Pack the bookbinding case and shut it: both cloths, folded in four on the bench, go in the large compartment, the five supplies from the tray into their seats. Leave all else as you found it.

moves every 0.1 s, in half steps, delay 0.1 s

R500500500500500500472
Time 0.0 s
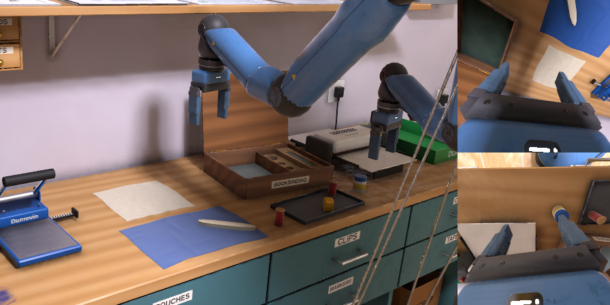C519 R625639670500600500433500425094e650598596 L497610630500600500433500426094e542575568

R489502491502500501500
R474508479503500503500
R458512463505500507500
R445514453507500508500
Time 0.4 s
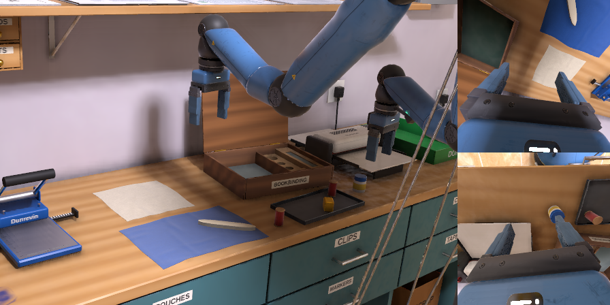C519 R619641666498600502433500426069e652597592 L497610630500600500433500426094e542575568

R447512457507500508500
R458508469505500507500
R475506483
hold
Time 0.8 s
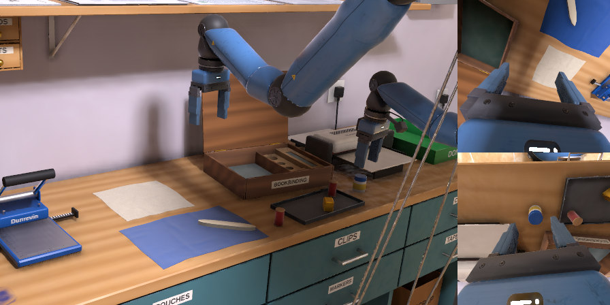C519 R610643659494600506433501426066e656597588 L497610630500600500433500426094e542575568

hold
hold
R500502500
R502522501
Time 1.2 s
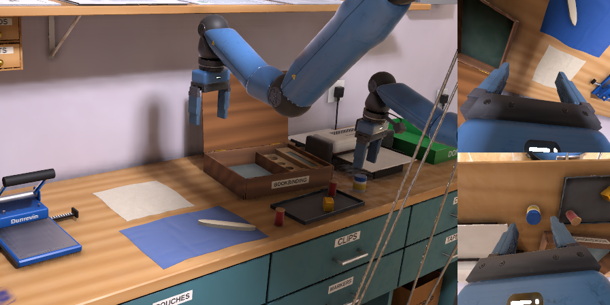C519 R610643659494600506433500426066e656597588 L497610630500600500433500426094e542575568

R502542504
R499550504
R495548503
R495542503
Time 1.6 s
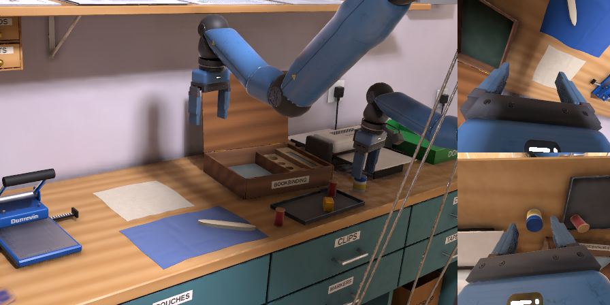C519 R609654660494600505433500426066e656597588 L497610630500600500433500426094e542575568

R496534502
R497520500
hold
hold
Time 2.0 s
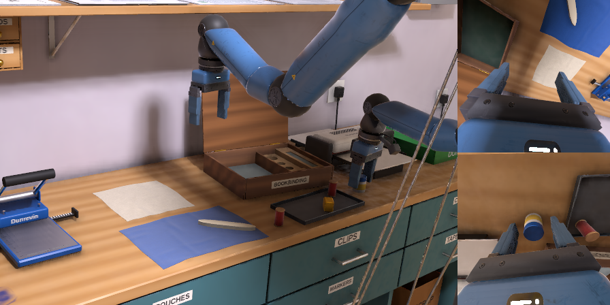C519 R609659660494600506433500426066e656597589 L497610630500600500433500426094e542575568

R500498500500500500461
hold
hold
hold
hold
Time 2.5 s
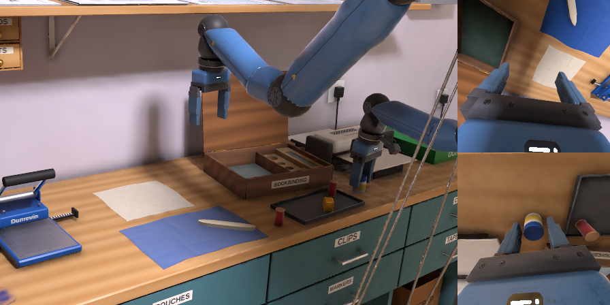C519 R609658660494600506433500426038e656597589 L497610630500600500433500426094e542575568

hold
hold
hold
R500470503502500501490
R494440511502502501500
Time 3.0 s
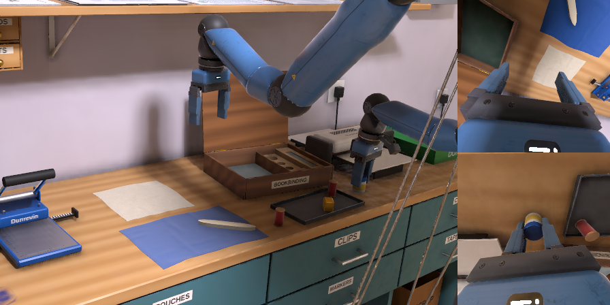C519 R609656660494600506433500426034e656597589 L497610630500600500433500426094e542575568

R480432530500506500500
R465432556498510499500
R454438576498512499500
R445448584500512500500
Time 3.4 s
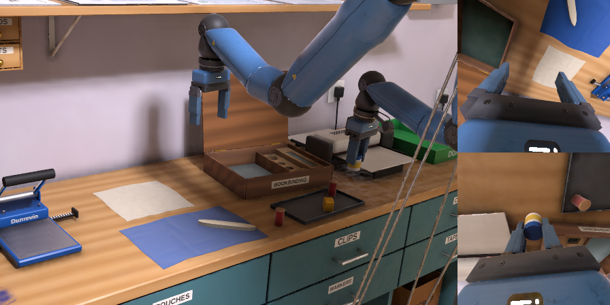C519 R602641671494600506428500430034e648598601 L497610630500600500433500426094e542575568

R430464580500514500500
R418476570500514500500
R406490555500514500500
R396500542502514501500
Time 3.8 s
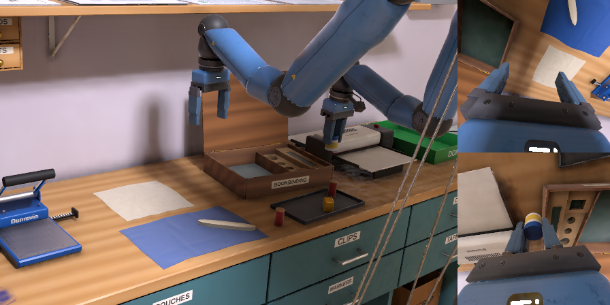C519 R584636687496600506421500438034e633594620 L497610630500600500433500426094e542575568

R395508534502512501500
R398512530500512503500
R399512532500512503500
R404508533502510501500
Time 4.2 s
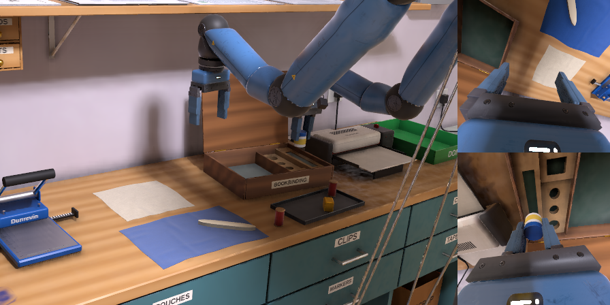C519 R562638695496600507416500446034e618586632 L497610630500600500433500426094e542575568

R420506525502508501500
R442506515502508501500
R471504504 L501498498
hold
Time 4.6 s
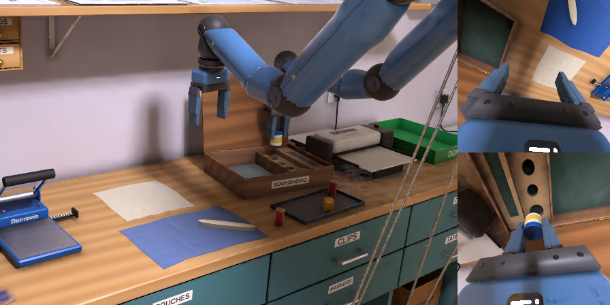C519 R549639699496600508413501451034e608578639 L497610630500600500433500426094e542575568

R501500498
hold
R501504498
R498522496
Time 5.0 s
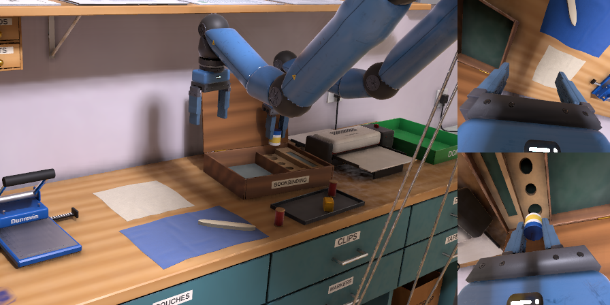C519 R549640699496600508413500451034e608578638 L497610630500600500433500426094e542575568

R495540493499498502500
R494544495
R497538497
R500522497
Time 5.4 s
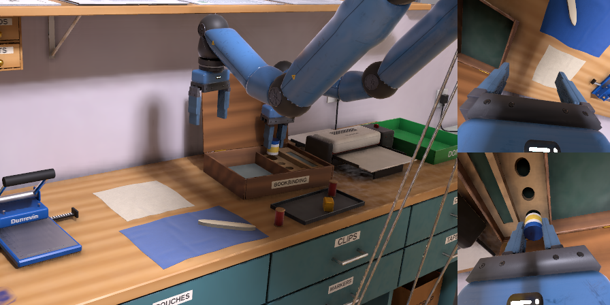C519 R548649698495600507413499450034e607577639 L497610630500600500433500426094e542575568

R501506498
hold
hold
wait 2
R497502503
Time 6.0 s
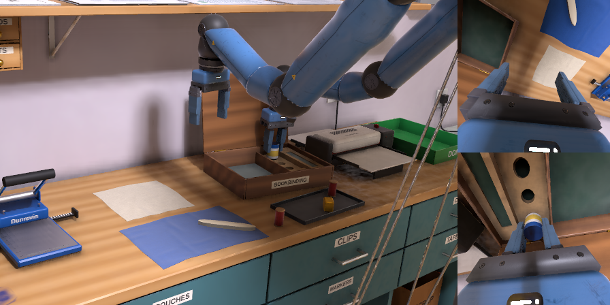C519 R548650698495600507413499450034e608577639 L497610630500600500433500426094e542575568

R497504507
R498506506
R499508502
R500498500
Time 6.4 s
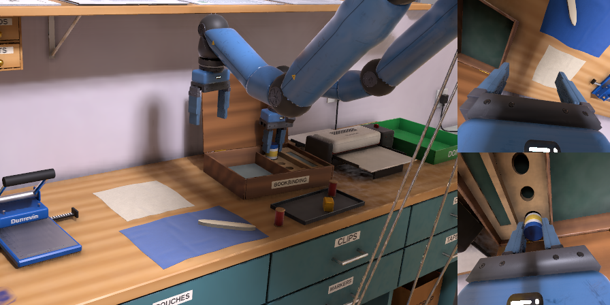C519 R547651699495600507413499450034e606576640 L497610630500600500433500426094e542575568

hold
R500500500
hold
hold
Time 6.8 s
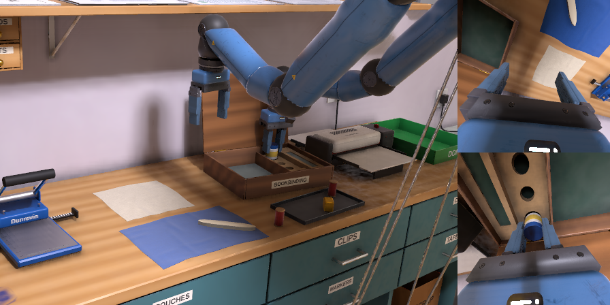C519 R547651699495600507413499450034e606576640 L497610630500600500433500426094e542575568

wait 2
R501498498
R504496495
R504498495
R501504498
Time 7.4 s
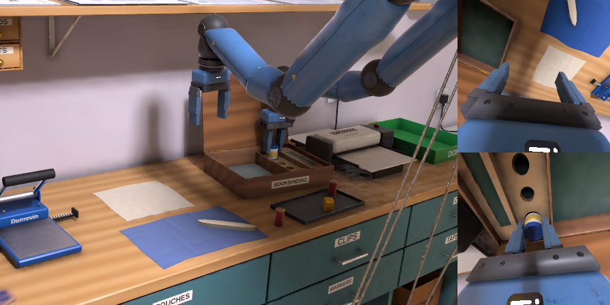C519 R548651699495600507413499450034e607577639 L497610630500600500433500426094e542575568

R500506500
R502508501
R502510501
R500508500
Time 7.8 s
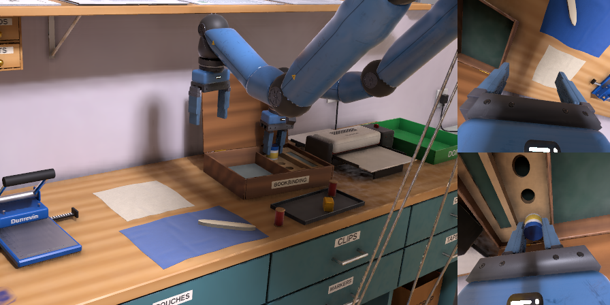C519 R548653699495600507413499450034e607576640 L497610630500600500433500426094e542575568

R500506500
R498508499
R498508499
R500508497
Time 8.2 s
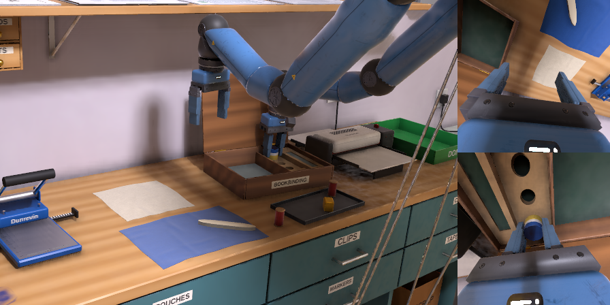C519 R548655699495600507413499450034e606576640 L497610630500600500433500426094e542575568

hold
R500502500
R500500500
hold
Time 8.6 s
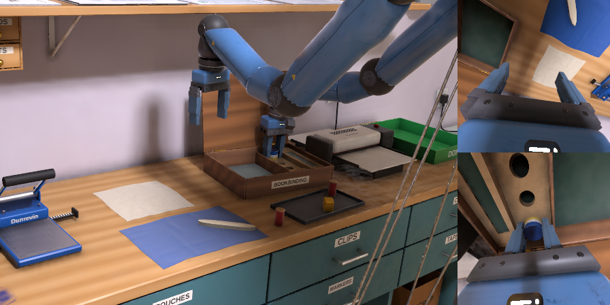C519 R548656698495600507413499450034e606576640 L497610630500600500433500426094e542575568

R500498500500500500514
R500500500500500500507
hold
hold
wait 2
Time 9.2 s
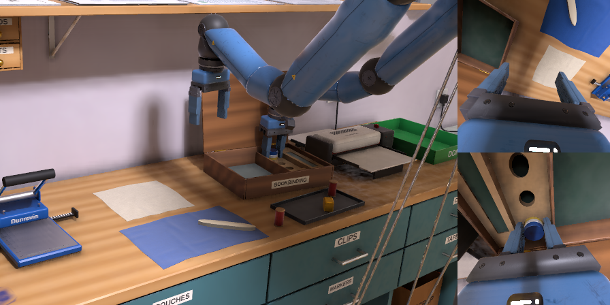C519 R547656698495600507413499450041e606576640 L497610630500600500433500426094e542575568

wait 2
R501470498 L488498480503496505500
R501438496500498500513 L474496459508490509500
R503414490500496500500 L462496438511484512500
R505408475500494497500 L454494427513480516500
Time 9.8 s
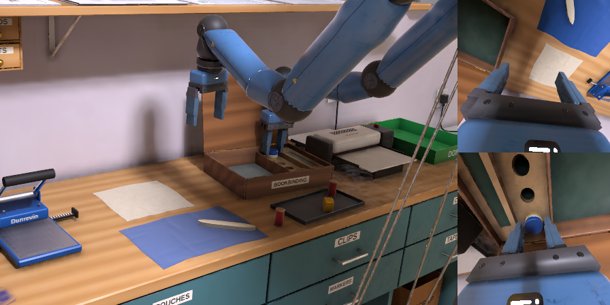C519 R548647698495600507414499449041e608579638 L493610625496600504437500422094e543580561

R504440438500484497500 L450494418515480517500
R502480406498472499500 L449494417515480517500
R500502389497468497500 L451492414513480519500
R498506388498466496500 L455492412513480519500
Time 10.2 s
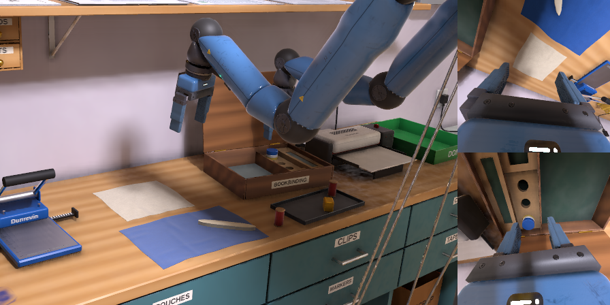C519 R548636683495600506423500437054e613586627 L482608607482597513450503413094e546587548

R498508388498466496500 L454496414513480519500
R501508388498466496500 L453498418513480519500
R500508389497468497500 L452494422515480517500
R496508391497468497500 L453492428515480517500
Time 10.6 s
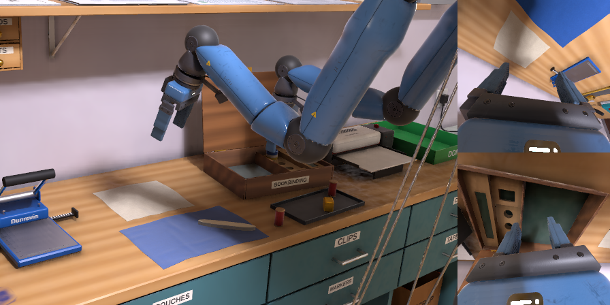C519 R547638658496600505441501419054e619591615 L471607588466592520463507407094e550592536

R496510394497466497500 L460494442511484514500
R496512394497466497500 L473498457507490511500
R497512392498468499500 L486500479503494505500
R499512391498468499500 L497498495
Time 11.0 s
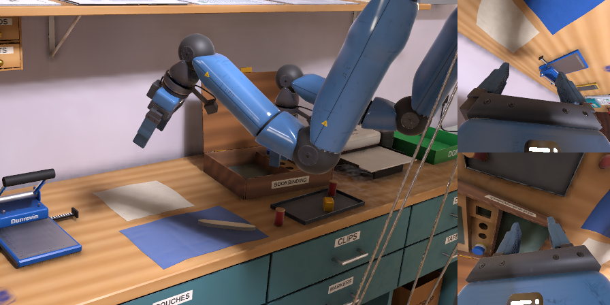C519 R546640634497600502463501407054e623594607 L463606576456587523472511405094e553594531

R498510395497468497500
R496508397498466496500
R496508397497466497500
R498508398497470497500
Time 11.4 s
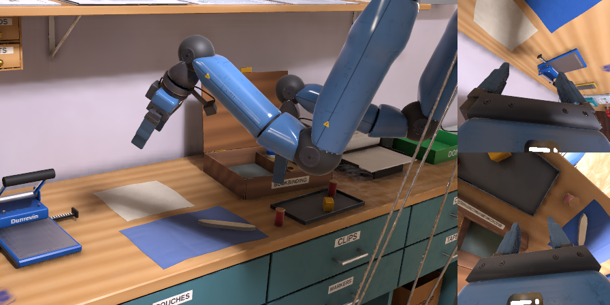C519 R545642611499600501488501401054e625594601 L463606576455587523473511404094e553594531

R500504415498476499500
R502502437498482499500
R502500468498490499500
hold
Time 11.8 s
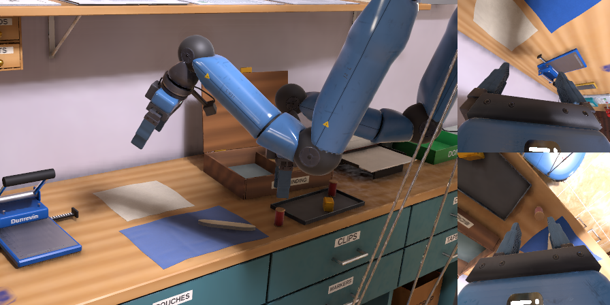C519 R545643594500600500505500400054e624594598 L463606576456587523473511404094e553594531

hold
hold
R498520496
R498540493
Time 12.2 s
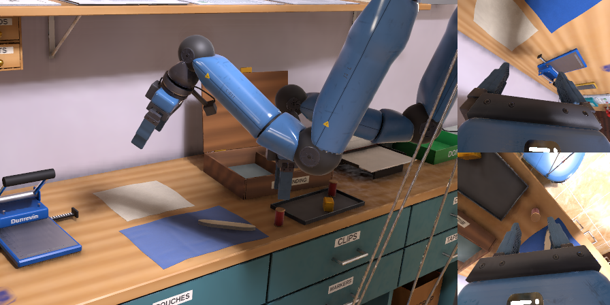C519 R544644594500600500506500400054e624594598 L463606577456587523473511404094e553594531

R499550494
R500550497
R500544500
R500534500
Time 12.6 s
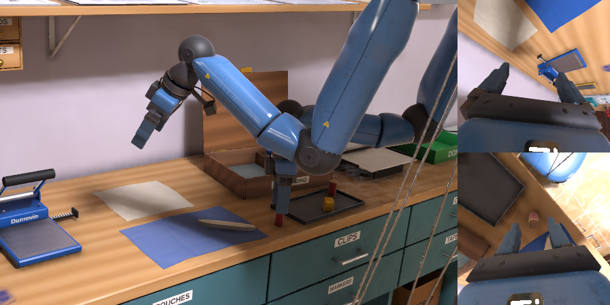C519 R544655593500600500506500400054e624594598 L463606576456587523473511404094e553594531

R500520500
hold
hold
R502498501500500500461
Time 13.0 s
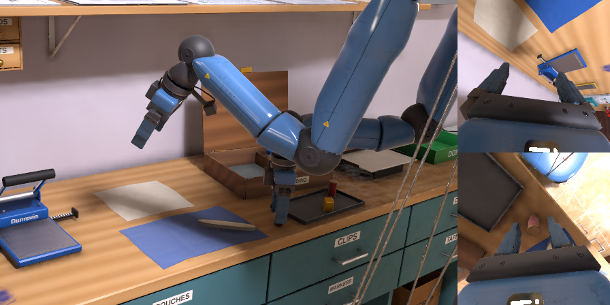C519 R544658593500600500505500400054e624594598 L463606576456587523473511404094e553594531

hold
R500500500
hold
hold
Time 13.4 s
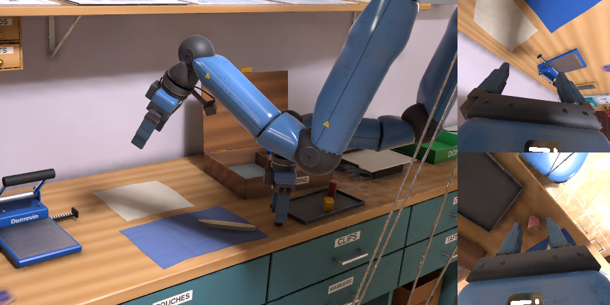C519 R544658593500600500505500400035e624594598 L463606576456587523473511404094e553594531

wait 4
R500498500500500500490
hold
hold
R501500498
hold
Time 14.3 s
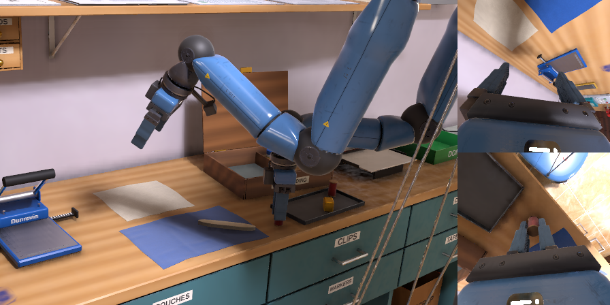C519 R544658593500600500505500400023e624594598 L463606576456587523473511404094e553594531

hold
hold
R501472506
R503446515500504500500
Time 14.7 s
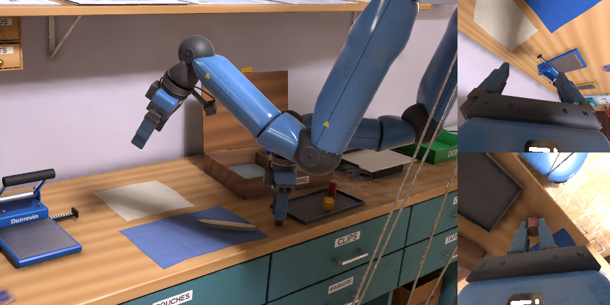C519 R544656593500600500506500400023e624594598 L463606576456587523473511404094e553594531

R507440545500514500500
R512444574500522500500
R514454591500526500500
R513464598500528500500
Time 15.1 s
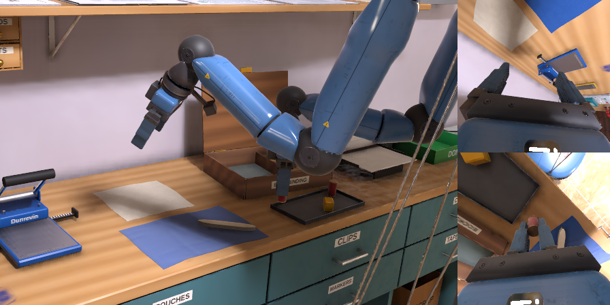C519 R547644608499600499491499400023e626595601 L463606576456587523473511405094e553594531

R514470604502528501500
R515472605502530501500
R516472604501530498500
R515474605501530498500
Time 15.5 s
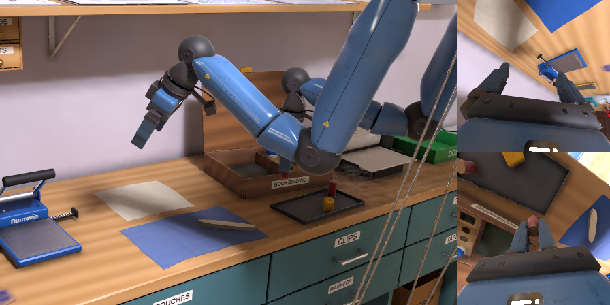C519 R550637630499600499469499405023e626594607 L463606576456587523473511405094e553594531

R515482608502530501500
R517492609502530501500
R518502608501528498500
R520508606501528498500
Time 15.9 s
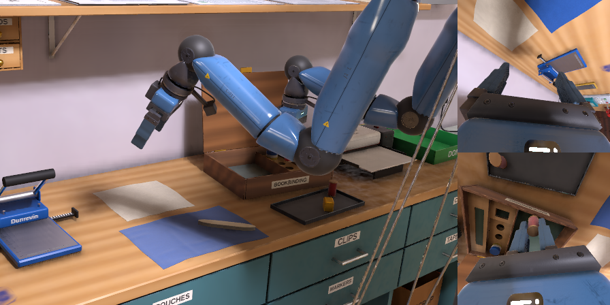C519 R554635654499600500448499414023e623593614 L463606576456587523473511405094e553594531

R522514600501528498500
R520516593500528497500
R513514575501522498500
R510510554500516500500
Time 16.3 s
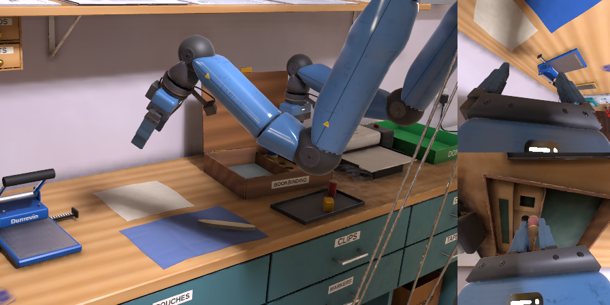C519 R559638674500600499433499426023e620589623 L463606576456587523473511405094e553594531

R506504528500510500500
R502500507
hold
hold
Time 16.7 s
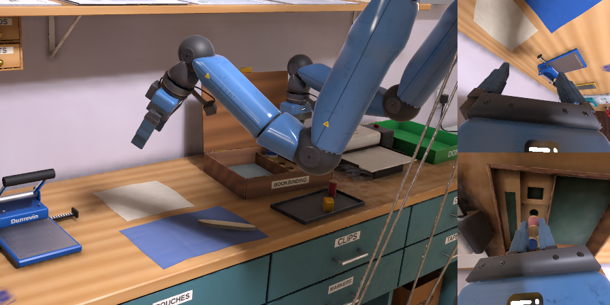C519 R560639678500600499429499429023e619589625 L463606576456587523473511404094e553594531

hold
hold
R497522503
R496544505
R499548504
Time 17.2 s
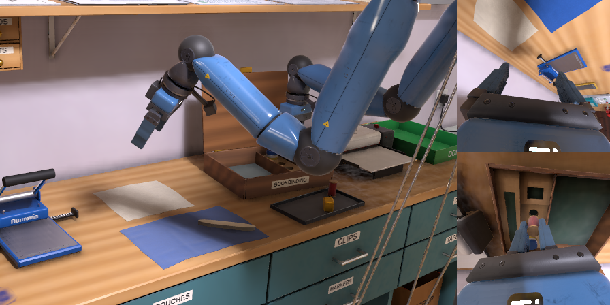C519 R559643678500600499429499429023e619589626 L463606576456587523473511404094e553594531

R500540503502498501500
R502524501
hold
hold
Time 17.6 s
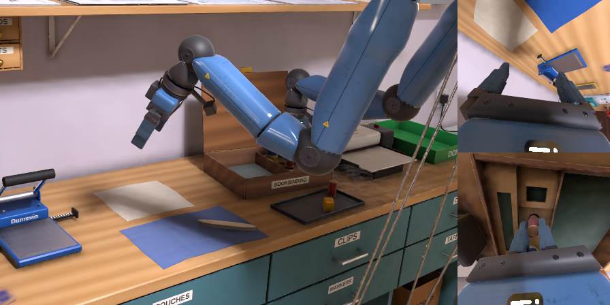C519 R559650679500600500430500429023e619589625 L463606576456587523473511404094e553594531

hold
R498500499
R497502497
R497504497
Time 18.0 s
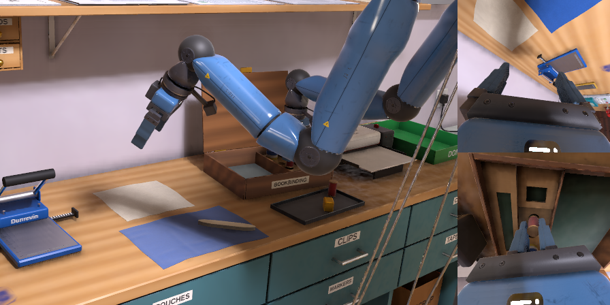C519 R559650679500600500430500429023e619589625 L463606576456587523473511404094e553594531

R498508499
R497508500
R497508500
R500500500
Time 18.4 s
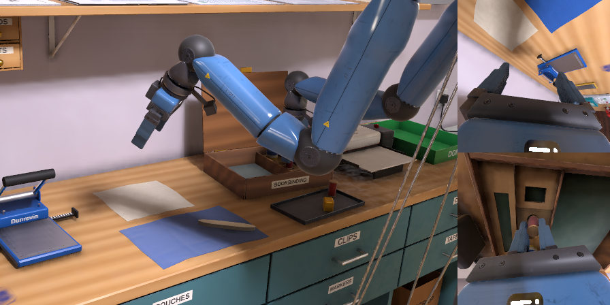C519 R559651679500600500430500429023e619588626 L464606576455586523473511405094e553593531

hold
hold
hold
hold
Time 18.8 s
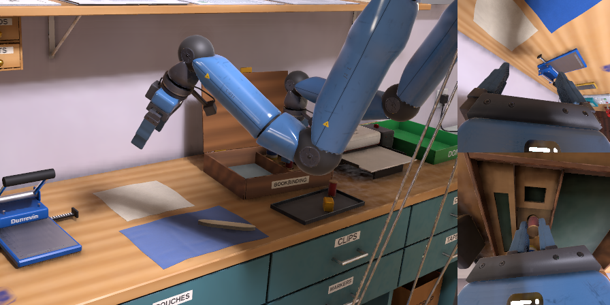C519 R559651679500600500430500429023e619589626 L463606576456587523473511404094e553594531

hold
hold
R502498501
R503500500
R501506498
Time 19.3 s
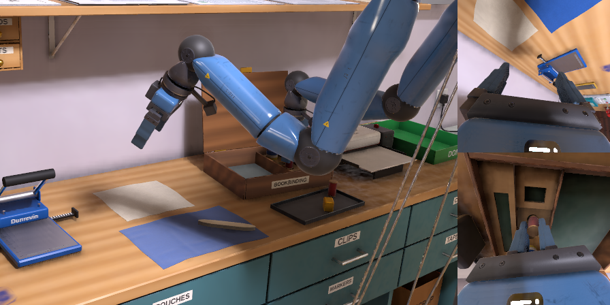C519 R559651679500600500430500429023e619589625 L463606576456587523473511404094e553594531

R500508497
R500508500
R500508500
R500508500
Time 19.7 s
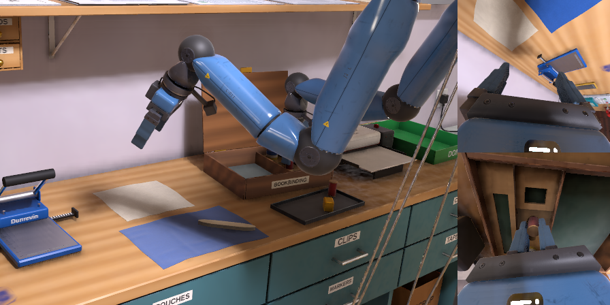C519 R559653678500600500430500429023e619589625 L463606576456587523473511404094e553594531

R500508500
R500508500
R500508500
R500508500
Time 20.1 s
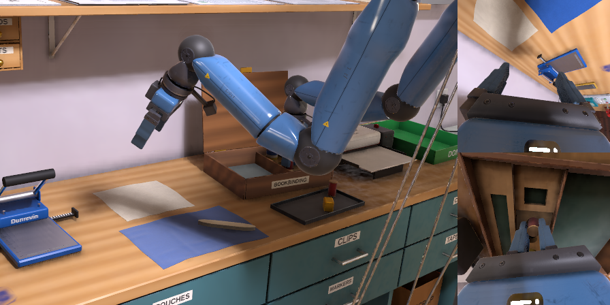C519 R559655679500600500430500429023e619588626 L463606576456587523473511404094e553594531

hold
hold
R498500499
hold
hold
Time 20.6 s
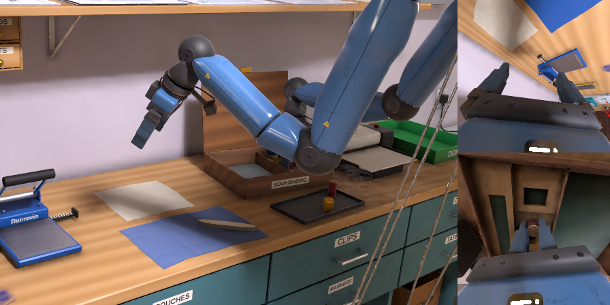C519 R559656679500600500430500429023e619588626 L463606576456587523473511405094e553594531

R500500500500500500515
R500500500500500500507
hold
hold
hold
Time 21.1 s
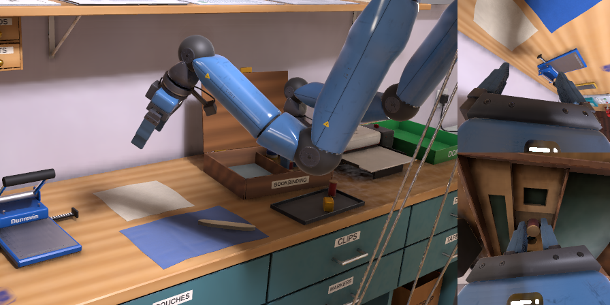C519 R559656678500600500430500429030e619588626 L463606576456587523473511404094e553594531

hold
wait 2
R500474500
R500448497500500500536
R502426491500498500500
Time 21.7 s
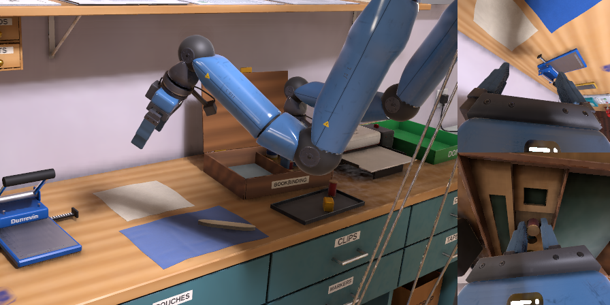C519 R559652679500600500430500429030e619589625 L463606576456587523473511404094e553593531

R505418481500494500500
R516442451498482499500
R529478420498472499500
R536504408500466500500
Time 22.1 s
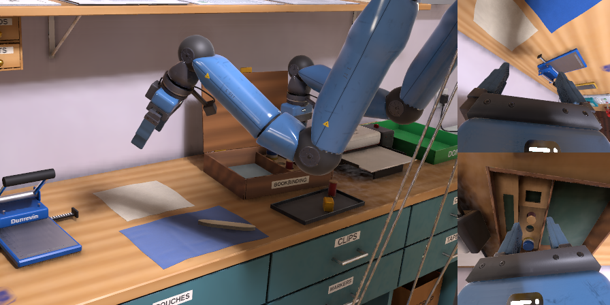C519 R561638671500600500437500422065e624592619 L463606577456587523473511404094e553594531

R539516405500464500500
R540520406498464499500
R540518409498466499500
R538518409500466500500
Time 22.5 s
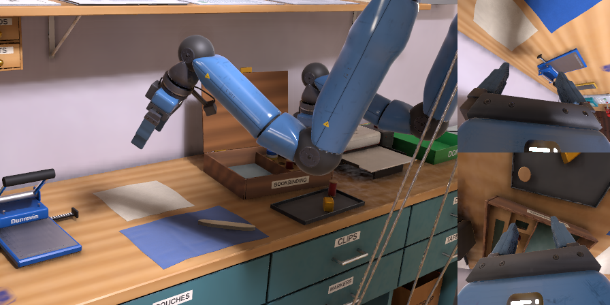C519 R569641650500600500460500408066e638597606 L463606576456587523473511404094e553593531

R535520410500464500500
R533516411498466499500
R531512414498468499500
R526510431497474500500
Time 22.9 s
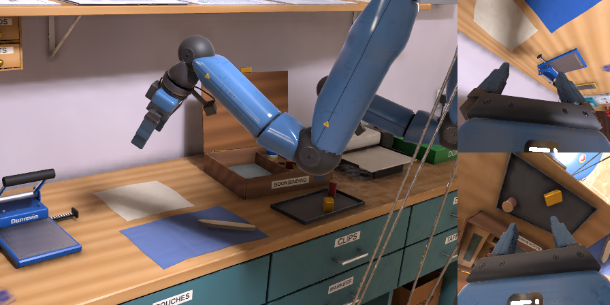C519 R576645630500600500485501401066e651598598 L463606576456587523473511404094e553593531

R518508450497480500500
R507504475
R501500493500498500500
R500500500
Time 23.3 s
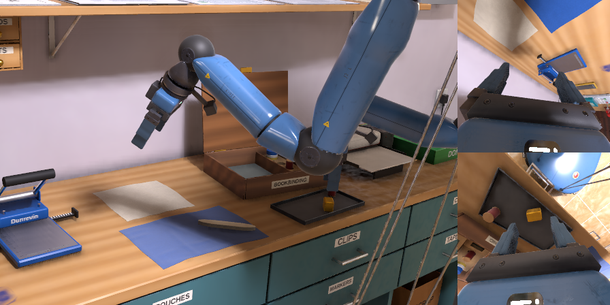C519 R579646621500600500497500400066e655597597 L463606576456587523473511404094e553594531

hold
R501504498
R503520497500502500500
R503538497
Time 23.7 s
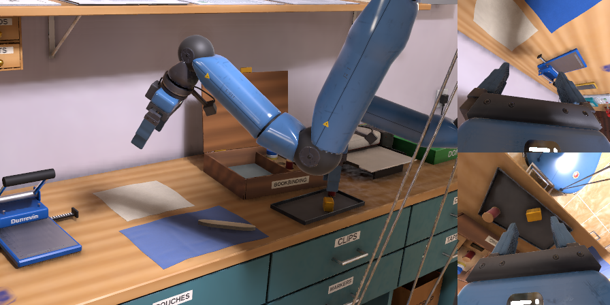C519 R579647621500600500497500400066e656597597 L463606576456587523473511404094e553594531

R501546498500504500500
R500546497
R498540499
R500530500
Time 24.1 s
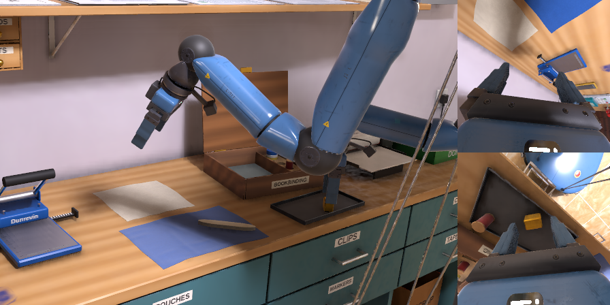C519 R580657620500600500495500400066e656597597 L463606576456587523473511404094e553594531

R502516501
hold
hold
R500498500500500500461
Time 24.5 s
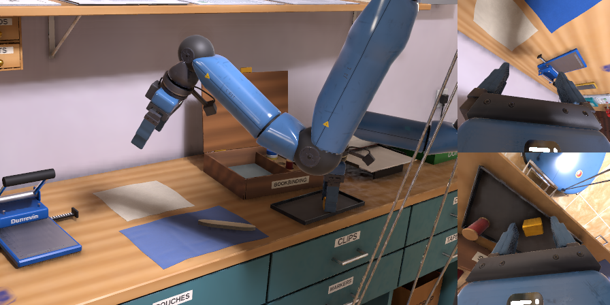C519 R580660620500600500495500400066e656597597 L463606576456587523473511404094e553594531

hold
hold
hold
hold
hold
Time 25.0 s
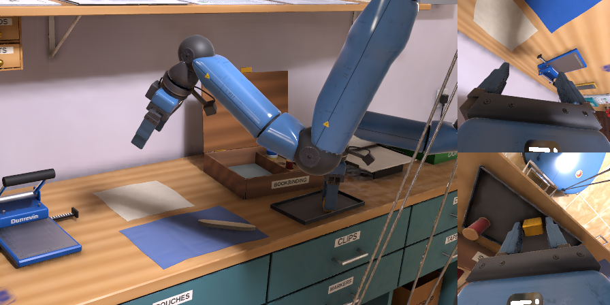C519 R580660621500600500495500400035e656597597 L463606576456587523473511404094e553594531

hold
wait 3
R500474500
R501446506500504500500
R499434527500512500500
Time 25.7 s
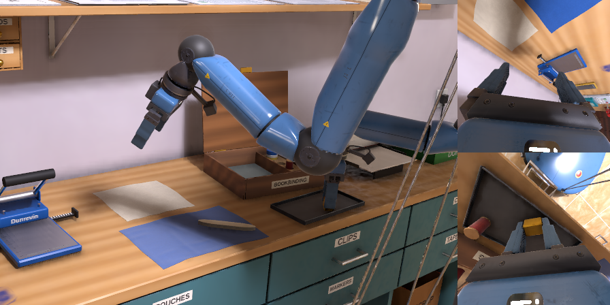C519 R580656621500600500494500400035e656597597 L463606576456587523473511404094e553594531

R494436552500522500500
R489452568500530500500
R485468575500534500500
R488474578501536498500
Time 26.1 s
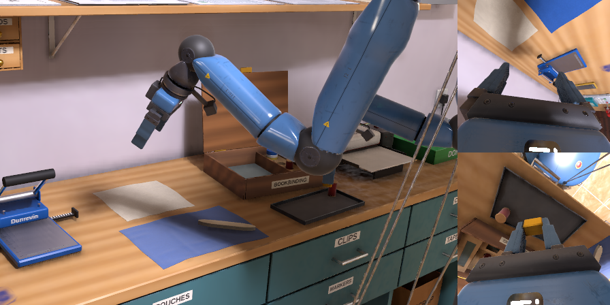C519 R578644633499600499476499403035e649598599 L463606576455587523473511405094e553594531

R489476576501536498500
R484484567500536500500
R479492558500534500500
R477498554501534498500
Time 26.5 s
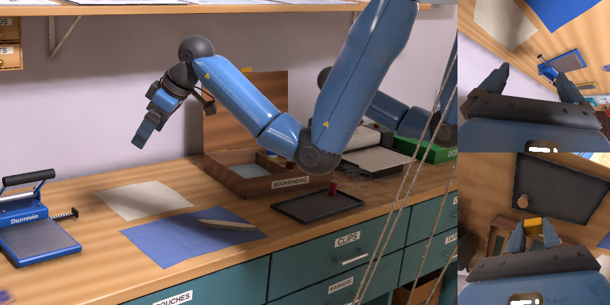C519 R575640648500600499450499413035e640597606 L463606576456587523473511405094e553594531

R477502551503536500500
R477502548502536501500
R477502544500534500500
R478504539500534500500
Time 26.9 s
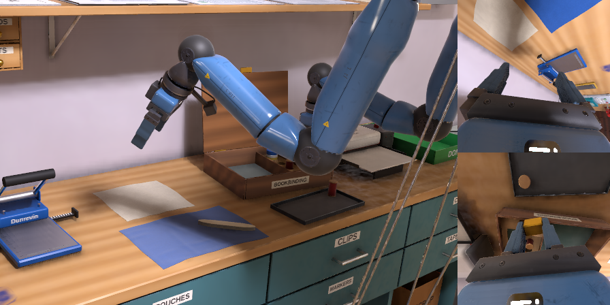C519 R570640660500600500429500430035e632595612 L463606576456587523473511404094e553594531

R481506536500532500500
R484508526500526500500
R487508513502518501500
R493504505502510501500
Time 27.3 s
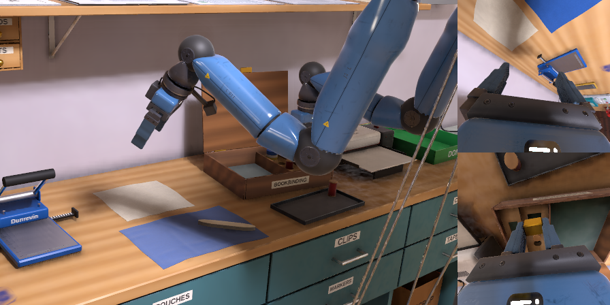C519 R567642666500600499415500447035e628594616 L463606576456587523473511404094e553594531

hold
hold
hold
R500516500
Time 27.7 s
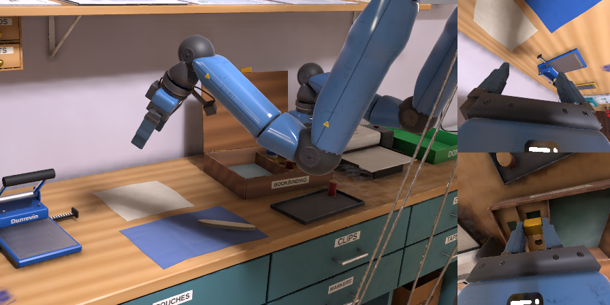C519 R566643667500600500414500449035e628593616 L463606576456587523473511404094e553594531

R500534500
R500538500
R500530500
R501518498
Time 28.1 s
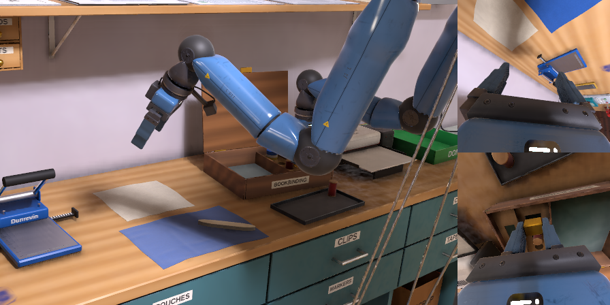C519 R566649667500600500414500449035e628594616 L463606576456587523473511404094e553594531

hold
hold
hold
R500500500
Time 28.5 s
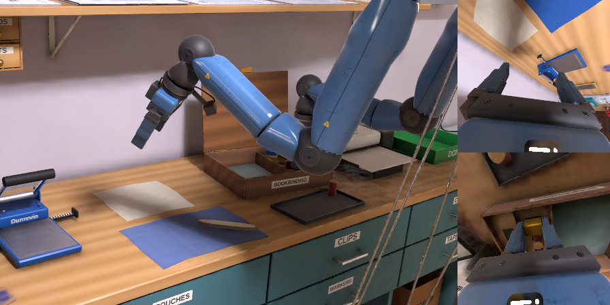C519 R566651667500600500414500449035e628594616 L463606576456587523473511404094e553594531

R500502500
R502504501
R502508501
R502510501
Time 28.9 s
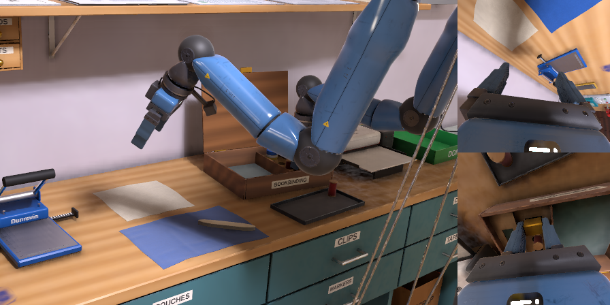C519 R566652667500600500414500449035e628594616 L463606576456587523473511404094e553594531

R500510500
R500508500
R498508499
R498506499
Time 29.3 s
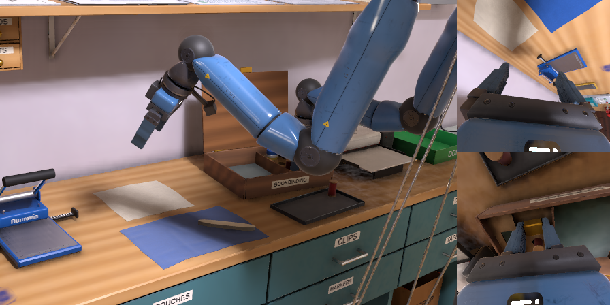C519 R566654667500600500414500449035e628594616 L463606576456587523473511404094e553594531

hold
R500502500
hold
hold
R500502500500500500515
R500502500500500500506
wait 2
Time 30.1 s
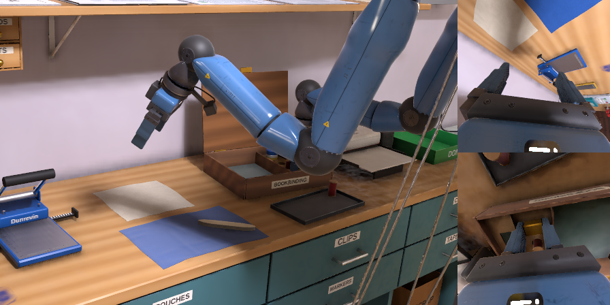C519 R566654667500600500414500449035e628594616 L463606576456587523473511405094e553594531

hold
hold
hold
hold
R502470501
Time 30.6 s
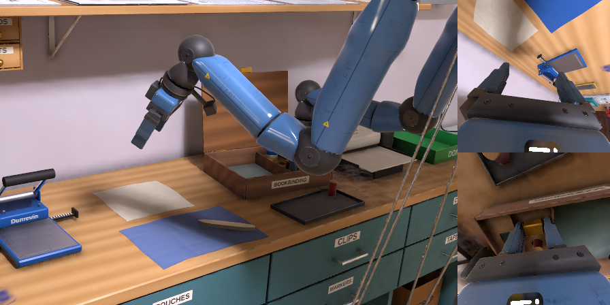C519 R566655667500600500414500449041e628594616 L463606576456587523473511404094e553594531

R506440502500500500513
R516424505
R534426509
R565458519503502500500
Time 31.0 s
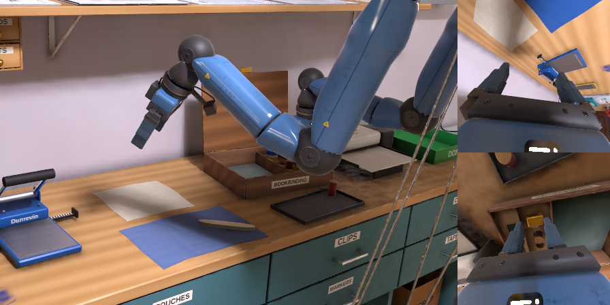C519 R568642668500600500414500449043e630594616 L463606576456587523473511404094e553594531

R591496528506502502500
R602514534505502504500
R602516536506502502500
R602516536506502502500
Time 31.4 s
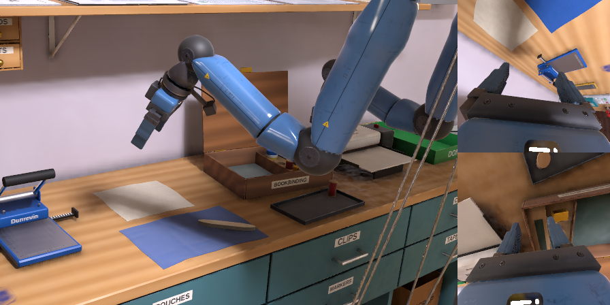C519 R588640674497600503413499450054e640597610 L463606576456587523473511405094e553594531

R596514534504502501500
R578510527504502501500
R558506521
R532504511
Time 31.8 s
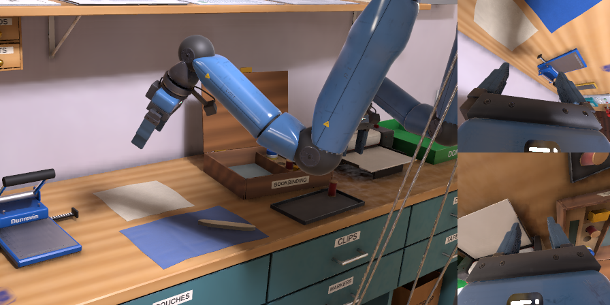C519 R607643680495600507412499452054e646597606 L463606576456587523473511405094e553594531

R510502503501502498500
hold
hold
hold
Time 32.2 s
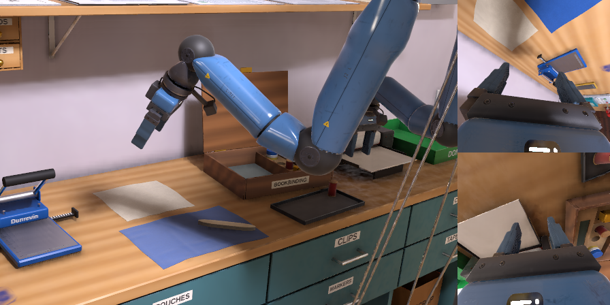C519 R609643681496600507412500452054e646597605 L463606576456587523473511404094e553594531

B501506497
B501516493
B502528488
B504538484
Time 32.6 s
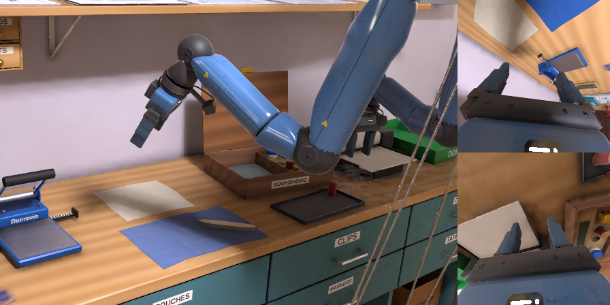C519 R609644679496600507411499454054e642597601 L461605577455586523471511405094e548594528

B505547480
B505552478
B506555476
B506556476
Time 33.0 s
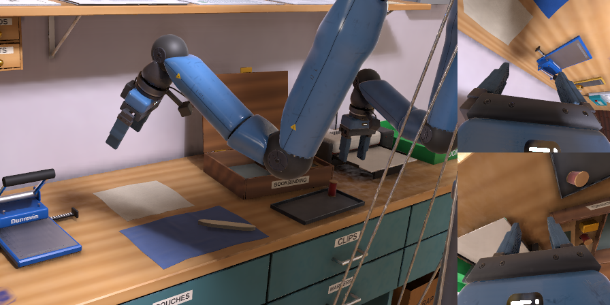C519 R600643665497600508409500459054e629597585 L446606572457587526465511407094e530594519

B506555476
B505551478
B505545480
B503536484
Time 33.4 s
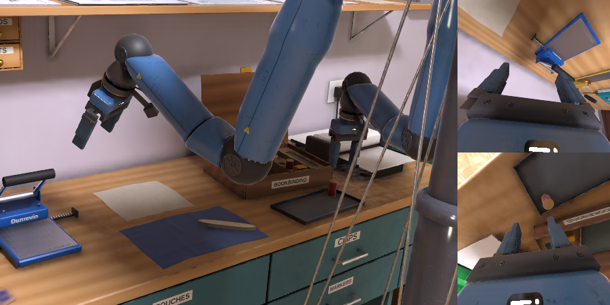C519 R591643651497600508406500466054e615597569 L431606569460587529459511410094e511594510

R503500503 B502526489
B501515493
hold
hold
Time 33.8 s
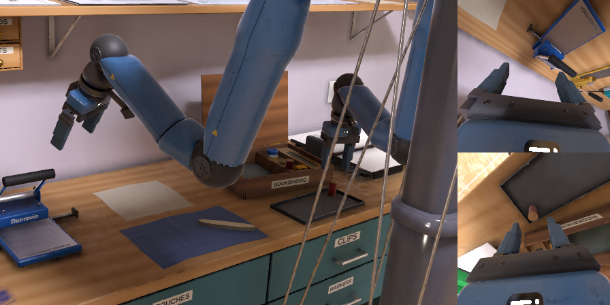C519 R587643645498600508405500469054e610597564 L424606568461587531456512411094e504593508

hold
hold
hold
hold
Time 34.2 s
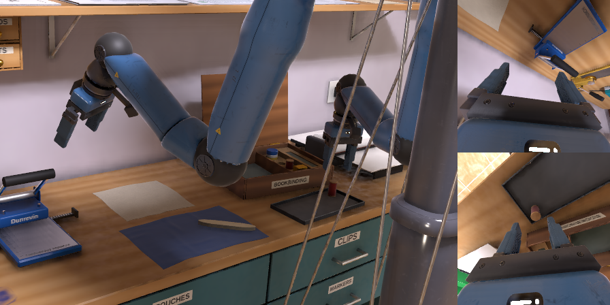C519 R588643646497600508405500469054e610597565 L425606569460587530456511411094e505594508

hold
hold
hold
R502520501
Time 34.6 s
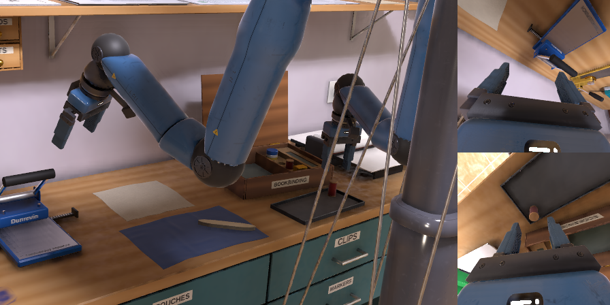C519 R587643646498600508405500469054e610597564 L425606568460587531456511411094e505594508

R500542500
R498550499
R498546499
R500542500
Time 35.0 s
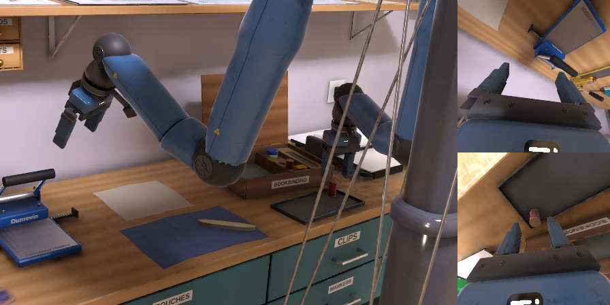C519 R587652646498600508405500469054e610597564 L425606568460587531456511411094e505594508

R500536500
R500520500
hold
hold
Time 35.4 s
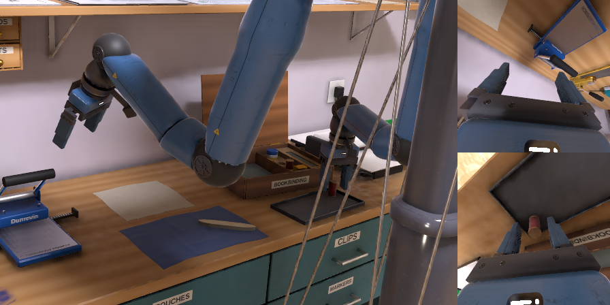C519 R587658646497600508405500469054e610597564 L425606568460587531456511411094e505594508

R500498500502500501461
hold
R500500500500500500500
hold
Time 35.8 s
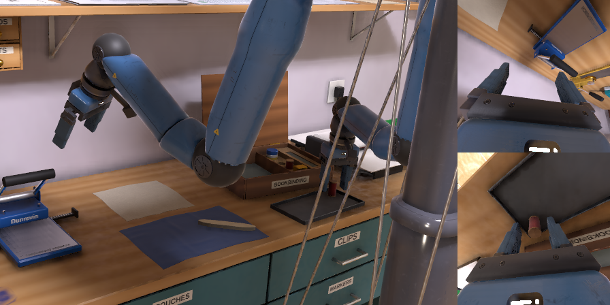C519 R587658646497600508405500469039e610597563 L425606568460587531456511411094e505594508

hold
hold
hold
hold
R498472499
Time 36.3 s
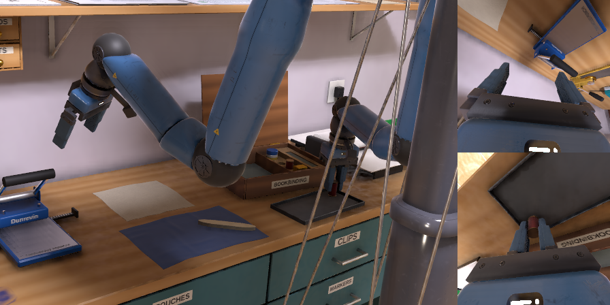C519 R587658646497600508405500469023e610597564 L425606568460587531456511411094e505594508

R494444501500500500490
R484424513500496500500
R472416529500494500500
R458424543500492500500
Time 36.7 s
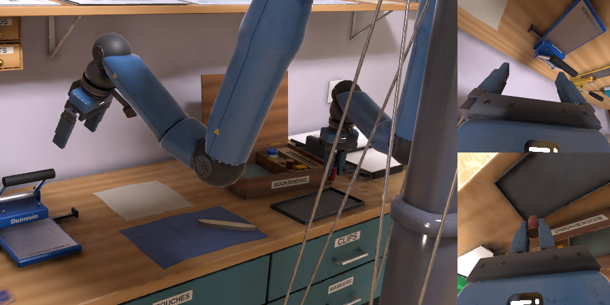C519 R584643649497600509406500467023e608597568 L425606568460587531456511411094e505594508

R446444557502488501500
R440468570500488500500
R440486580500488500500
R442502584500490500500
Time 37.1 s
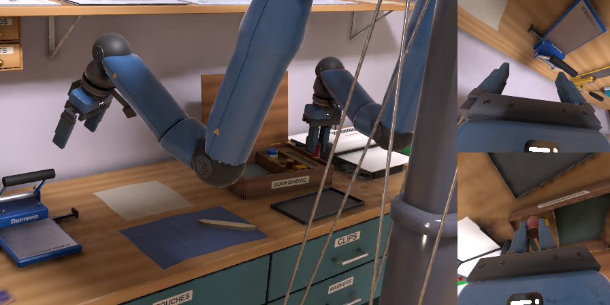C519 R571635664496600508409500458023e601593585 L425606568460587531456511411094e505594508

R446512585500490500500
R448518584502490501500
R448520576502492501500
R458516561500494500500
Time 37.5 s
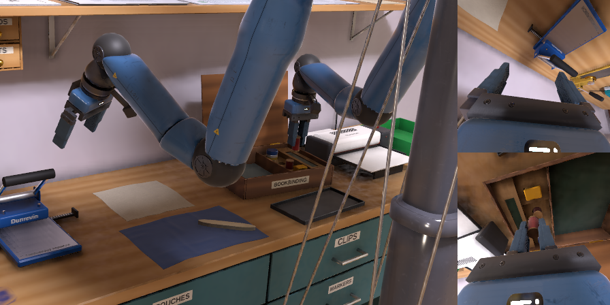C519 R559639682496600507412500452023e592583604 L425606568460587531456511411094e505594508

R469510544500494500500
R484506523
R495502506
hold
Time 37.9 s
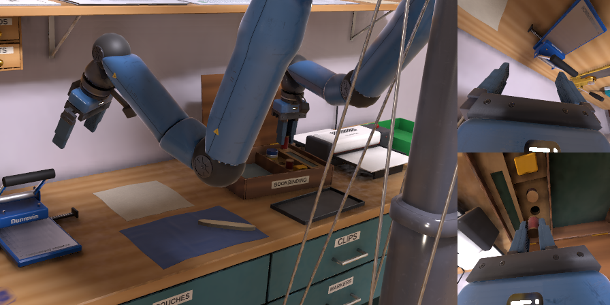C519 R555640689496600507414500450023e589578610 L425606569460587531456511411094e505594508

hold
hold
hold
R497518495
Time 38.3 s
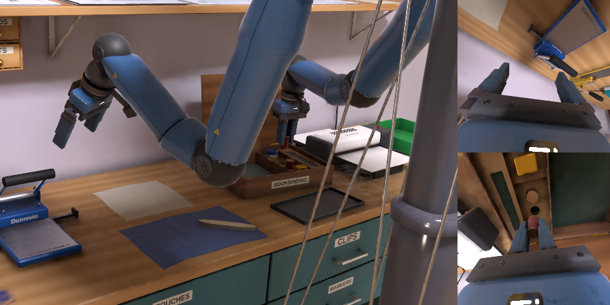C519 R555640688496600507414500450023e589578610 L425606568460587531456511411094e505594508

R493538489
R495544491
R498538496502500501500
R500522500
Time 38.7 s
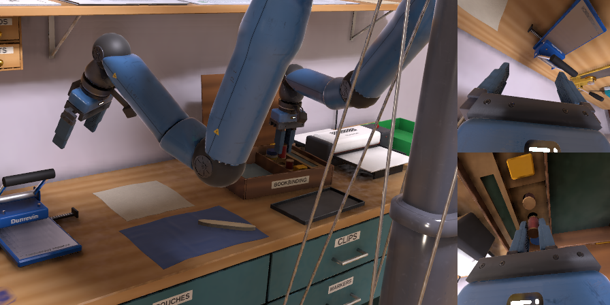C519 R554649687496600507414500450023e589578610 L425606568460587531456511411094e505594508

hold
hold
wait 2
R497502503
R497506507
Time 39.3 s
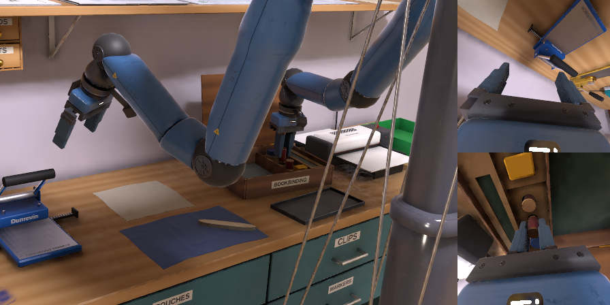C519 R554650687495600508414500450023e588577610 L425606568460587531456511411094e505594508

R498506506
R502508501
R501510498
R501510498
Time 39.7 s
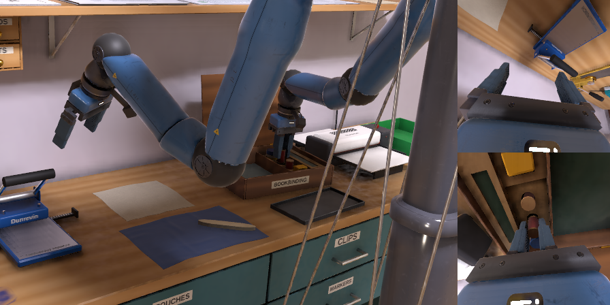C519 R554652688495600508414500450023e588576611 L425606568460587531456511411094e505593508

R501498498
hold
R499500502
hold
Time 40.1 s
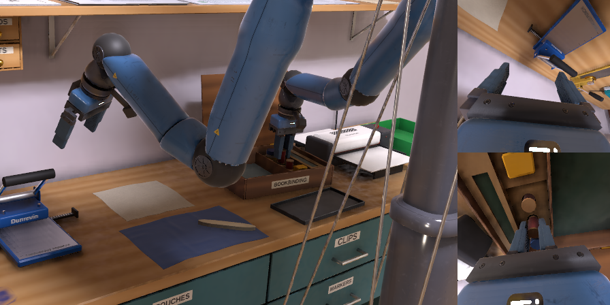C519 R554652688495600508414500450023e588577611 L425606568460587531456511411094e505594508

hold
hold
R500498500
R499498502
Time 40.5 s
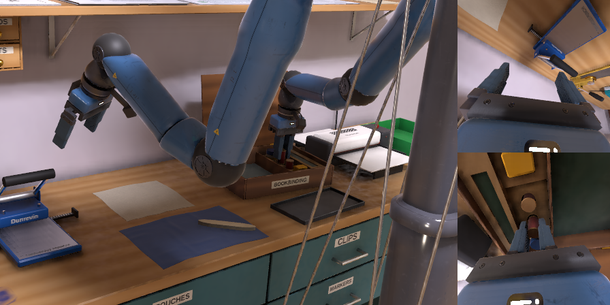C519 R554651688495600508414500450023e588577611 L425606568460587531456511411094e505594508

R497498503
R499500502
R500504500
R500508500
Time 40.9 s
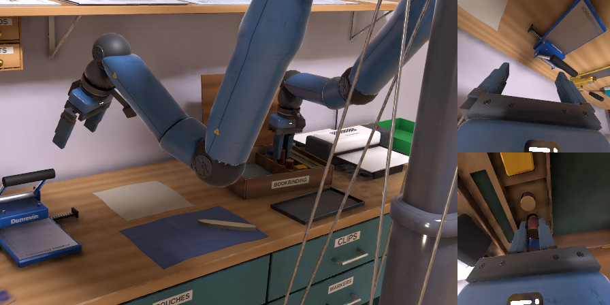C519 R553652688495600508414500450023e588576612 L425606568460587531456511411094e505593508

R500498500
hold
hold
hold
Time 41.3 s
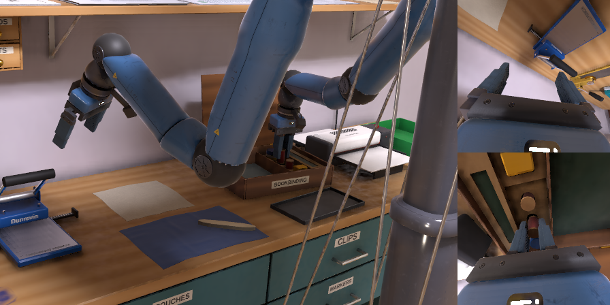C519 R553651688495600508414500450023e588576612 L425606568460587531456511411094e505594508

hold
hold
hold
hold
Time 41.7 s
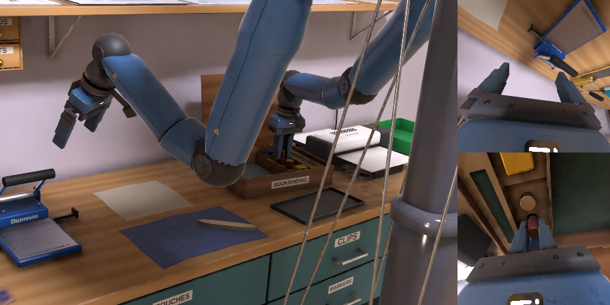C519 R553651688495600508414500450023e588576612 L425606568460587531456511411094e505594508

hold
R499502502
R499506502
R500508500
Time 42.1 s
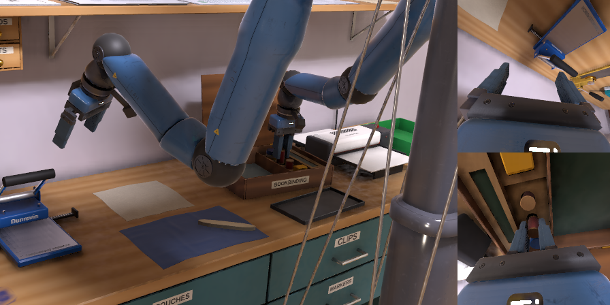C519 R553652688495600508414500450023e587576612 L425606568460587531456511411094e505593508

R500500500
hold
hold
hold
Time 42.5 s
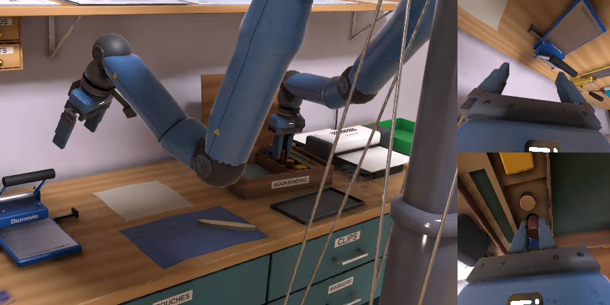C519 R553652688495600507414500450023e587576612 L425606568460587531456511411094e505594508

hold
hold
hold
R500502500
R500506500
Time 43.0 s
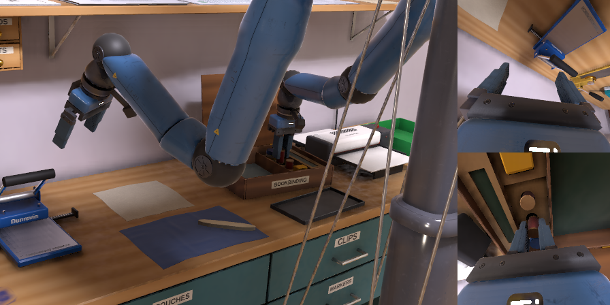C519 R553652688495600508414500450023e587576612 L425606568460587531456511411094e505593508

hold
hold
R500508500
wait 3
R502508501
R501506498
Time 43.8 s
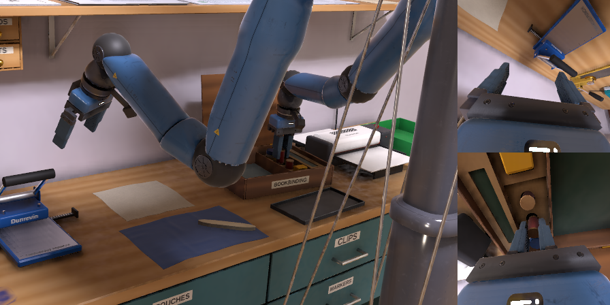C519 R553652688495600508414500450023e587575612 L425606568460587531456511411094e505594508

hold
R500508497
hold
R497508497
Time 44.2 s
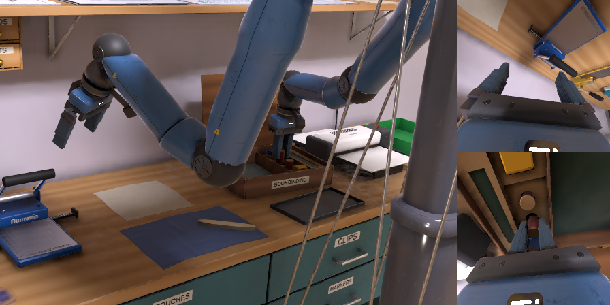C519 R553652688495600508414500450023e587576612 L425606568460587531456511411094e505594508

hold
R497508500
hold
R499506502
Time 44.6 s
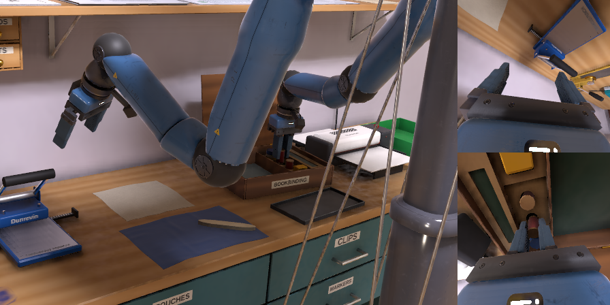C519 R553652688496600508414500450023e587575613 L425606568460586531456511411094e505594508

R497506503
R500508503
R503508503
R504508501
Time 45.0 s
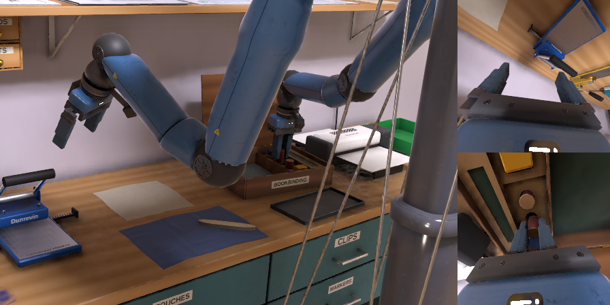C519 R553652689495600508414500450023e587575613 L425606568460587531456511411094e505594508

R507508498
R510508498
hold
R507508495
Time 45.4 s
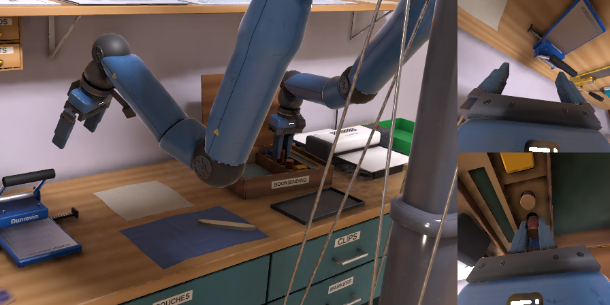C519 R553652689495600508414499450023e588576612 L425606568460587531456511411094e505594508

R506508492
R503508490
R500508490
R498508493
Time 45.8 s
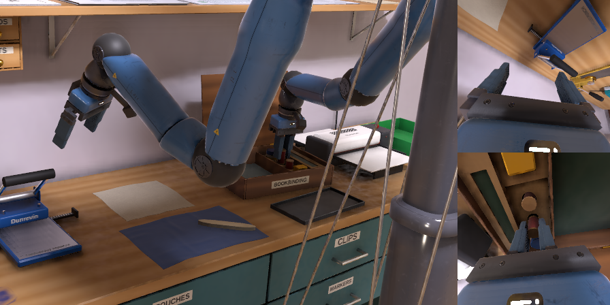C519 R554652688495599509413500450023e588577611 L425606568460587531456511411094e505594508

R496510492
R493508492
R492508494
R491510498
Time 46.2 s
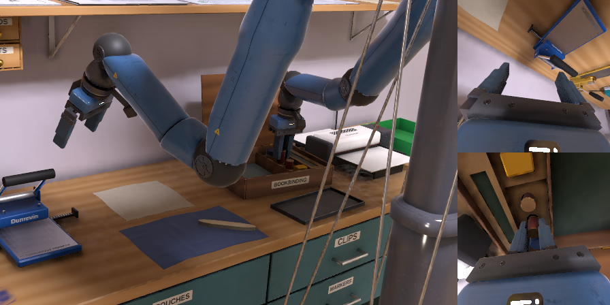C519 R554652688496600509413501450023e588577611 L425606568460587531456511411094e505593508

R490508497
R487508497
R486508501
R487508503
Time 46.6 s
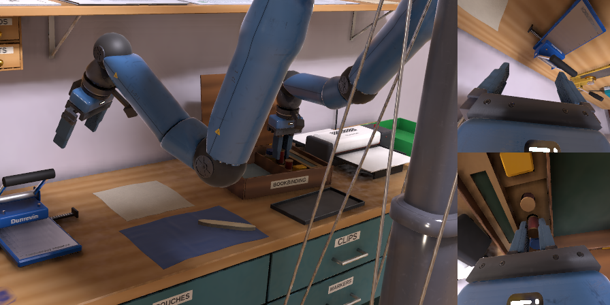C519 R553652688497600508413501450023e587575612 L425606568460586531456511411094e505593508

R491508505
R493508505
R500508503
R503508503
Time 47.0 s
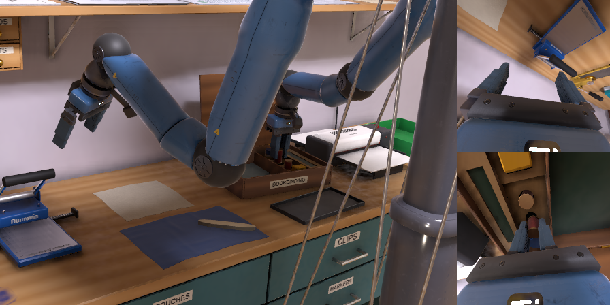C519 R551652689495600508414500450023e586574613 L425606568460587531456511411094e505594508

R507508503
R510506503
R510508503
R512508502
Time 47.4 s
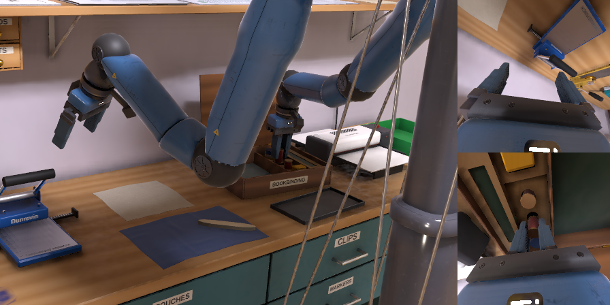C519 R552652689495600508414499449023e587575613 L425606568460587531456511411094e505594508

R513508500
R514508499
R511508496
hold
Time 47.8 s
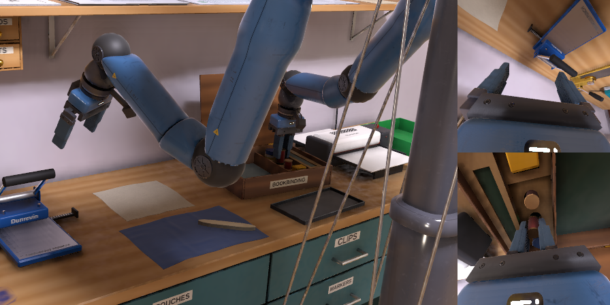C519 R554652689495600508414500450023e588575613 L425606568460587531456511411094e505593508

R505510494
R502508491
hold
R500508490
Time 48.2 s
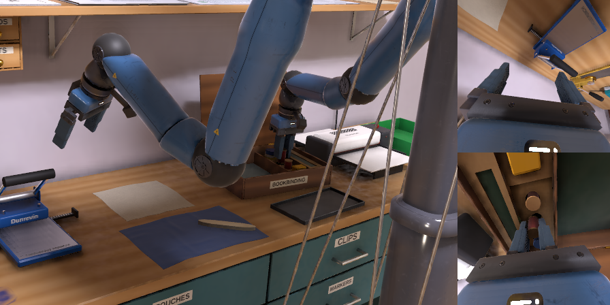C519 R554652689495600509414500450023e588576612 L425606568460587531456511411094e505594508

R500508490
R498510490
R498508490
R498508490
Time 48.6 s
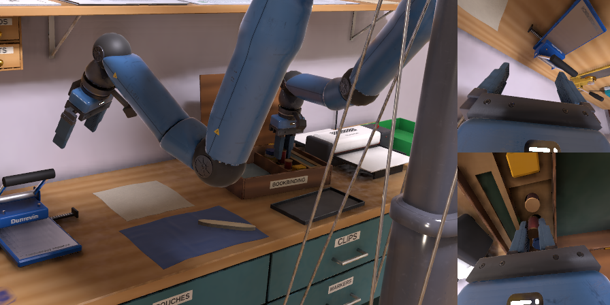C519 R554652688496600509414501450023e588577611 L425606568460587531456511411094e505593508

R495508493
hold
R497510495
R497508495
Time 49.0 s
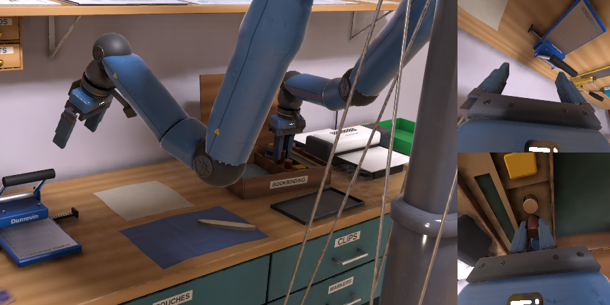C519 R554652688496600509414501450023e588577611 L425606568460587531456511411094e505593508

R494508495
R493508497
hold
R498504499
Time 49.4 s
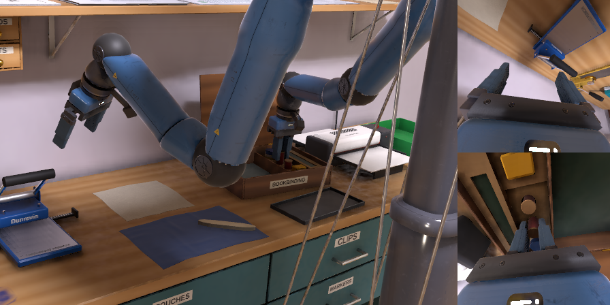C519 R553653687496600508414500450023e587576611 L425606568460587531456511411094e505594508

hold
R500502497
R501504498
R501506498
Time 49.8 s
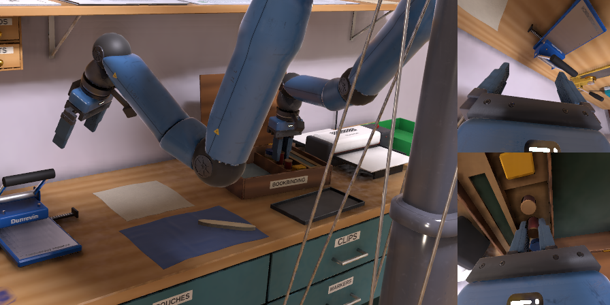C519 R553653687496600508414500450023e587576611 L425606568460587531456511411094e505594508

R500506500501500498500
R500508500
R500506500
R500504500
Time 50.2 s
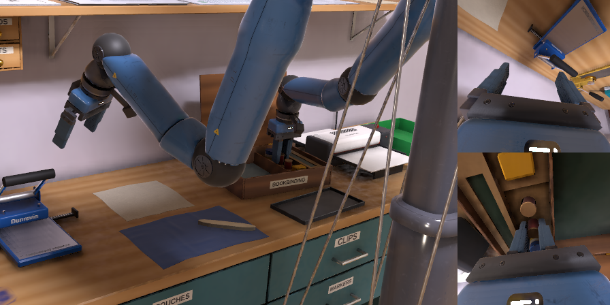C519 R553655687496600508414501450023e587576611 L425606568460587531456511411094e505594508

R500506500
R500506500
R500506500
R500508500
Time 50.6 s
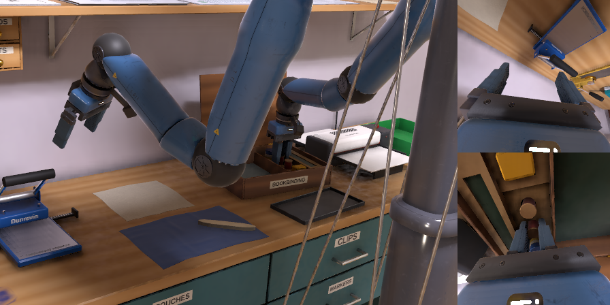C519 R553656687496600508414501450023e587575612 L425606568460587531456511411094e505593508

R500510500
hold
R501512498498500499500
R501510498
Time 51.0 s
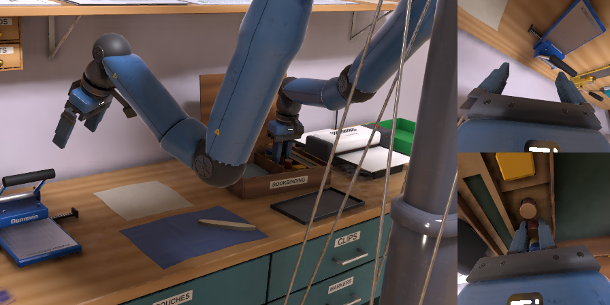C519 R553656687496600508414501450023e587575613 L425606568460587531456511411094e505593508

R501510498497500500500
R501508498
R499500502
hold
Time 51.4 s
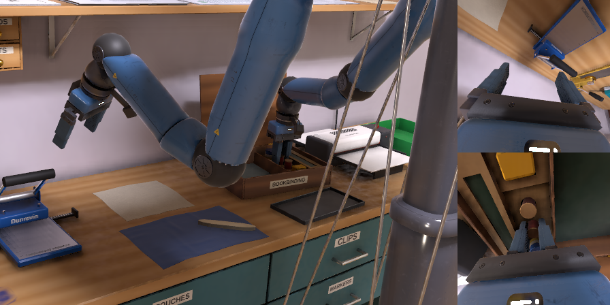C519 R553656687496600507414500450023e587574613 L425606568460587531456511411094e505594508

hold
hold
hold
R501500498500500500515
R501500498500500500507
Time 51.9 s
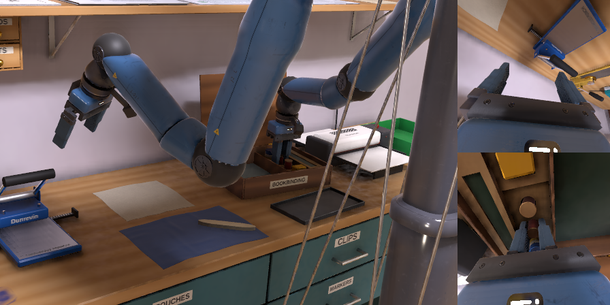C519 R553656687496600507414500450023e586574613 L425606568460587531456511411094e505594508

hold
hold
hold
hold
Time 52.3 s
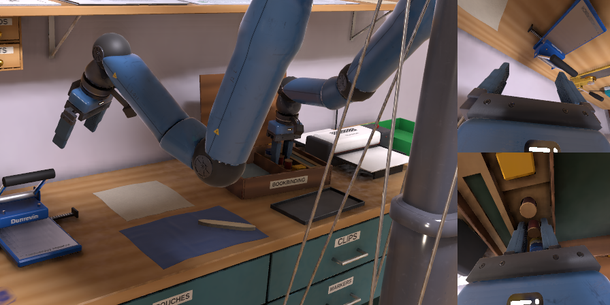C519 R553656687496600507414500450030e587575613 L425606568460587531456511411094e505594508

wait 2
R498476499
R498448496500500500522
R501422493500498500500
R500412484500496500500
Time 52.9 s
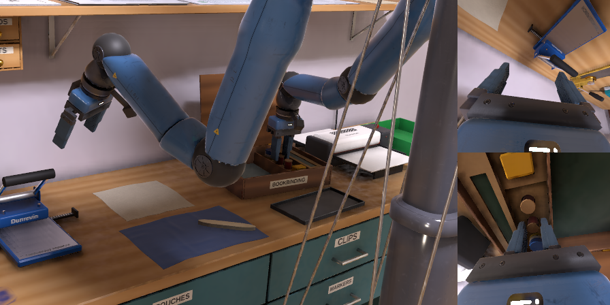C519 R553649687496600507414500449030e588578610 L425606569460587530456511411094e505594508

R488436454498488499500
R475474423498478499500
R465496410498472499500
R460502406498472496500
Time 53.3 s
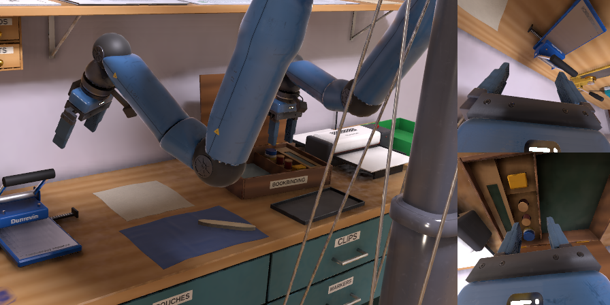C519 R549638675496600506420500440052e589585599 L425606568460587530456511411094e505594508

R460506403498472496500
R460508403498470499500
R460512403498472499500
R461514402497472497500
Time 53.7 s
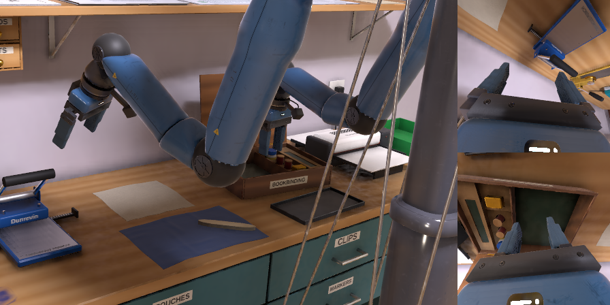C519 R540639654497600505436502424052e590590586 L425606568460587531456511411094e505593508

R464516401497472497500
R467520401498474499500
R465522400498474499500
R464522401497474500500
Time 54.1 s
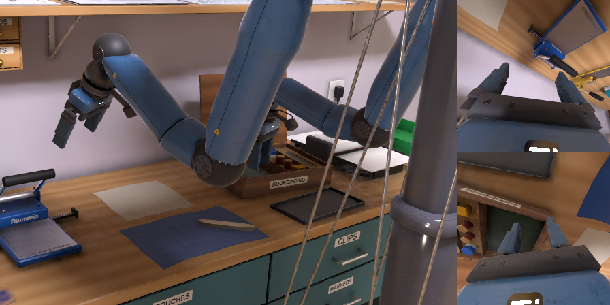C519 R531643632498600503453502412052e592594575 L425606568460587530456511411094e505594508

R463520403497474500500
R462518404497472497500
R462516404497472497500
R462516404498474499500
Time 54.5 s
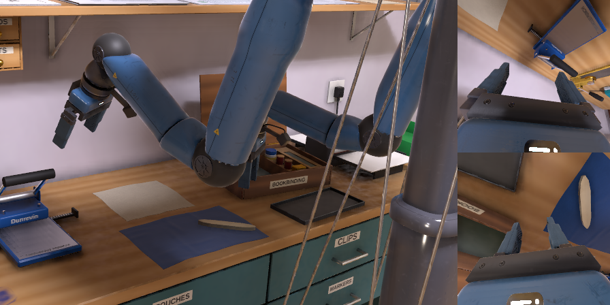C519 R522647611499600502472501404052e592595568 L425606568460587531456511411094e505593508

R462518407498474499500
R464518414498476499500
R471512430498480499500
R484508451497486500500
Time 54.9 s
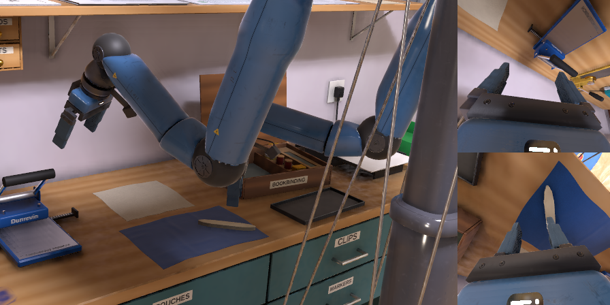C519 R514651591500600501491501400052e590595565 L425606568460587531456511411094e505594508

R493504474499492502500
hold
hold
hold
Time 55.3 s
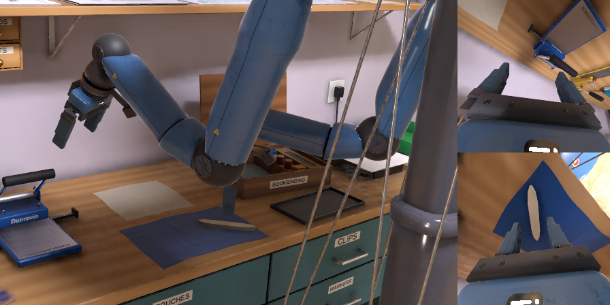C519 R513652586500600501496501400052e590595564 L425606568460587531456511411094e505594508

hold
hold
R497524497498508499500
R498546496498514499500
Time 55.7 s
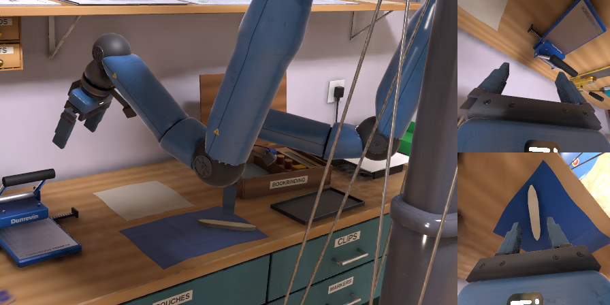C519 R512654586500600500493500400052e590595564 L425606568460587531456511411094e505594508

R500550497500512500500
R501540498
R501522498
hold
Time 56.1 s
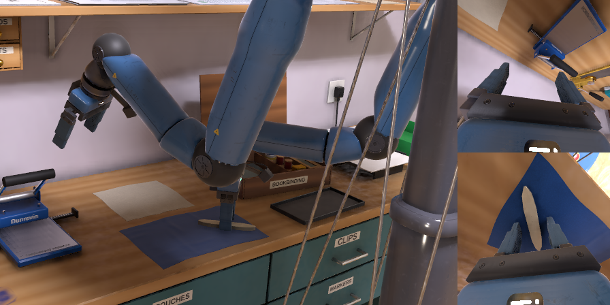C519 R512663586500600500488500401052e589595564 L425606568460587531456511411094e505594508

R500500500
R502500501500500500461
hold
hold
hold
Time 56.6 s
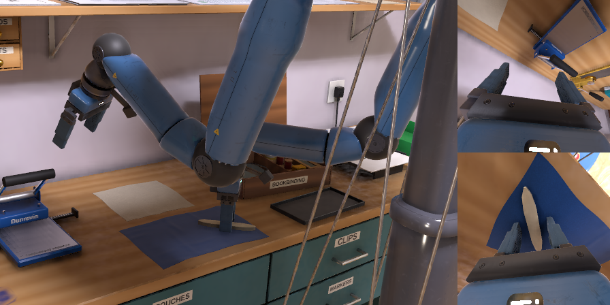C519 R513663586500600500488500401052e589595564 L425606568460587531456511411094e505594508

hold
hold
hold
hold
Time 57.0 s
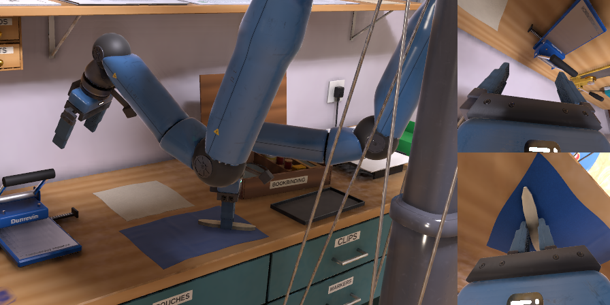C519 R513663586500600500488500401021e589595564 L425606568460587531456511411094e505594508

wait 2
R502474504500502500500
R504448514500504500500
R515438538500510500500
R524438563501516498500
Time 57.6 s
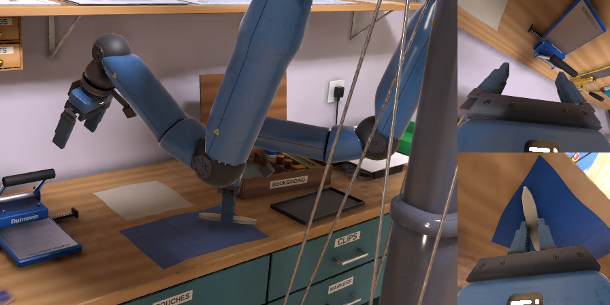C519 R513656588500600500486500401021e591595565 L425606568460587531456511411094e505594508

R529444578501520498500
R534452585501522498500
R535458590501522498500
R535462593503522497500
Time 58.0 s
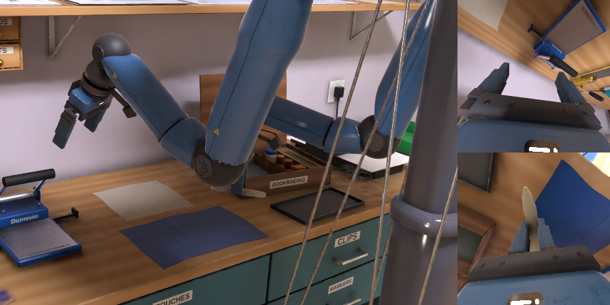C519 R521644606500600500470500404021e591595569 L425606568460587531456511411094e505594508

R540464594503522497500
R542468594503522500500
R548482593502524501500
R552496591500524500500
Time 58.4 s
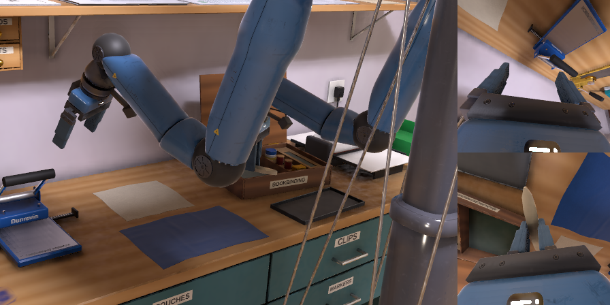C519 R530637626501600501455501411021e590593576 L425606568460587531456511411094e505594508

R551506593500524500500
R551512593501522498500
R551512593501522498500
R551510590502522501500
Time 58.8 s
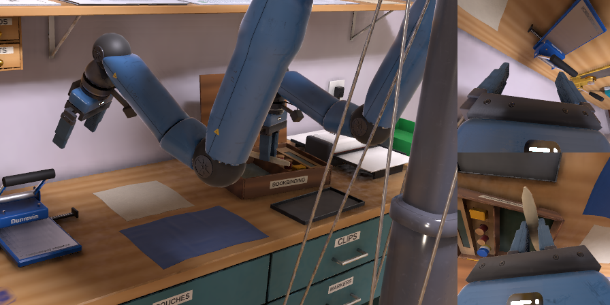C519 R542638647501600500440501420021e591591585 L425606568460587531456511411094e505594508

R552512588502524501500
R553512587500524500500
R552512588500522500500
R552512591502522501500
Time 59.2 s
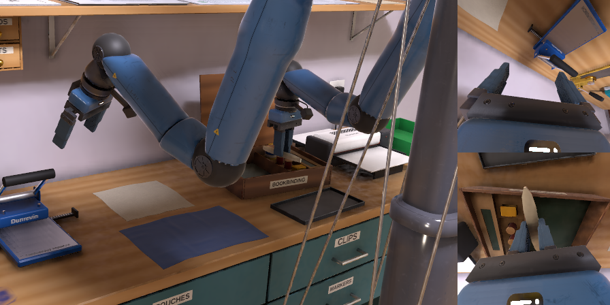C519 R554641666500600500426500433021e591586597 L425606568460587531456511411094e505594508

R549510589502522501500
R546508583500522500500
R538504567500518500500
R529502550502512501500
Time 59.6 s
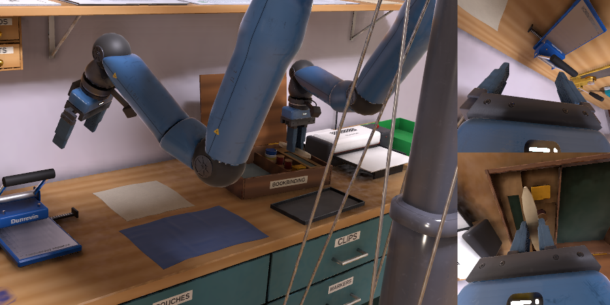C519 R565644685500600499416499446021e592578612 L425606568460587531456511411094e505594508

R517502527503506500500
hold
hold
hold
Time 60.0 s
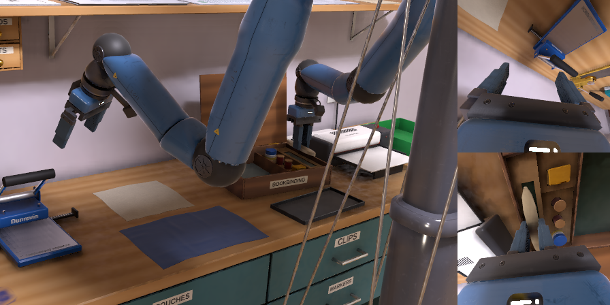C519 R568644690500600500414500449021e593576614 L425606568460587531456511411094e505594508

hold
hold
R501512498
R501526496
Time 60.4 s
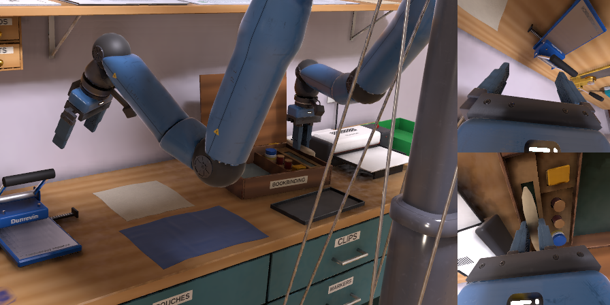C519 R568644690500600500414500449021e593576614 L425606568460587531456511411094e505594508

R502526494
R502520494
R501510496
hold
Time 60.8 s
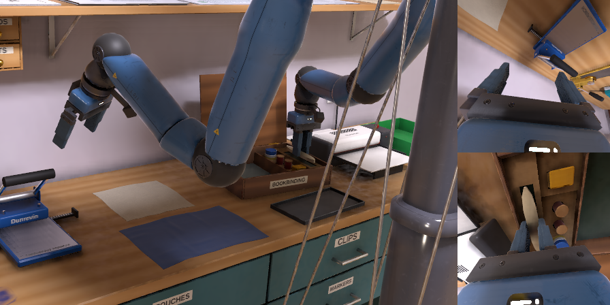C519 R568650689500600500414500449021e593576614 L425606568460587531456511411094e505594508

hold
hold
R501502498
R501504498
R501506498
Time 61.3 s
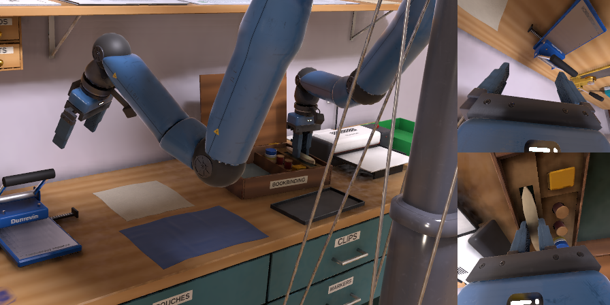C519 R568650689500600500414500449021e593576613 L425606568460587531456511411094e505594508

R500506500
R502506501
R502504501
R500504500
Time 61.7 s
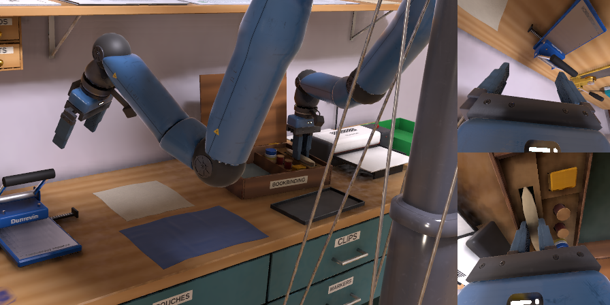C519 R569652689500600500414500449021e593576614 L425606568460587531456511411094e505593508

hold
hold
R500502500502500501514
R500502500502500501506
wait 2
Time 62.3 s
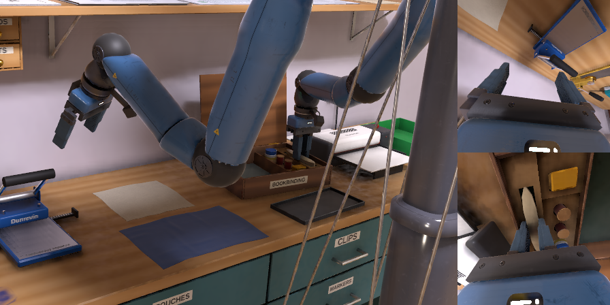C519 R569652689500600500414500449021e593576614 L425606568460587531456511411094e505594508

hold
hold
hold
hold
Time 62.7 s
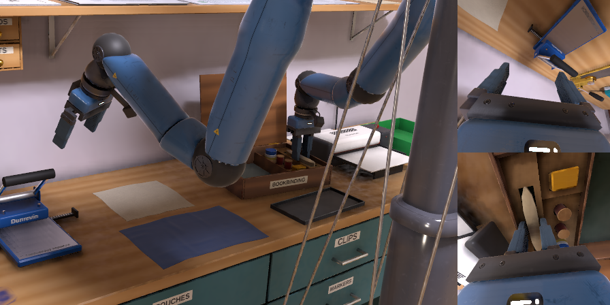C519 R568652689500600500414500449027e593576614 L425606568460587531456511411094e505594508

R501500498500500500473
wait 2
R500500500
hold
R499500502
hold
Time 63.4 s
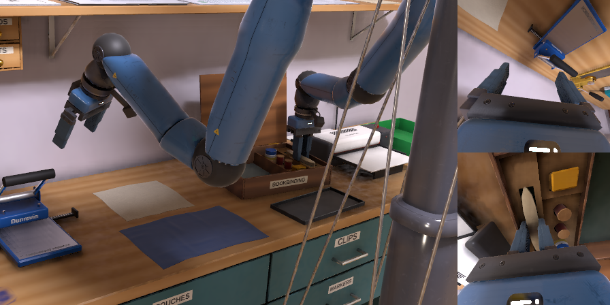C519 R569652689500600500414500449021e593576614 L425606568460587531456511411094e505594508

R499500502
hold
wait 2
R500502500
R499502502
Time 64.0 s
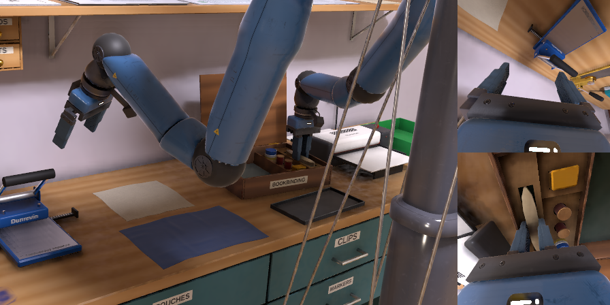C519 R568652689500600501414500449021e593576614 L425606568460587531456511411094e505594508

R499504502
hold
hold
R500504500497500500515
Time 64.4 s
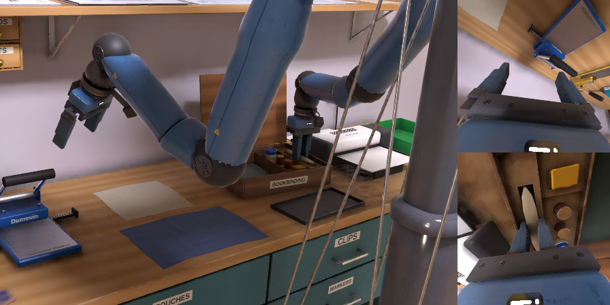C519 R568652689500600501414500449021e593575614 L425606568460587531456511411094e505593508

R499502502497500500506
hold
hold
hold
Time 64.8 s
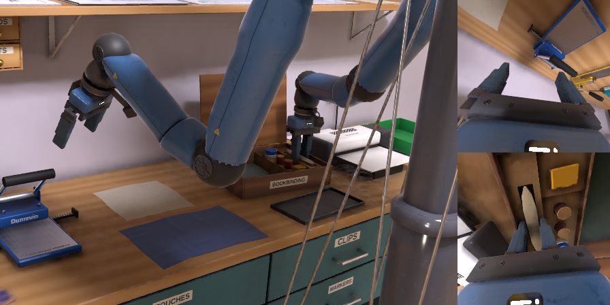C519 R568652689499600500414499449027e593575615 L425606568460587531456511411094e505594508

hold
hold
R498472499 L511506496497508500460
R497442495500498500503 L520514491494518501460
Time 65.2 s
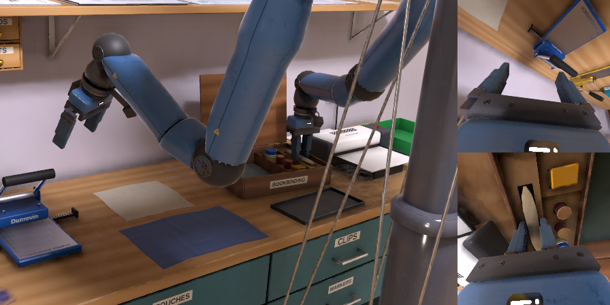C519 R568650689500600500414499449027e593575615 L426607568461587531454510412094e505594508

R495430478500492500500 L529520487492526501460
R493434458500484500500 L534524484490532502500
R485462439500474500500 L534526481489534501460
R478496425498466499500 L534526481490534500460
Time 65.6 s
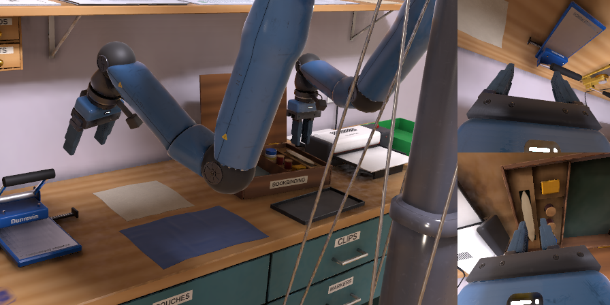C519 R565637681499600500421500439030e594582606 L433612565467589533435504424062e510595504

R476514416498464499500 L534528484490534500469
R475516413500464500500 L533528485489534501500
R477514417500462500500 L534528484489534501500
R479510418498462499500 L535526482489534501500
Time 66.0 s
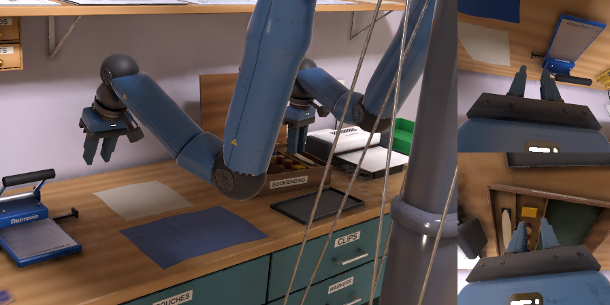C519 R560640663500600501441500419030e595590591 L440618561475591533417498444031e515597500

R477510417497464500500 L536526481489534501500
R478512416499464502500 L536526481489534501500
R480514414500464500500 L535528482490534500500
R478514413500464500500 L535528482490534500500
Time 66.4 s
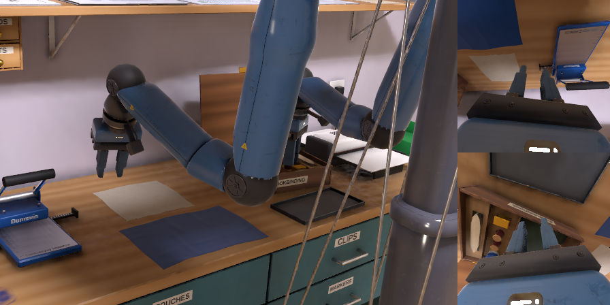C519 R555643644500600500466500406030e599595578 L448624557483594531405493468031e520597496

R480514414499464502500 L534526481489534501500
R480512417497464500500 L532526480489534501500
R477512417498464499500 L532526480489534501500
R476512416500462500500 L532526480489534501500
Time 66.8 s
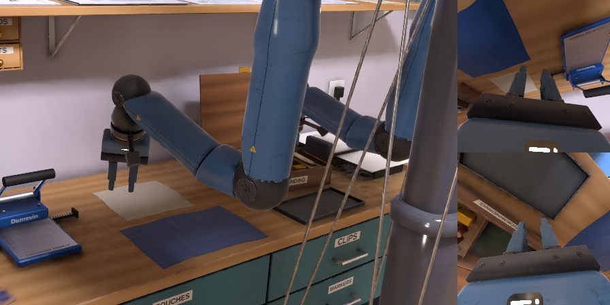C519 R549646625500600500493500400030e603597567 L455630553490596526401491495031e524598493

R477512417499462502500 L535528482489534501500
R476512419499464502500 L538528482489534501500
R476512419500464500500 L538528482490534500500
R474512417500464500500 L535528482490534500500
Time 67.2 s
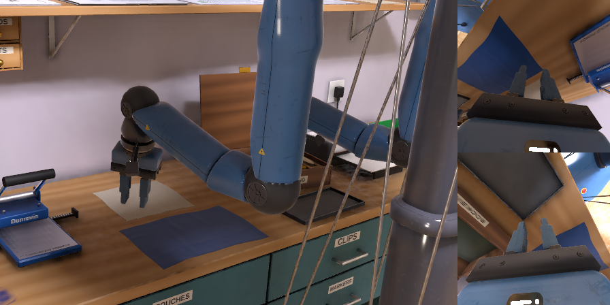C519 R544649607500600501522500402030e609598560 L464636548495598520403491522031e529598490

R474510417499464502500 L534528481489534501500
R476508416499464502500 L532526482489534501500
R474506415499464502500 L534526481489534501500
R473506419497466500500 L532526480489534501500
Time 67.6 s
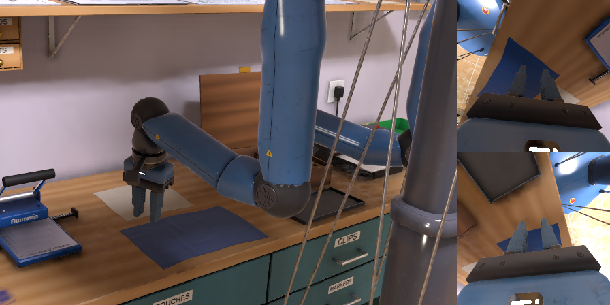C519 R538650588500600501548501412030e612598558 L471643544498599513412493547031e533597487

R479506434498472499500 L532524480489534501500
R485504455500480500500 L532524480489534501500
R492502475499490502500 L532526480490534500500
L529524480490532500500
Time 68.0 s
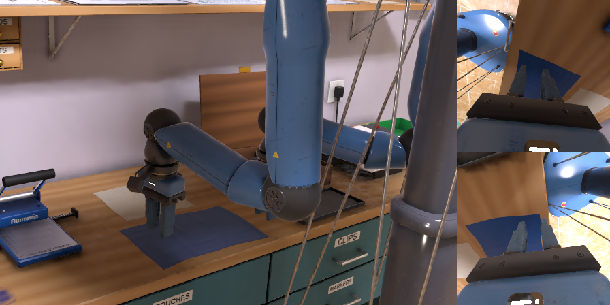C519 R534652577500600501561500421030e612598558 L478648539500600505428497569031e536597483

L524520483492526501500
L516514487494518501500
L508508493497510500500
hold
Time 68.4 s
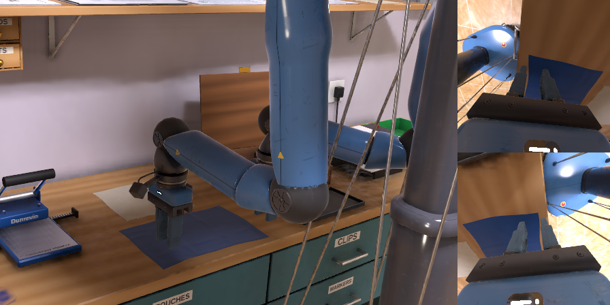C519 R534652577500600500561500421030e612598558 L482652536500600500439500579031e538596480

hold
hold
R497518500 L499518502
R496538502 L497536503
R496546502 L499542502
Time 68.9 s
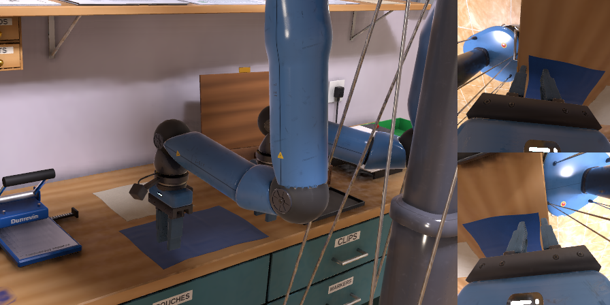C519 R534654577500600500561500421030e612598558 L482655537500600500439500579031e538596480

R497544500 L499540502
R500536500 L499534502
R501526498 L500526500
R501514498
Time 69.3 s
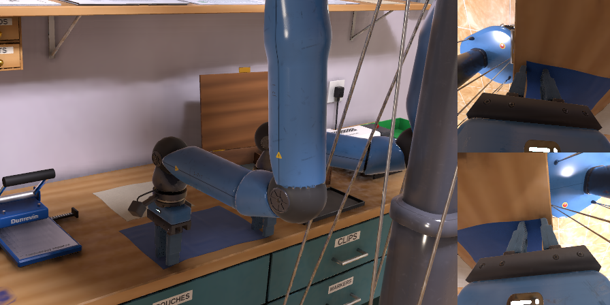C519 R533663578500600500561500421030e611598558 L481663537500600500439500579031e537596481

L500504500
L500504500
R503506500500500497500
hold
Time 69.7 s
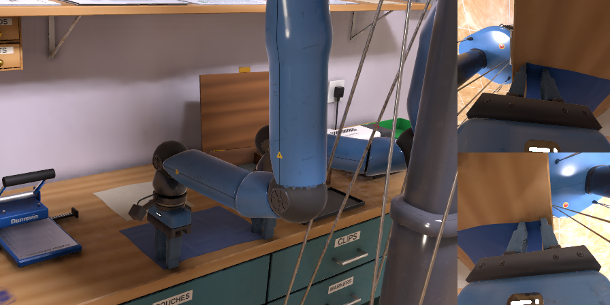C519 R533664578500600500561500421030e611598558 L481664537499600500439500579031e537596481

hold
R499506502500500500490 L497504503500500500490
R497506503500500500490 L495504506500500500490
R496504505500500500490 L494506508500500500490
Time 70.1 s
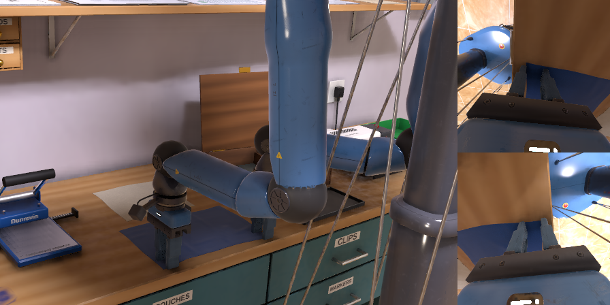C519 R533664578500600500561500421030e611598558 L481664537499600500439500579030e537596481

R495504506 L495506506501500498490
R494504508498500499490 L495506506501500498490
R494504508498500499490 L494504508500500500490
R495504506501500498490 L494504508500500500490
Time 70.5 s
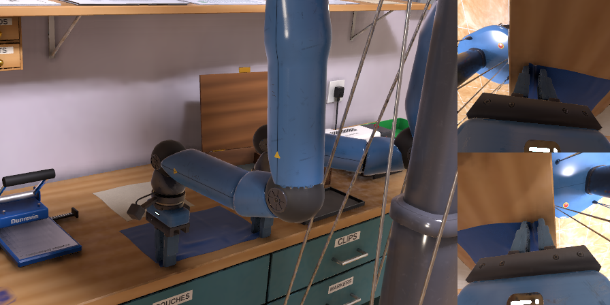C519 R532664579500600500561500421020e609598559 L480664538500600500439500579021e536597482

R495504506501500498490 L495504506
R496504505500500500500 L497504503498500499494
R500504503500500500495 L499504502500500500495
R502504501500500500495 L499504502500500500495
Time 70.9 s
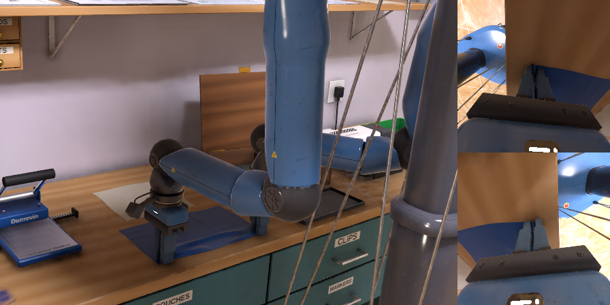C519 R531664580500600500561500421004e608598559 L479664540500600500439500579011e535597483

hold
L500504500500500500495
hold
hold
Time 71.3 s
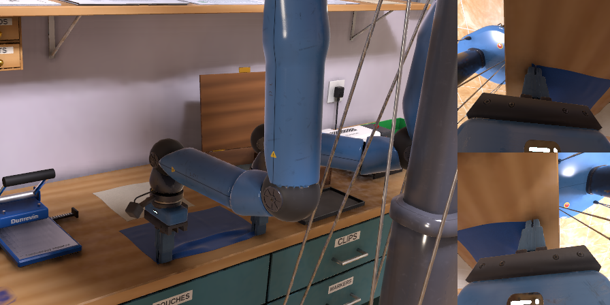C519 R531664580500600500561500421002e608598559 L479663540499600500439500579002e535597483

hold
R497484507 L496488505
R489464517 L490468512
R477450528 L478452524
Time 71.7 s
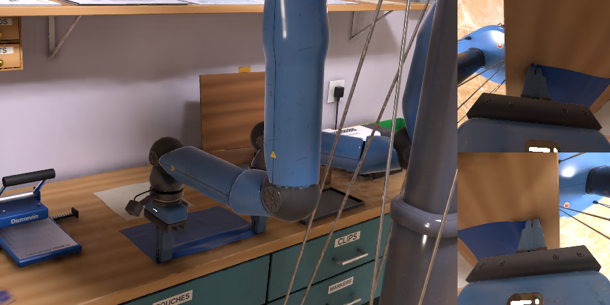C519 R530660582500600500561500421002e607598559 L478660541499600500439499579002e534597484

R471446536 L472448531
R463456545 L466456542
R459472554 L462470549
R456486560 L460484552
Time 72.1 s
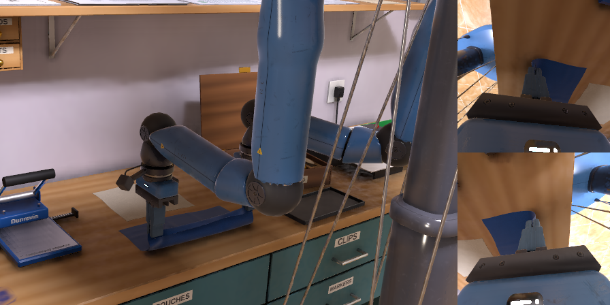C519 R523651591500600500561500421002e598596563 L471651550499600500439500579002e526598492

R455496559 L458496551
R455512556 L460510552
R458526551 L461518554
R470530540 L469522542
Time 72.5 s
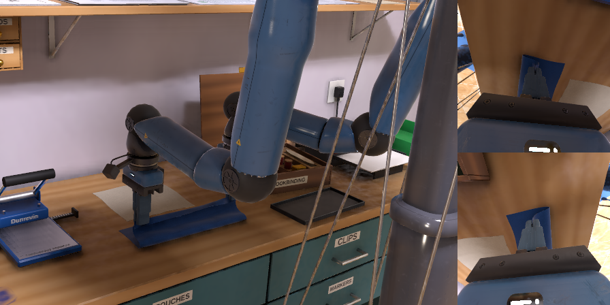C519 R513653604501600500561499421002e586593570 L462653562500600499439500579002e516596503

R479526529 L479520526
R489516514 L490512512
hold
hold
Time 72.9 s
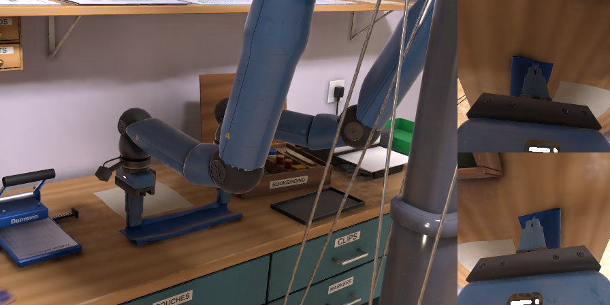C519 R510657608501600500561499421002e582591573 L459656566500600500439500579002e513595506

hold
hold
R499500502500500500522 L500500500500500500522
hold
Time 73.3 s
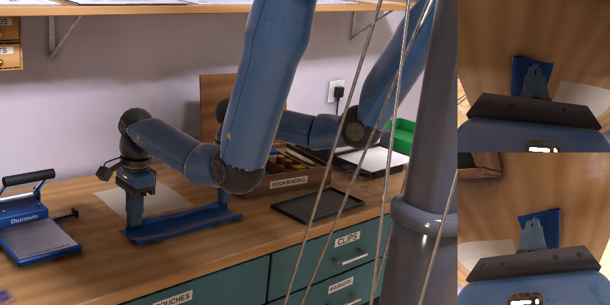C519 R510657608500600500561500421002e582591572 L460655565499600500439500579002e513596506

hold
hold
hold
hold
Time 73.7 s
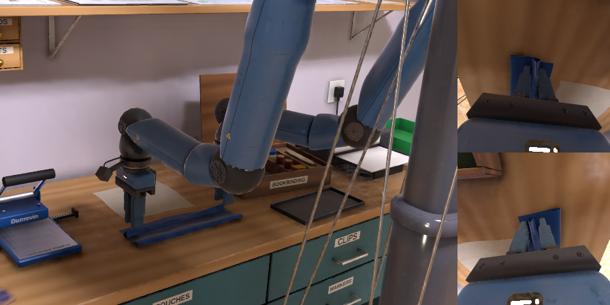C519 R510657608500600500561500421024e582591573 L460655565499600500439500579024e513596506

hold
hold
hold
hold
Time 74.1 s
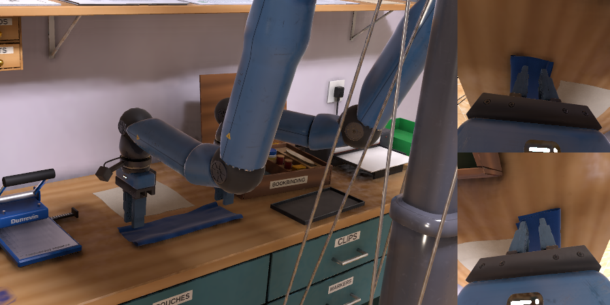C519 R510657608500600500561500421024e582591573 L460655565499600500439500579024e513596506

hold
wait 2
R501476498 L500474500
R506452499502502501540 L501450498500496500508
R527444511503508505540 L500456497500484500500
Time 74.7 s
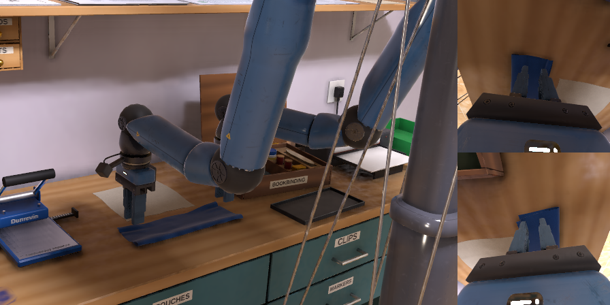C519 R510652608500600501561501421024e583592572 L459650565499600500438500578024e513596506

R549444525507514508540 L500474497500472500500
R566450530510520510540 L500488500500466500500
R574456532510522513540 L502498501498464499500
R581458537510522513531 L499502502498464499500
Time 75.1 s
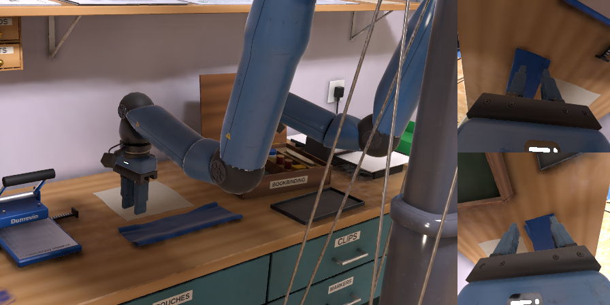C519 R524640614492599507549510414077e596596568 L459647565500600500421500561032e513595507

R582456541513522513500 L497502500500466500500
R584456540513524513500 L497504497500466500500
R584458540510524513500 L499504494500464500500
R578460537510522513500 L500502497500464500500
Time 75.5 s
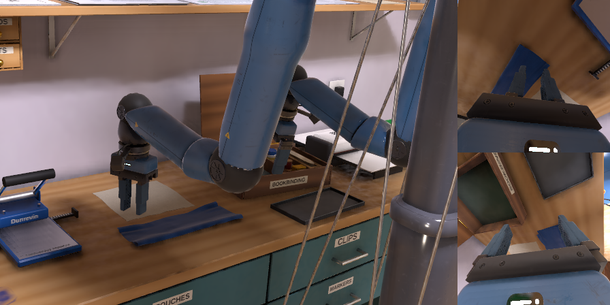C519 R542630623483597518532522408093e609598561 L459648565500600499407500537032e513595507

R569462536511520512500 L498504499500466500500
R556470530511516509500 L498504499500466500500
R542480521508512506500 L498504499500466500500
R524490512503508503500 L498504499502464501500
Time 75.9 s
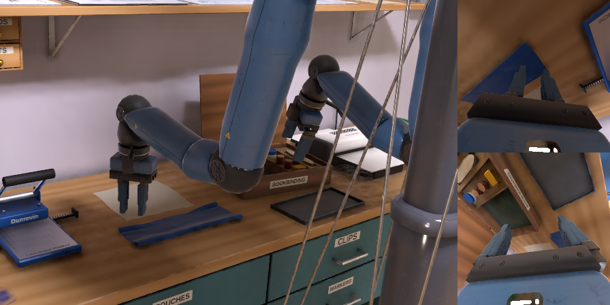C519 R555624629479594527518531407093e614598555 L459648565500600499401500512032e513595506

L498504499502464501500
R500500500 L500504500500466500500
L499502502500466500500
L499502502500466500500
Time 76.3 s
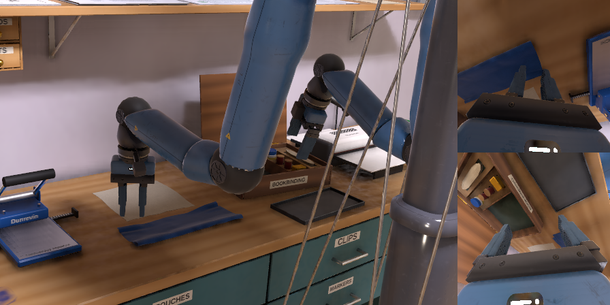C519 R555623629479594527517531406093e614598554 L458649565500600500401500484032e513595506

L498504499501464498500
L498504499501464498500
L498504499500466500500
L500502500500466500500
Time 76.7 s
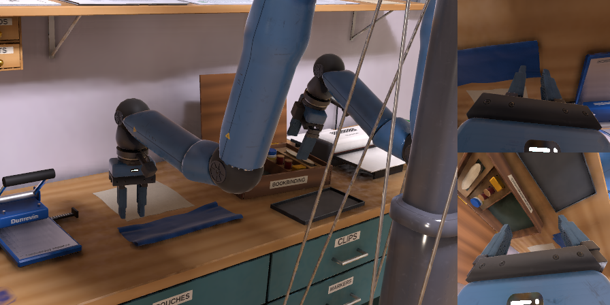C519 R556623629479594527517531406093e614598554 L458650565500600500409500458032e513595506

L500502500500468500500
L500502500500474500500
L500500500500480500500
hold
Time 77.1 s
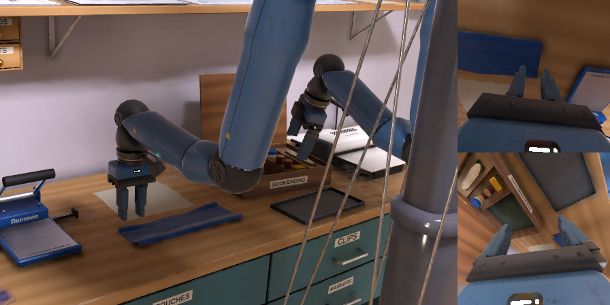C519 R555623629479594527517531406093e614598554 L458651565500600500420500440032e513595506

hold
L500500500500500500500
hold
L500502500
L500518497500498500500
L498536496500496500500
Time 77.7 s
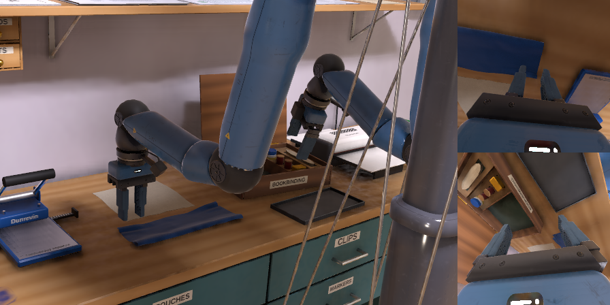C519 R555623629479594527517531406093e614598554 L457651565500600500421500439032e513595506

L498546496500496500500
L497546497
L498538496500498500500
L500528497
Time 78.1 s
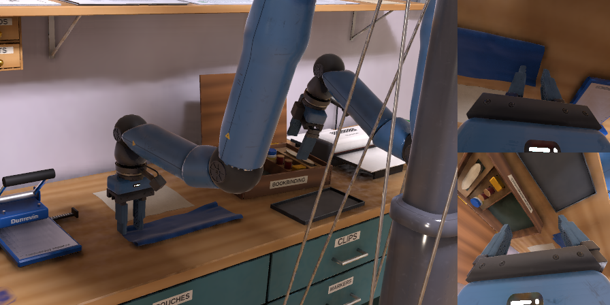C519 R555623629479594527517531406093e614598554 L457661564500600500422500437032e512595506

L501516498
hold
hold
hold
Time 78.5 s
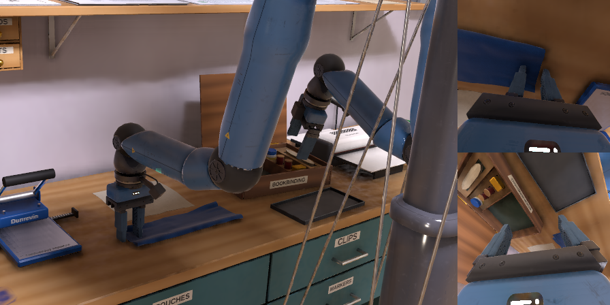C519 R556623629479594527517531406093e614598554 L457663564500600501423501437032e512595506

L502504501500500500492
L505504504499500502484
L508504506
L508504506498500499468
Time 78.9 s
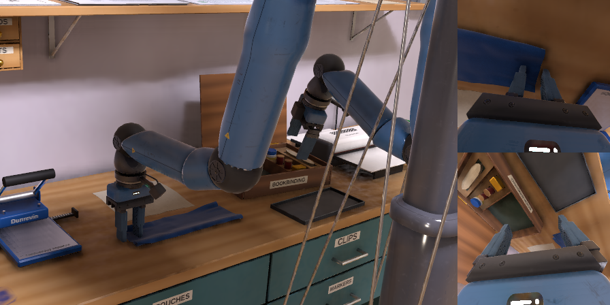C519 R556623629479594527517531406093e614598554 L457663565500600500423500437032e512595507

L508504506
L506504505
L507504503
L509504505
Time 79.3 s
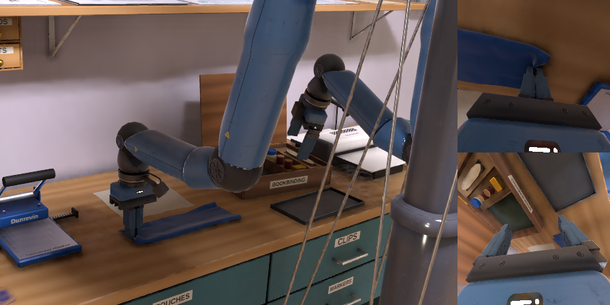C519 R556623629479594527517531406093e614598554 L459663566500600500423500437006e512595507

hold
hold
hold
L508480506
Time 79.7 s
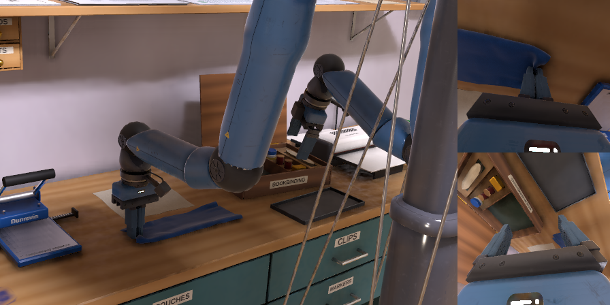C519 R556623629479594527517531406093e614598554 L459663567500600500423500437006e512595507

L516456513
L524434522
L531424528
L542428534
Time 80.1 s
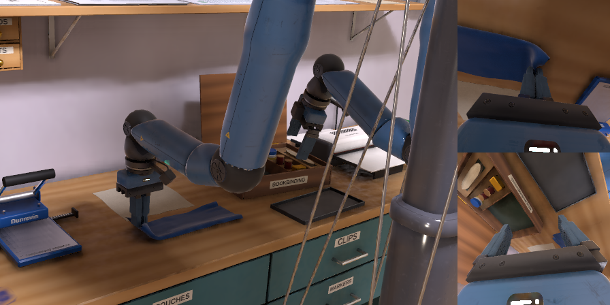C519 R555623629479594527517531406093e614598555 L463653570500600500423500437006e514595508

L551436539
L560450544
L566464549
L568478550
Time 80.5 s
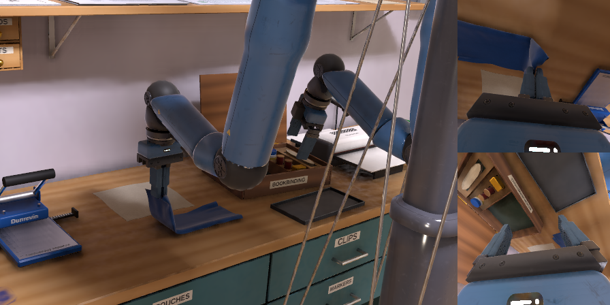C519 R556623629479594527517531406093e614598555 L476640579500600500423500437006e516595511

L569490551
L568500555
L566510559
L564524557
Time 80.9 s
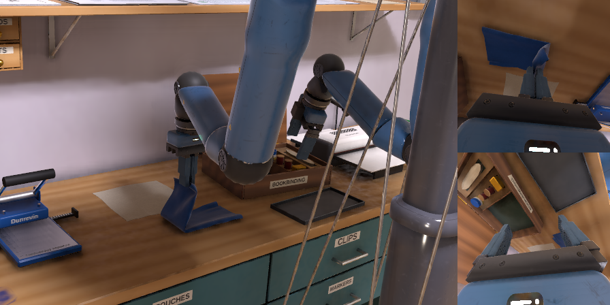C519 R556623629479594527517531406093e614598555 L491638591500600499423500437006e518593518

L561538552
L554548544
L545554534
L532550524
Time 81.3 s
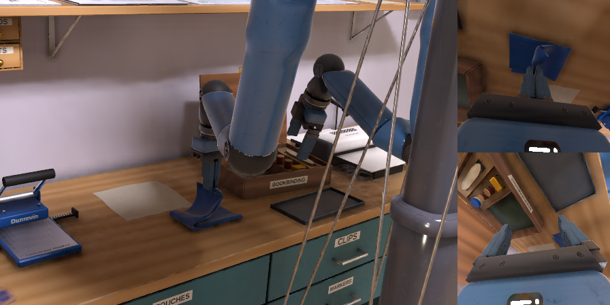C519 R556623629479594527517531406093e614598555 L504648601500600499423500437006e520592524

L522538518
L511520509
hold
hold
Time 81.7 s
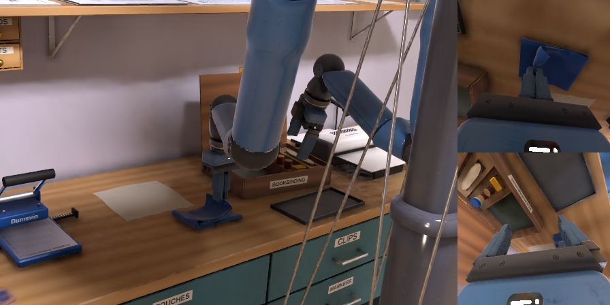C519 R556623629479594527517531406093e614598554 L508654605500600500423500437006e521591526

hold
L500500500500500500518
hold
L500500500
hold
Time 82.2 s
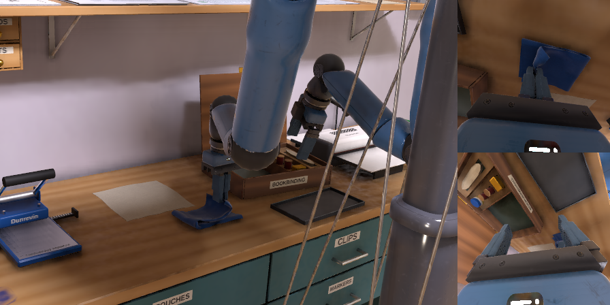C519 R556623629479594527517531406093e614598554 L508654605500600500423500437016e521591526

hold
hold
hold
hold
R482508488497508500460 L498472499
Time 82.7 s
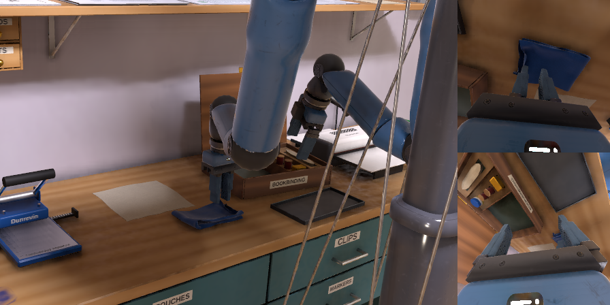C519 R556623629479594527517531406093e614598554 L508654604500600500423500437024e521591525

R462518474493518499460 L493446492500500500540
R444520465491526498460 L471454463500496500540
R431522455490532500500 L447476432500492500540
R424526448488534498460 L437492413500490500540
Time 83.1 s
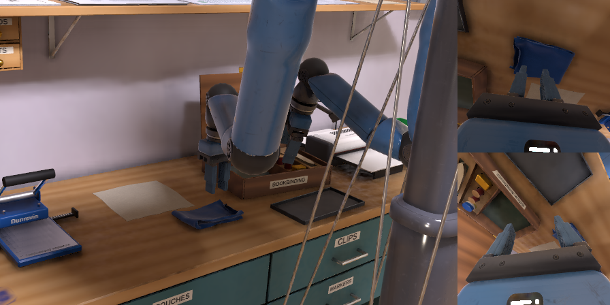C519 R544628622485596525499525403065e611598558 L502646597500600500425500434044e520593519

R422528450487534500469 L438500408500490500540
R423528453487534500500 L437504410499490502536
R424528454487534500500 L434506413499492502500
R424528454487534500500 L433508412500492500500
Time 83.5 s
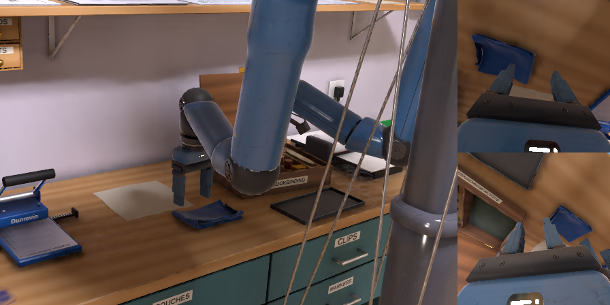C519 R527634612492598519474517405034e600597564 L487646577500600501429501429087e520597505

R425528452487534500500 L431510410500490500500
R427524451487534500500 L431508410499490502500
R426522448487534500500 L433504412499490502500
R426522448487534500500 L438506414499490502500
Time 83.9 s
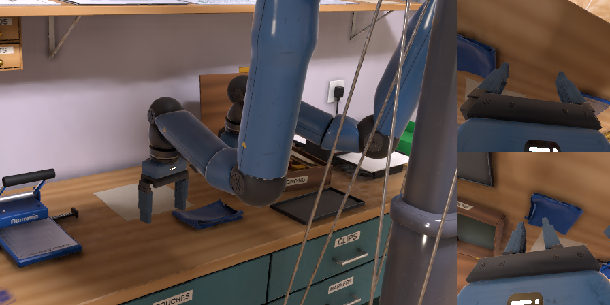C519 R510640601497599512449509414034e587594567 L472648558501600501435501424094e523597496

R427524451487536500500 L443508418499492502500
R425526452487534500500 L452508432497492500500
R427526454487532500500 L462506448497494500500
R441522462490526500500 L479502472
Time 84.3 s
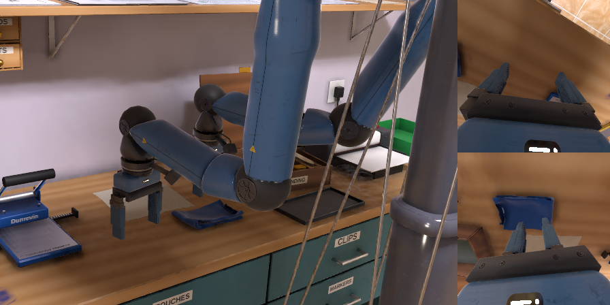C519 R494646590500600503429502430034e571588568 L461649543501600500439501421094e524598494

R456516475494520501500 L495500491
R479508488496510502500
R495500496
hold
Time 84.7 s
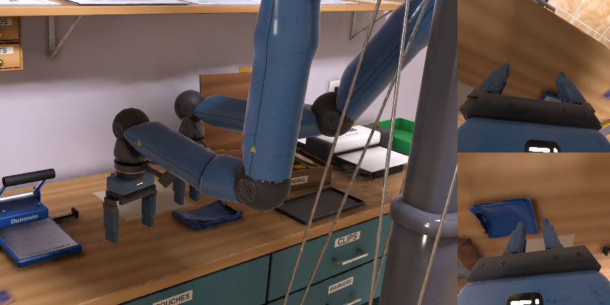C519 R488649587500600500423500436034e566584568 L460649542501600500439500421094e524598493

hold
R497526507500504500500
R494550513500506500500
R496552512500504500500
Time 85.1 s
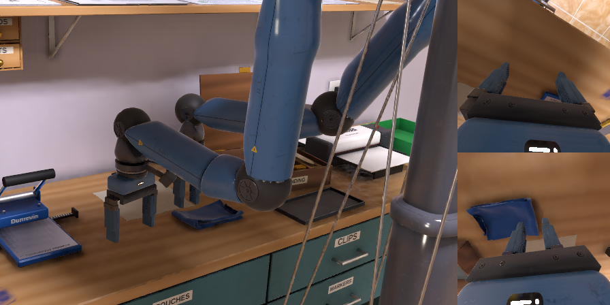C519 R487654588500600500421500438034e564583569 L461649542500600500439500421094e524598493

R497544510
R499538507
R500530503
R501516498
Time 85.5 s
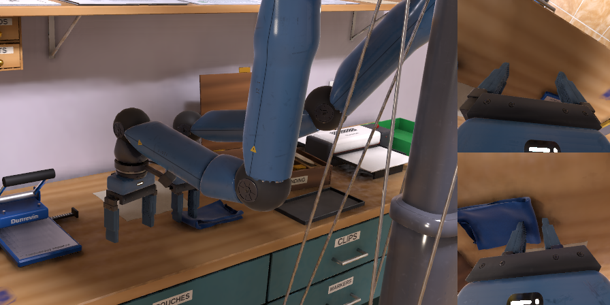C519 R487663590500600500421500439034e561581571 L461649542500600500439500421094e524598493

R501504498
hold
hold
R503504503500502500491
R506506505500502500483
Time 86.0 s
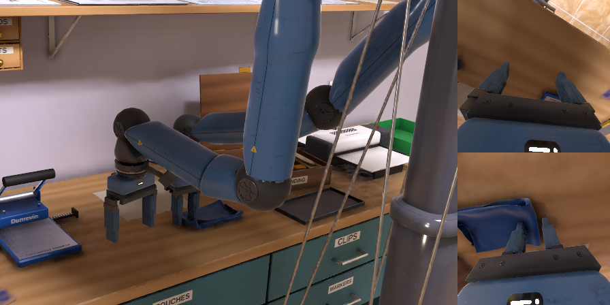C519 R487663590500600500421500439034e561581570 L461649542500600500439500421094e524598493

R509504505500500500500
R510504503500500500474
R509504505
R508504506
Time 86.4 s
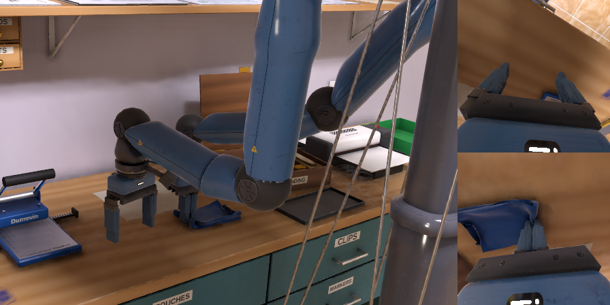C519 R489663591500600500420500439003e563582571 L461649542500600500439500421094e524598493

R508506506
R509506505
R509506505
hold
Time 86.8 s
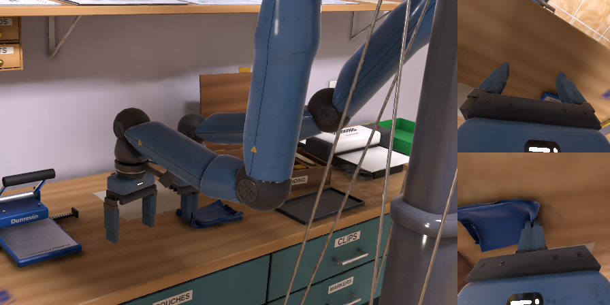C519 R489663592500600500420500439003e564583571 L461649542500600500439500421094e524598493

R504506501
hold
R506502502
R514480509
R521450515
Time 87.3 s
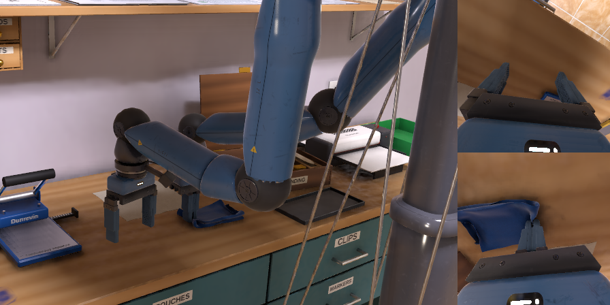C519 R491662593500600500420500439003e566584571 L460649542500600500439500421094e524598494

R528422523
R533406526
R539402529
R540406533
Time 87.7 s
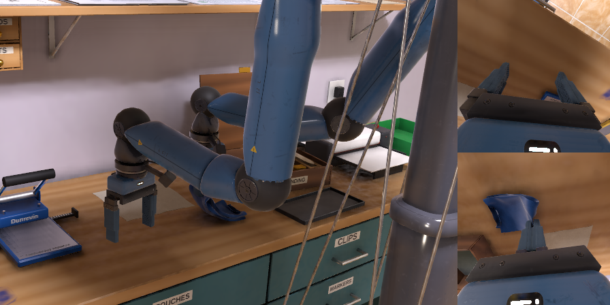C519 R498643598499600500420500439003e573588571 L461649542500600500439500421094e524598494

R533414539500508500500
R522422543500516503500
R509444543502526507500
R499466543502534510500
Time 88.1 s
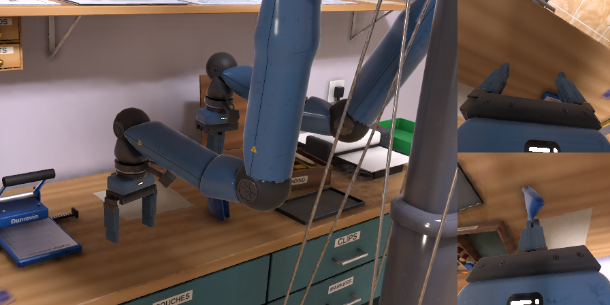C519 R503626607496600501414497449003e575589574 L461649542500600500439500421094e524598494

R495474545501536511500
R492474548501536511500
R491474549504536511500
R491474549504536511500
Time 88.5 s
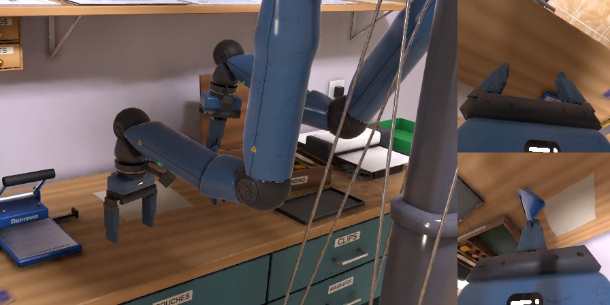C519 R501621617489599505404490475003e575587578 L461649542500600500439500421094e524598493

R495476550503536513500
R498476547503534513500
R499476548503534513500
R498476550502536510500
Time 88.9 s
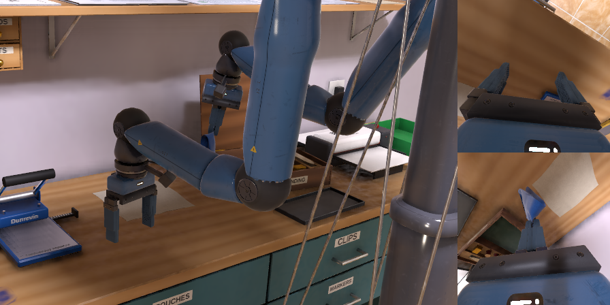C519 R501616628481598511402481501003e574586581 L461649542500600500439500421094e524598493

R500478551502536510500
R501480552503536513500
R509482559503536513500
R518488564502536510500
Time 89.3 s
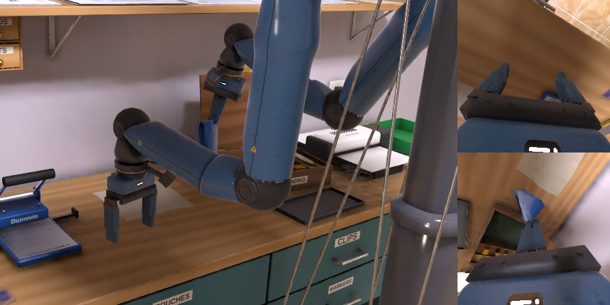C519 R502611640477596518408473527003e574585585 L461649542500600500439500421094e524598493

R527496568502536510500
R535502575501536511500
R540504574501536511500
R540502574502536510500
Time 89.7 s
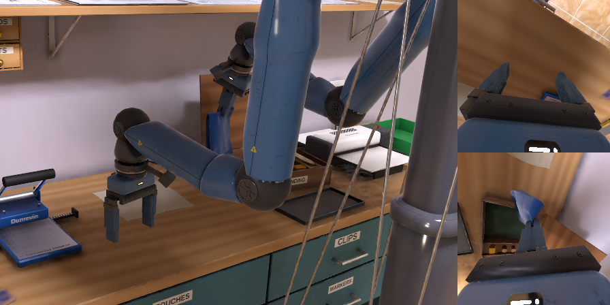C519 R509611656476594525421466551003e577585590 L461649542500600500439500421094e524598493

R542500572502536510500
R543500574502536510500
R544502572501536508500
R543502568501534508500
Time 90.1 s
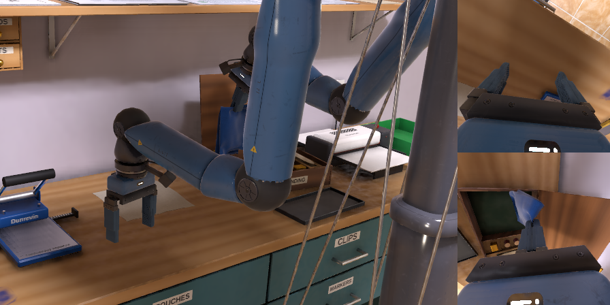C519 R519612672477592533441460570003e580583595 L461649542500600500439500421094e524598493

R534504556501528508500
R527502540502520507500
R515500520502510504500
R506500505500504500500
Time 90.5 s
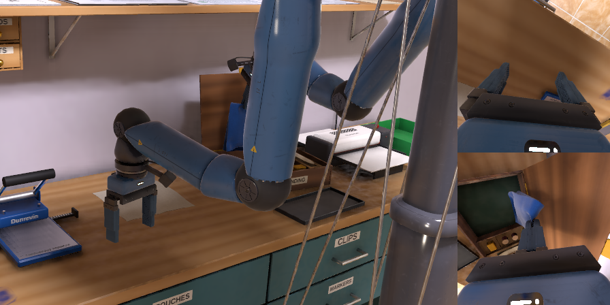C519 R525612681478590537455457578003e582583598 L461649542500600500439500421094e524598494

hold
R498498499
hold
hold
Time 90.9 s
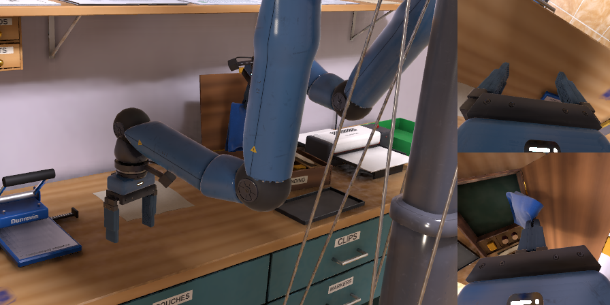C519 R525612681479591537455458579003e582583598 L461649542500600500439500421094e524598493

hold
hold
hold
hold
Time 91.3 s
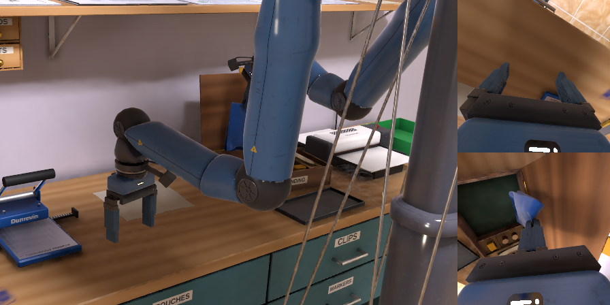C519 R525612681479591537455458579003e582583598 L461649542500600500439500421094e524598494

hold
hold
hold
hold
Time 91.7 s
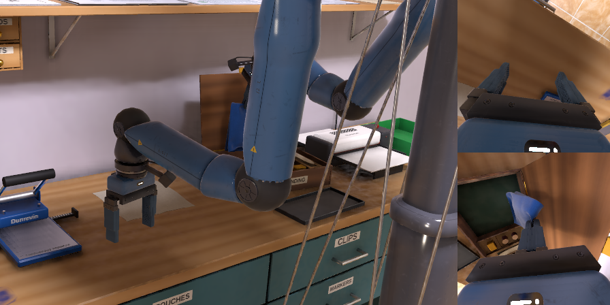C519 R525612681479591537455458579003e582583598 L461649542500600500439500421094e524598493

hold
hold
hold
hold
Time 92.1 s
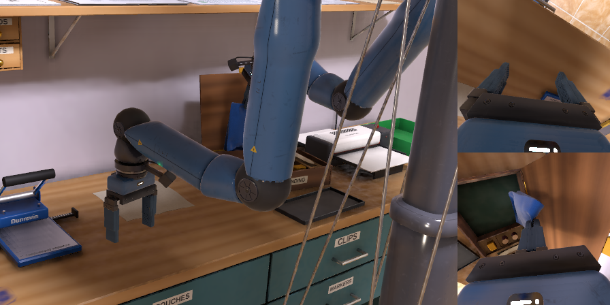C519 R525612681479591537455458579003e582583598 L461649542500600500439500421094e524598493

hold
hold
hold
R500526500
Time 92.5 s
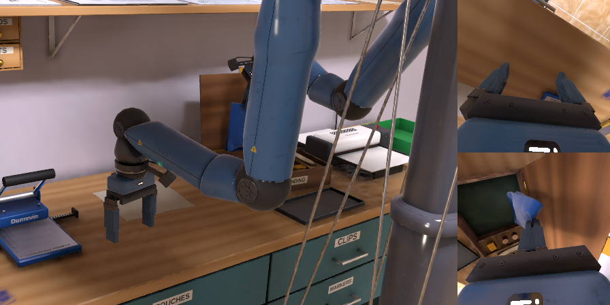C519 R525612681479591537455458579003e582583598 L461649542500600500439500421094e524598493

R502552501
R504564501
R507566498
R509564492
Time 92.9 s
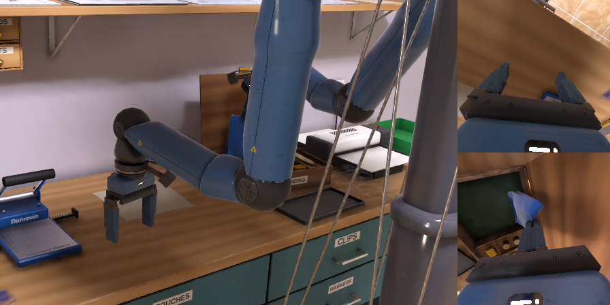C519 R525626681479591536455458579003e584584596 L461649542500600500439500421094e524598493

R512558482
R520552470
R524544461
R527538457
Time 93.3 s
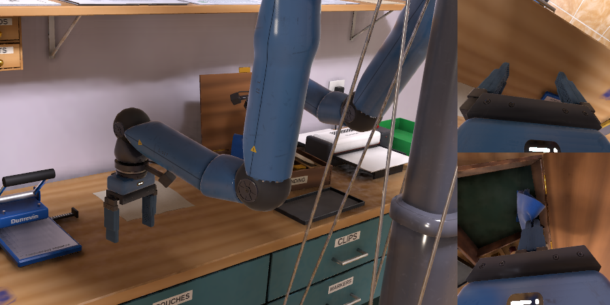C519 R529638675479591537455458579003e588589590 L461649542500600500439500421094e524598494

R525536456
R523536459
R521534465
R519536467
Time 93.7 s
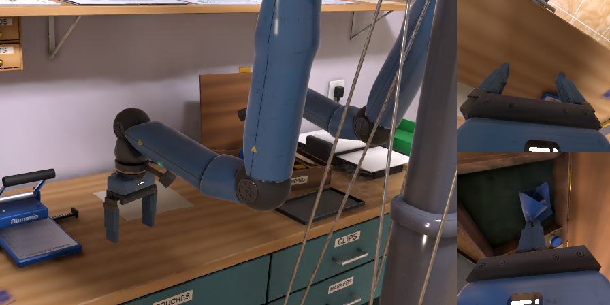C519 R534645666479591537455458579003e594593581 L461649542500600500439500421094e524598493

R520536470
R518536471
R517534470
R514534473
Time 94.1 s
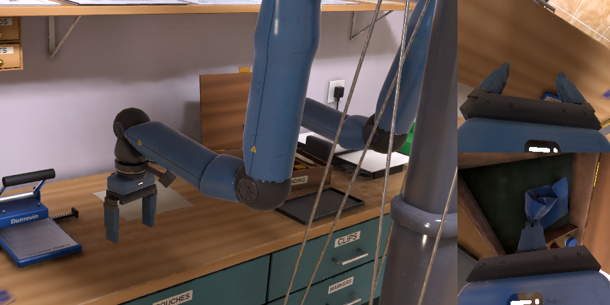C519 R538654660479591537455458579003e599595575 L461649542500600500439500421094e524598494

R510532478
R507520485
hold
hold
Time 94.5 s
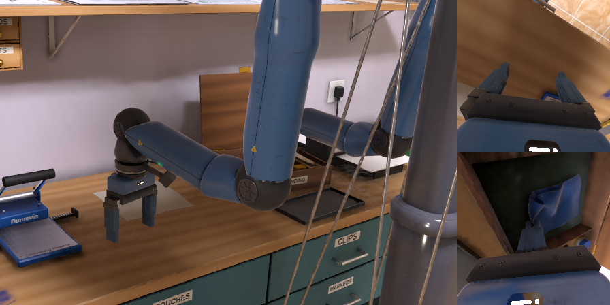C519 R540658657479591537455458579003e600596572 L461649542500600500439500421094e524598493

hold
R500500500500500500523
hold
hold
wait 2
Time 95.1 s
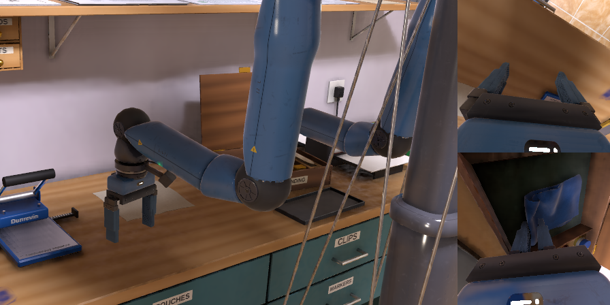C519 R540658657479591537455458578026e600596572 L461649542500600500439500421094e524598493

hold
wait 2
R502470501 L498500509500510500460
R503440500500500500504 L498500519500520500460
R494420495500498500500 L497500526500528500460
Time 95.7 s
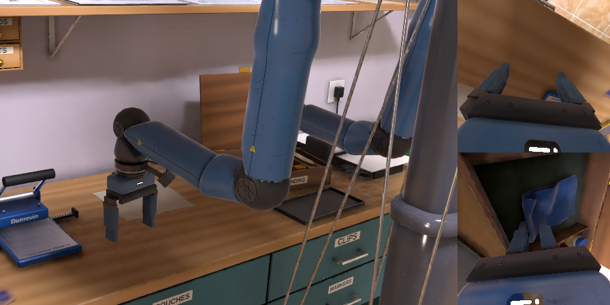C519 R540651657479590537455457578026e601596572 L460649544500600500433500425094e523598494

R480414486502494501500 L494500529500534500500
R449438464505482504500 L495500532502536501500
R423474445507472503500 L496500530502536501460
R425494447509466502500 L495500532500536500466
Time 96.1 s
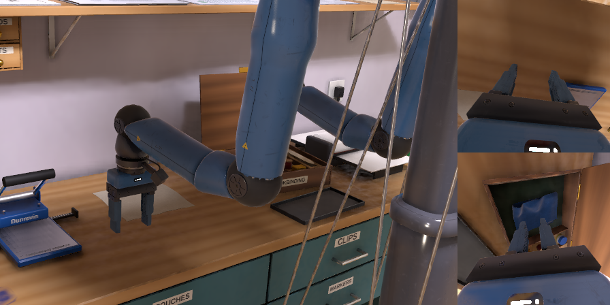C519 R530639650472589537446454571026e600596570 L460649551500600500416500446050e520597498

R440500456507464501500 L496500533500536500500
R458504469507464498500 L496498533500536500500
R472504477507462495500 L496498533500536500500
R480506484507462495500 L496498533500536500500
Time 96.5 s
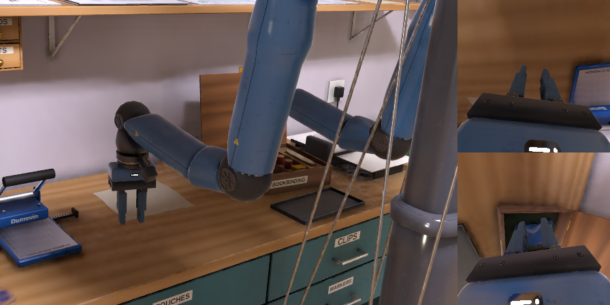C519 R519639642465587533428452550030e599596569 L459649558500600500404500471030e516596502

R483506486505464494500 L495498535500538500500
R483504486505464494500 L495500532500538500500
R484502485505464494500 L495502532500536500500
R484504485506464492500 L495504532502536501500
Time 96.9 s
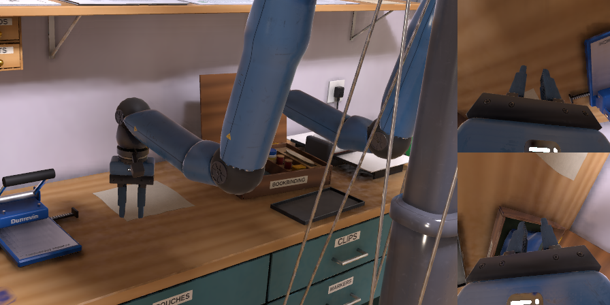C519 R516640639461588526415454526030e598596570 L458650565500600499400500500030e512595507

R484504485506464492500 L496504530500536500500
R486504486506464492500 L498504532500536500500
R486504486505464494500 L496502533501536498500
R487504487505464494500 L495500532501536498500
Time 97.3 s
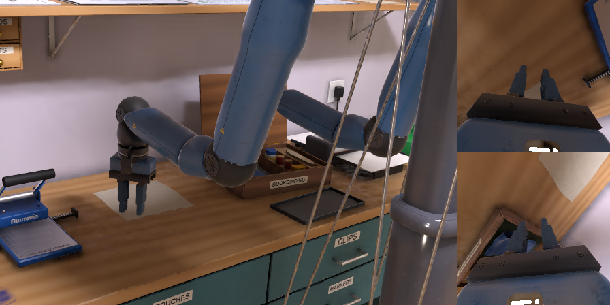C519 R512641636459589519409459499030e596595572 L457651573500600500404500528030e509594512

R486504486506464492500 L495500532500536500500
R486506486506464492500 L496502533502536501500
R487506484506464492500 L494502533502536501500
R487506484506464492500 L494500533500536500500
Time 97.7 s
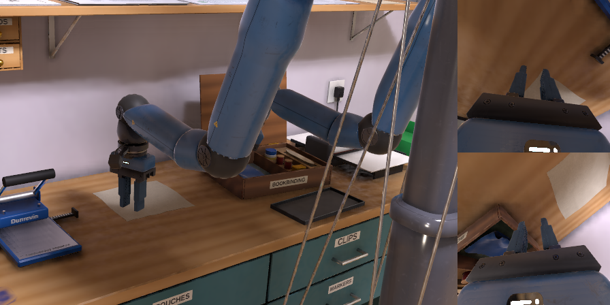C519 R509642633460591512411465472030e593594574 L456651580500600500416500553030e506592517

R487506484505464494500 L495500532500536500500
R487504484505464494500 L496498530500536500500
R487506484506464492500 L497498529500534500500
R486506486506464492500 L497500523500528500500
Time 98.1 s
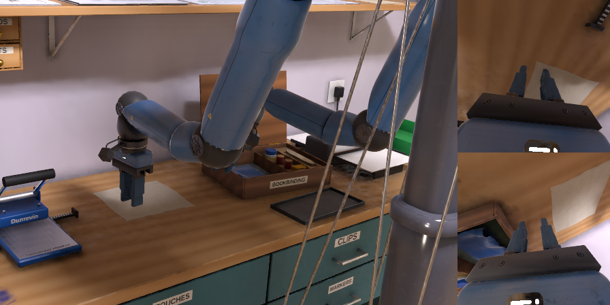C519 R506644630463593506421471446030e590593576 L455651587500600500433500574030e503589523

R486508486506464492500 L496500520502520501500
R486506486506464492500 L498500512502512501500
R486504486506464492500 L500498503500504500500
R487506487505466494500
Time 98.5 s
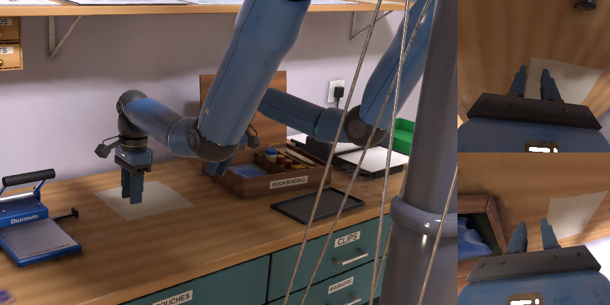C519 R502646627468595500437479425030e585591578 L455651589500600500441500581030e502588525

R487506487505466494500 L500500500
R489506486506464492500
R489504486506464492500
R487504487506464492500
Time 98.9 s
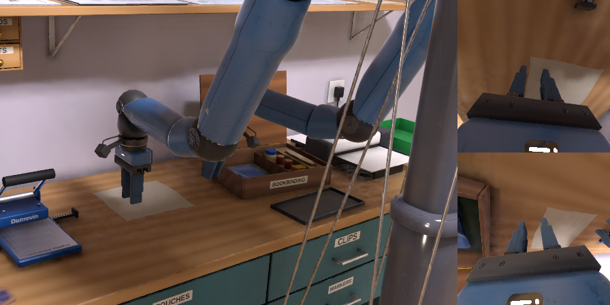C519 R499647624474596496459486410030e581589579 L455651589500600500441500581030e502588525

R486502489506464492500
R486502489506464492500
R489506488506464492500
R490506487506464492500
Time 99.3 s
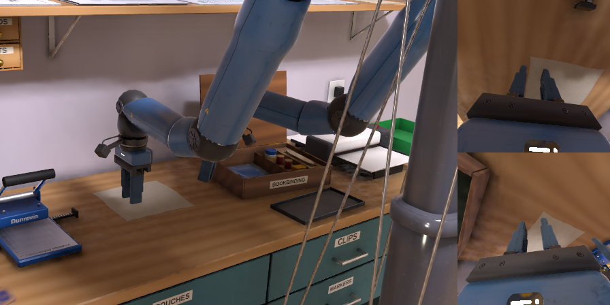C519 R496648621481598495485492401030e575587581 L455651589500600500441500581030e502588525

R490504487506464492500
R489504488505464494500
R487504487505464494500
R486504489506464492500
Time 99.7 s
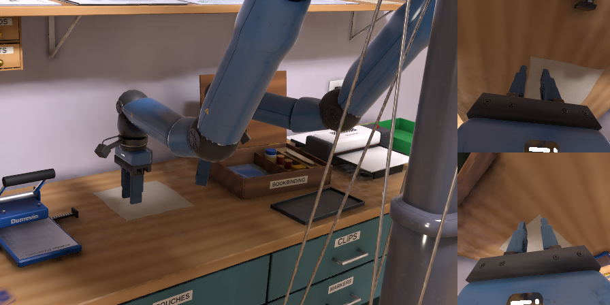C519 R493649618488599494513496401030e570584582 L455651589500600500441500581030e502588525

R486506491506464492500
R486506491506464492500
R488506490506464492500
R488504490506466492500
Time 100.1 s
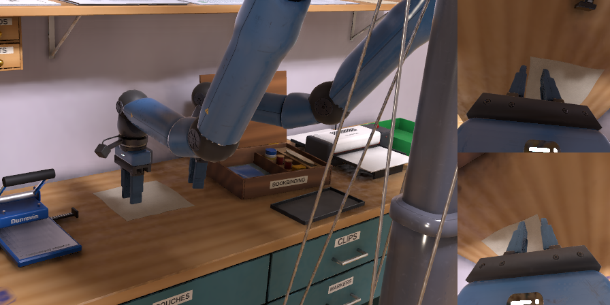C519 R490651616495600497540499408030e564581582 L455651589500600500441500581030e502588525

R488502490505466494500
R492502491504472495500
R495502493505480497500
R497502497
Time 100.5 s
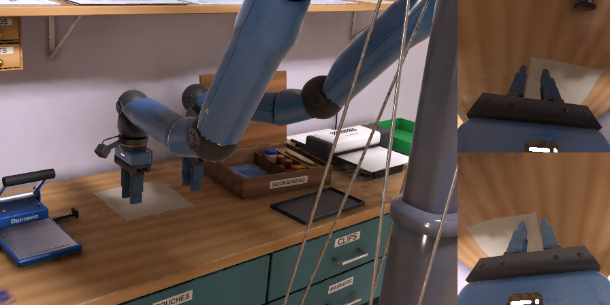C519 R488652614500600500559500419030e561578581 L455651589500600500441500581030e502588525

R498500499500498500500
hold
hold
R498518499 L498518496
R496536499 L498538493
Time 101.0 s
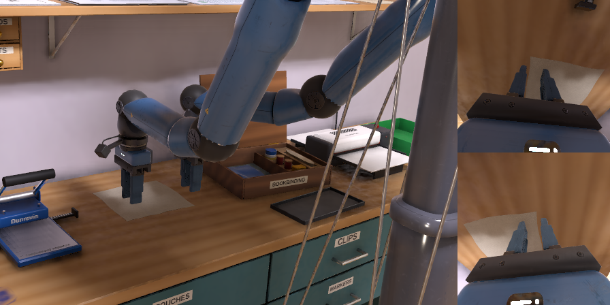C519 R488652614500600500559500420030e560578582 L455652589500600500441500581030e502588525

R496542499 L498546496
R496542499 L497544500
R498536499 L498536499
R498524499 L501524498
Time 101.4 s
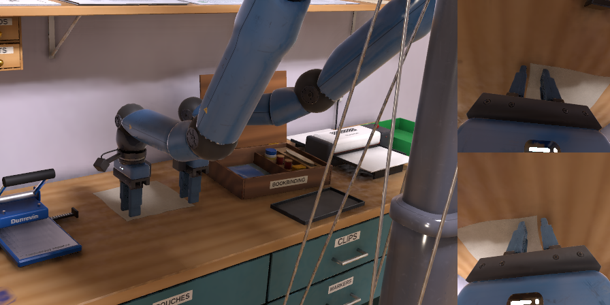C519 R487662614500600500559500420030e555574583 L454662589500600500441500581030e501587526

R500512500 L501510498
R500504500
R501504498
hold
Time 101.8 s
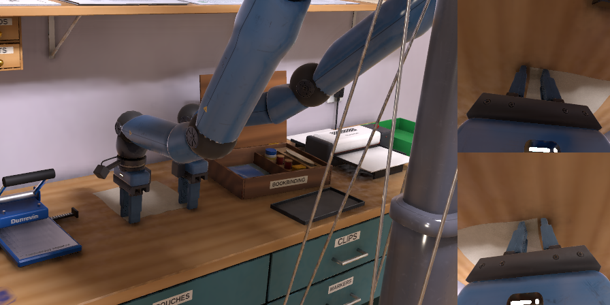C519 R487664614500600500559501419030e554572584 L454664588499600500441500581031e501587526

R501504498498500499492 L500502500500500500492
R502504501 L499504504
R499504504498500499485 L498506506498500499485
R498504506 L495506506
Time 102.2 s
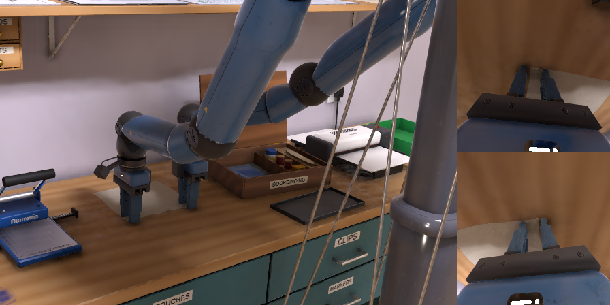C519 R487664614500600500559500419016e553571585 L454664589499600500441499581030e500586527

R497504507500500500493 L495506506500500500470
R497504507500500500493 L495506506
R498504506 L496506505
R497504507 L495506506
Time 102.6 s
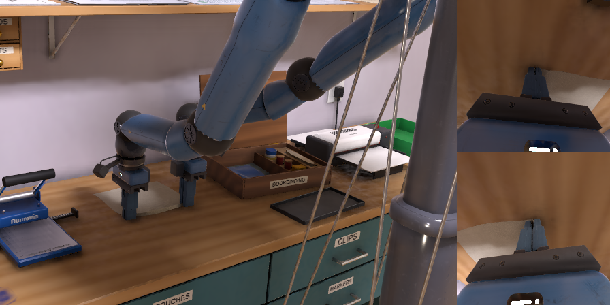C519 R486664616500600500559500420006e551568586 L453664590499600500441499581002e499585528

R495504509 L494506508
hold
R499502504500500500495
hold
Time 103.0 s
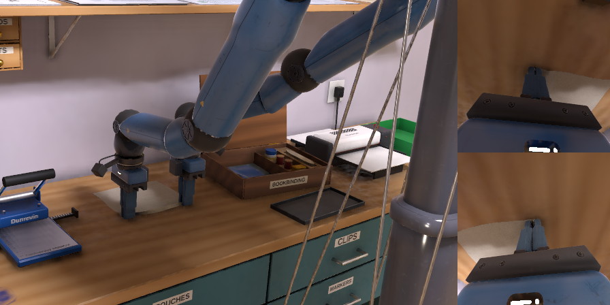C519 R485664617500600500559500419002e549566587 L452664591499600500441500581002e498585529

hold
R508494491 L507494488
R516486480 L515484479
R526484467 L521480471
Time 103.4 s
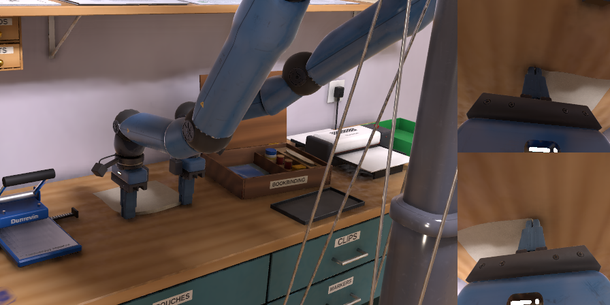C519 R486663616500600500559500420002e555573584 L453663590499600500441500581002e501587526

R535488454 L534488455
R542496442 L543496444
R548498438 L544498440
R549498439 L542500439
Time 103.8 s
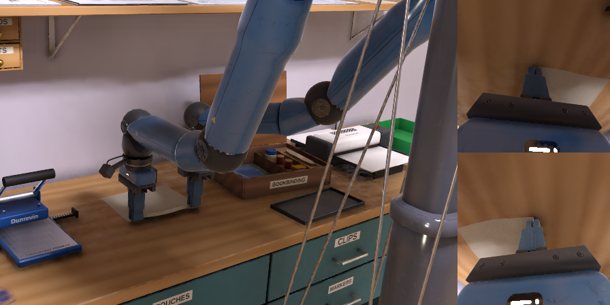C519 R493661605500600501559501420002e568585575 L461660580499600500441499581002e510593514

R548498441 L541500443
R547498443 L540500445
R544500443 L542500442
R543500444 L545502438
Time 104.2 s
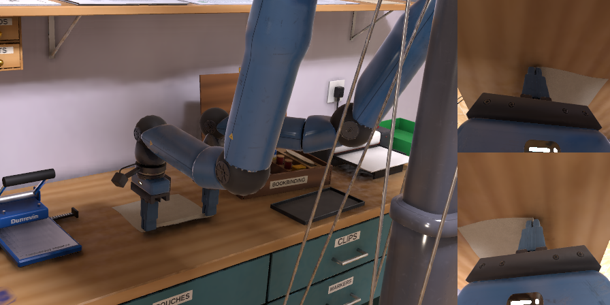C519 R503660592499600501559501419002e581592567 L470660567499600500441499581002e519597501

R544498443 L542504439
R543498444 L538504443
R539498452 L535502454
R528498466 L528500469
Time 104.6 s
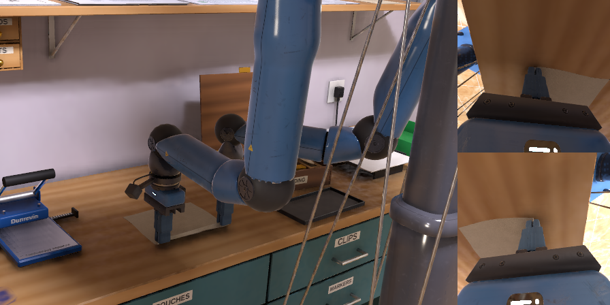C519 R512660580500600501559501420002e592595562 L479661554499600500441499581002e528598489

R515500484 L514500486
hold
hold
L497500500
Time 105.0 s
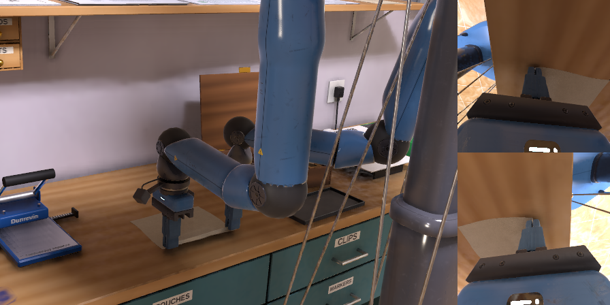C519 R515660576500600500559500420002e594596561 L482661551499600500441500581002e530597487

R500500500
hold
R496494505 L496492505500500500500
R485478519498502499500 L489476517
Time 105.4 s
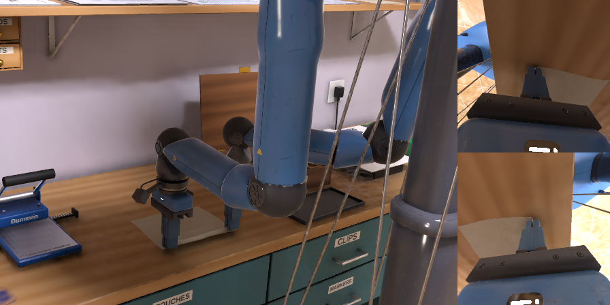C519 R515660576500600500559500420002e594596561 L481661551500600500441500581002e530598488

R474462535 L479460532
R461456551 L468456546
R454462560 L462462557
R452476569 L458474564
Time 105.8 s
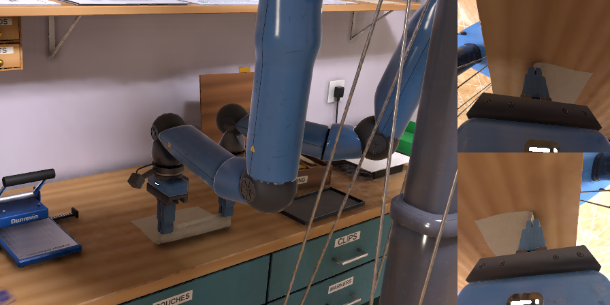C519 R508652585500600499559499419002e584593566 L476652559500600500441500581002e523597497

R450494571 L459490567
R450510568 L457508568
R456522560 L460520565
R469530547 L467526550
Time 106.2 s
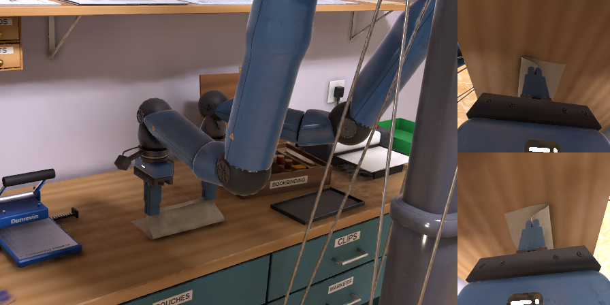C519 R498652600501600499559499419002e571587574 L467652574500600499441500581002e512594511

R480528530 L479522532
R493514512 L491510514
hold
hold
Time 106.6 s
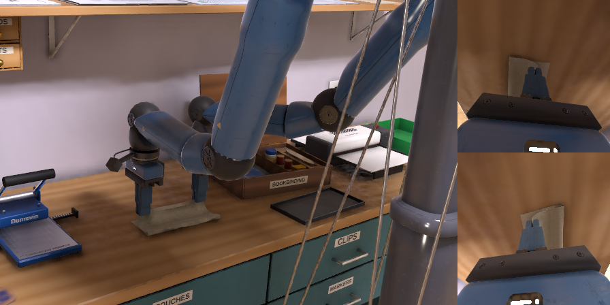C519 R494657606501600499559499419002e568584576 L463656580500600500441500581002e509593515

hold
hold
R499500502
R497500500
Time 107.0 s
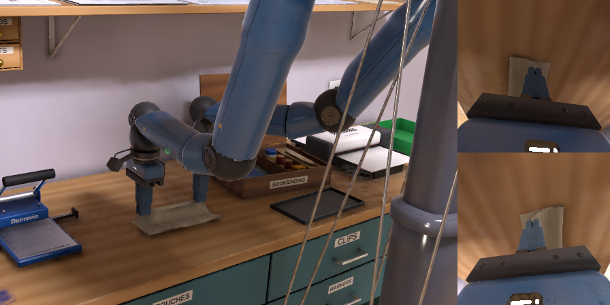C519 R494656606500600500559499419002e568584576 L463655580500600500441500581002e510593515

R497500500 L500500500
hold
hold
R500498500500500500522 L500500500500500500522
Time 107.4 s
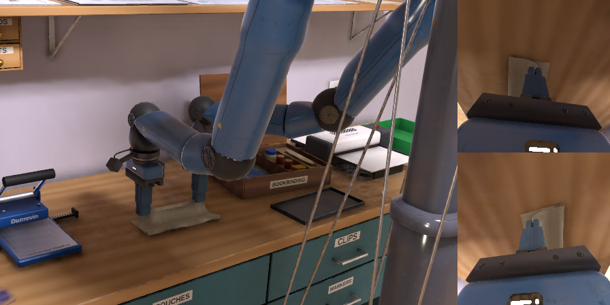C519 R494656606500600500559499419002e567584576 L463656580500600500441500581002e509593515

R500500500
R500500500
hold
hold
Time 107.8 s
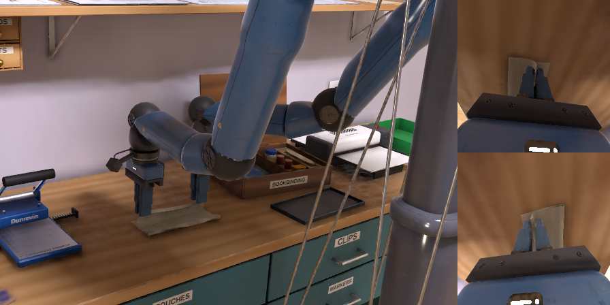C519 R494656606500600499559499419024e567584576 L463656580500600500441500581023e509593515

hold
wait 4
R501498498 L501498498
hold
hold
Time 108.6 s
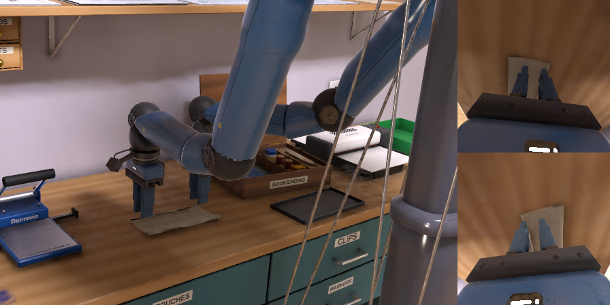C519 R494656606500600499559499419024e567584576 L463656580500600500441500581024e510593515

hold
R502472501 L501472498
R503448503500504500508 L499446492502498501540
R503454500500518500500 L491440467505490504540
R505474497500530500500 L481444438507480508540
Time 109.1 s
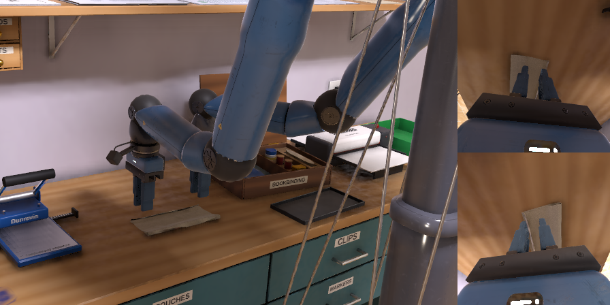C519 R494649607500600500556500417024e569585576 L462648578499600501440498580024e511594512

R504490495500534500500 L474452417508476512540
R504498495501536498500 L471460409510474513540
R504502498501536498500 L470464406510472513540
R504504498500536500500 L472462408509472515527
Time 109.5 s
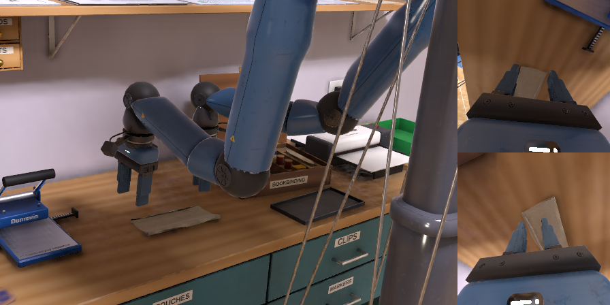C519 R495647606501600500532500405032e569585575 L456638561489599508427487567074e519597499

R504504498500536500500 L474462409509474515500
R504502498500534500500 L474464409510474513500
R504502498500534500500 L472466408510472513500
R503504497500536500500 L471468412507474513500
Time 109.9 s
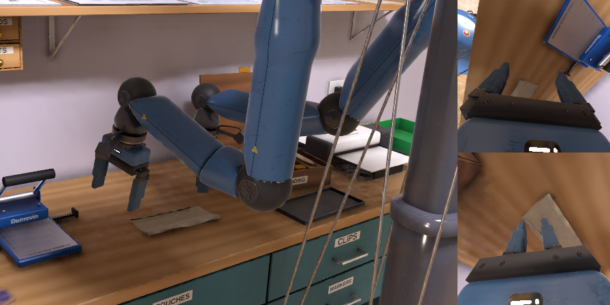C519 R496648606501600500505500400032e570586575 L450629541477597512417474549094e528598491

R503504497500536500500 L474472427505478509500
R504502498500536500500 L478478448504484508500
R503502500500536500500 L489490473
R503502500500536500500 L496498492500498503500
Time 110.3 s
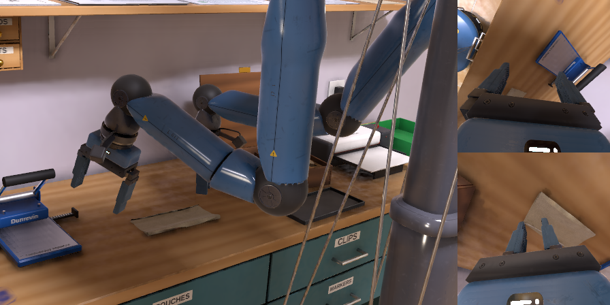C519 R497649605500600500477500403032e571586575 L445624527469594513413466536094e532597490

R504502498500534500500
R504502495500534500500
R504502495500536500500
R505502497500536500500
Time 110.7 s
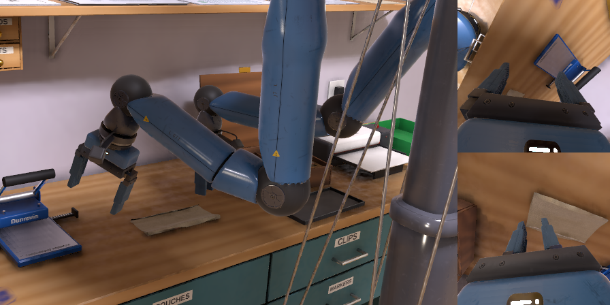C519 R498649605500600500452500412032e572587574 L445624526468594513413466535094e532597489

R504502498500536500500
R503502500500536500500
R503502497502534501500
R503502497502532501500
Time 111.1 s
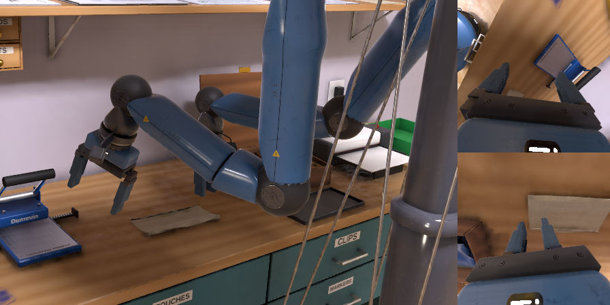C519 R499650604500600500429500429032e573587574 L445624526468594513413466535094e532597489

R503502497500528500500
R501502498500520500500
R500502500500510500500
R500500500
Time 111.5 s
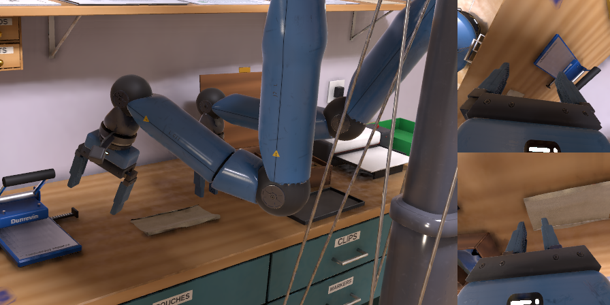C519 R499651604500600500418500443032e573588573 L445624526468594513413466535094e532597489

hold
hold
R500518503500496500500
R499538504500492500500
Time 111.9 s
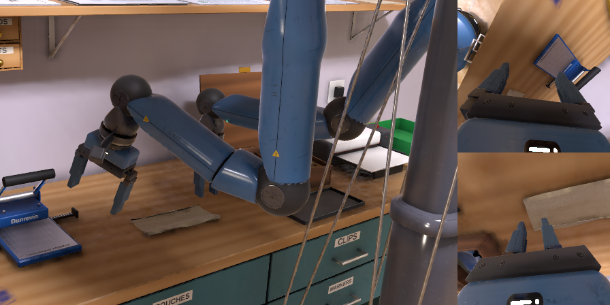C519 R499652604500600500418500443032e573588573 L445624526468594513413466535094e532597489

R500546503500490500500
R500544500500492500500
R500538500
R499528502
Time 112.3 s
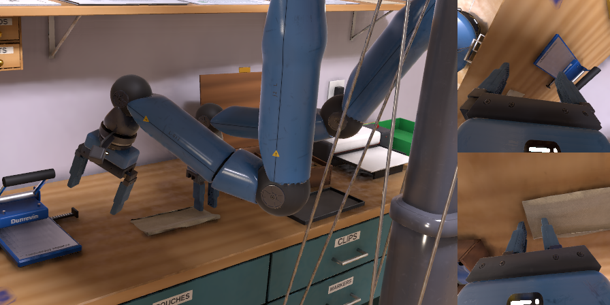C519 R499662604500600500421500439032e571587574 L445624526468594513413466535094e532597489

R500514500 L501498498
hold
hold
hold
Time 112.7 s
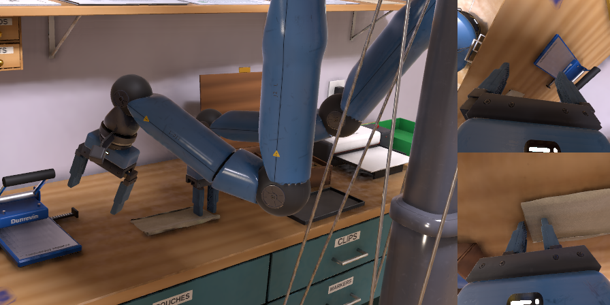C519 R499664604500600500421500439032e571586574 L445624526468594513413466535094e532597489

R498502499500500500492
R494502498500500500484
R493504497
R492504494500500500468
R494504495
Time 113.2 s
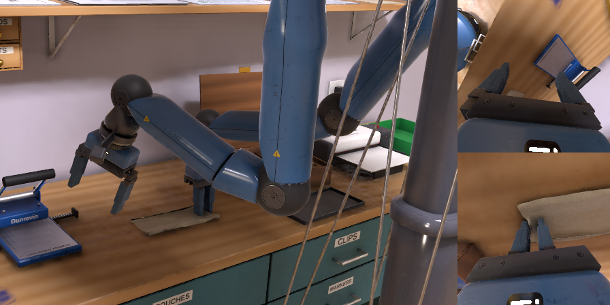C519 R497664604500600500421500439006e570586575 L445624526468594513413466535094e532597489

R494504495
R494502495
R494502495
hold
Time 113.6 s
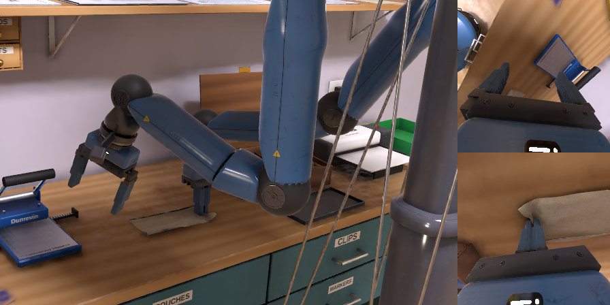C519 R496664603500600500421500439003e568585574 L445624526468594513413466535094e532597489

hold
hold
R495482493
R487460487
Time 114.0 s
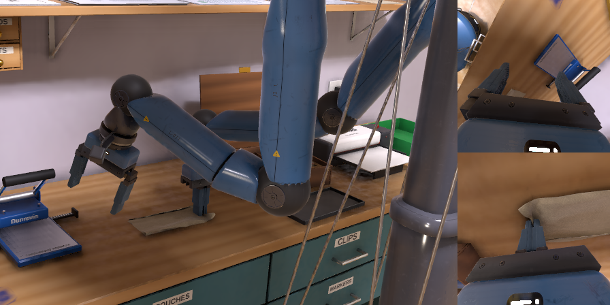C519 R495662602500600500421500439003e568585574 L445624526468594513413466535094e532597489

R472444480
R460440473 L500500500
R448450466
R439468461
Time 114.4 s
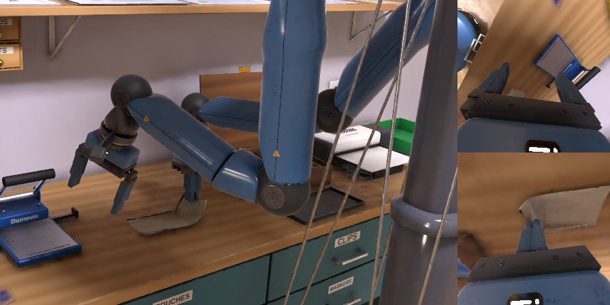C519 R487650596500600500421500439003e563582573 L445624526468594513413466535094e532597489

R433486456500500503500
R429500450501498508500
R434514451501498511500
R440524456501500514500
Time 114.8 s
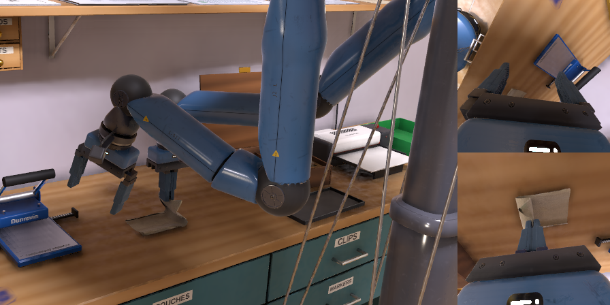C519 R472650586496600501422497438003e551574570 L445624526468594513413466535094e532597489

R455528466501500514500
R473526476501500514500
R489516488500500510500
hold
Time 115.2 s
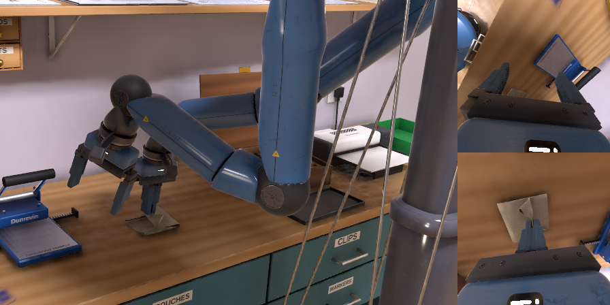C519 R465655581487599502422491438003e547570568 L445624526468594513413466535094e532597489

hold
hold
hold
R500500500500500500521
hold
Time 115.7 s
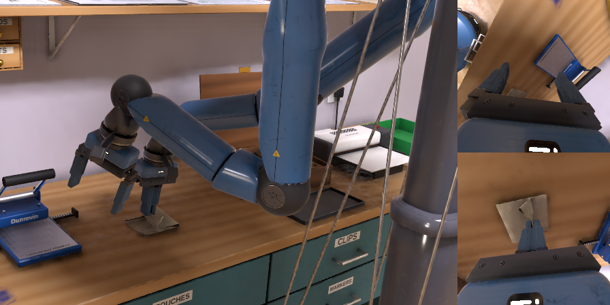C519 R465655581486599502422490438003e548571568 L445624526468594513413466535094e532597489

R500498500
hold
hold
hold
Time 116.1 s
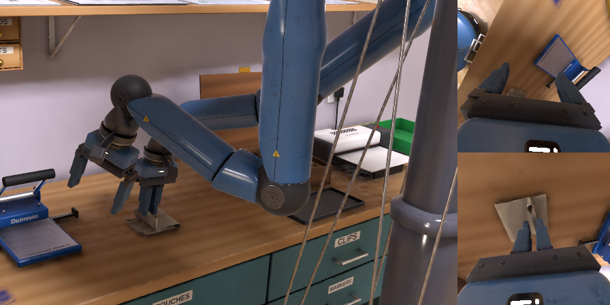C519 R465655581486599502422490438024e548571568 L445624526468594513413466535094e532597489

hold
hold
R502474501
R511450506500500497510
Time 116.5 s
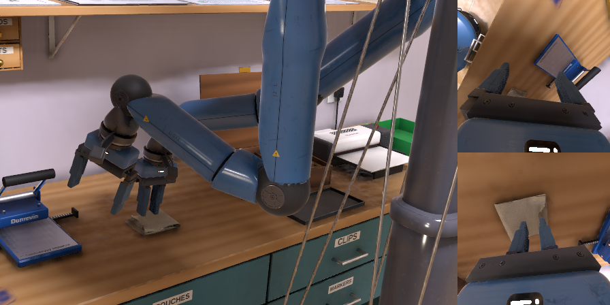C519 R465653581486599502422490438024e549572568 L445624526468594513413466535094e532597489

R539460524499502489500
R565482540498502483500
R565498540498502483500
R550506530499502486500
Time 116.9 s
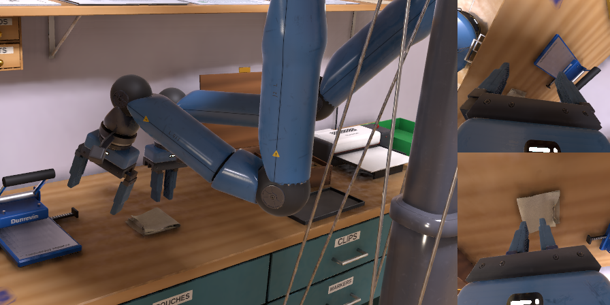C519 R476648587496600500421497439034e556578570 L445624526468594513413466535094e532597489

R527506517
R509502505500500497500
R501500498500500497500
hold
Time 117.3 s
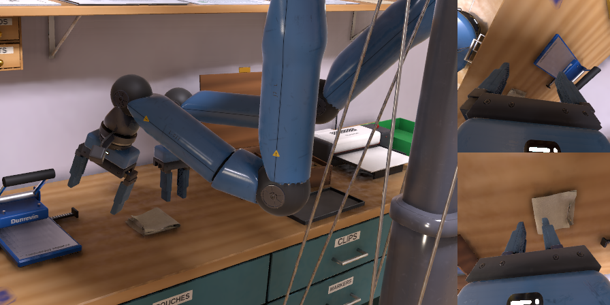C519 R480648590500600500420500440034e557578571 L445624526468594513413466535094e532597489

hold
hold
R491524505500498500500
R481550508
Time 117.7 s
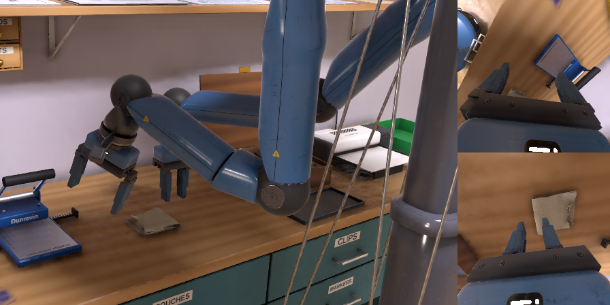C519 R479651590500600500421500439034e555577571 L445624526468594513413466535094e532597489

R482552506500498500500
R485544503
R492538501
R498530499
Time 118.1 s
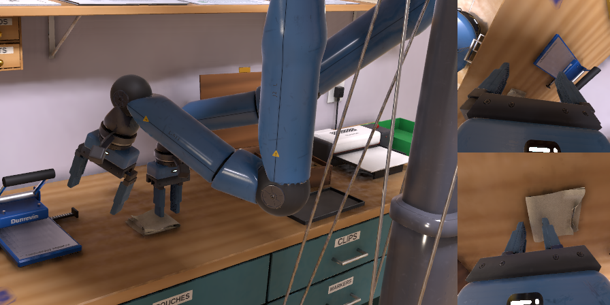C519 R476661591501600500421500438034e545567574 L445624526468594513413466535094e532597489

R501516498
hold
hold
hold
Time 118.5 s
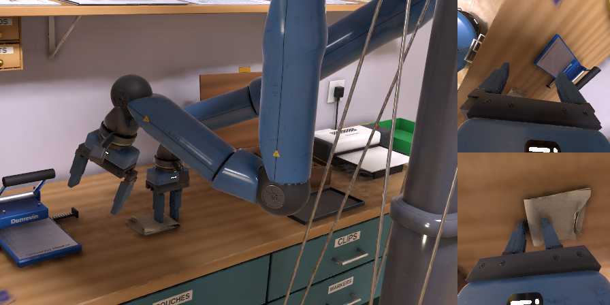C519 R476663591500600500421500438034e542563574 L445624526468594513413466535094e532597489

R498502499508500506500
R498502499516500513491
R503502497514500511500
R499504494506500505483
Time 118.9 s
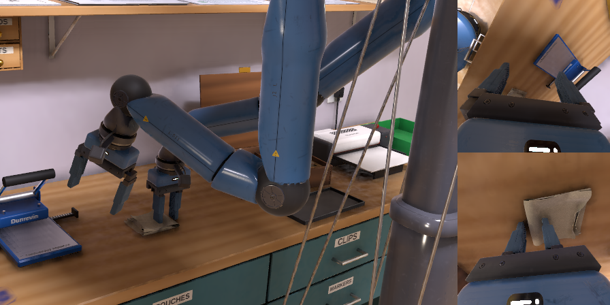C519 R475663590493600508421500438034e551574570 L445624526468594513413466535094e532597489

R495506493
R492506494501500498490
R492506494501500498491
R494506495500500500493
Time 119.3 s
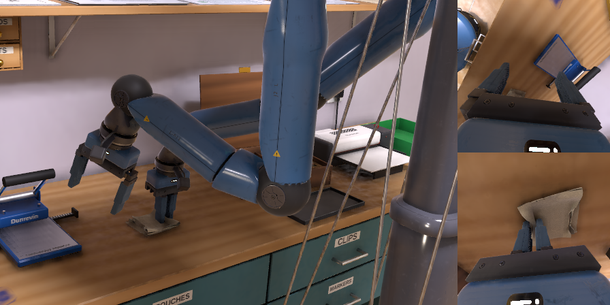C519 R474663589493599508421500438007e549571570 L445624526468594513413466535094e532597489

R497506495
R497508495
R497508495
hold
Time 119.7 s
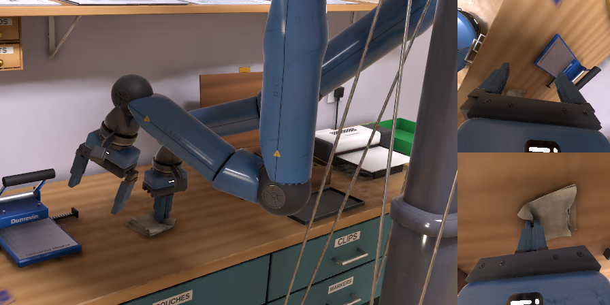C519 R472663588493599508421499438004e547569570 L445624526468594513413466535094e532597489

hold
hold
R493480492
R483452486
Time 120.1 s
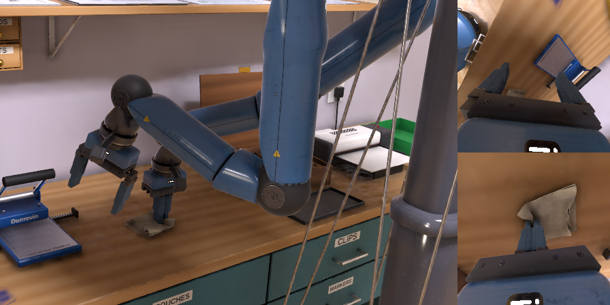C519 R472661587493599508421500438004e548570569 L445624526468594513413466535094e532598489

R473424483500500500495
R475412483
R490412502499500502500
R509422530495502503500
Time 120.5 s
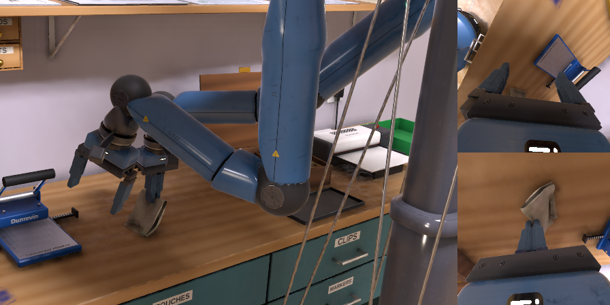C519 R467644585492599508421499438003e550573568 L445624526468594513413466535094e532597489

R530444558492502507500
R546462576491502508500
R554468580489504507500
R554468580491504508500
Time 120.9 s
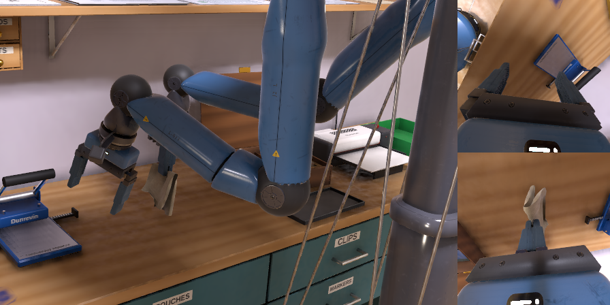C519 R476633600487599501420490440003e560580574 L445624527468594513413466535094e532597489

R555466581491504508500
R555466581492504507500
R555470581492502507500
R555476581491502508500
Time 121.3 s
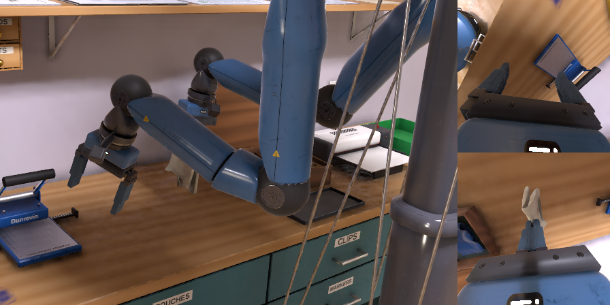C519 R489626617481598495420481443003e569583582 L445624526468594513413466535094e532597489

R555484581489504507500
R555488581491504508500
R561494580491504508500
R565498581491504508500
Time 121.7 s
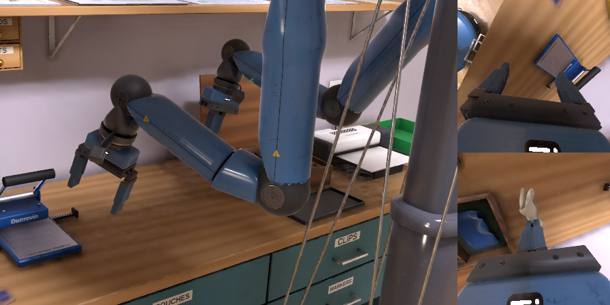C519 R502623635474596488420472447003e575584590 L445624526468594513413466535094e532597489

R565500579491504508500
R563502577491504508500
R564504580491504508500
R561502580491504508500
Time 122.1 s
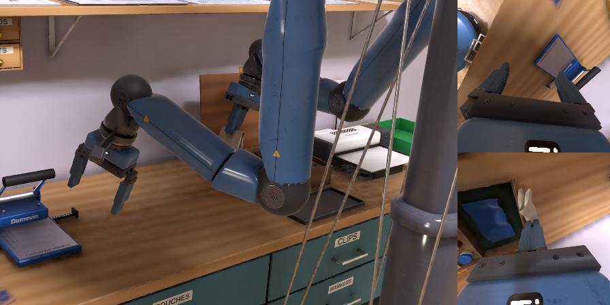C519 R516624653467593482421463452003e582582599 L445624526468594513413466535094e532597489

R549502566494502508500
R536504547496502505500
R520502524
R505498504500500500500
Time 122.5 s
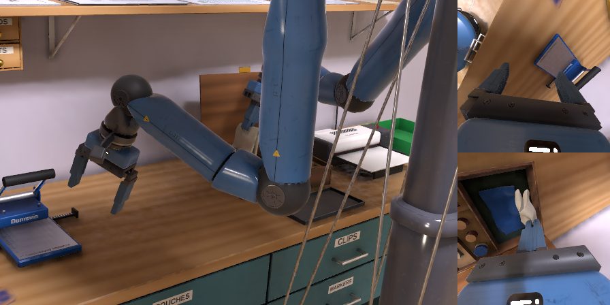C519 R525624664463591479422458455003e585579606 L445624527468594513413466535094e532597489

R498498499
hold
R500500500
hold
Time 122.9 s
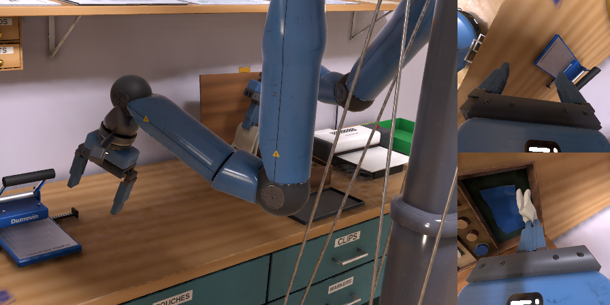C519 R524624663464591479422458454003e585579606 L445624526468594513413466535094e532597489

hold
hold
hold
R500524500
R499552502
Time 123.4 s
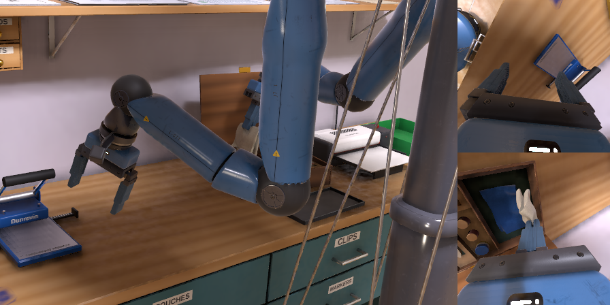C519 R524625664463591479422458454003e585579606 L445624526468594513413466535094e532597489

R496566502499500502500
R497570503
R512564510
R529556518
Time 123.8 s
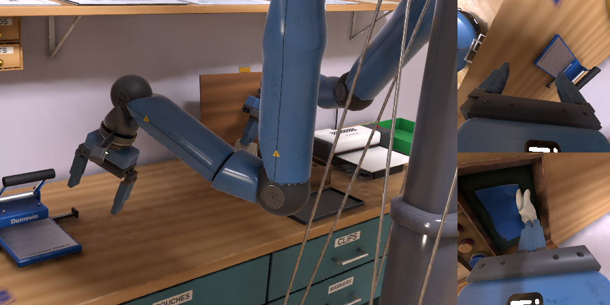C519 R524640664463590478422457455003e585578607 L445624526468594513413466535094e532597489

R538550520
R537546517
R531542515
R527538514
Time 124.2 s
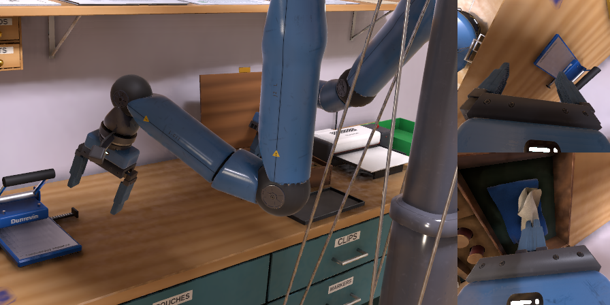C519 R532651668463590478422457455003e587576611 L445624526468594513413466535094e532597489

R515522507
R503506503
R500500500
hold
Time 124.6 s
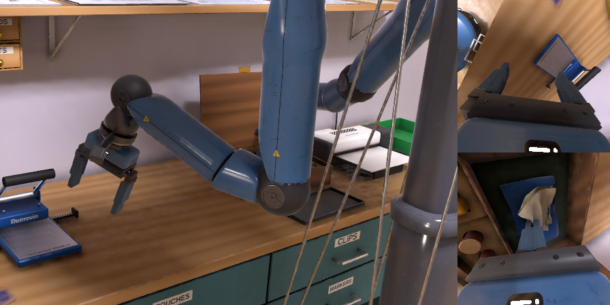C519 R535655670463590479422457455003e587575613 L445624526468594513413466535094e532597489

R501498498498500499523
R500500500
hold
hold
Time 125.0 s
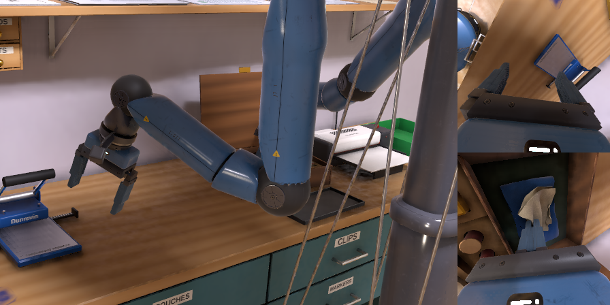C519 R535655670464591478422458455007e587574614 L445624526468594513413466535094e532597489

hold
hold
hold
hold
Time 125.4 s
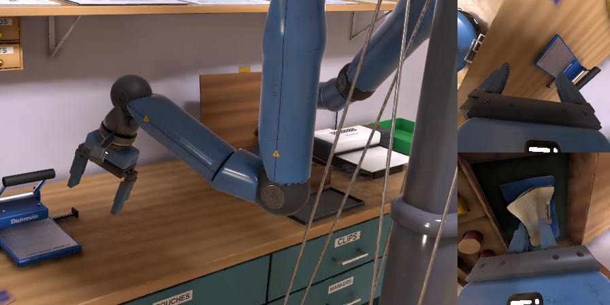C519 R535655670464590478422457455026e587574614 L445624526468594513413466535094e532597489

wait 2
R501472498
R500440500500502500529
R497420503499504502500
R497412507495506503500
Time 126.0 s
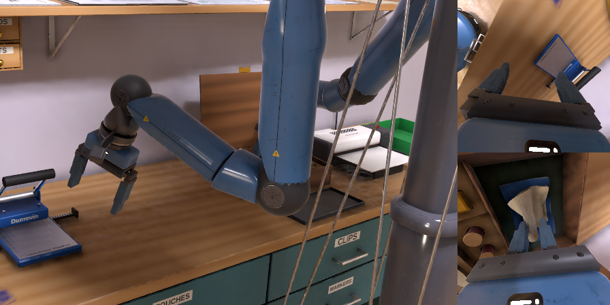C519 R534647670463590479421457456026e588578610 L445624527468594513413466535094e532597489

R493422518489514507500
R493440528484524510500
R495450532481528510500
R499452533481528510500
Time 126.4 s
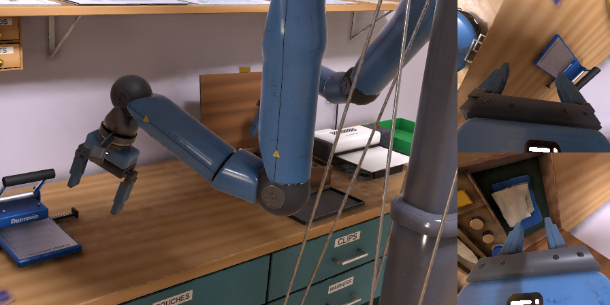C519 R533631674455586476419450471055e589575614 L445624526468594513413466535094e532597489

R496450533481528510500
R495450532481528510500
R496450533481526510500
R499452533481526510500
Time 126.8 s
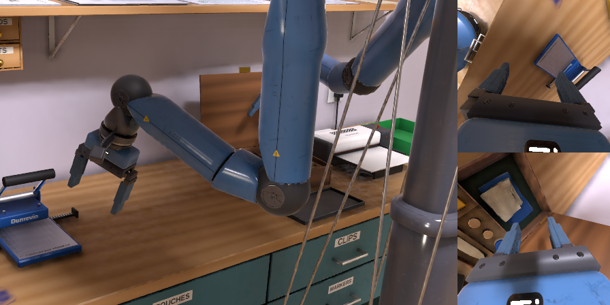C519 R533621681443579475420441496055e591569621 L445624526468594513413466535094e532597489

R498452534483528512500
R498452534483528512500
R498450534481528510500
R498452534481528510500
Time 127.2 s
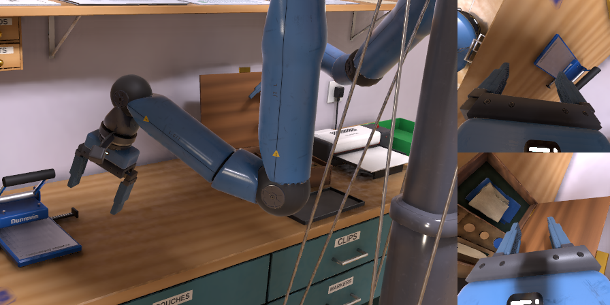C519 R532610689432570478427435521055e593565625 L445624526468594513413466535094e532597489

R498454537483528512500
R500452541483528512500
R500452538481526510500
R497452536481526510500
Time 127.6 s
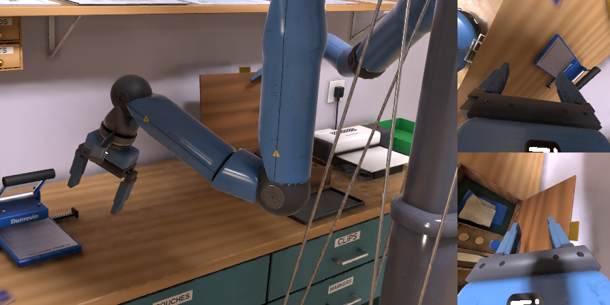C519 R532599697422561485440434545055e596561629 L445624526468594513413466535094e532597489

R497452536483528512500
R498452534484526510500
R499462527485520509500
R500474518489516507500
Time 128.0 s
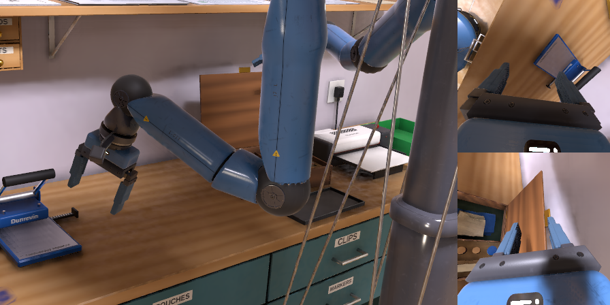C519 R531589705416553493455437564055e597559631 L445624526468594513413466535094e532597489

R501486511
hold
hold
hold
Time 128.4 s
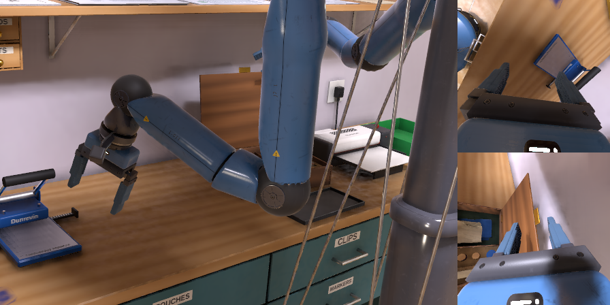C519 R532587707414551496460439568055e597559631 L445624526468594513413466535094e532597489

R486508499
R471516497
R461520497
R461520497
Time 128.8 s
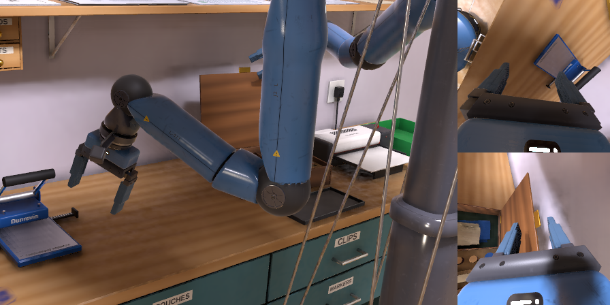C519 R526590707414551495460439568055e595557632 L445624526468594513413466535094e532597489

R466520498
R473516499502502501484
R488506496
R503498490
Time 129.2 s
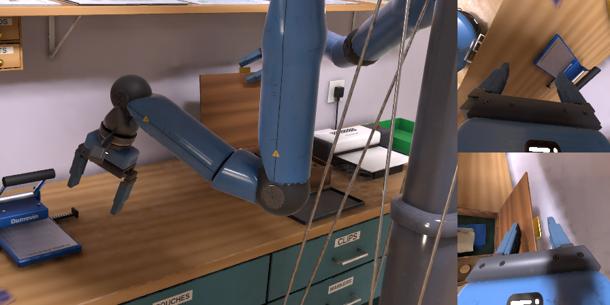C519 R520593706414550496461438568055e592557631 L445624526468594513413466535094e532597489

R512492482
R517492473
R519492467502498501500
R524494461
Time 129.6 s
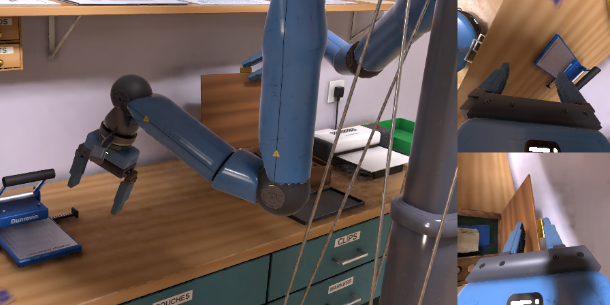C519 R524591701414550497461437568039e594565625 L445624526468594513413466535094e532597489

R526496452
R530500444502500501500
R532504441
R534508442
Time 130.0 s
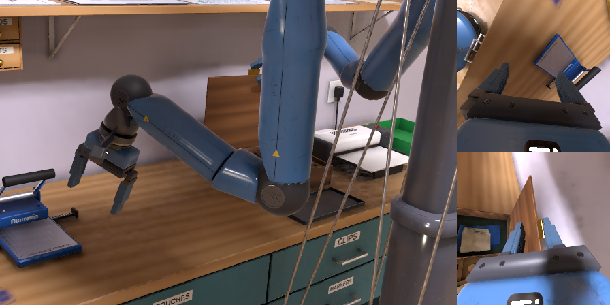C519 R530591689413550498461436567039e599577614 L445624526468594513413466535094e532597489

R535514441502498501500
R535520441
R537526442502500501500
R537530445502500504500
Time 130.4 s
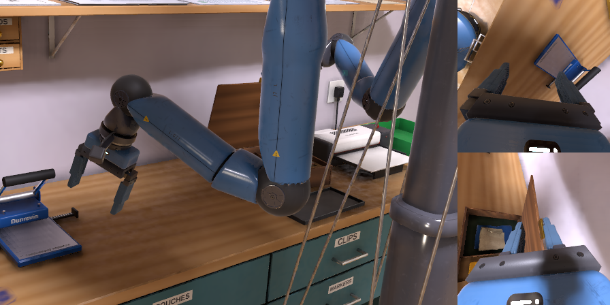C519 R538596676413550498462435566039e603586601 L445624526468594513413466535094e532597489

R537536445
R536540447502498501500
R530546450
R526550452502500501500
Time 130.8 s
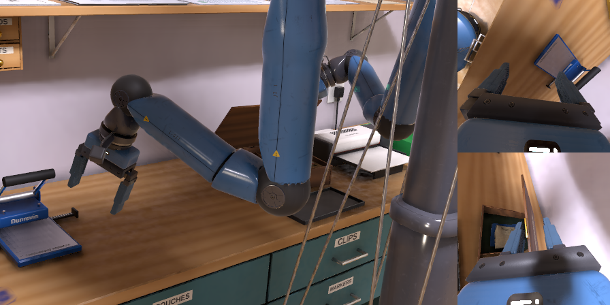C519 R546605665412548499462434565039e607592588 L445624526468594513413466535094e532597489

R524552455502500501500
R523554456502500501500
R520554462502500501500
R518554468502500501500
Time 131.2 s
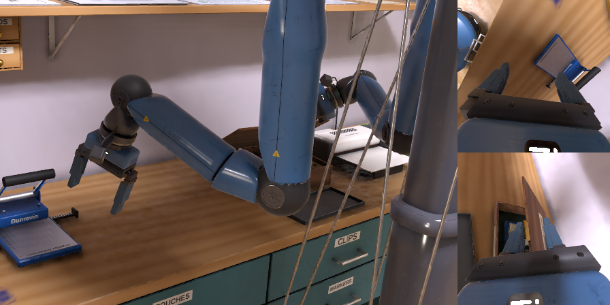C519 R551616655412547500463432564039e610596576 L445624526468594513413466535094e532597489

R514554473502500501500
R510554478502500501500
R508552484503500500500
R509550486503500500500
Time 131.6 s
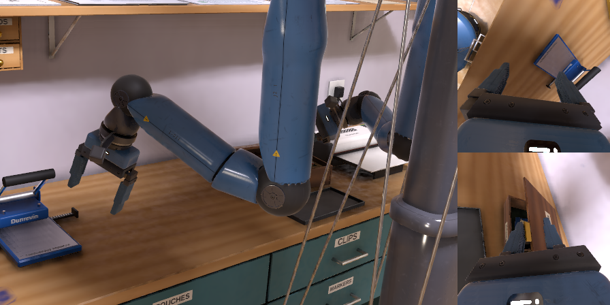C519 R553628650411547500464431563039e611597570 L445624526468594513413466535094e532597489

R506546487
R503542490
R502534494502500501500
R504528495
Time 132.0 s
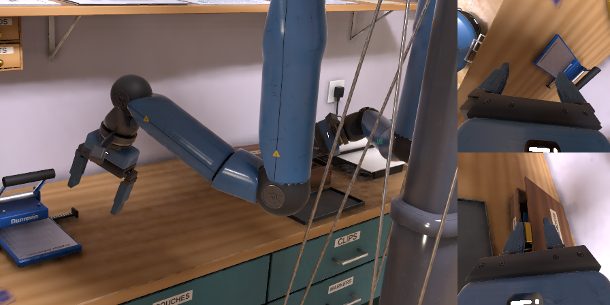C519 R554638648411546501464430562039e611597569 L445624526468594513413466535094e532597489

R503522497
R501518498
R500516500
R500514500
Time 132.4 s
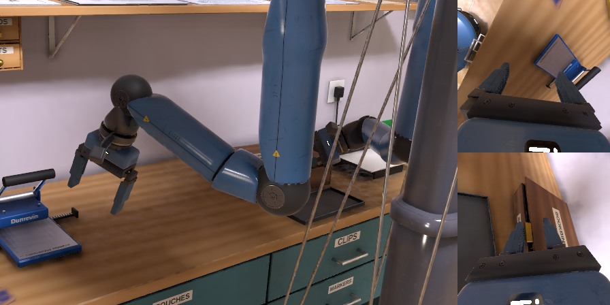C519 R554643647411546501464430562039e611597569 L445624526468594513413466535094e532597489

R502508501
R502506501
R503504500
R503504500
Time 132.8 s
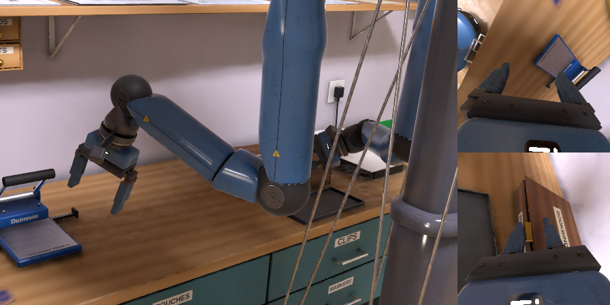C519 R555644647411546501464430562039e611597569 L445624526468594513413466535094e532597489

R501506498502500501500
R500506500
R498508499
R500506500
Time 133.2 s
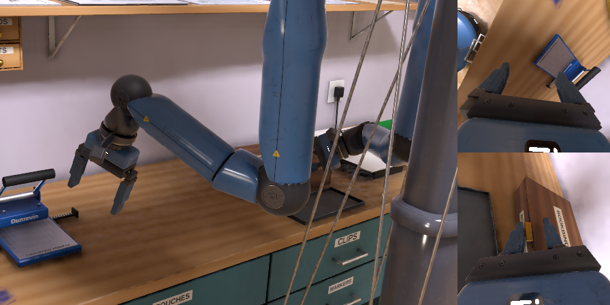C519 R555646647411545501465429561039e611597570 L445624526468594513413466535094e532597489

R500506500
R500508500
R500508500
R501506498
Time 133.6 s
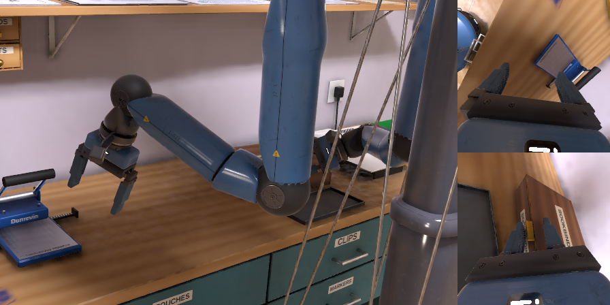C519 R555647647411545501465429561039e611597570 L445624526468594513413466535094e532597489

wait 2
R500500500
hold
R501498498
R515486491
R530470486
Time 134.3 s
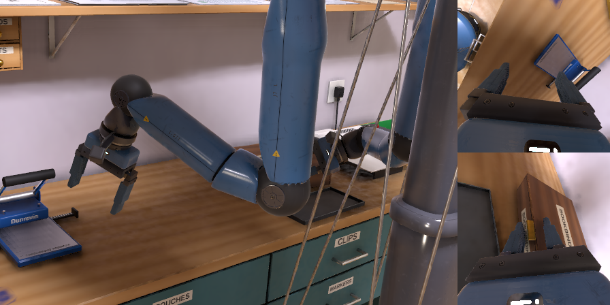C519 R555647647411545501465429561039e611597569 L445624526468594513413466535094e532597489

R538452485
R540436486500500500540
R533422491500500500540
R527416496500498500540
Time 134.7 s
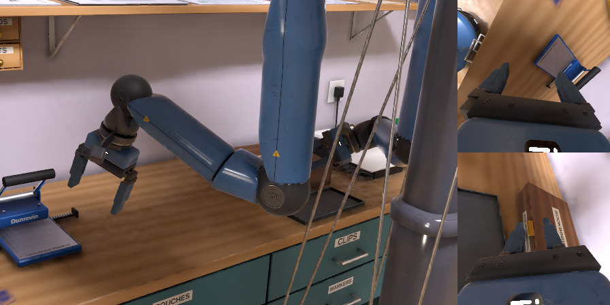C519 R564636643411546501465429561039e612598563 L445624526468594513413466535094e532597489

R520428501500498500540
R516446503500500500540
R509470502
R503490500
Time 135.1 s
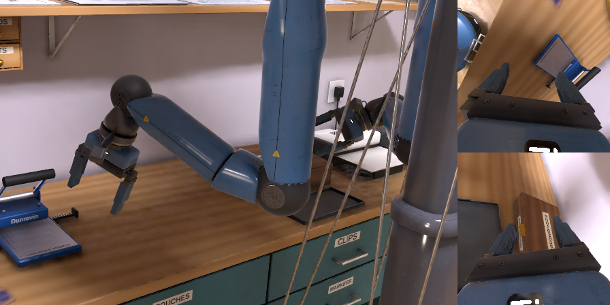C519 R568622643411546502464429561090e612598563 L445624526468594513413466535094e532597489

hold
hold
hold
hold
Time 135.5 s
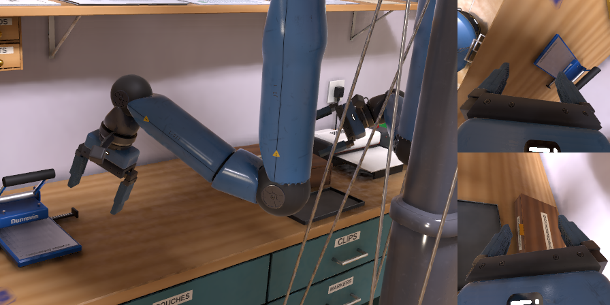C519 R568621643411546501464429561094e612598563 L445624526468594513413466535094e532597489

hold
hold
hold
hold
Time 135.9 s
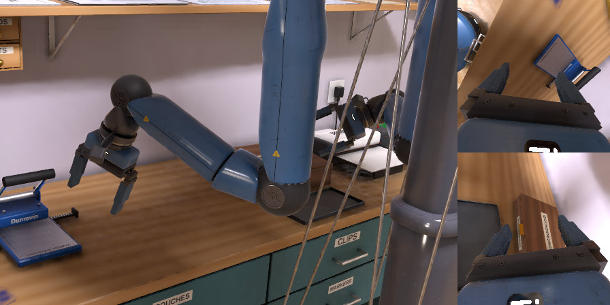C519 R568621643411546501464429561094e612598563 L445624526468594513413466535094e532597489

done
